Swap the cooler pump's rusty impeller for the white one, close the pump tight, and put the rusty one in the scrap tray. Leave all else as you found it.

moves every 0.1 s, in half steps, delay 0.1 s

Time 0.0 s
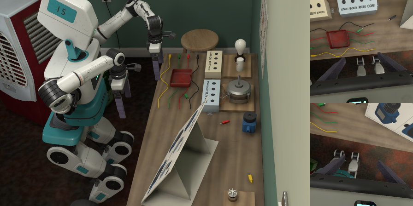C541 R434791583500600500488500401128e381721530 L473793647499600500488500401128e448739716

hold
R500496500 L500496500
R500488500e500488500 L500488500e500488500
R500478500e500476500 L500478500e500476500
R500468500e500466500 L500468500e500466500
R500460500e500462500 L500460500e500462500
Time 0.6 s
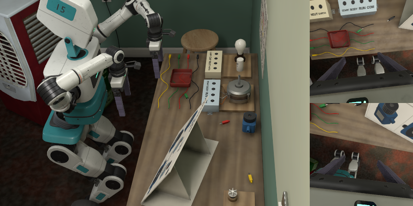C541 R434788583500600500488500401128e380719530 L473789647499600500488500401128e448736716

R500450500e499458502 L500450500e500456498
R500452500e499458502 L500450500e500456498
R500458500e500460500 L500456500e500458500
R500460500e500460500 L500462500e500460500
R500460500e500460500 L500462500e500460500
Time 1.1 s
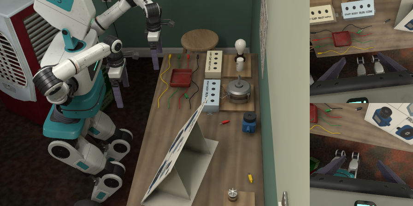C541 R434775583500600500488500401128e380707530 L473776647499600500488500401128e448725716

R500460500e500460500 L500460500e500460500
R500462500e500460500 L500460500e500460500
R500460500e500460500 L500460500e500460500
R500462500e500460500 L500462500e500462500
R500462500e500460500 L500462500e500462500
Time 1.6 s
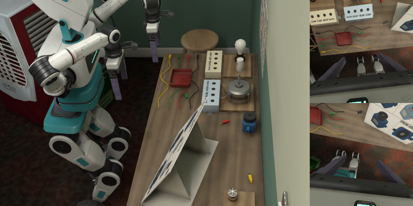C541 R434764583500600500488500401128e380696530 L473765647499600500488500401128e448714716

R500460500e500460500 L500462500e500462500
R500460500e500460500 L500460500e500460500
R500460500e500460500 L500460500e500460500
R500462500e502460500 L500462500e500460500
R500462500e502460500 L500462500e500460500
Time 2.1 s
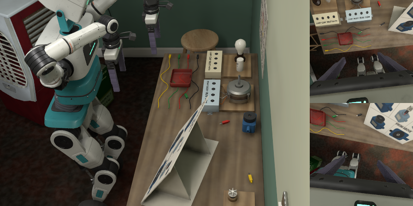C541 R434753583500600500488500401128e380685530 L473754647499600500488500401128e448703716

R500460500e500460500 L500460500e500460500
R500462500e500460500 L500460500e500462500
R500468500e501462498 L500468500e500464502
R500480500e503470497 L500482500e503472503
L500492500
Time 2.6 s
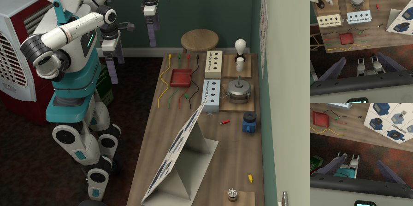C541 R434743583500600500488500401128e380674530 L473744647499600500488500401128e448692716

L500498500
hold
hold
hold
R524498480
R550498461
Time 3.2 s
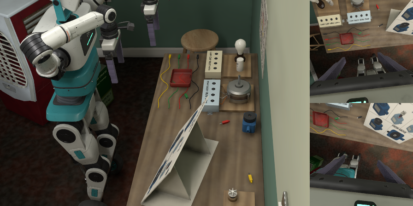C541 R434743583500600500488500401128e381672530 L473744647499600500488500401128e448690716

R560500452
R558500453
R557500455
R557500455
R558500453e534522494
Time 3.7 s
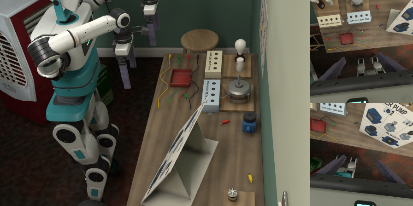C541 R449743571500600501488501401128e387676528 L473744647499600500488500401128e448690716

R558500453
R558500453
R559500455e533514502
R557500455e539526499
R558500453
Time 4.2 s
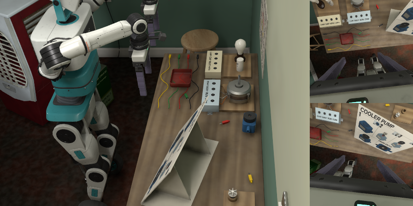C541 R465743558500600501488501401128e396680528 L473744647500600500488500401128e448690716

R559502455
R557500457
R555500456
R557500453
R555500456e546522522
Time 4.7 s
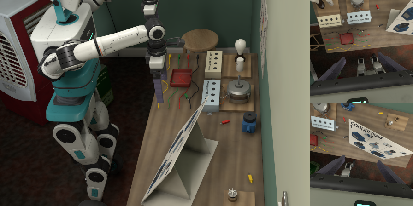C541 R480743545500600501488501401128e408685532 L473744647499600500488500401128e448690716

R553498462e551538516
R546496468498498499500e551558508
R531500476498500499500e546566501
R516504482e530560497
R507502488
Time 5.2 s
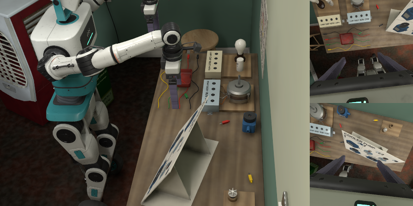C541 R493742536500600500488500401128e422697536 L473744647499600500488500401128e448690716

Re505514497
hold
hold
hold
hold
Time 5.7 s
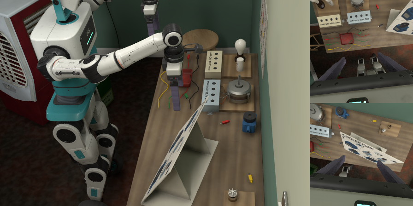C541 R494743534500600500488500401128e424702535 L473744647499600500488500401128e448690716

B502500500
B507500498
B511500496
B508500497
hold
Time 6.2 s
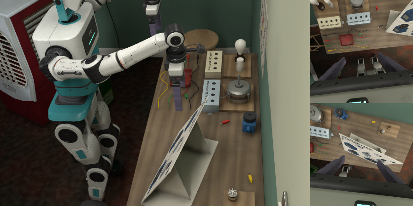C541 R497743533500600500487500401128e426702535 L477744646499600500487500401128e451690715

B501500500
hold
B503500499
B504500499
B505500499
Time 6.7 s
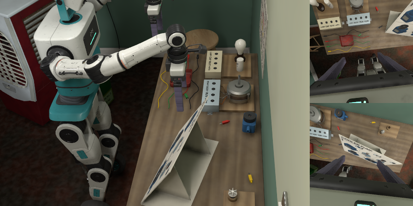C541 R497743532501600500487500401128e427702534 L478744645499600500487500401128e453690715

B505500498
B506500498
B507500498
B508500498
B509500497
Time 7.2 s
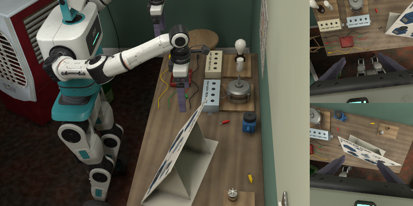C541 R500743531501600500486500401128e429702533 L481744644499600500486500401128e457690714

B509500497
B509500497
B509500497
B510500497
B511500497
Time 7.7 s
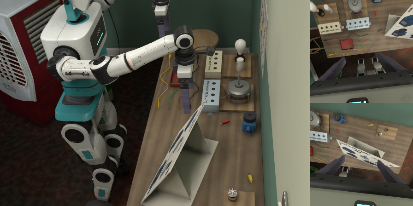C541 R503743529501600500485500401128e433702532 L486744642499600500485500401128e462690712

B511500497
B510500497
B510500497
B510500497
B511500497
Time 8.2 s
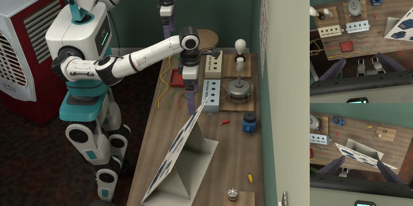C541 R508743526501600500484500401128e437702530 L492744640499600500484500401128e469690710

B510500497
B510500497
B509500497
B509500497
B509500497
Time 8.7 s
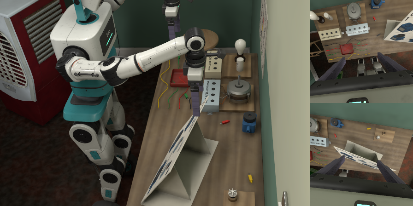C541 R512743524500600500483500402128e442702529 L497744638499600500483500402128e475690708

B508500497
B507500498
B506500498
B506500498
B505500498
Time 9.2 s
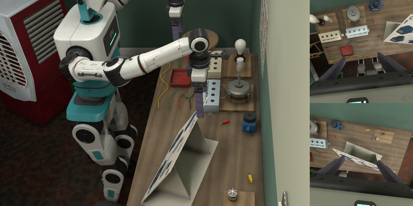C541 R515743522500600500482500402128e445702528 L501744636499600500482500402128e480690707

B504500499
B503500499
B502500500
B502500500
hold
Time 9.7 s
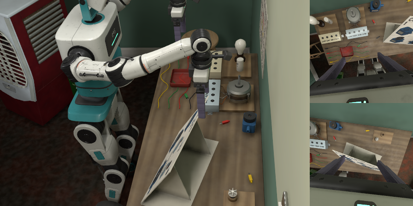C541 R516743521500600500481500402128e446702527 L503744635499600500481500402128e482690706

hold
hold
hold
hold
hold
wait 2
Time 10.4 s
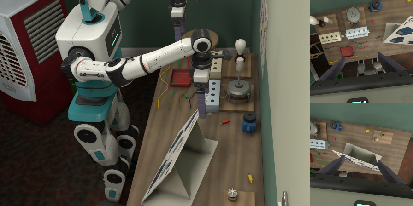C541 R517743521500600500481500402128e447702527 L503744635499600500481500402128e483690706

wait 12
R499496498
R499492496497502499500
R498486494497502497500
R497480490496502495500
R496476489494504494500
R495472485494504494500e482478495
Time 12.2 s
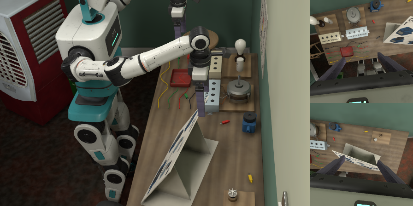C541 R516740520503600497480498402128e445701526 L503744635499600500481500402128e483690706

R493466483494504494500
R490462482493506492500
R488460481491508490500e472472490
R487456477491508490500
R482452476491508490500e466470492
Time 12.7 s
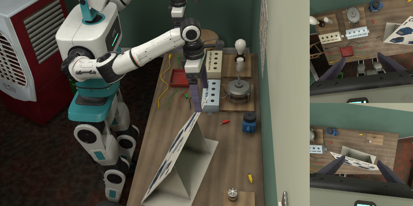C541 R514730515510599490474493404128e439694524 L503744635499600500481500402128e483690706

R479454473492510488500
R475454472492510488500e455470489
R470454472492512488500
R466452473492512488500e448470489
R464458472494512487500e443470491
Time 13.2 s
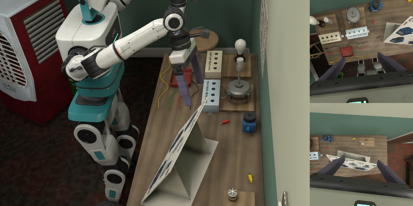C541 R508717508519596480464488407128e428687521 L503744635499600500481500402128e483690706

R459462471496514487500e440476489
R457466469498516486500e438482488
R454470473498514486500e436484489
R452476473500514487500e434490489
R450484476504514486500e434494489
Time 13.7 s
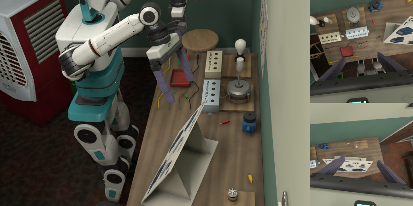C541 R496707500529592473451490414128e411680518 L503744635499600500481500402128e483690706

R447492479507516487500e431500488
R446500481508518487500e431506488
R445508479511518488500e431512488
R443516478513520489500e433518487
R440522477518524490500e438524488
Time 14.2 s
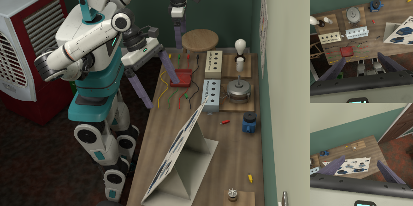C541 R482706494537589474437503422128e391681515 L503744635499600500481499402128e483690706

R440528477520528492500e441530487
R440536475523532493500e446536488
R440544475525534494500e450540488
R442550476528536495500e456544487
R447554483531536499500e464546486
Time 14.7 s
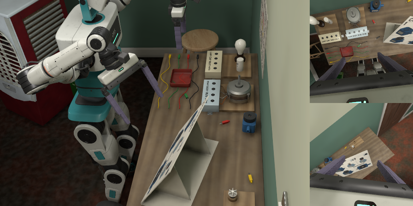C541 R465715487539590481420523445128e375691511 L503744635499600500481500402128e483690706

R453558492532534501500
R464560499530532501500
R473562508530528503500
R482560516531526505500e491544490
R489556524529524506500e498546488
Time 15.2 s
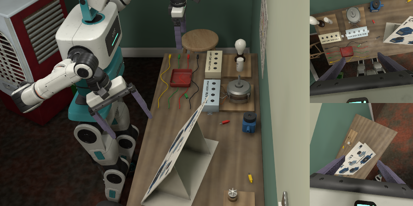C541 R454731486537593497408536482128e367706506 L503744635499600500481500402128e483690706

R498554532527520506500e508548487
R505548536526516509500e517544486
R509544541522514510500e523542487
R514536544520512510500e526538488
R514532546518512511500e531534486
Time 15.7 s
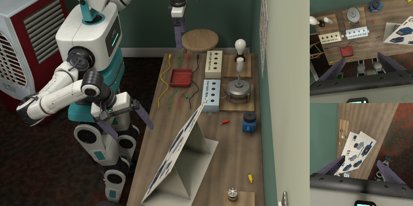C541 R454745495532594514405531508128e369718503 L503744635499600500481500402128e482690706

R517524547514510512500
R519518547512508511500
R516516545510506512500
R516512543506506513500
R514508539504508513500e537508492
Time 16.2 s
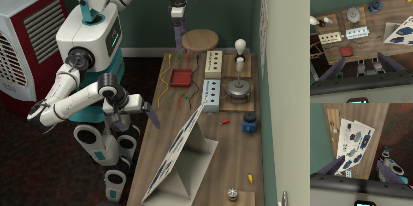C541 R458751508524594524404519520128e378725500 L503744635499600500481500402128e482691706

R514502538502508512500e532498496
R510500532497506511500e530492497
R507498529495506512500e529490497 Le499506498
R506494527495508510500
R505488528493510513500
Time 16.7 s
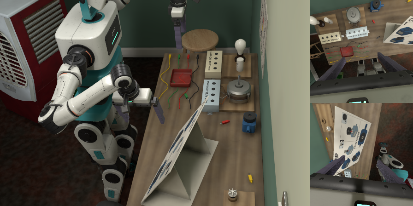C541 R462753517515596523404508526128e387725499 L503744635499600500481500402128e483690706

R504486526491508511500e527472500
R500492519490508509500
R498492513492508507500e515480502
R499492509492508507500
R498490507492508507500e512478505
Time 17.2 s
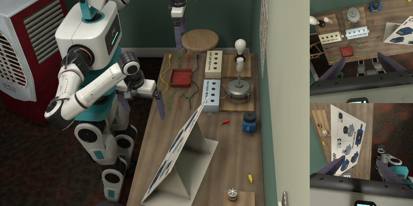C541 R462750523507599514406501534128e394720499 L503744635499600500481500402128e483689706

R497492505492508507500
R497488503491508505500
R497490503490508503500e505480503
R497492503492506502500
R496494501494506502500
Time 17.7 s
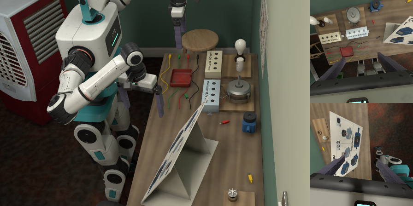C541 R461748524502600505409500541128e397715500 L503744635499600500481500402128e483690706

R496496501495504504500
R498496501497504503500e501486504
R498496501496504501500
R497496499
hold
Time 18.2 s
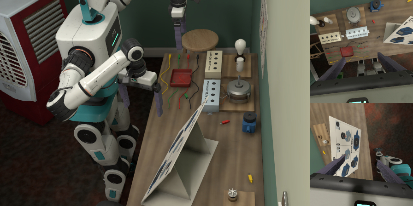C541 R461746524500600500411500545128e397712501 L503744635499600500481500402128e483690706

hold
hold
hold
B500500503
B499500509
B498500517
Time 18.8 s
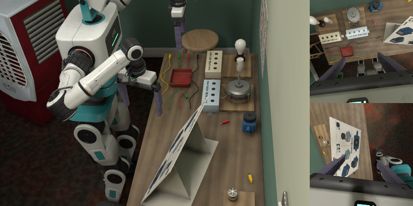C541 R461746524500600500411500545128e398712501 L503744635499600500482500402128e482690706

B497500525
R501500502 L501500502 B497500533
R502500501 L501500502 B496500540
B496500547
B495500553
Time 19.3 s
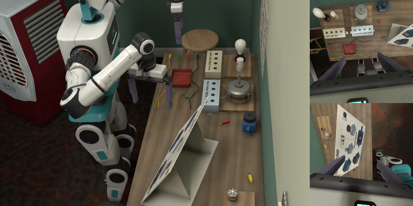C541 R471746533500600500407500536128e411712502 L501744647499600500492500400128e473690716

B494499559
R500500502 B494499565
L498500500 B493500569
L500500502 B493500573
B493499576
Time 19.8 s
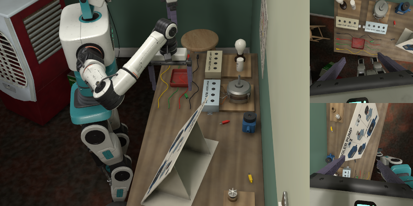C541 R491746554500600500401500513128e439712511 L493744673500600499516500401128e450690733

B493499579
B492500581
B492500581
R499498502 L498500501 B492499581
B492499581
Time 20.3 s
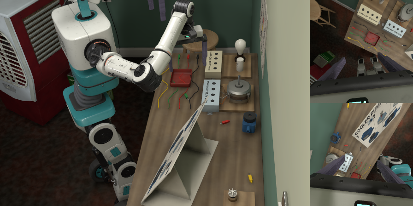C541 R507746588500600500402500482128e471712531 L473744702500600499545499411128e414690746

B492499579
B493500576
B493500573
B493500570
B494499565
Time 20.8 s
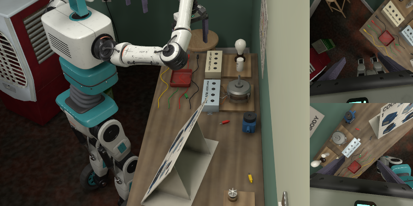C541 R512746625500600500411500454128e495711560 L446744723500600499569499428128e377690748

R500500497 B495499559
B495500554
B495500548
L500500500 B496500540
B497500533
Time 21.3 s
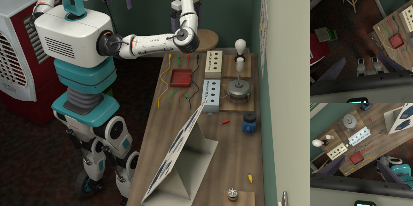C541 R509746652500600500424500435128e507712584 L423744734500600499583499445128e350690742

B498500526
R502500499 L502500499 B498500518
R500500497 L502500499 B499500509
B497500503
B489500500
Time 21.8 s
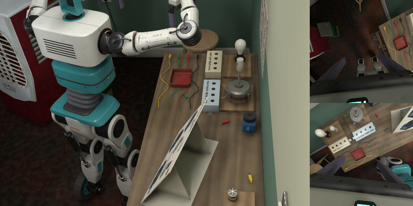C541 R506746662500600500430500429128e510712595 L414744736500600499588499452128e340690738

B476500499
B463500499
B452500500
B445500500
B441500500
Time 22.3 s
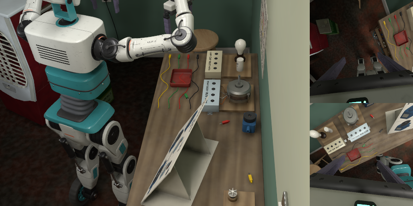C541 R499746648500600500430500429128e502712581 L407744723500600499588500452128e333690725

B439500499
B441500499
B446500499
B453500500
B463500500
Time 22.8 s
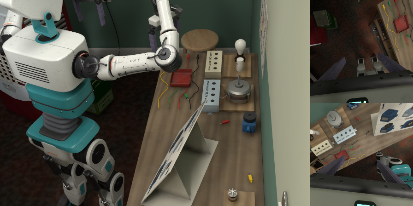C541 R483746619500600500429500429128e487712552 L391744694500600500588500452128e318690696

B475500500
B489500500
B498500497
B501500490
B501500480
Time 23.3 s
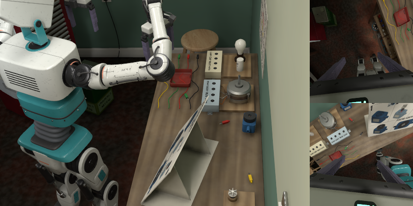C541 R478746609500600500429500429128e481712541 L386744683500600500588500452128e312690686

L502498496 B500500470
R500500497 B499500461
B499500454
R500500497 B500500447
B500500440
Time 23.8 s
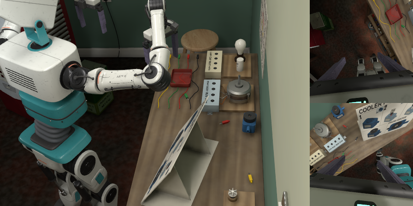C541 R481746593500600500421500439128e475712525 L399744678500600499581500441128e326690690

B500500434
L501500499 B500500429
B500500425
R501500498 B500500422
B500500421
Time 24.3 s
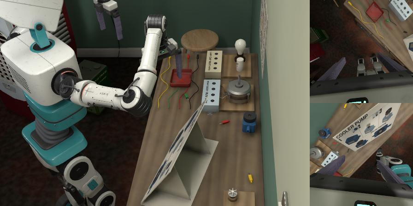C541 R480746558500600500408500461128e457712495 L423744662500600499563500422128e356690692

B500500421
B500500421
B500500423
B500500426
B500500430
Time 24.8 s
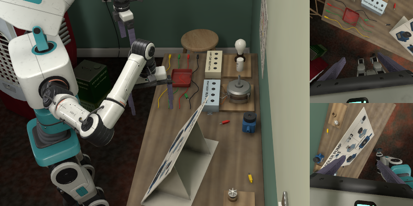C541 R468746519500600500400500491128e427712466 L444744636499600499537500407128e389690685

B500500435
B500500441
R500500502 B500500448
B500500456
L500500502 B500500464
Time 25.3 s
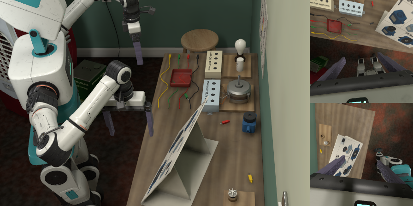C541 R450746493500600500401500515128e397712450 L455744611499600500514500401128e413690672

B500500473
B500500482
R502500502 L498500502 B500500492
hold
L500500502
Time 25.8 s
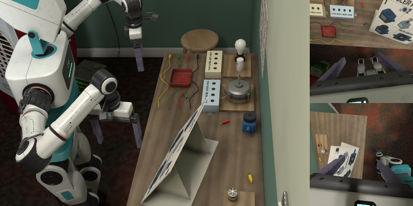C541 R441746484500600500403500524128e385712447 L457744601499600500504500400128e421690666

hold
R500500500
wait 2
B502500500
B511500499
B526500498
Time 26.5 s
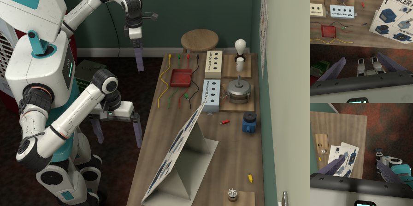C541 R442746484500600500403500524128e386712447 L457744602500600500505500400128e421690666

B541500497
B550500497
B553500497
B549500497
B539500497
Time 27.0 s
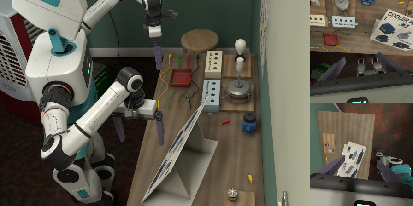C541 R463746484500600500403500525128e407712447 L480744602499600500504500400128e444690666

B525500498
hold
hold
hold
hold
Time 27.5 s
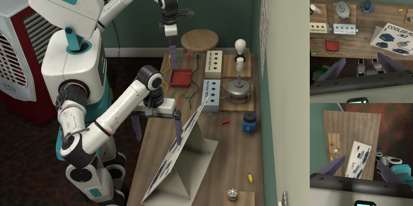C541 R474746484500600500403500525128e418712448 L492744601499600500503500400128e457690666

hold
hold
hold
L512508501500502496500
L528518502499504490497
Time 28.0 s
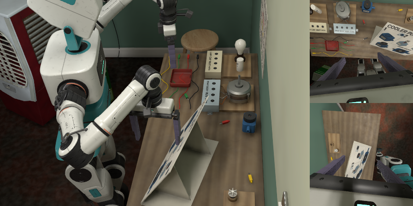C541 R474746484500600500403500525128e417712447 L491744601499600500503500400128e456690666

L542530502499504484500
L552536504498506478496
L556538501498506476500
L556538501498506478500
L554538499498508478500
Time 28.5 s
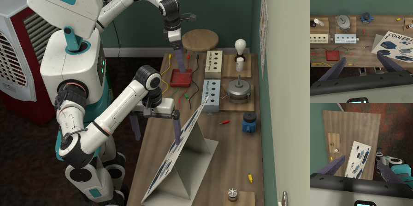C541 R474746484500600500403500525128e417712447 L503752602515599498498498400124e458694669

L552540500498508476497e501514512
L550540498498506476507
L550540498498506476500
L550540496498506478500
L550540496498508478497
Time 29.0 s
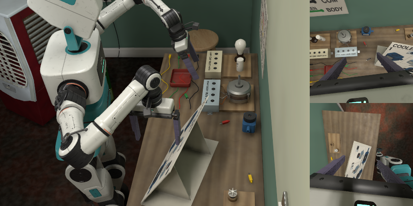C541 R474746484500600500403500525128e417712448 L518763601536593495491498400121e459700671

L548540494496508476500
L546540494496506476505
L544542494498506476500e506522503
L544542496498506478500
L542542494498506480500
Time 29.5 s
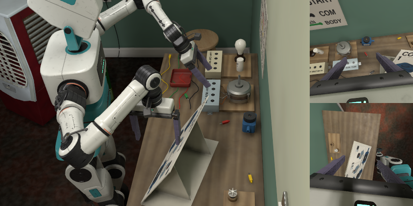C541 R474746484500600500403500525128e417712448 L531774600554583490484498401116e461707673

L540544495498506480500
L536546493497506484500
L535546491497504488496
L535546489497502488500
L533548485497502488495e512534481
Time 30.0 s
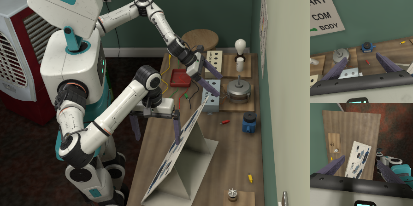C541 R474746484500600500403500525128e417712447 L541786598566574485479499402116e464717672

L533550483497504490505
L531550481497504490500
L528550480497504488500
L528550478497502488497
L528550478497502490507
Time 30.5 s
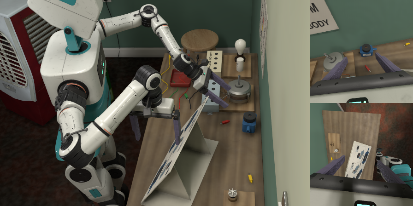C541 R474746484500600500403500525128e418712448 L550800593572566481476499403111e467729666

L526550478499504490500
L522544480499504490500e502542472
L516538481497502490497
L513530485
L509522489498502496500
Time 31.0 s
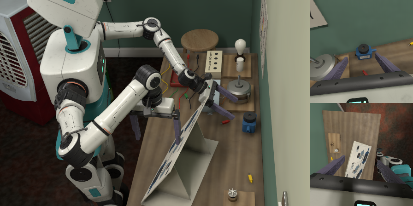C541 R474746484500600500403500525128e417711447 L557813587578559478473500404108e468741658

L505508494
L500502500500500498500
hold
hold
hold
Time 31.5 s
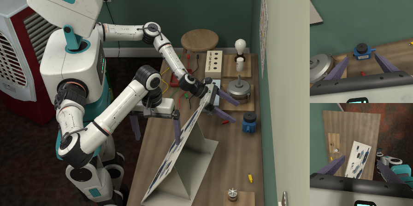C541 R474746484500600500403500525128e417711447 L558816585579557477472499404105e467745657

hold
L504506498500500500503
L507514493
L509522491
L513524491500500502495
L515524489
L515524489
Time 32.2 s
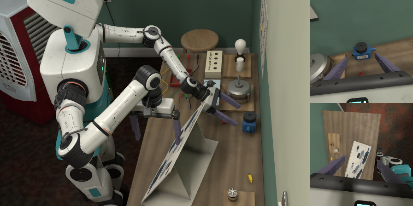C541 R474746484500600500403500525128e417711447 L560820584578558477472499404108e467748653

L517522490500498500504
L519520492
L519520492500500500500
L522516494
L522514494
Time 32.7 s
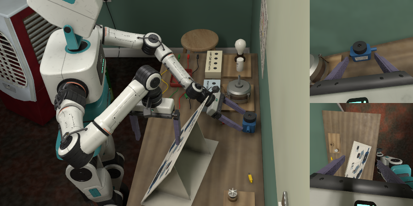C541 R474746484500600500403500525128e417711447 L565826581578558477473499404102e467753645

L520512494
L516508497500500500503
L510504497
L504502498
hold
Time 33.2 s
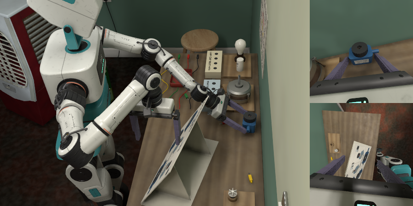C541 R474746484500600500403500525128e417711447 L570829580578558477473499404102e466755637

L500500500500500500496
hold
hold
hold
hold
L500500502500500500460
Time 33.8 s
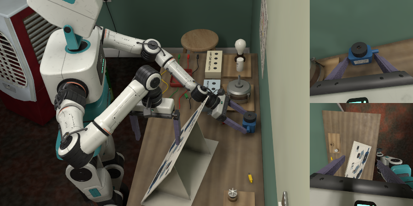C541 R474746484500600500403500525128e417711447 L570829580578558477473499404100e466755637

L500500502500500500460
L500500500500500500460
L500500500500500500490
L500500500500500500490
L500500500500500500490
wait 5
L500496500
L500492500
L498484500
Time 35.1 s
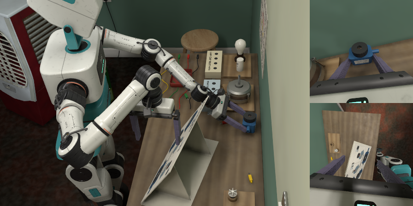C541 R474746484500600500403500525128e417711447 L570829580578559477473499404084e466755637

L496476500e507480515
L494472503
L490474505
L492484505
L498492500
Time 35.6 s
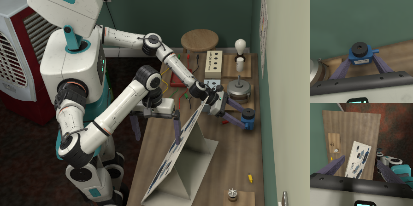C541 R474746484500600500403500525128e417711447 L568824581578559477473499404084e468751642

hold
L500498500500500498500
L500498500
hold
L498494500
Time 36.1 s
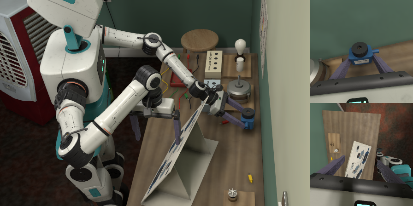C541 R474746484500600500403500525128e417711447 L568824581578558477473499404084e468750643

L492488505
L485480511500502498500
L473472516
L466466521500502500500
L462464521500504500500e499468556
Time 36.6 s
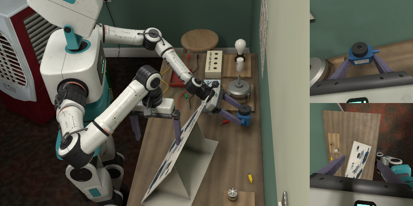C541 R474746484500600500403500525128e417711447 L564819584578558477472500404084e468748649

L460468522
L460474522500504498500
L460478522498506498500
L456484522498508500500
L454488520500508500500e486484545
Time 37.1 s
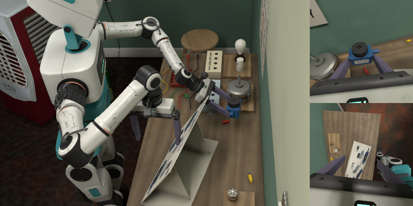C541 R474746484500600500403500525128e417711447 L552812590577558473467499405084e466742665

L451490518500508500500
L451490516500510500500
L449492518500510500500
L449492518500508498500
L447492519500508498500e477494540
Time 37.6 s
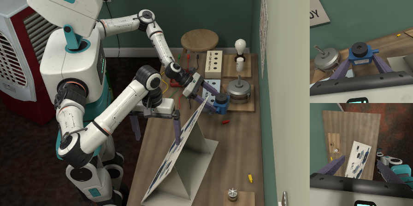C541 R474746484500600500403500525128e417711447 L539810595574558467459499409084e461739678

L447494517500510500500
L447494515500510500500
L447496515500508500500
L449498512500510500500
L449498510500514498500
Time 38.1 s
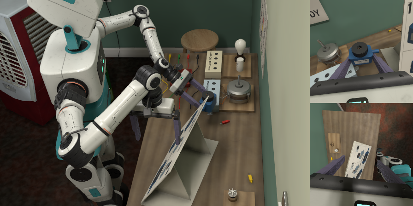C541 R474746484500600500403500525128e417711447 L524809600571558461452499412084e454738689

L449500510500518498500e469492535
L447502511500518500500
L447502509500518500500
L447506509498520500500
L447506509498520500500
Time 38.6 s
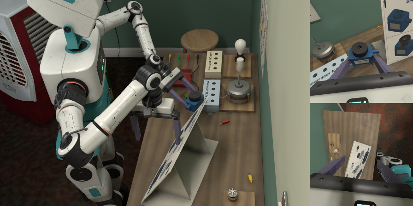C541 R474746484500600500403500525128e417711447 L510810602563558449438500422084e445736698

L447508511500518500500
L447510509500518500500
L448510506500518498500
L446512505500518498500
L448512504500518500500
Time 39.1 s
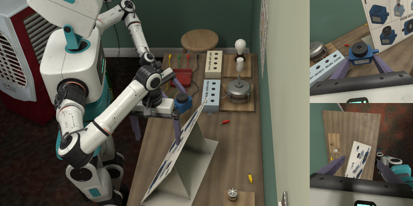C541 R474746484500600500403500525128e417711447 L495813604553558438425500434084e435737706

L452516502500518500500
L452520500500516500500
L452528500498514500500
L456530500498512500500
L460530499500512500500
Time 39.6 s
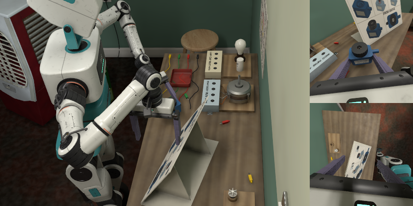C541 R474746484500600500403500525128e417711447 L482819605543558431415499447084e428739709

L466528497500510500500
L476522498500508500500
L484514499500506500500
L492504499
hold
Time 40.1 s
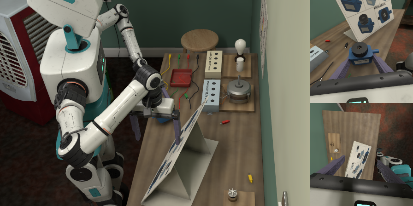C541 R474746484500600500403500525128e417711447 L475826604537559428411499454084e425744710

hold
L500498500
E501502
E509519
E524548
E539579
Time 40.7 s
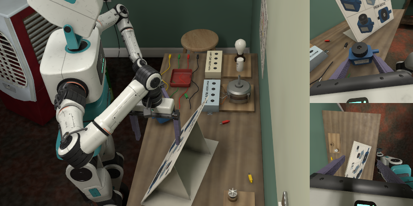C541 R474746484500600500403500525128e417711447 L474826604537559428411499454084e425744710

E548597
E546593
E534568
L500498500498500500500
hold
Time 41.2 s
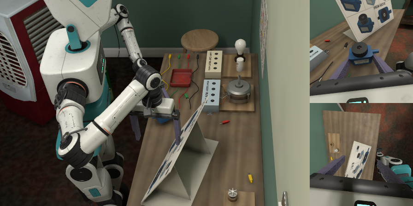C541 R474746484500600500403500525128e417711447 L474826604537559428411499454084e425744710

hold
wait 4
L500498500
L500500500
L498504500
L498508502
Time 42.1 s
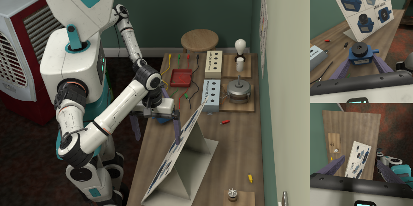C541 R474746484500600500403500525128e417711447 L475826604537558428411499454084e425745710

L498508502
L498504500
L498502500
L500500500
L500500500498502498500
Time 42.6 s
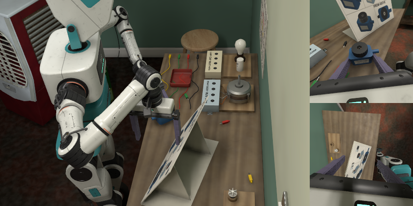C541 R474746484500600500403500525128e417711447 L474828604537558428411499454084e424747710

hold
L500498502500500500500
hold
hold
hold
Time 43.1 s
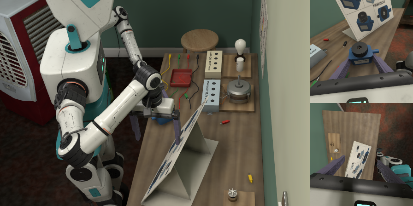C541 R474746484500600500403500525128e417711447 L474829605537558427411499454084e424747710

hold
R496502511500506500500
R492506525500512500496
R485508538500520500500
R482510548500526500493
R481512552500528500500
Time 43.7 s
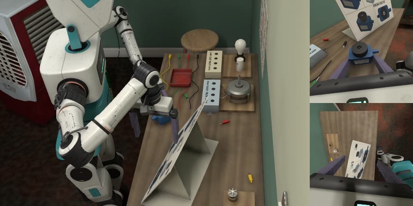C541 R472747489500600500406500534124e418711448 L474829604537558427411499454084e424747710

R483514554500528500500
R483514554502526500500
R483514552502526500496
R485516552502528500500
R487516553502528500500
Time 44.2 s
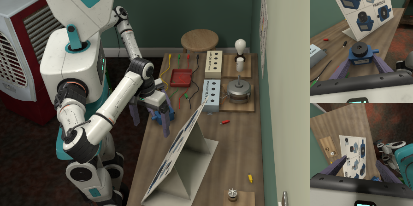C541 R468751504500600499418501557117e422708450 L474829604537558427411499454084e424747710

R487516553502528500500
R489516553500528500495e519476521
R491516553500528500500
R493516552502526500500
R497516552502526500500
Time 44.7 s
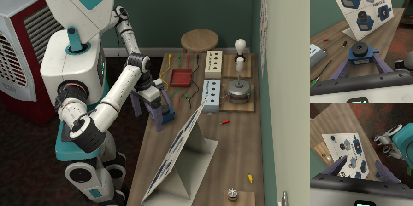C541 R464756518500600499437501577112e428702455 L474829605537558428411499454084e424747710

R497518550502528500496
R499520553502528500500
R501522553500528500497
R505520552500526500500e532472538
R507518552502526498500
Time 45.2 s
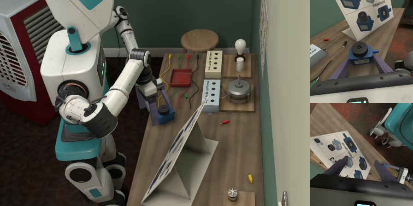C541 R464761533499600499459501591105e437696463 L474829605537558428411499454084e424747710

R507518552502528498500
R507520554500528500496
R507522554500528500500
R507522554502528498500
R507520554502526498500
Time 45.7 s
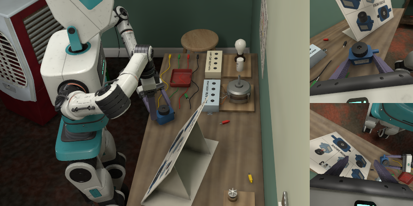C541 R466767547499600499485501599101e447690476 L474829605537558428411499454084e424747710

R507520554502526500495
R509522554500528500500
R509524554500528498500e524486559
R507524556502526498500
R507524554502526500496
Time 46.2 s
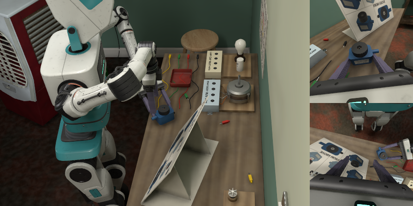C541 R468773563500600499511501599096e455687491 L474829605537558428411499454084e424747710

R507526552500528500500
R507528552500528498500
R507528552502528498500
R508528550502528500495
R506530548500526500500
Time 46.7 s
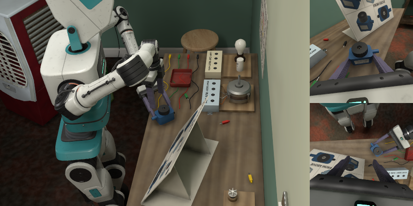C541 R471780577500600500537501593092e461687508 L474829605537558427411499454084e424747710

R506534546500526498500
R505536543502528498500
R503538541502528500496
R505542539500526500500
R507546540500526498500
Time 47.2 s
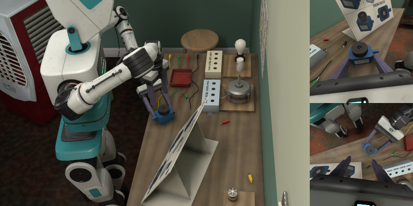C541 R472790590499600500560501580083e464690522 L474829604537558428411499454084e424747710

R505550539500528498500
R506552538502528500495
R504548533502524500500
R503540527500520498500
R503530521500516498500
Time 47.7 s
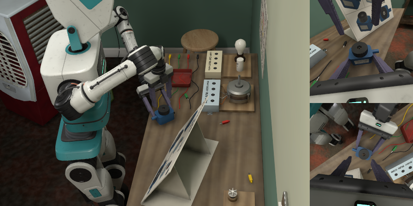C541 R474804600499600500579501562078e466698536 L474829605537558428411499454084e424747710

R502522513500510500500
R501512506502506500500
R502502502502502498503
hold
hold
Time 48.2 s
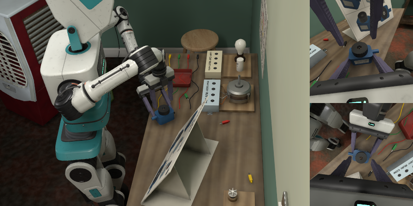C541 R474809603500600500584500554078e466701540 L474829604537558427411499454084e424747710

hold
R500500498500500500495
hold
hold
R500500500500500500505
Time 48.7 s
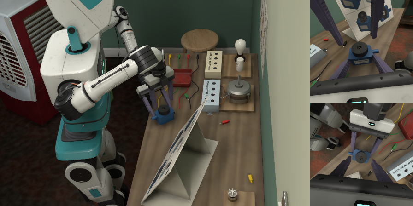C541 R474809603500600500584500554081e466701540 L474829605537558427411499454084e424747710

hold
hold
R498506500500504500500
R498512500500510500500
R500518500500514500500
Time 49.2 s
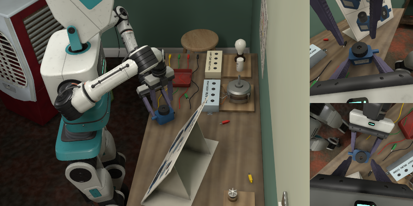C541 R474809603500600501585500553076e466701540 L474829605537558427411499454084e424747710

R500522500500518500497
R500524500500520500507
R500524500498520500500
R500524500500518500500
R500524500500518500500
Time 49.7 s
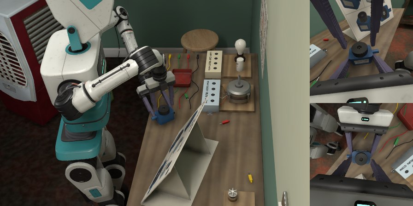C541 R474815603500600500592500538073e466703543 L474829605537558427411499454084e424747710

R498522500500518500500
R498518500500516500497
R500514498500512500500
R500510500500508500500
hold
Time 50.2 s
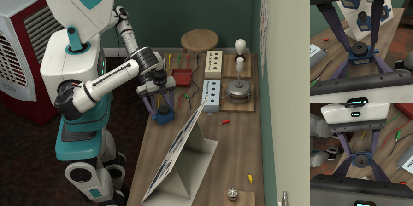C541 R474821603500600500597500524071e467706545 L474829605537558427411499454084e424747710

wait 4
R500500500500500500460
R500500500500500500460
R500500500500500500460
hold
R500500500500500500460
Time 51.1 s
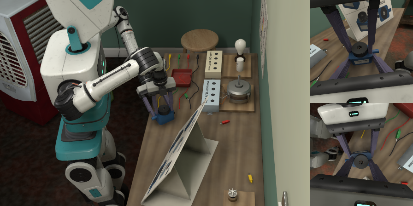C541 R474821603500600500597501522052e467706546 L474829605537558428411499454084e424747710

R500500498500500500490
R500500500500500500490
R500500500500500500490
R500500500
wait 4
R500500500500496500500
R500500500500490500500
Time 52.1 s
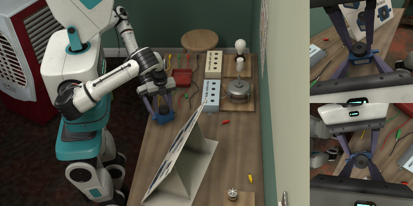C541 R474821603499600500597501522052e467706545 L474829605537558428411499454084e424747710

R500500500500484500500e508514489
R500500500500478500500
R500500500500474500500
R500500500500472500500
R498500500500470500500
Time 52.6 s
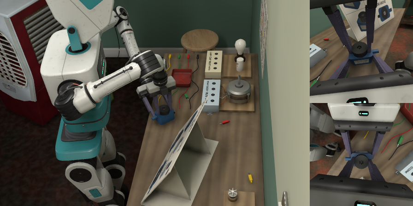C541 R474821603499600500592501539052e468708544 L474829605537558428411499454084e424747710

R500500500500470500500
R500500500500470500500e508518487
R500500500500472500500e511524482
R500500498500472500500
R500500498500472500500
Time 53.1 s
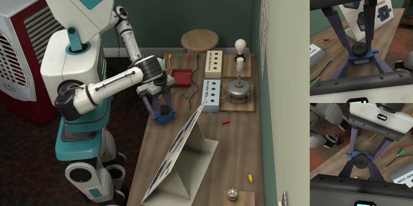C541 R474821603500600500578501563052e470712541 L474829605537558428411499454084e424747710

R500500500500472500500
R500500500500472500500
R500500500500474500500
R500500500500478500500
R500500500500484500500
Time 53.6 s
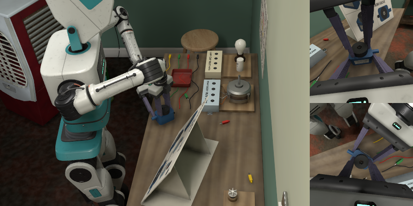C541 R474821603500600499559501581052e470714540 L474829604537558428411499454084e424747710

R500500500500490500500
R500500500500494500500
hold
hold
R500500498500490500500
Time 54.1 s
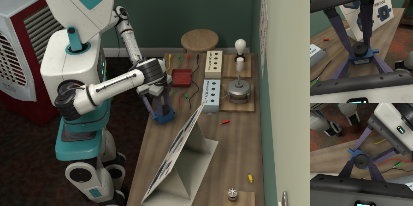C541 R474821603500600500553501585052e470714540 L474829605537558428411499454084e424747710

R500500498500480500500
R500500500500468500500
R500500500500454500500
R500500500500444500500
R500500500500438500500
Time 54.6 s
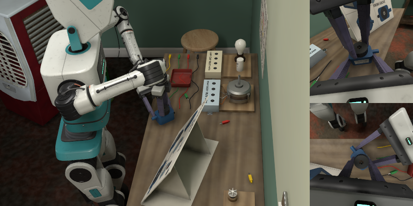C541 R474821603500600500525500597052e471715539 L474829604537558428411499454084e424747710

R500500500500436500500
R500500500500436500500
R500500500500436500500
R500500500500434500500
R500500500500434500500
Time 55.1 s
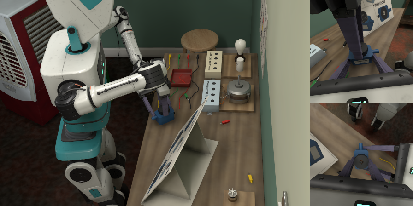C541 R474821603500600500465500594052e472718537 L474829605537558428411499454084e424747710

R500500500500436500500
R500500500500436500500
R500500500500434500500
R500498500500434500500
R500498500500436500500
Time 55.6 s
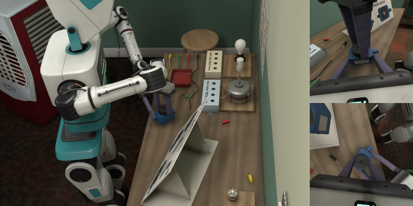C541 R474821603501600500416500555052e472720536 L474829605537558428411499454084e424747710

R500500500500436500500
R500500500500436500500
R500500500500436500500
R500500500500434500500
R500500500500434500500
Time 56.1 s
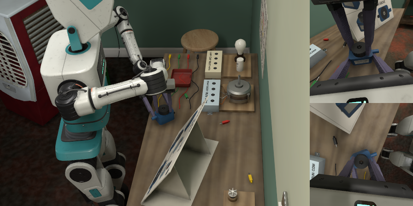C541 R474821603501600500400501496052e473722534 L474829605537558428411499454084e424747710

R500500500500436500500
R500500500500436500500e500498502
R500500500500434500500
R500500500500434500500
R500500500500436500500
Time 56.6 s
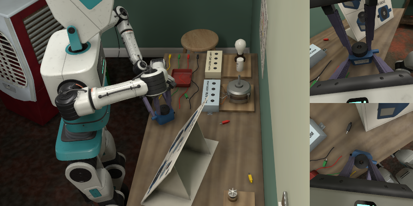C541 R474821603500600501421501438052e473723534 L474829605537558428411499454084e424747710

R500500500500436500500
R500500500500434500500
R500500500500434500500
R500500500500436500500
R500500500500436500500
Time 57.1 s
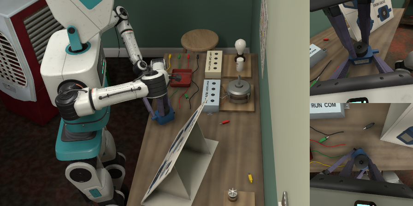C541 R474821603500600501472501404052e473724533 L474829605537558428411499454084e424747710

R500500500500434500500
R500500500500434500500
R500500500500436500500
R500498500500436500500
R500498500500434500500
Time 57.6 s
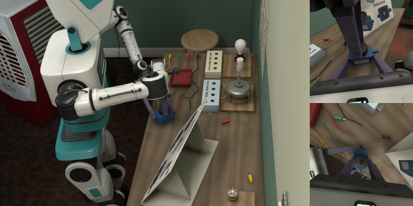C541 R474821603499600501533501406052e473726533 L474829605537558428411499454084e424747710

R500500500500434500500
R500500500500436500500
R500500500500442500500
R500500500500450500500e500494502
R500500500500462500500
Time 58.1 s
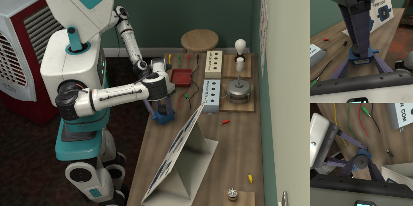C541 R474821603499600500580501440052e473727533 L474829605537558428411499454084e424747710

R500500500500474500500
R498500500500486500500
hold
hold
hold
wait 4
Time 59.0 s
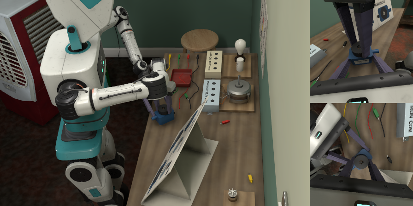C541 R474821603499600500589501455052e473726533 L474829604537558427411499454084e424747710

R498498500500492500500
R498496500500486500500
R498496500500482500500
R500496500500482500500
R500496500
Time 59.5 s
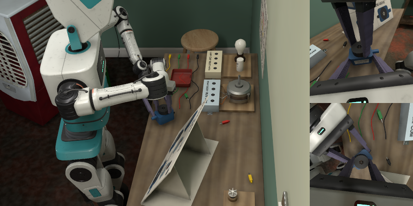C541 R474820603500600500594500465052e473726533 L474828604537558427411499454084e424747710

hold
hold
R498500500
R498502500500498500515
R500502500
hold
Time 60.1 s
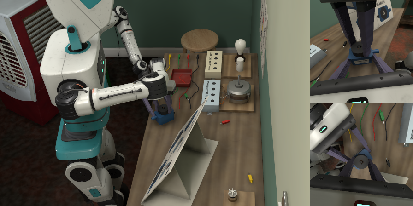C541 R474821603500600500595500468053e473726533 L474829605537558427411499454084e424747710

hold
hold
hold
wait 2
R500500500500516500500
R500500500500532500500
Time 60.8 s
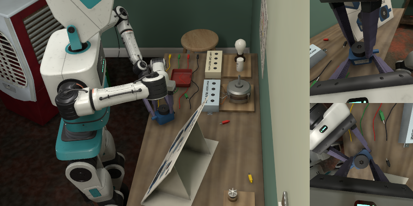C541 R474821603500600500594500466067e473726533 L474829605537558427411499454084e424747710

R498500500500550500500
R498500500500568500500
R500500500500582500500
R500500500500592500500
R500498500500598500500
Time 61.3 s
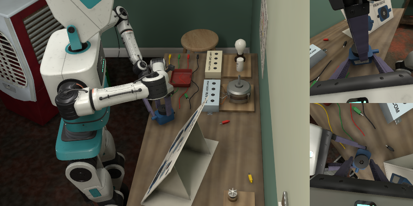C541 R474821603500600500557500418067e473726533 L474829604537558427411499454084e424747710

R500498500500598500500e500488502
R500500500500598500500
R500500500500598500500
R500500500500598500500
R502500500500596500500
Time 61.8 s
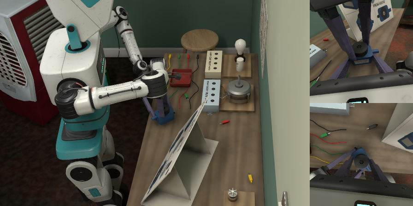C541 R474821603500600500468500405067e473725533 L474829604537558427411499454084e424747710

R500500500500596500500e497488504
R500500500500598498500
R500498500500598500500
R500498500502598500500
R500500500500598500500
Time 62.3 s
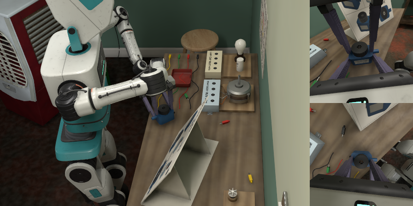C541 R474821603500600500405500470067e473722534 L474829605537558427411499454084e424747710

R500500500500598500500
R498500500500598500500
R498500500500598500500
R500500500500598500500
R500500500500596500500e496484510
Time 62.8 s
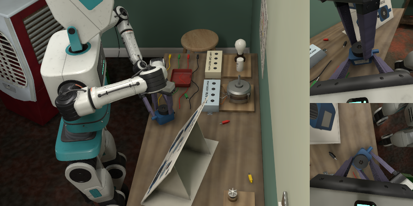C541 R474821603500600500419500559067e472720535 L474829604537558427411499454084e424747710

R500500500500596500500
R500500500500598500500
R500500500500598500500
R500498500500598500500
R500500500500598500500
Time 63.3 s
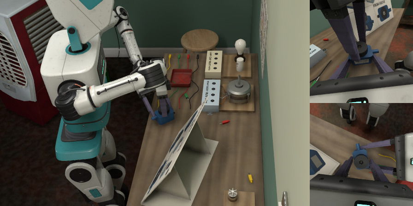C541 R474821603500600500499500600067e471717537 L474829605537558427411499454084e424747710

R500500498500598500500
R500500498500598500500
R498500500500596500500
R498500502500586500500
R500500500500574500500
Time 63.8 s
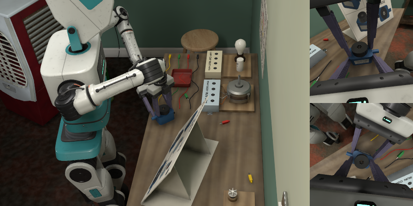C541 R474821603500600500579500561067e470713539 L474829604537558427411499454084e424747710

R500500500500558502500
R500500500500540502500
R500500500500520500500
hold
hold
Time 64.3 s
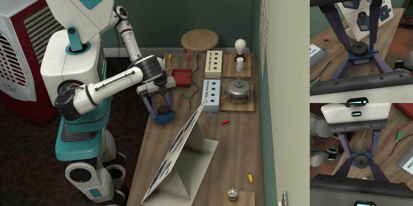C541 R474821603499600500597501525067e470711541 L474829605537558427411499454084e424747710

hold
R500500500500500500460
R500500500500500500460
R500500500500500500460
hold
R500500500500500500460
R498500500500500500490
R498498500500500500490
R500498500500500500490
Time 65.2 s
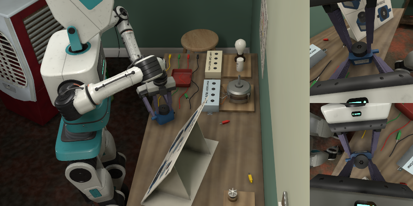C541 R474821603500600500597500525052e469711541 L474829604537558427411499454084e424747710

R500500500
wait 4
R498500500500490500500
R498500500500478500500
R498498500500464500500
R500498500500454500500
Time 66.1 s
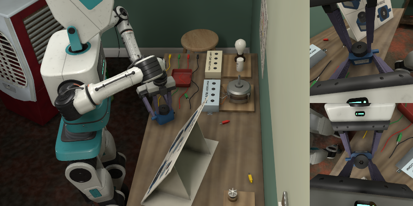C541 R474821603500600500594500533052e470712540 L474829604537558427411499454084e424747710

R500500500500444500500
R500500500500436500500
R500500500500434500500
R500498500500434500500
R498500500500432500500
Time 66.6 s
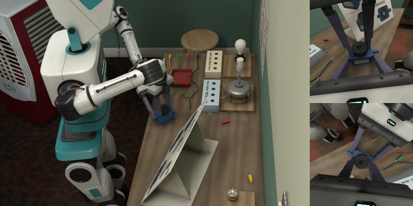C541 R474821603500600500563500577052e471714539 L474829604537558427411499454084e424747710

R498500500500432500500
R500498500500434500500e500502498
R500498500500434500500
R500500500500432500500
R498500500500432500500
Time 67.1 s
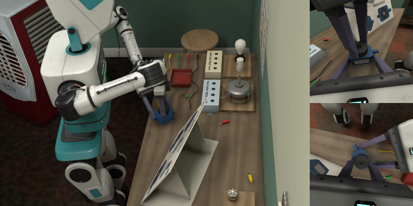C541 R474821603500600499504501600052e471716538 L474829604537558427411499454084e424747710

R500500500500434500500
R498500500500434500500
R500498500500432500500
R500498500500432500500
R500500500500434500500
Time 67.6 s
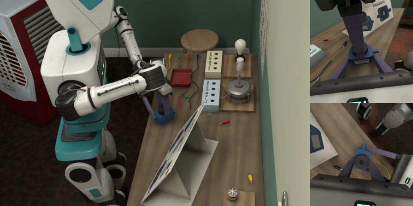C541 R474821603501600500443501582052e472719536 L474829604537558427411499454084e424747710

R500500500500434500500
R500498500500434500500
R500498500500434500500
R498500500500432500500
R498500500500434500500e500500498
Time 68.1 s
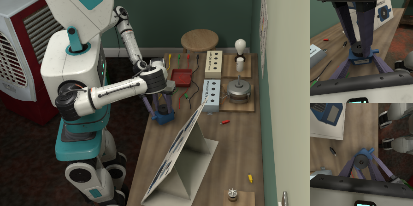C541 R474821603501600500405501532052e472721535 L474829605537558427411499454084e424747710

R500500500500440500500
R500498500500448500500
R500498500500460500500
R500500500500474500500
R500500500500486500500
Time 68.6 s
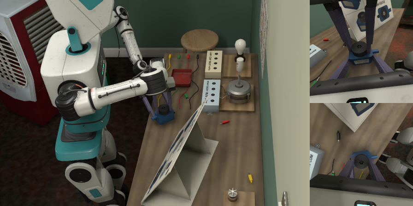C541 R474821603501600500402501480052e473722534 L474829604537558427411499454084e424747710

hold
hold
R498500500500492500500
R498498500500480500500
R500498500500466500500
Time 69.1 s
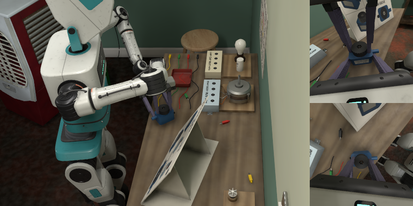C541 R474821603501600500404501472052e473722534 L474829605537558428411499454084e424747710

R500498500500454500500
R500498500500444500500
R498498500500438500500
R498498500500434500500
R500498500500434502500
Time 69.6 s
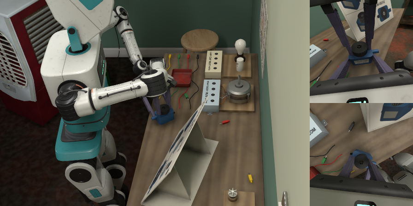C541 R474820603501600501427501432052e473723533 L474828604537558427411499454084e424747710

R500498500500434502500
R500498500500434500500
R498496500500434500500e500496500
R498496500500434500500
R500496500500434500500
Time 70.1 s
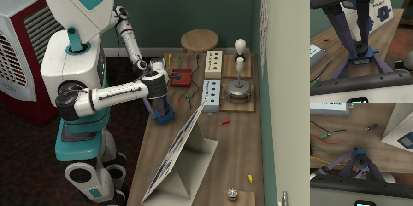C541 R474820603500600501481501402052e473724533 L474828604537558427411499454084e424747710

R500498500500434500500
R500496500500434500500
R498496500500436500500
R498496500500434500500
R498496500500434502500
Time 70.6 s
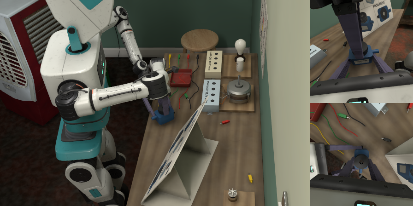C541 R474820603500600501543500410052e473725532 L474828604537558427411499454084e424747710

R500496500500434502500
R500496500500436500500
R500496500500442500500
R498496500500448500500
R498496500500460500500
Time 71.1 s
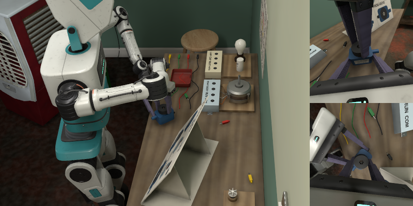C541 R474820603500600500587500450052e473727532 L474828604537558427411499454084e424747710

R500496500500474500500
R500496500500488500500
R500496500500496500500
hold
hold
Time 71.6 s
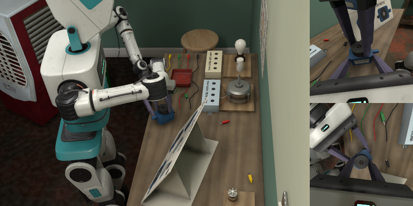C541 R474820603500600500596500471052e473727532 L474828604537558427411499454084e424747710

R498498500
R498502500500500500515
hold
hold
hold
hold
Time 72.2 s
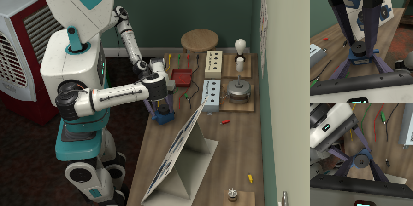C541 R474820603500600500596500471067e473727532 L474829605537558428411499454084e424747710

hold
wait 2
R500500500500514500500
R500500500500532500500e499492504
R500500500500552500500
R500500500500568500500
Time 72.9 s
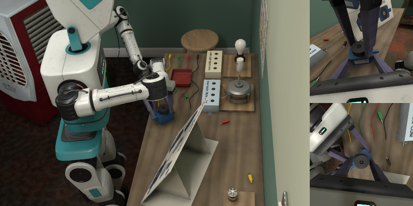C541 R474820603500600500591500460067e473727533 L474829604537558427411499454084e424747710

R500500500500582500500
R500500500500592500500
R500500500500596500500
R500500500500598500500
R500500502502598500500e500490502
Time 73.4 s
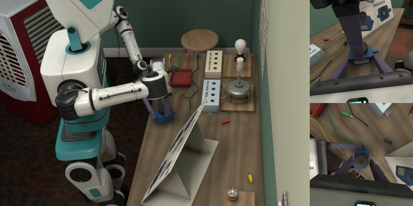C541 R474820603500600500536500407067e473726533 L474829605537558427411499454084e424747710

R500500502502598500500
R500500500500596500500
R500500498500596500500
R500498500500598500500
R500498500500598500500
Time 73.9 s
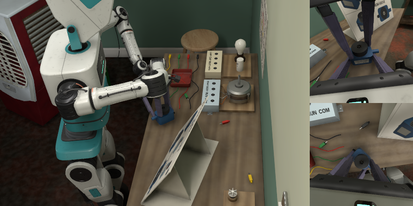C541 R474820603500600500446501416067e473724533 L474829604537558427411499454084e424747710

R500500500500598500500e497488504
R500500500500598500500
R500500500500598500500
R500498500500598500500
R498500500500596500500
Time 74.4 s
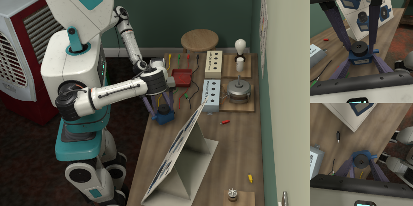C541 R474820603500600500400500494067e473722534 L474829605537558427411499454084e424747710

R498500500500596500500
R500500500500598500500
R500500500500596500500
R500500498500588500500
R500500498500576500500e497484508
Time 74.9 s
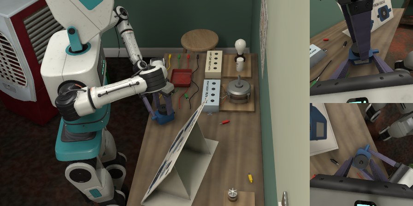C541 R474820603500600500435500576067e472720536 L474829605537558427411499454084e424747710

R500500500500556500500
R500500502500538498500
R500500500500520500500
R500498500500506500500
hold
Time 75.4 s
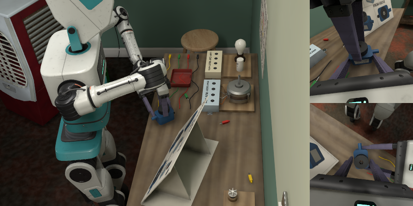C541 R474820603500600500478500597067e472717537 L474829605537558427411499454084e424747710

R498500500
R498500500500500500460
R500500500500500500460
R500500500500500500460
hold
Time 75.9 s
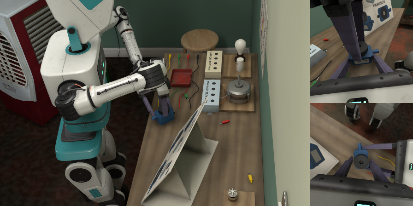C541 R474820603500600500478500598066e472717537 L474829604537558427411499454084e424747710

R500500500500500500460
R500500500500500500490
R500500500500500500490
R500500500500500500490
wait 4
R498500500500492500500
R498500500500482500500
R500500500500470500500
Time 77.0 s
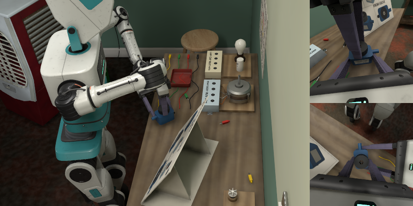C541 R474820603500600500476500597053e472717537 L474829604537558427411499454084e424747710

R500498500500460500500
R500498500500454500500
R500500500500448500500
R500500500500444500500
R500498500500444500500
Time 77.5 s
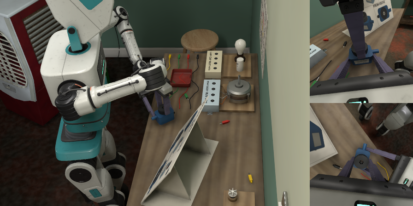C541 R474820603500600500441500580053e472719536 L474829605537558427411499454084e424747710

R500498500500446500500
R500498500500446500500
R500498500500444500500
R500498500500444500500
R498498500500446500500
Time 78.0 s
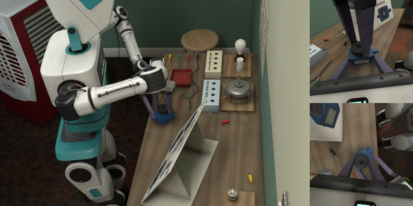C541 R474820603501600500408500539053e472720535 L474828604537558427411499454084e424747710

R498498500500446500500
R500498500500444500500
R500498500500446500500
R500498500500452500500
R500500500500458500500
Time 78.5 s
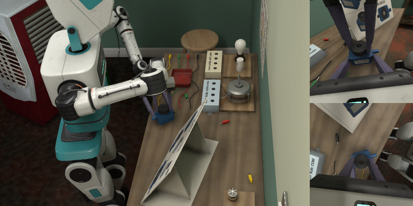C541 R474819603501600500401501487053e473722534 L474829605537558428411499454084e424747710

R500500500500468500500
R500500500500478500500
R500500500500488500500
hold
hold
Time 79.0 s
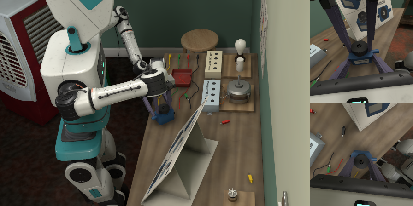C541 R474819603500600501408501461053e473723533 L474829605537558427411499454084e424747710

R500492500
R500484500
R500482500
R500482500498500502500
R500482500
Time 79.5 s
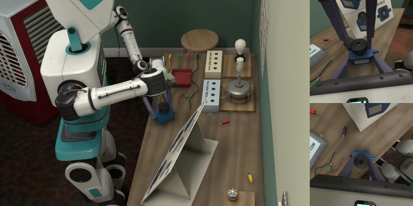C541 R474817603501600501408501461053e473721533 L474829604537558427411499454084e424747710

R500484500
R498484489500502500500
R496484477500504500500e499478480
R492482464500506500500
R488480453500508500500
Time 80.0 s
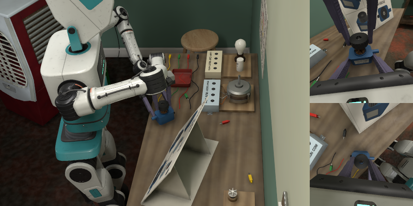C541 R474812601500600500407500462053e473718531 L474829605537558427411499454084e424747710

R487486449500508500500
R487496445498508502500
R486504443498508502500
R484508440500508500500
R482508440500508500500
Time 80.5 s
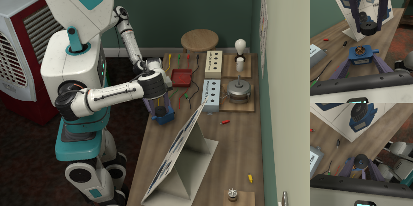C541 R470810587500600500405500470053e472713517 L474829605537558427411499454084e424747710

R482510440500508502500
R484514442498510502500
R483516444498510500500
R485518449500508500500
R486520453500508500500e492500464
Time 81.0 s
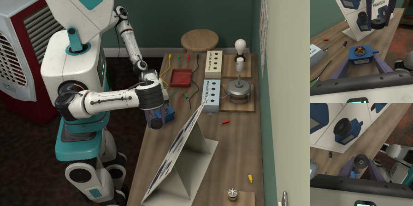C541 R466813570500600500402500478053e470712503 L474829605537558427411499454084e424747710

R487524457498508500500
R488526461498506500500
R489534468500504502500
R493542470500504500500
R492546476500504500500
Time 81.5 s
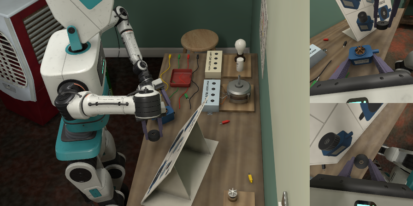C541 R462820559500600499401500484053e469715495 L474829605537558427411499454084e424747710

R493544483
R496534487500502500500
R497524491
R499512496
hold
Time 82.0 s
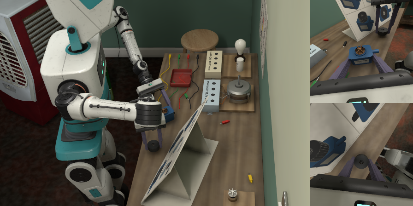C541 R461831555499600500401499487053e469722492 L474829604537558427411499454084e424747710

R500500500
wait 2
R500502500
R500504500
R500506502500500498500
R500508502
R500508500
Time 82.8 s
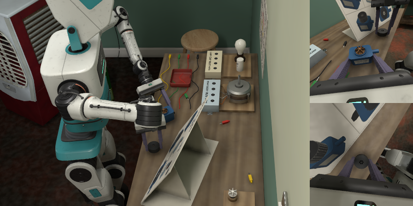C541 R461832555500600500401500487053e469723493 L474829605537558427411499454084e424747710

R500506500e499512494
R500504500
R500504500e496516489
hold
hold
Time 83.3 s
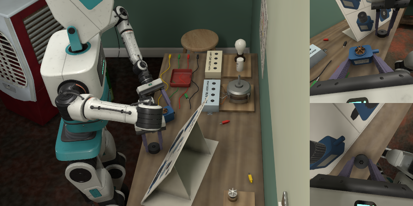C541 R461834555501600500401500487053e469726492 L474829604537558427411499454084e424747710

hold
hold
R500502500500500500515
hold
hold
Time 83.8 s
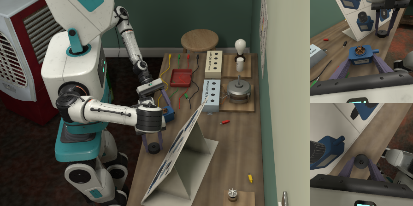C541 R461834555500600500401500487053e468727491 L474829605537558427411499454084e424747710

hold
hold
hold
hold
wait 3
R500484498
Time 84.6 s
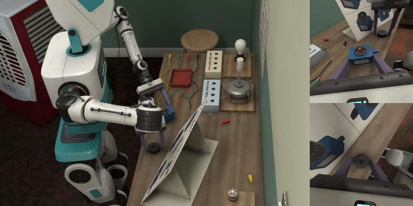C541 R461834555500600500401500487068e468727491 L474829605537558427411499454084e425747710

R498468498e497472493
R498462500500498500500
R500464502500498500503
R503470509500502500500
R505470517500504500496
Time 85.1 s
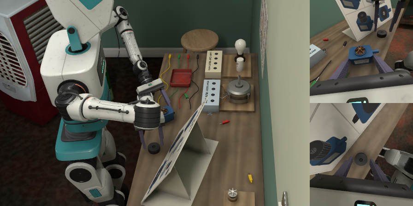C541 R461827555500600500401500486068e468721490 L474829604537558427411499454084e424747710

R507466528
R510458538500504500491
R511462542500506500500
R513470545500506500500
R514478547500506500500
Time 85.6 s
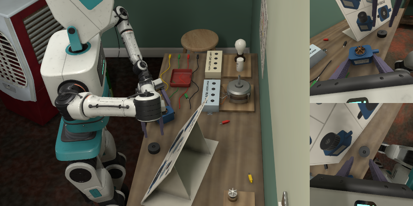C541 R463817563500600500401500490061e469716495 L474829605537558427411499454084e424747710

R515484551500506500496e510492546
R517490556500506500500
R516490558500506500500
R516490558502506500500
R518492558502504500495
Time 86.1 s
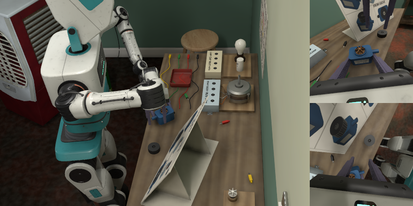C541 R467812577500600499400500496057e472715509 L474829605537558427411499454084e424747710

R518494558500504498500
R514496557500506498500
R512498557502506500500
R513504553502506500496
R513514545
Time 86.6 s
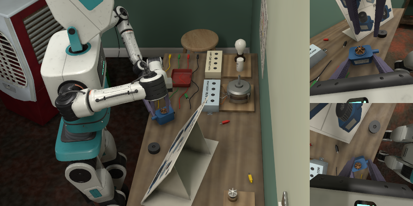C541 R472811593500600500400500501052e473718523 L474829605537558427411499454084e424747710

R510522538500502498500
R505522527
R503514519
R503508509
R502502502500500500503
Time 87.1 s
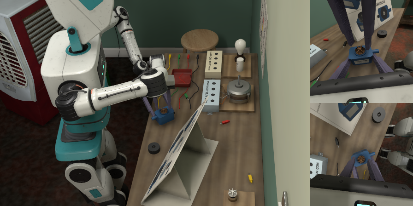C541 R474816603500600500400500503048e473722532 L474829604537558427411499454084e424747710

hold
hold
hold
R500500500500500500495
hold
hold
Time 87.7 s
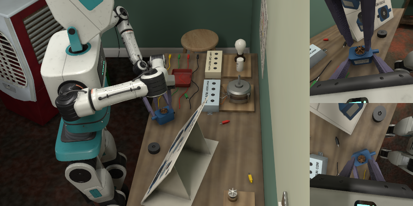C541 R474816603500600500400500503051e473722532 L474829605537558427411499454084e424747710

R498502500500502500489
R498506500
R498512500
R500514502
R500512502
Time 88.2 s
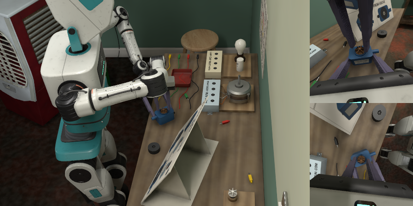C541 R474818603500600499400500504040e473723533 L474829605537558427411499454084e424747710

R500512500
R500510500
R500506500
hold
hold
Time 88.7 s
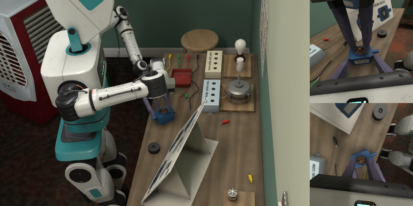C541 R474820603500600500400500504040e473725533 L474829605537558427411499454084e424747710

hold
R500500500500500500460
hold
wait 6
R500498500
R500496500
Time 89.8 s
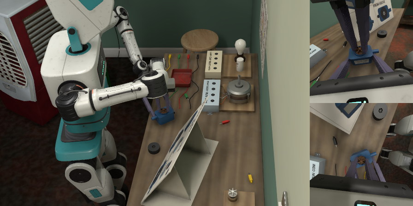C541 R474820603500600500400500504028e473725533 L474829605537558427411499454084e424747710

R500494500
R498494500
R500494500
R500492502
R500492502
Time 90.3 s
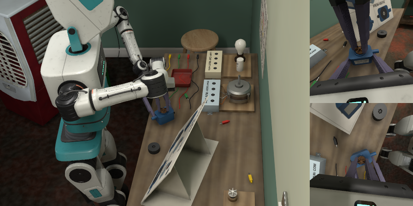C541 R474819603500600500400500504028e473724533 L474829604537558427411499454084e424747710

R500492500
R498490500
R500490500
R500490500
R500492500e500488500
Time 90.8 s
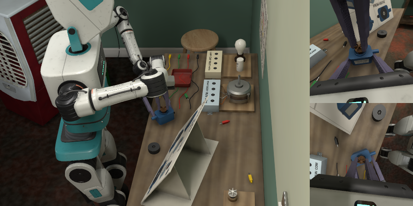C541 R474817603500600500400500504028e473723533 L474829604537558427411499454084e424747710

hold
hold
hold
hold
R500494500
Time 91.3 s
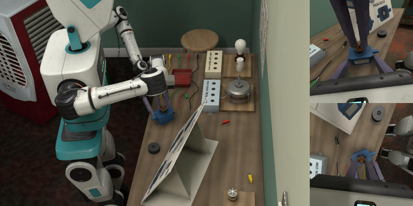C541 R474816603500600500400500504028e473722533 L474829604537558427411499454084e424747710

R498488500
R498484500
R500484500
R500484500
R500486500
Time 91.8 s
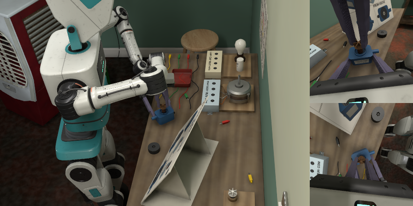C541 R474813603500600500400500504028e473720532 L474829605537558427411499454084e424747710

hold
hold
hold
R498494489
R496490479
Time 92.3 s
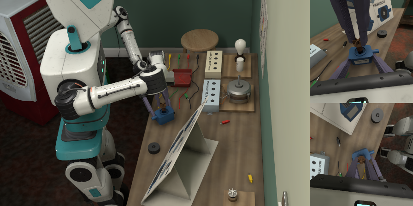C541 R474811603500600500400500504028e473719532 L474829605537558427411499454084e424747710

R496488467
R493492456
R490498450500500500500
R491504448
R491508446
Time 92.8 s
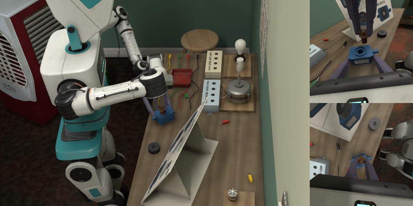C541 R472809594500600500400500504028e473716522 L474829604537558427411499454084e424747710

R491512448
R491516456
R492518464
R493526470
R497532479
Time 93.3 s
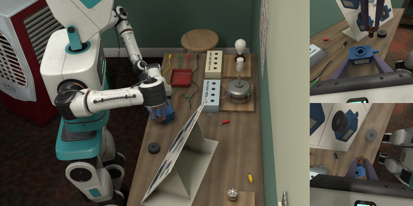C541 R470813581500600500400500504028e473716511 L474829605537558427411499454084e424747710

R496538487
R497540491
R499532496
R498522498e501506504
R500512498
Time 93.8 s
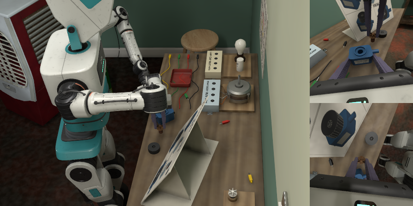C541 R469823577500600500400500504028e473722510 L474829605537558427411499454084e424747710

R502508500
R500506500
R500508500
R500508500
R500506500
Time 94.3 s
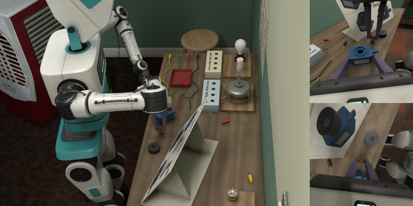C541 R469825577500600500400500504028e473723510 L474829604537558427411499454084e424747710

R498504500
hold
R500502500
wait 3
R500502500
hold
hold
R500502500500500500507
hold
R500502500500500500515
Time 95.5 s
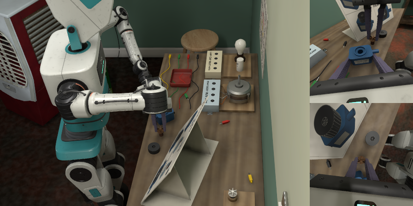C541 R469826577500600500400500504028e473723511 L474829605537558427411499454084e424747710

hold
R500502500502500498493
hold
R500500500500500500500
hold
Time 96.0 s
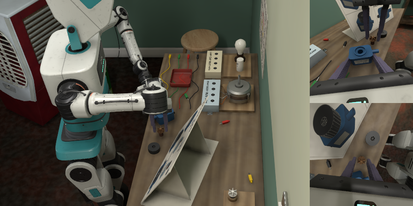C541 R469827577501600501400501504043e473724510 L474829604537558427411499454084e424747710

hold
hold
R500500500500500500510
hold
hold
hold
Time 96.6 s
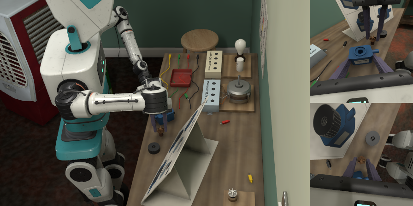C541 R469827577500600500400500504046e473724510 L474829605537558427411499454084e424747710

hold
hold
R500482500
R500464500
R500446498
R499434496
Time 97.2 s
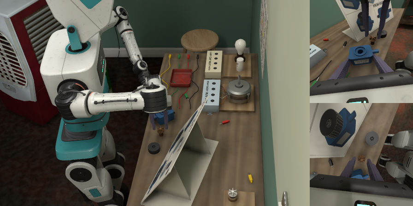C541 R469822577500600500400500504046e473721510 L474829604537558427411499454084e424747710

R502426490
R503426484
R504428478498502502500
R504430476e483458469
R507432473500502500500
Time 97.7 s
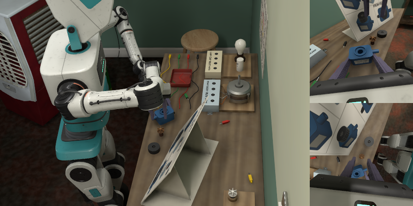C541 R470801573500600500400500505046e470711502 L474829604537558427411499454084e424747710

R507436469
R508438465
R510440463498502502500
R515442460
R518444456500502500500
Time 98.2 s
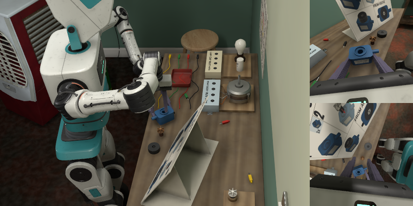C541 R473784564500600500400500506046e464702491 L474829605537558427411499454084e424747710

R521446449500502500500e467480456
R524448445
R526452446498502502500
R526456444
R526462444498502500500
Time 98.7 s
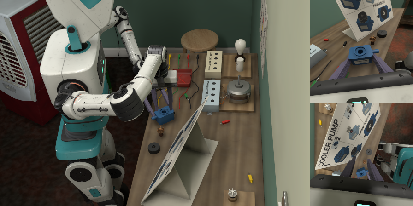C541 R479769549500600500400500508046e455698479 L474829605537558427411499454084e424747710

R528470444500504500500
R532476445
R536478443
R540480444498502500500
R542482444e486500485
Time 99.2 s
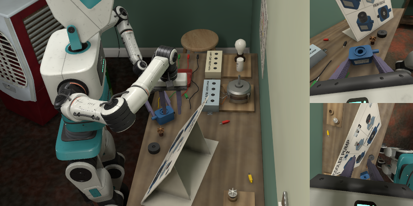C541 R488762534500600500400499510046e449700470 L474829605537558427411499454084e424747710

R545484441498502500500
R547486441498502498500
R549490441
R549492441500502500500
R548494443
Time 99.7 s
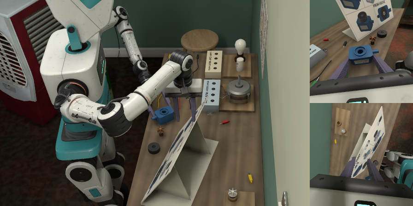C541 R500758517500600500401500511046e446701467 L474829605537558427411499454084e424747710

R548498445498502498500
R550506448498502498500
R552512446498502500500
R556518447498502500500
R556524447e519506518
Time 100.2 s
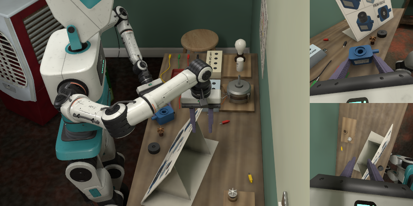C541 R514759502499600500401499513046e448704468 L474829605537558427411499454084e424747710

R553530450500502498500
R550532456
R545534461498502498500
R538538466
R533544471
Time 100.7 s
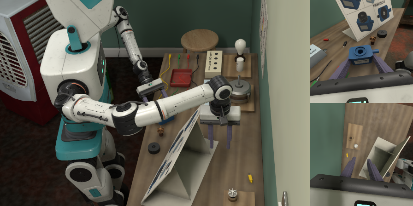C541 R528768490499600500401499515046e455708473 L474829605537558427411499454084e424747710

R529552475
R526560478
R524566480
R519566485
R514560488
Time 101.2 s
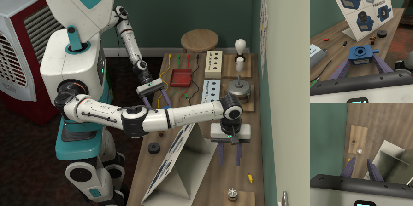C541 R535784483500600500401500515046e460715477 L474829605537558427411499454084e424747710

R510546492
R505532497
R502516498
hold
hold
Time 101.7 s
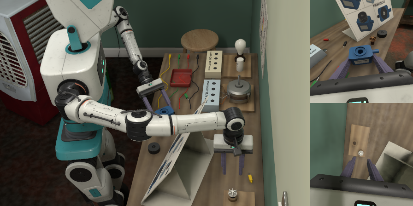C541 R537793482500600500401500515046e462721479 L474829605537558427411499454084e424747710

hold
R500510500
R500522502
R502536502
R502544500
R500548500
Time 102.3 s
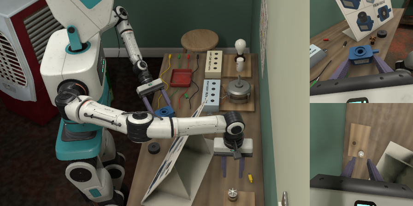C541 R537799482500600500401500515046e462723479 L474829605537558427411499454084e424747710

R500546500
R500546500
R502546500
R502544500
R502536500
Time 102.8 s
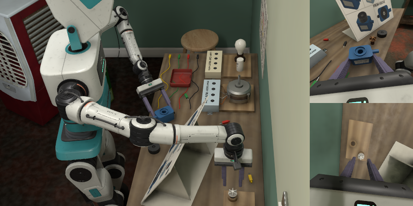C541 R537812482500600500401500515046e463730481 L474829605537558427411499454084e424747710

R502526500500500500500
R502518500
hold
R500502500
hold
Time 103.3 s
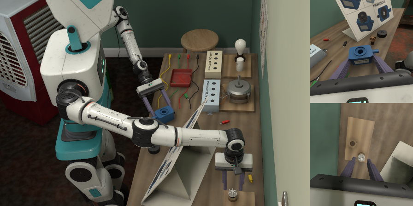C541 R538818482500600500401500515046e464734483 L474829605537558427411499454084e424747710

hold
R500504500500500500503
R498510500500500500496
R498518500
R498522498500500500494
R500520500500500500504
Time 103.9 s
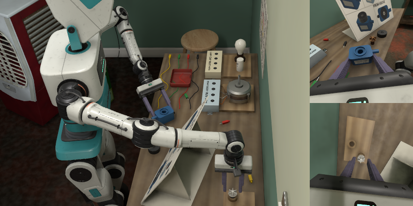C541 R537821482500600500401500515040e464735483 L474829605537558427411499454084e424747710

R500518500
R500514500
R500508500
R500504500
R500502500500500500503
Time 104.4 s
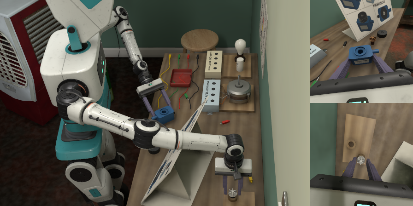C541 R537824482500600500401500515040e465737485 L474829605537558427411499454084e424747710

hold
hold
hold
R500500500500500500497
hold
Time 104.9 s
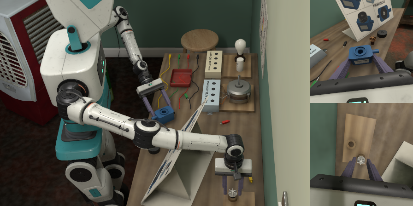C541 R537825482500600500401500515043e465738485 L474829605537558427411499454084e424747710

hold
hold
R498498500500500500462
hold
hold
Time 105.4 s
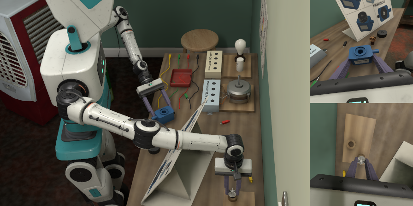C541 R537824482500600500401500515028e465738485 L474829605537558427411499454084e424747710

hold
hold
R500500500
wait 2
R500498500
R500494500
R500490500
R500488500
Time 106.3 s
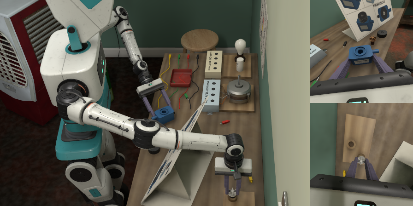C541 R537824482500600500401500515028e465737485 L474829605537558427411499454084e424747710

R500486500
R500484500
R498480498
R498478498
R500476500
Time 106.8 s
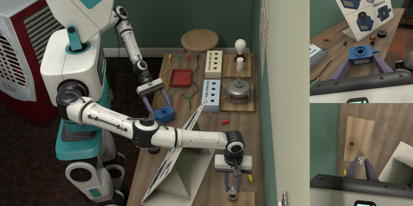C541 R537819482500600500401500515028e464735483 L474829605537558427411499454084e424747710

R500474502
R500474502
R500476500
R500484500
hold
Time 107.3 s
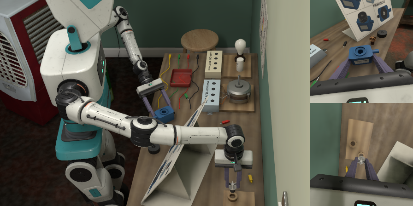C541 R537813482500600500401500515028e464731482 L474829605537558427411499454084e424747710

hold
R500482500e499482496
R500460502
R497436504
R497424506
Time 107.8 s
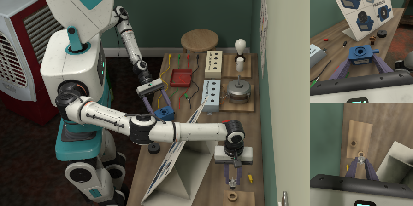C541 R537807482500600500401500515028e463728481 L474829605537558427411499454084e424747710

R497418506
R493420507
R490420512
R487416516
R482416523500498500500
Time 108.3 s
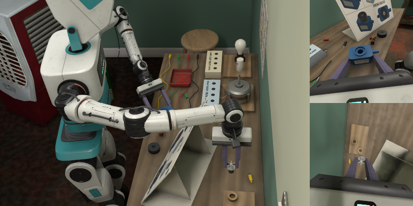C541 R536784485500600500401500515028e461717479 L474829604537558427411499454084e424747710

R476418530
R472424534502498500500
R471432538
R471444540
R470456542500498502500
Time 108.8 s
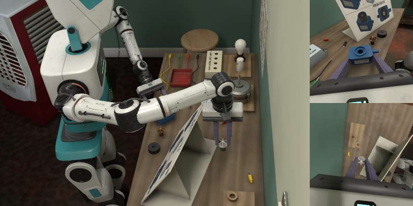C541 R529763494501600500401501513028e456707476 L474829604537558427411499454084e424747710

R465464549500496502500
R462468558
R459468564e489476496
R456472569502498500500
R453476573
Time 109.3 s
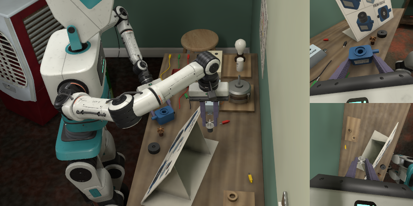C541 R519754509501600500401501512028e453701475 L474828604537558427411499454084e424747710

R453482573500498500500
R455486573
R455492573502498502500
R457496572e505484519
R457502572502498500500
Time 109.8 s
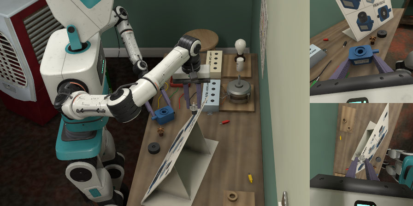C541 R506750529500600500400500510028e453697477 L474829604537558427411499454084e424747710

R457508572500498500500
R459512574
R461516574502498502500
R461520574502496502500e514490535
R463522573
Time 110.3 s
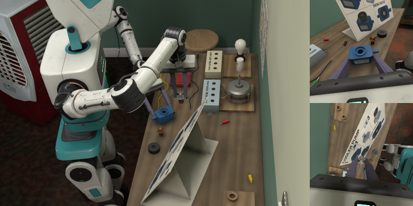C541 R495753550500600500400500508028e456694484 L474829605537558427411499454084e424747710

R463522573
R463524571502498500500
R468526568
R473528564
R475532563500498500500
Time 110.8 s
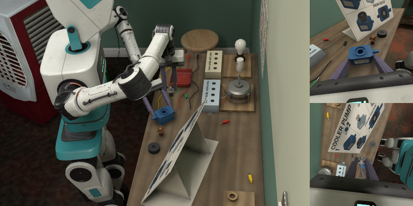C541 R485760569500600500400500506028e461692497 L474829604537558427411499454084e424747710

R475538563
R477546565e515506553
R479554563502498498500
R479560561
R480564557
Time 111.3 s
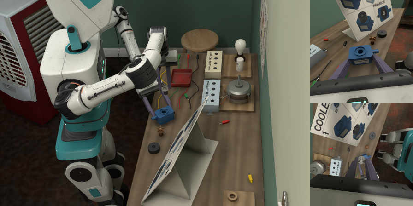C541 R479773587500600500400500505028e466695512 L474829605537558427411499454084e424747710

R485566552
R486570544
R488570536500498500500
R491572531
R494572525
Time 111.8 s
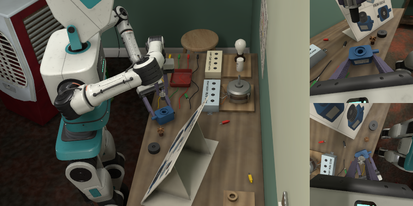C541 R475792600500600499400500504028e470704526 L474829605537558427411499454084e424747710

R495568517
R496562511
R499548506
R499532504
R500516502
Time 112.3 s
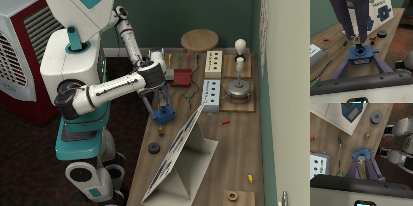C541 R474809603500600500400500504028e472713533 L474829604537558427411499454084e424747710

hold
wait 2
R500502500
R500504498
R500508498
R498510498e500498502
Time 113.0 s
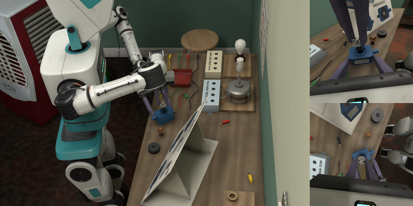C541 R474811603500600500400500504028e472715534 L474829605537558427411499454084e424747710

R500512500
R500510500
R500510500
R498510500
R498510500
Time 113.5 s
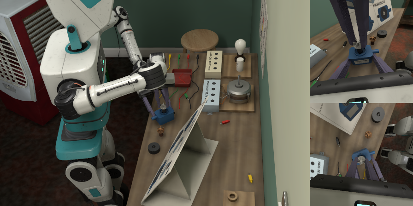C541 R474814603500600500400500504028e472716534 L474829605537558427411499454084e424747710

R500508500
R500506500
R500504500
R500502500
hold
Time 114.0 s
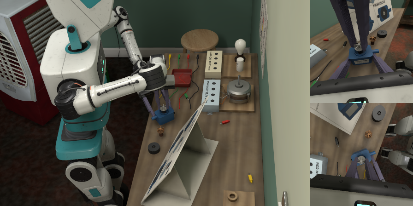C541 R474816603500600500400500504028e472717535 L474829604537558427411499454084e424747710

hold
R500504500
R500508500
R500510500
R500510498
R500512498
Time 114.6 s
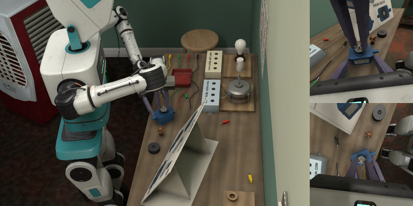C541 R474817603500600500400500504028e472718535 L474829605537558427411499454084e424747710

R500512498
R500510500
R500508500
R500506500
R500506500
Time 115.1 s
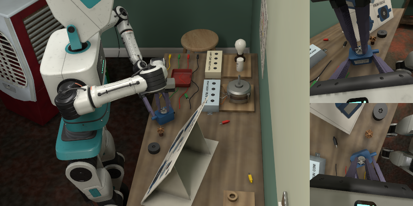C541 R474820603500600500400500504028e472720535 L474829604537558427411499454084e424747710

hold
R500504498
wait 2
R500504500500500500515
hold
R500502500500500498512
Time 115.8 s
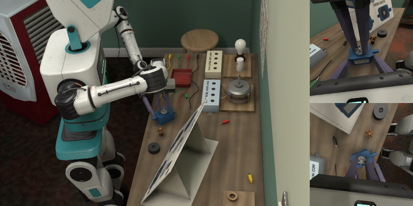C541 R474821603500600500400500504028e472720535 L474829605537559428411499454084e424747710

hold
hold
hold
R498504500500500500510
hold
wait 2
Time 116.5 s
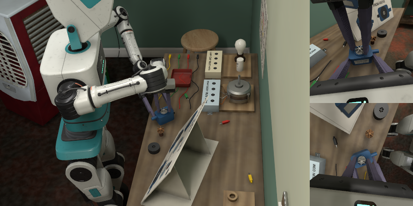C541 R474821603501600500400501504040e472720535 L474829605537558428411499454084e424747710

hold
hold
hold
hold
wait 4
R494488499498498502505
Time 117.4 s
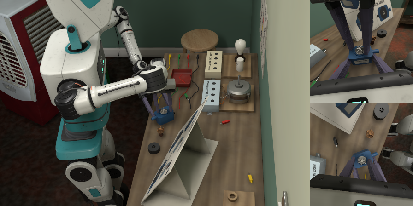C541 R475821603501600500400501504050e472720535 L474829604537558428411499455084e424747710

R494472501498494502503
R498462502500492502500
R498460498500488502500
R495466493500482500500
R494478487498474500503
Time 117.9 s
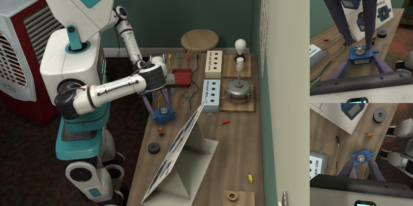C541 R474814603499600500400499498053e472716534 L474829604537558427411499454084e424747710

R494484479500472500500
R493486472500472500504
R492488466500472500500
R490490462500470500500
R493492458500470500500
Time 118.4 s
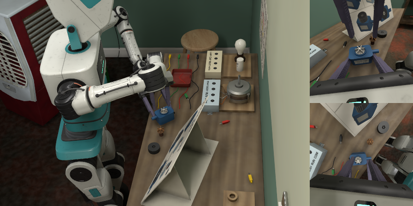C541 R472809597500600499404500472057e473713527 L474829605537558427411499454084e424747710

R493494458498472502503
R491498460498472502500
R490500464500472500500
R490500464500472500500
R490502464498472500513
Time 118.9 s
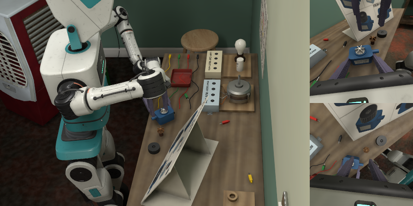C541 R470807586500600500415500447060e472711516 L474829605537558427411499454084e424747710

R488504461498472500500e495492471
R488504461500470500500
R486504461500470502500
R487506459500472502500
R486508461500472500500
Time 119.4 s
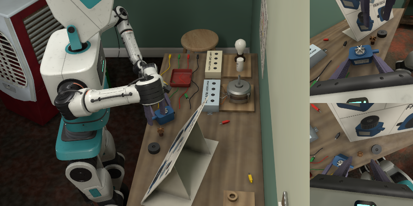C541 R466808575501600499434500425073e471710507 L474829605537558427411499454084e424747710

R486508461498472500500
R488510461498472500500
R490510464500472500500
R489512468500472500500
R489516468500472500500
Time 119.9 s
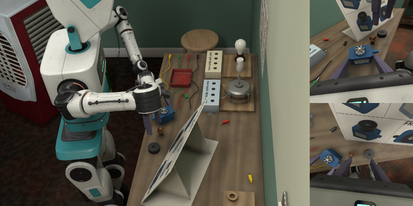C541 R463811565501600500457500410073e469711497 L474829605537558427411499454084e424747710

R491526470498472502500e495506481
R495536473498476502500
R494540479500478500500
R493542481500482500500
R496536485500486500500
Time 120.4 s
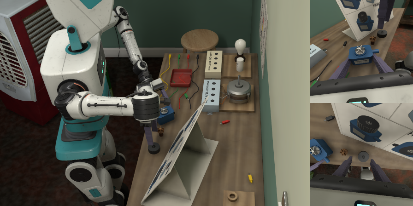C541 R461819557500600499480500402073e467715492 L474829605537558427411499454084e424747710

R498524489500490500500
R499512496
hold
hold
hold
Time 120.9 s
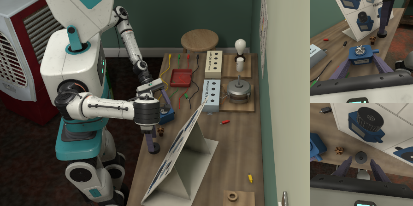C541 R460825555500600499488500401073e468718491 L474829605537558427411499454084e424747710

R500504500500500498503
R500510500500500498497
R500516500500500500500
R502520500500500502496
R502522500
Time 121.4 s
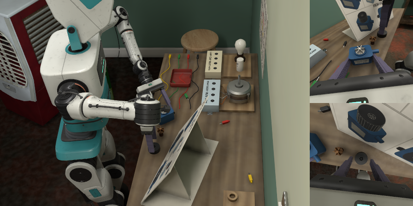C541 R460827555501600500488500401069e468719492 L474829605537558427411499454084e424747710

R502522502
R500520502
R500518500
R502512500502502498500
R500508500502502498503
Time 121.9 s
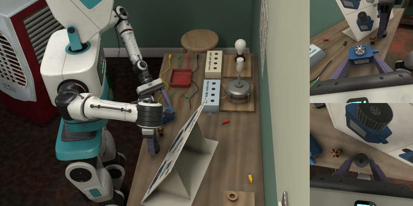C541 R461833555500600500488500401069e469724493 L474829605537558427411499454084e424747710

R498504500500500500500
R500502500
R500500500500500500495
hold
R500500500
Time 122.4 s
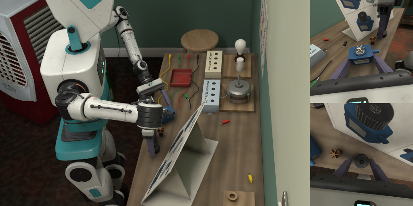C541 R461834555501600500487500401072e469725493 L474829605537558427411499454084e424747710

R500500500500500500505
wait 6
R500500500500500500460
R500500500500500500460
R500500500500500500460
hold
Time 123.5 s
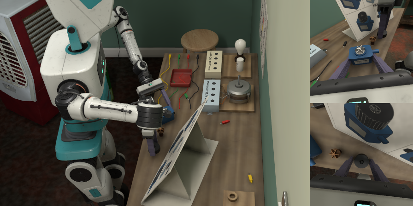C541 R461834555501600500487500401067e469725493 L474829605537558427411499454084e424747710

R500500500500500500460
R500500500500500500490
R500500500500500500490
R500500500500500500490
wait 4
R500486500500498500500e500484502
R500470502500494500500
R499458504500492500500
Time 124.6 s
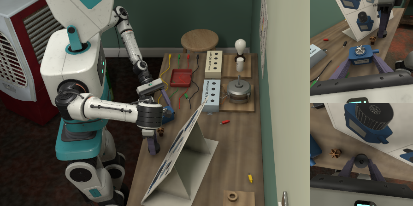C541 R461833555501600500488500401053e469723493 L474829605537558427411499454084e424747710

R499452504500490500500
R502454511500482500500
R505462517500474500500
R508466526500472502500
R509468530500472502500
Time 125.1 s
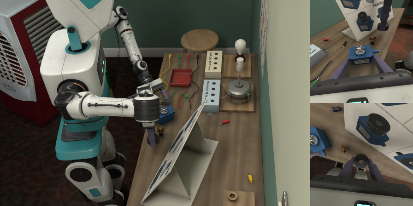C541 R461821557501600501503501400053e468715493 L474829604537558427411499454084e424747710

R510472536500472500500
R512476539500472498500
R512482539500472500500
R510488536500470500500e506492534
R510492536500470500500
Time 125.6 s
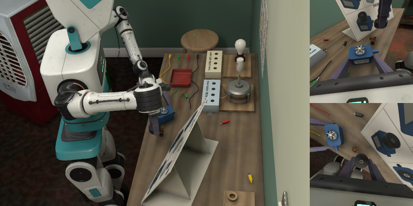C541 R464814567500600500530500405053e470712500 L474829605537558427411499454084e424747710

R512492537502472500500
R512492539502472500500
R509494540500472498500
R511496541500472498500
R513496541500472500500
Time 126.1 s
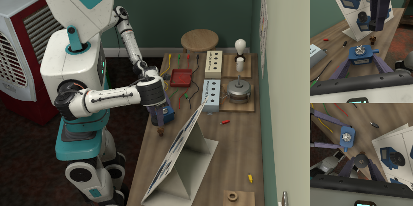C541 R467812578500600501555500417053e472712510 L474829604537558428411499454084e424747710

R513494541500472500500
R511496541500472498500
R511498541500472498500
R511498541502472500500
R512498539502472500500
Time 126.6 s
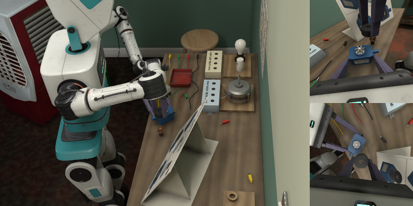C541 R471811589500600500576500435053e473714519 L474829605537558427411499454084e424747710

R510498536500472500500
R508504534500472498500
R506512534500472498500
R505520529500474500500e498512532
R504522523500478500500
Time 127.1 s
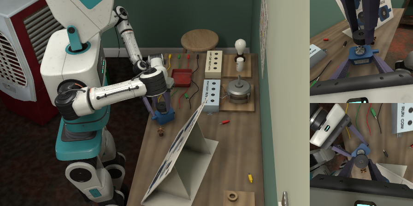C541 R473812599500600500591500458053e473718528 L474829605537558427411499454084e424747710

R503518517502484498500
R502514513502490498500
R501508506500494500500
hold
hold
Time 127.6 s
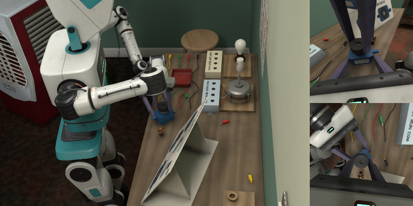C541 R474816603500600501596500471053e473721533 L474829604537558427411499454084e424747710

R500502500
R500504500
R500506500
R500508500
R500510500
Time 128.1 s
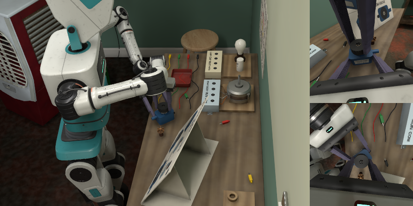C541 R474817603500600501596500471053e473721533 L474829605537558427411499454084e424747710

R500510500500502500500
R500510500
R500508500
R500504502
R500502500
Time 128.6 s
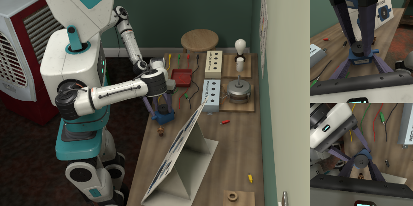C541 R474820603500600501595500470053e473723534 L474829605537558427411499454084e424747710

hold
R500502500
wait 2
R500502500498510500500
R500502500498522500500
R500502502500534500500
R500502502500546500500
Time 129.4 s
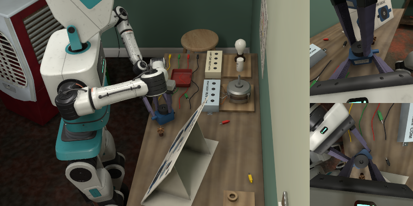C541 R474820603500600500593500463053e473723534 L474829605537558427411499454084e424747710

R500502500500558500500
R500502500500564500500
R500502500500566500500
R498502502500568500500
R498502502500568502500e499492508
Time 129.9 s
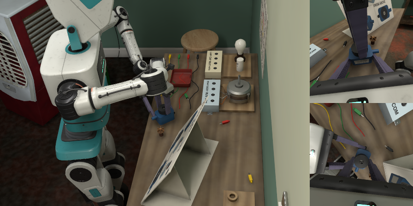C541 R474820603500600501561500420053e473722534 L474829605537558428411499454084e424747710

R500502502500568502500
R500502500500568500500
R500502500500568500500
R500502500500568500500
R500502500500568500500
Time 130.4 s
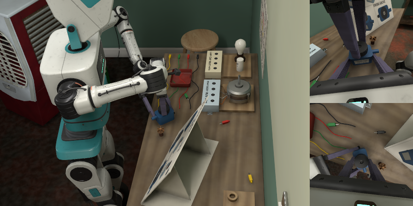C541 R474820603501600500500500400053e473720535 L474829605536558427411499454084e424747710

R500502500502568500500
R500502500502568502500
R500502500500568502500e497492506
R500502500500568500500
R500502500500566500500
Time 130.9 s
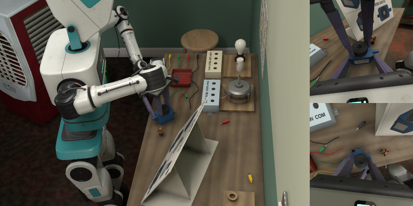C541 R474820603500600500440500420053e472719536 L474829605536559428411499454084e425746710

R500502500502566500500
R500502500502568500500
R500500500500568500500
R500500502500566500500
R500502502502566500500e497490506
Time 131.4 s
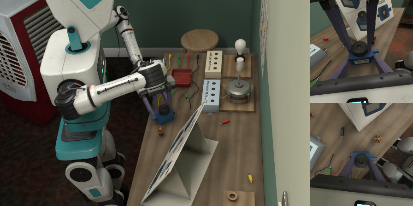C541 R474820603501600500404501473053e472717537 L474829605536559428411499454084e425747710

R500502500502568500500
R500502500502568500500
R500500500502566500500
R500500500502566500500
R498502500502568500500
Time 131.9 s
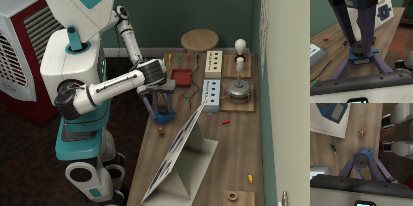C541 R474820603501600500407501536053e471714539 L474829605537559428411499454084e425746710

R500502502500568500500e494486509
R500502502500566500500
R500502502502566500500e503506496
R498502500502568500500
R498502500502568500500
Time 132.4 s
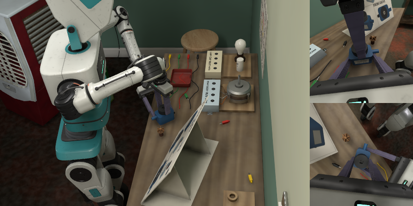C541 R474820603500600499447501585053e470712540 L474829605537559428411499454084e424747710

R500502502500566500500e500498502
R498502502500566500500e505514493
R498502502502566500500
R500502502502566500500
R500502502500568500500
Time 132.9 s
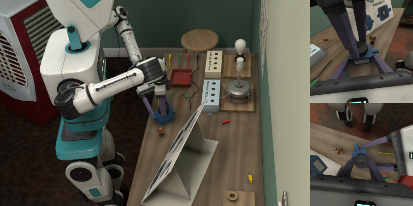C541 R474820603500600499508501600053e470713540 L474829605537559428411499454084e424747710

R498502502500568500500
R498502502502566498500e503510494
R498502502500566498500
R500502500500568500500
R500502502500566500500
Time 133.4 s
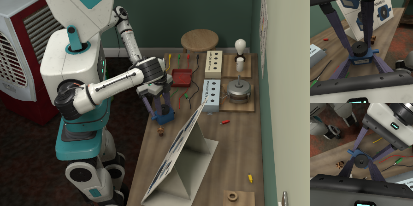C541 R474820603500600499566500575053e470713540 L474829605537558428411500454084e424747710

R500502502500560500500
R498502502500552500500
R498502502500538500500
R498502502500526498500
R500502502500514498500
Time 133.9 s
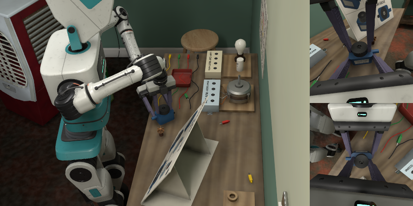C541 R474820603499600500595501531053e469710541 L474829605537558427411499454084e424747710

hold
hold
R498500502
R498498502500498500514
hold
R500500502
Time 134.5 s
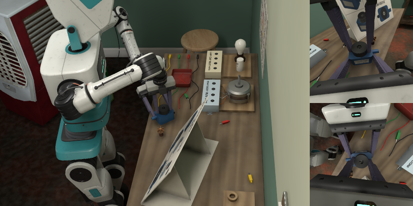C541 R474820603500600499597500525053e469710542 L474829605537558427411499454084e424747710

hold
hold
hold
hold
hold
R500500500500486500500
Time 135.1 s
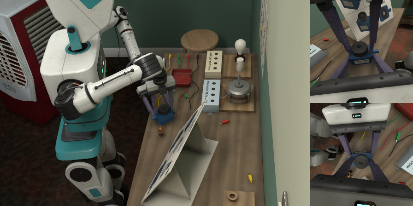C541 R474820603500600500597500526067e469710542 L474829604537558427411499454084e424747710

R500500500500468500500
R500500500500450500500
R500500500500432500500
R500500500500416500500
R500500500500408500500
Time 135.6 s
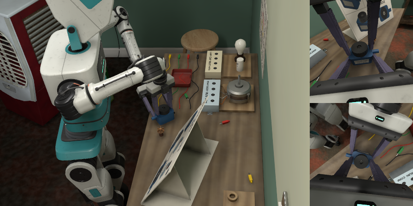C541 R474820603500600499575500566067e470712541 L474829605537558427411499454084e424747710

R500500500500404500500
R500500500502402500500
R500500500500402500500
R500498500500402500500
R500500500500402500500
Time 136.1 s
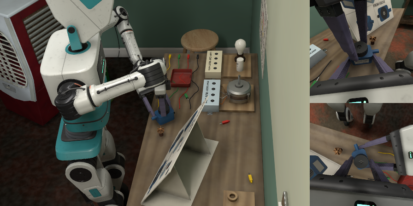C541 R474820603500600500493500600067e471716538 L474829604537558427411499454084e424747710

R500500500500402500500
R500500500500402500500
R500500500500402500500
R500500500500400500500
R500500500500402500500
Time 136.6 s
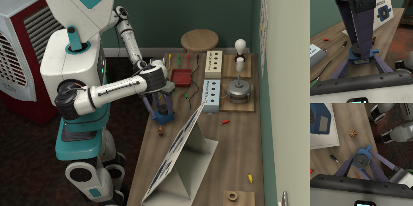C541 R474820603500600500415501553067e472720536 L474829605537558427411499454084e424747710

R498500500500402500500e501504496
R498500500500402500500
R500500500500402500500
R500500500500402500500
R500500500500402500500
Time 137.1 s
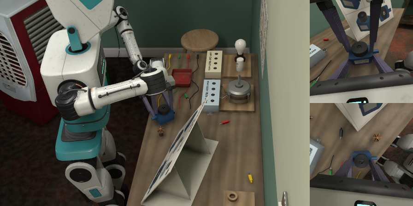C541 R474820603501600500407501462067e473722534 L474829605537558427411499454084e424747710

R500500500500402500500
R500500500500402500500e500502500
R500500500500402500500
R500498500500402500500
R500500500500402500500
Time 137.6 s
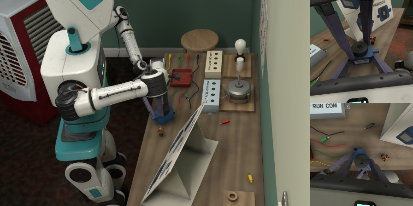C541 R474820603500600501476501403067e473724533 L474829605537558427411499454084e424747710

R500500500498402500500
R500500500498402500500
R500500500500400500500
R500500500500402500500e500500500
R500500500500412500500
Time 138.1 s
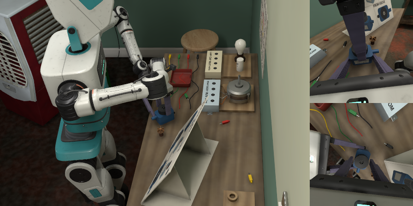C541 R474820603500600500564500424067e473726533 L474829605537558427411499454084e424747710

R500500500500426500500
R500500500500444500500
R498500500500460500500
R498500500500478500500
hold
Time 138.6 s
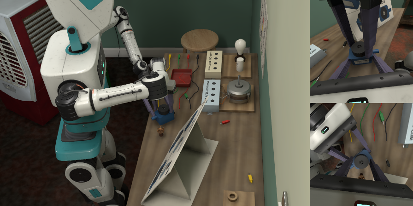C541 R474820603500600500595501470067e473726533 L474829605537558427411499454084e424747710

hold
R500500498500502500460
R500500500500502500460
R500500500500500500460
hold
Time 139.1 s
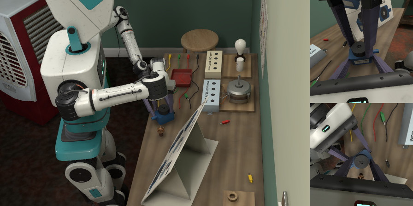C541 R474820603500600500595501470057e473727533 L474829604537558427411499454084e424747710

R500500500500500500490
R500500500500500500490
R500500500500500500490
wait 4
R500500500500510500500
R500500500500522500500
R500500500500534500500
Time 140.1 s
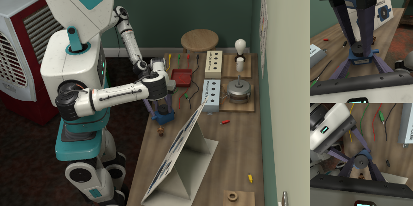C541 R474820603500600500594501465053e473727533 L474829605537558427411499454084e424747710

R500500500500546500500
R500500500500558500500
R498500500500564500500
R498500500500566500500
R500500500500566500500
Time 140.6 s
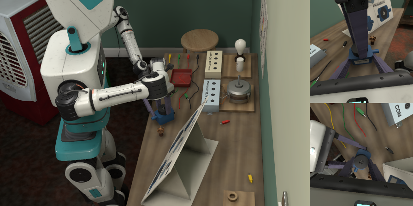C541 R474820603500600500565500424053e473726533 L474829604537558427411499455084e424747710

R500500500500568500500
R500500502500568500500
R498500502500566502500e499492506
R498500502500566502500
R498500500500568500500
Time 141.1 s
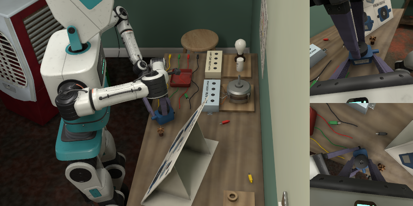C541 R474820603500600500507500400053e473725533 L474829605537558427411499454084e424747710

R498500500500568500500
R498500502500566502500
R498500502500566502500
R498500502502568500500
R498500502502568500500
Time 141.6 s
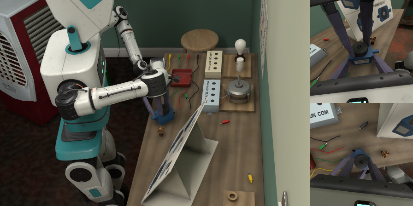C541 R474820603501600500445500416053e473724534 L474829605536558427411499454084e424747710

R498500502500566502500
R500500502500566502500
R498500502502568500500e497490504
R498500502502568500500
R498498502502566502500
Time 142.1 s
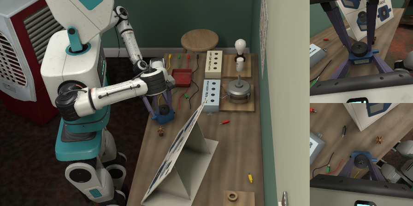C541 R474821603501600500406501466053e473722534 L474829605537558428411499454084e424747710

R500498502502566502500
R500500502502568500500
R500500502502568500500
R500500502502566502500
R500500502502566502500
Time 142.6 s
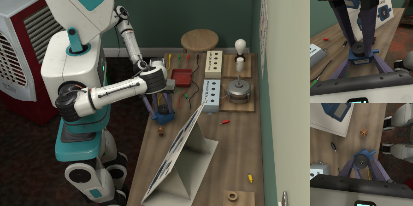C541 R474820603501600499404501529053e472721535 L474829605537559428411499454084e425747710

R500498502502568500500
R500498502502568500500
R500500502502568500500
R500500502502568500500
R500500500502566500500
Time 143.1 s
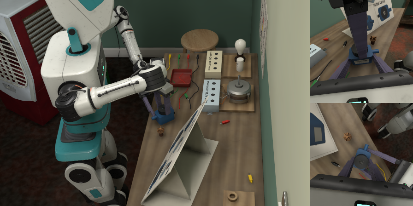C541 R474820603501600499442501581053e472719536 L474829605537559428411499454084e425747710

R500498502502566500500e499488504
R500500502502566500500
R500500502502568500500
R500500500502568500500
R502498500502566500500
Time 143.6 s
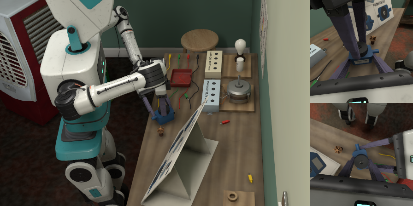C541 R474821603500600499502501600053e471717538 L474829605537559428411499454084e424747710

R502500500502566500500
R502500500500568500500
R500500500500568498500
R500500500500566498500e494482509
R500500500500566500500
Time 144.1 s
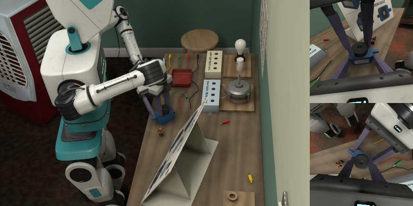C541 R474821603500600499561501579053e471715539 L474829605537558428411500454084e424747710

R502500500500566500500
R502500500500560498500
R500500500500552498500
R500500500500540500500
R500500500500526500500
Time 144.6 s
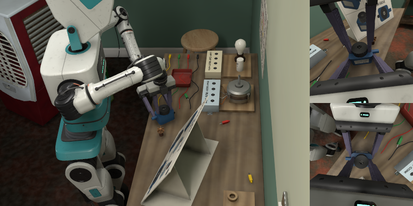C541 R474820603499600500594501534053e470711541 L474829605537558428411500454084e424747710

R500500500500514498500
hold
hold
R500500500500498500514
hold
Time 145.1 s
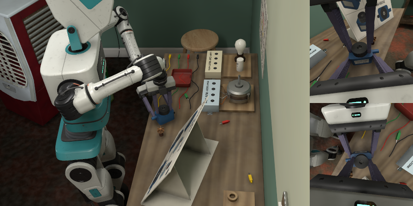C541 R474820603500600500597500526053e469711541 L474829604537558427411500454084e424747710

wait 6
R500500500
hold
hold
hold
R500500500500486500500
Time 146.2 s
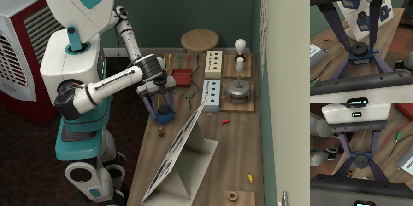C541 R474821603500600500597500526067e469711541 L474829604537558427411499454084e424747710

R500500500500470500500
R500500500500452500500
R500500500500436500500
R500500500500420500500
R500500500500410500500
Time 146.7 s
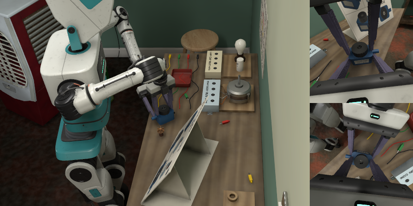C541 R474821603500600500581500558067e470713540 L474829605537558427411499454084e424747710

R500500500500406500500
R498502500500406500500
R500500500500406500500
R500500500502404500500
R500500500500404500500
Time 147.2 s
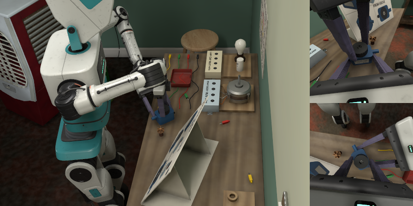C541 R474821603500600499507501600067e471717538 L474829605537558427411499454084e424747710

R500500500500406500500
R500502502500406500500
R500502500500406500500
R500500500500416500500
R498500500502428500500
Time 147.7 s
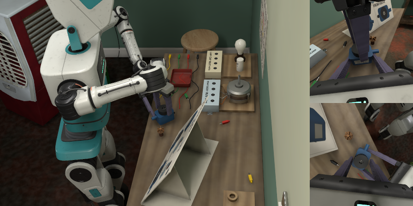C541 R474821603500600499425501566067e472721536 L474829605537558427411499454084e424747710

R498500500500444500500
R500500498500462500500
R500500500500480500500
hold
hold
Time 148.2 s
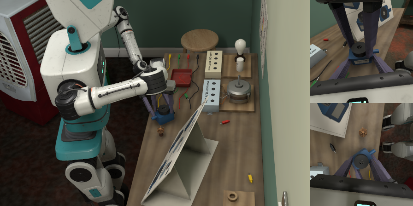C541 R474821603500600500403500526067e473722535 L474829605537558427411499454084e424747710

hold
R500498500500500500460
R500498500500500500460
R500500500500500500460
hold
R500500500500500500460
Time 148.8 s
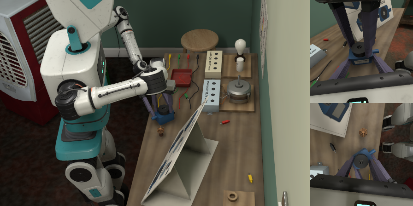C541 R474821603500600500403500526053e473722535 L474829605537558427411499454084e424747710

R500500500500500500490
R500500500500500500490
R500500500500500500490
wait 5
R500500500500506500500
R500500500500514500500
R500500500500520500500e497490504
R500500500500526500500
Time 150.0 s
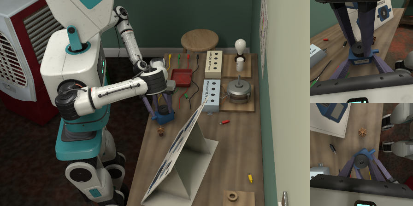C541 R474821603500600500405500530053e473722535 L474829605537558427411499454084e424747710

R498500500500532500500
R498500500500536500500
R500500500500538500500
R500500500500538500500
R500500500500538500500
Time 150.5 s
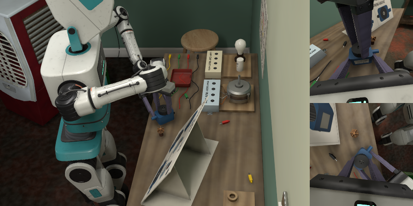C541 R474821603500600500419500558053e472720536 L474829604537558427411499455084e424747710

R500500500500538500500
R500500500500538500500
R498500500500538500500
R498500500500534500500
R498500502500528500500
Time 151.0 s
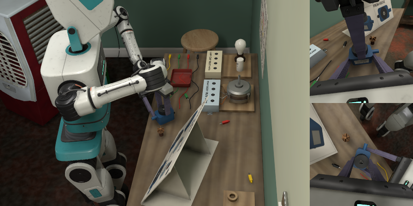C541 R474821603500600500445500583053e472719536 L474829604537558427411499454084e424747710

R500500502500522500500
R500500502500516500500
hold
hold
R500500500500508500500
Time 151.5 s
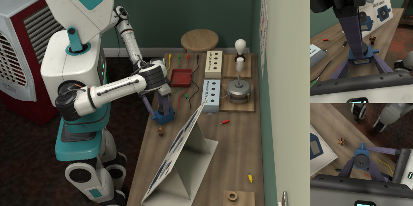C541 R474821603500600500460500592053e472719537 L474829605536558427411499455084e424747710

R500500500500514500500
R498500500500514500500
R498500500500514500500
hold
hold
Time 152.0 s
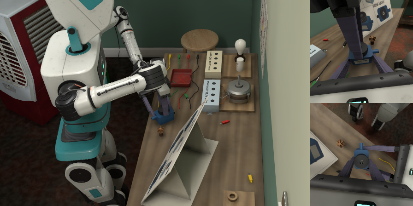C541 R474821603500600500470500595053e472718537 L474829604536558427411499455084e424747710

R500500500500508500500
R500500502500514500500
R500500500500514500500
R500500500500514500500
hold
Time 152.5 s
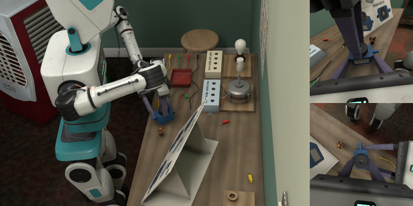C541 R474821603500600500477500597053e472718537 L474829605536558427411499455084e424747710

hold
R498500502500508500500
R498500502500514500500
R500500502500516500500
R500500500500516500500
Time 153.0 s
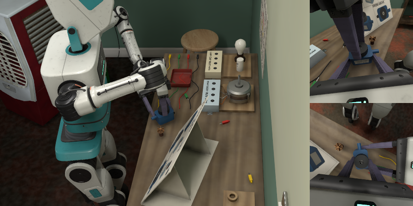C541 R474821603500600499484501599053e472718537 L474829605536558427410499456084e424747710

R500500500500514500500
hold
hold
R500500502502506500517
hold
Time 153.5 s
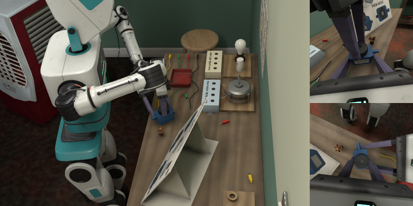C541 R474821603500600499489501599053e471718537 L474829605535558427410499456084e425747710

hold
R500498500500504500500
hold
R500500500
hold
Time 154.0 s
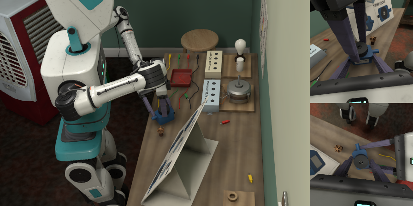C541 R474821603500600500491500600070e472717537 L474829604537558428411499454084e424747710

hold
hold
R500484500
R500466498
R500450498
R499442496
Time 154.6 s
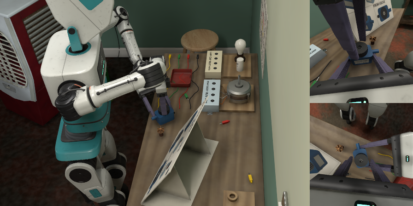C541 R474816603500600500491500600070e471715536 L474829605537558427411499454084e424747710

R498442487500496502500
R496448479500490502515
R492452464500488502500
R488454449500490500518
R488458439498490500500
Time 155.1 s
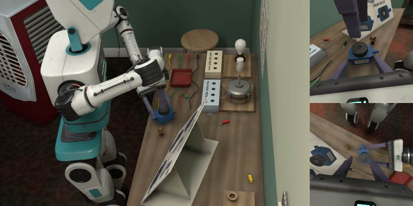C541 R473801597500600500485500599076e470707528 L474829605537558427411499454084e424747710

R487462435498490502505
R485466434500490502500e487470435
R485470434500488502504
R484474438498488502500
R486474441498490500503
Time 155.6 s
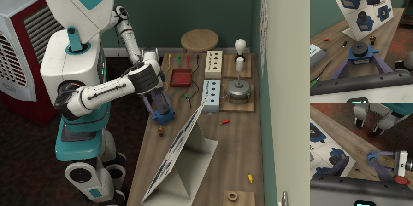C541 R469791579500600500475500597096e467698510 L474829605537558427411499454084e424747710

R486474441500490500500
R486474439500488502504
R486474439498488502500
R486476441498488500504
R486478441498488500500
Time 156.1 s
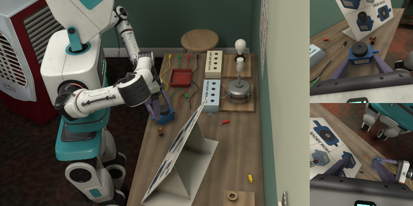C541 R465784562500600500464500593107e461696492 L474829604537558427411499454084e424747710

R486478439500490502503
R485478436500490502500
R485480436498488500504e456502440
R485482436498488500500
R485482434498488502504
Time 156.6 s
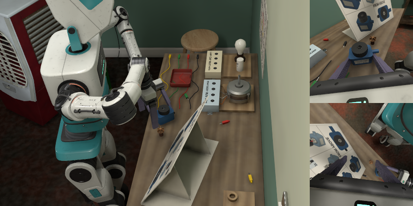C541 R461778545500600500454500589114e450696474 L474829605537558427411499454084e424747710

R485484434500488502500
R485488433500490500503
R485490433498490500500
R485490433498488500504
R487492437498490502500
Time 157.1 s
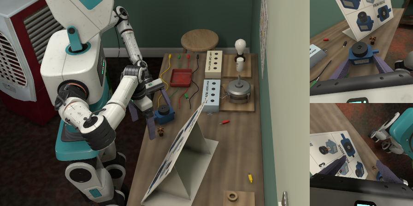C541 R457775527500600500444500583125e434704457 L474829604537558427411499454084e424747710

R489496445498492502503
R491498458498494500500
R493498472498496500500
R496500487
R499500496
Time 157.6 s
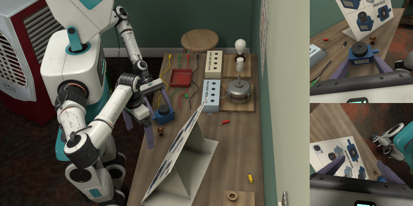C541 R454773515500600500439500579128e421713448 L474829605537558427411499454084e424747710

hold
hold
L502484500
L506472501498498500500
L512464500500494500500
L520458499500490500500
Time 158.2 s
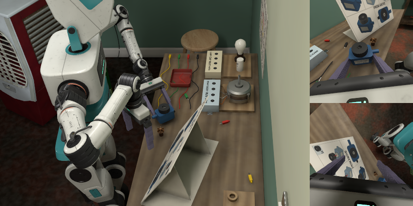C541 R454774515500600499439500579128e421713448 L475826605537558428411499454084e425745710

L536458500498488500500
L549462500498486500500
L555468499498484498500
L557472500498484498500
R500500500 L557476500500484500500
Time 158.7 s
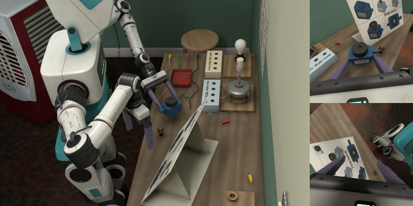C541 R454774515500600499439500579128e421713448 L485816605546558433418499443084e429739709

L555480497500482500500
L554484495498480498500e534500479
Re498494502 L554486493498480498500
L554484491500480500500e533502475
L556484491498480500500
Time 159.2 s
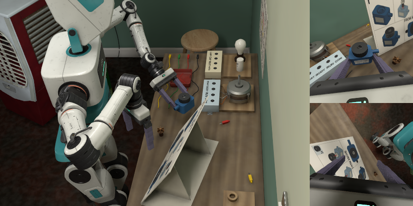C541 R454774515499600499439500579128e420713449 L501812604557558442429499429084e438737704

L554492491498480500500
L556490491500480498500
L555492489500482498500
L555494489498482498500e537502464
L552496491498484498500
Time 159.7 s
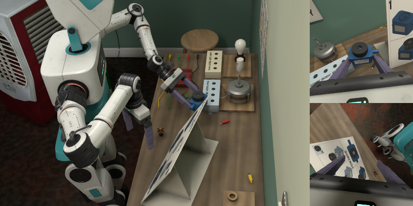C541 R454774515500600499439500579128e420712448 L516809601567558454444499417084e448739696

L553494489500486500500
L553496487500488500500
L555498485500490498500
L554504483500492498500
L552504481498492498500
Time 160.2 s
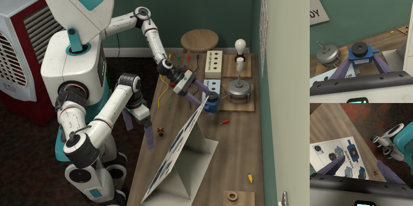C541 R454773515500600499439500579128e420713449 L531809597572558463455499410084e457739685

L552504481498492498500e526504454
L552506481500490500500
L550504480500490500500
L548508480500492498500
L546508482500492498500
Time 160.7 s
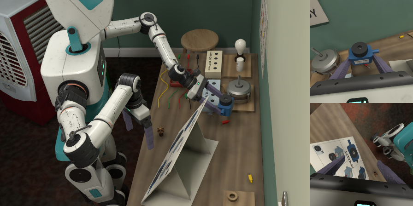C541 R454774515500600499439500579128e420712448 L546812592575559470463499407084e464741672

L544510481498492498500
L542514479498494498500
L540520479500496498500
L540526479
L538530478500498500500
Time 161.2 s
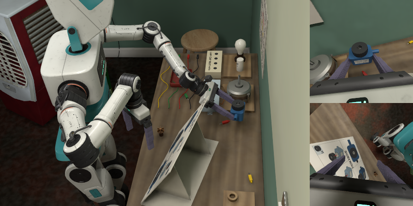C541 R454774515500600499439500579128e420712448 L559816586577558475470499405084e467746659

L532530481500496500500e504520442
L525528484
L518522487500498498500
L514516492
L507506495
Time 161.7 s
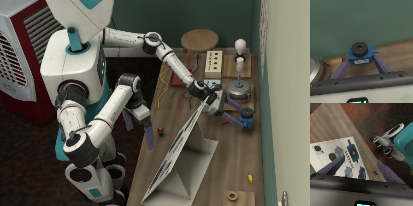C541 R454774515500600499439500579128e420712448 L567824581578558477472499404084e468752644

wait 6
L500496500
hold
hold
hold
L500498500
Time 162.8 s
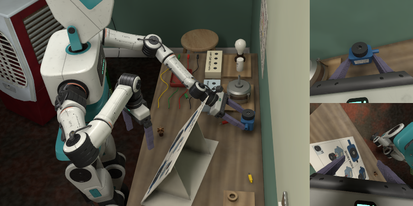C541 R454774515500600499439500579128e420712448 L568825580578558477472499404084e467753643

L502500498
L505504497
L505506497
L504508499500498498500
L504508499
L502506498
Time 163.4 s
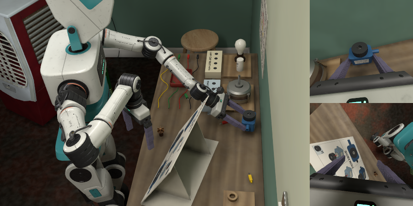C541 R454774515500600499439500579128e420712448 L569827580578558477472499404084e467754640

L502504500
hold
L502500500
hold
hold
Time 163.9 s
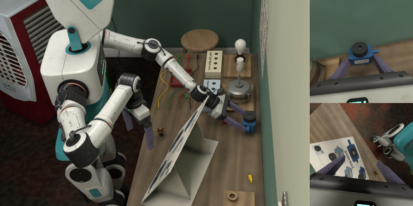C541 R454774515500600499439500579128e420712448 L570829580578558477473499404084e466756638

hold
L500500500500500502518
hold
hold
hold
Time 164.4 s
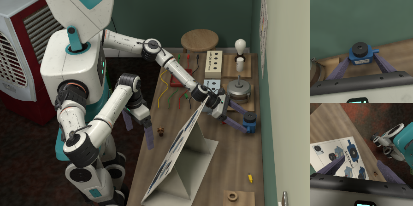C541 R454774515500600499439500579128e420712448 L570829580578559477473499404102e466755638

hold
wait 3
L498502500
hold
L500502502
hold
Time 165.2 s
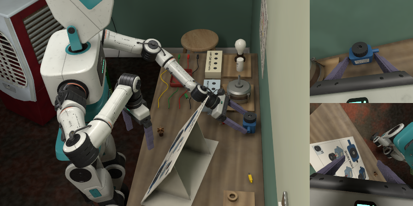C541 R454774515500600499439500579128e420712448 L570829580578559477473499404102e466756638

hold
L487494502
L475484506
L465472512
L460464518e506468560
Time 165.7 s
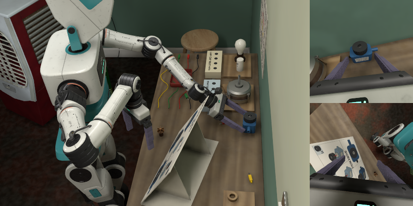C541 R454774515500600499439500579128e420712448 L566827581578559477473499404102e467754642

L460460521500500502500
L463458526502500502500
L461460528503500507500
L459462527503502509500
L455464527504502513500e498446544
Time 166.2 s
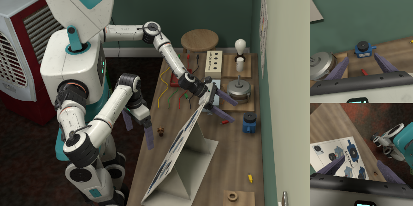C541 R454774515500600499439500579128e420712448 L555815587576561478473499404102e467745659

L452466528505502515495
L449466528505504517500
L447466527505504517490
L445468525505502517500e489448531
L444472521505502517495
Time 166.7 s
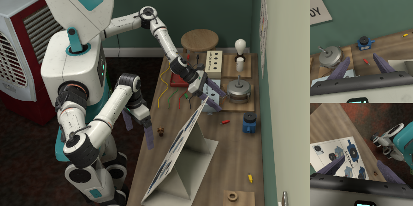C541 R454773515500600499439500579128e420713448 L541806595567571479470500405092e465732671

L444478519505502517500
L440486516505504517494
L439486510507506519500e490464512
L436490505508506522495
L431494500508508522500
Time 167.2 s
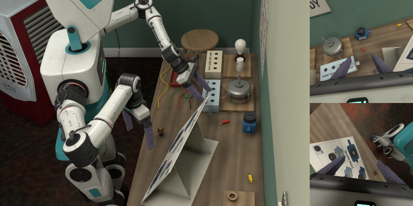C541 R454774515500600499439500579128e420712448 L525800599554582481467500406076e462721677

L428494496510508522495
L428496494510508522500e500472490
L427498489508508522495
L429498488508508524500
L431498486510508524495
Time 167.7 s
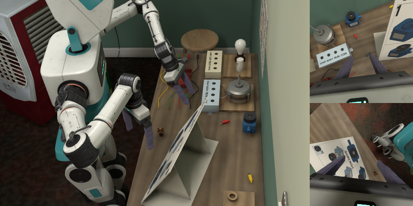C541 R454774515500600499439500579128e420713448 L505799598535593485460500408066e461714677

L434500484510508522500
L438502483509508520494e510488475
L439506475507508517500
L441510465507508515495
L442514458508506514500
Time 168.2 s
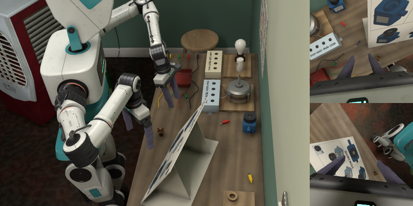C541 R454774515500600499439500579128e420712448 L487800592516598491453500412050e464712670

L447518452508506514500
L451522453508506514500
L458526458506506513500
L467530468504504511500e510516453
L475536477503504507500
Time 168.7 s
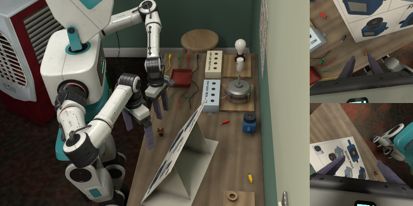C541 R454774515500600499439500579128e420712448 L474806580503600498448500415050e469715654

L484542485503502505500
L488546490
L493540495
L497528495
L498514498
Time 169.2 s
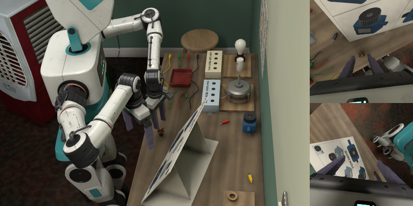C541 R454773515500600499439500579128e420712448 L471817577500600500447500415050e471721647

L500504500
L500500500500500502500
hold
hold
hold
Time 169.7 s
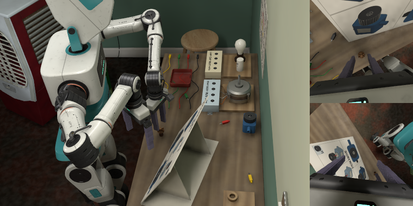C541 R454774515500600499439500579128e420712448 L470818577499600500447499415050e471723647

hold
hold
L502498500
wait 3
L500506500500500500503
L498510500500500500497
L498514502
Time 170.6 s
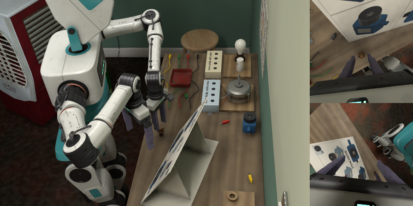C541 R454774515500600499439500579128e420712448 L471819577500600500447499415050e471723647

L498518502500500500495
L498520502
L498520500
L498520500
L498518500500500500497
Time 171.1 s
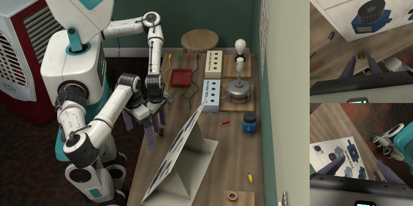C541 R454774515500600499439500579128e420712448 L470824577500600500447499415045e471726646

L498512502500500500507e501500492
Re500498500 L500506500
L500504500
hold
hold
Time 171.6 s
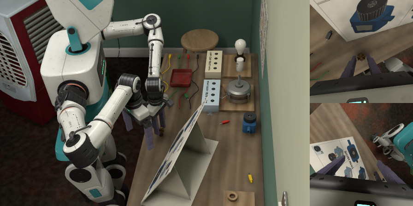C541 R454774515500600499439500579128e420712448 L470826577499600500447499415042e471728645

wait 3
L500500500500500500460
L500500500500500500460
L500500500500500500460
hold
hold
L500500500500500500472
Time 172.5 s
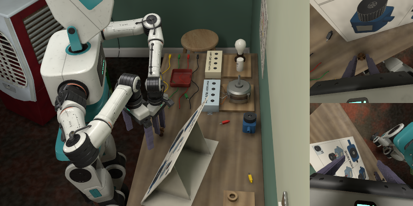C541 R454774515500600499439500579128e420712448 L470826577499600500447499415028e471728646

hold
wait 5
L500484500
L500468502e499474504
Re500500500 L503456509
L505452517502498500500
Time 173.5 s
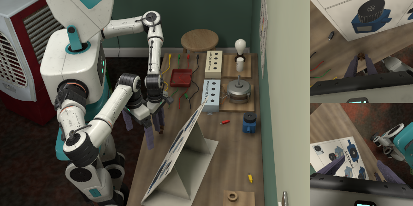C541 R454773515500600499439500579128e420712448 L470821577500600499447499415028e471725646

L509454530502496500500
L515456541500494500500e491466543
L519464554500494502500
L522470563500494502500
L521478567502494500500
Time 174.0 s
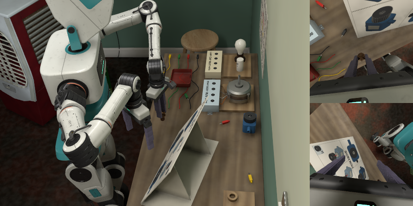C541 R454774515500600499439500579128e420712448 L474810588499600499451499413028e469717657

L521482567502494500500
L519490564502494500500
L518494560500492500500e475492549
L520496560500492500500
L520498560502492500500
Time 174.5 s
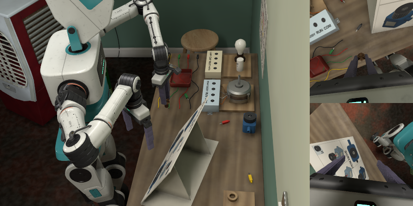C541 R454774515500600499439500579128e420712448 L479806606499600500457499410028e462715674

L520498560502492500500
L520498562500492500500
L519498564500492500500
L521500565502492498500e471498538
L522500563502492498500
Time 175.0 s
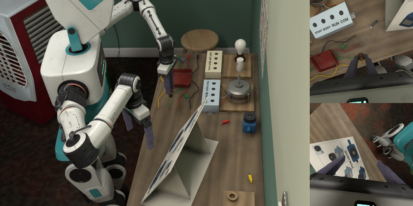C541 R454773515500600499439500579128e420712448 L485806624499600500464499407028e454716687

L522498561500492500500
L520498562500492500500
L520498562502492500500
L522498563502494500500e474500524
L522498563500494500500
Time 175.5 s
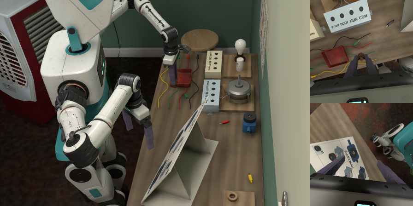C541 R454774515500600499439500579128e420712448 L491806641499600500471500404028e446717696

L520498562500492500500
L520500562502492500500
L522502563502492500500
L524504563500490498500e481502515
L523508567500490498500
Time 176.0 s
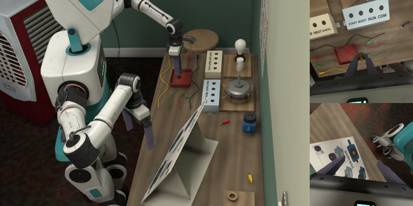C541 R454774515500600499439500579128e420713448 L497806658499600500478500403028e440718702

L525512569500492500500
L523520565502492500500
L521522556502492498500
L515528543500494498500
L511532530500494500500
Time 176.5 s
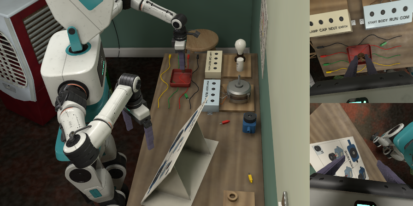C541 R454774515500600499439500579128e420713448 L503811675499600500486500401028e437721705

L507542519e509510495
L504546511
L503542507
L501530504
L502514500
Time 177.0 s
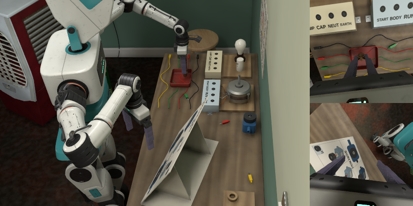C541 R454774515500600499439500579128e420712448 L504822680499600500488500401028e439725704

hold
L500500500
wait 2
L500504500
L500506500
L500508500
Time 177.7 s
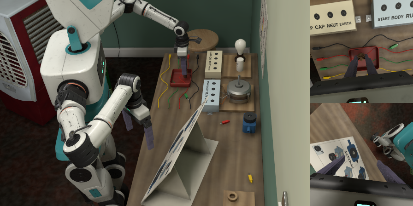C541 R454774515500600499439500579128e420712448 L504823680499600500488500401028e439726704

L500508500
L500508500
L500506500
L500504500
L500504500
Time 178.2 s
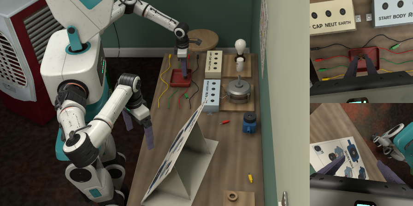C541 R454774515500600499439500579128e420712448 L504825680499600500487500401028e440727703

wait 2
L500504500500500500507
hold
L500504500500500500515
hold
L500504500500500500509
L500502500
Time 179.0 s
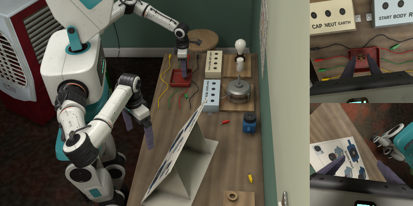C541 R454774515500600499439500579128e420712448 L504826680499600500487500401043e440727703

hold
hold
hold
hold
L500500500500500500513
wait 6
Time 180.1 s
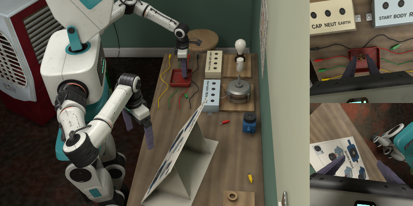C541 R454774515500600499439500579128e420712448 L504826680499600500487500401038e440727703

hold
hold
hold
L500486500
L500472500
L500458500
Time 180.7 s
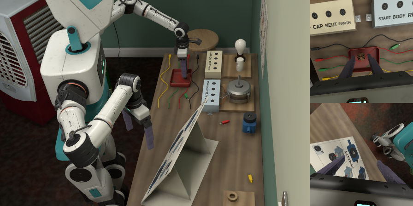C541 R454774515500600499439500579128e420712448 L504824680499600500487500401050e440727703

L498448500500500500526e489476506
L498444500
L498446500500500500535
L494448499
L488448500498500500540
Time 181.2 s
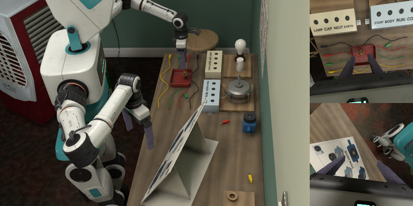C541 R454774515500600499439500579128e420712448 L504810680500600500487500401054e436722705

L482448501498500500529
L475450502500500502516
L469450501e472482511
L464452500500500500508
L459452501
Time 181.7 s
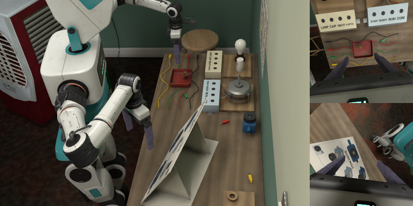C541 R454774515500600499439500579128e420712448 L497795680500600499487499401110e429718709

L457454501500500502509
L457462501
L459470501500500502509
L469476503
L479484503
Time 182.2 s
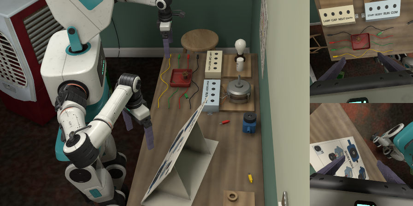C541 R454774515500600499439500579128e420712448 L486785680500600499487499401128e418717714

L488492500
hold
hold
hold
hold
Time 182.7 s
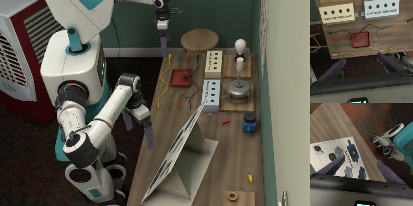C541 R454774515500600499439500579128e420712448 L484783680500600499488499401128e416718714

hold
hold
hold
hold
hold
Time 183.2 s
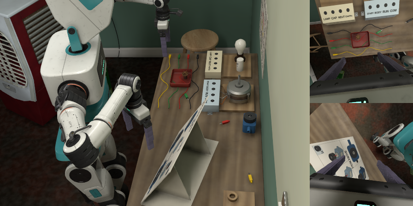C541 R454774515500600499439500579128e420712448 L484783680499600499487499401128e416718714

done
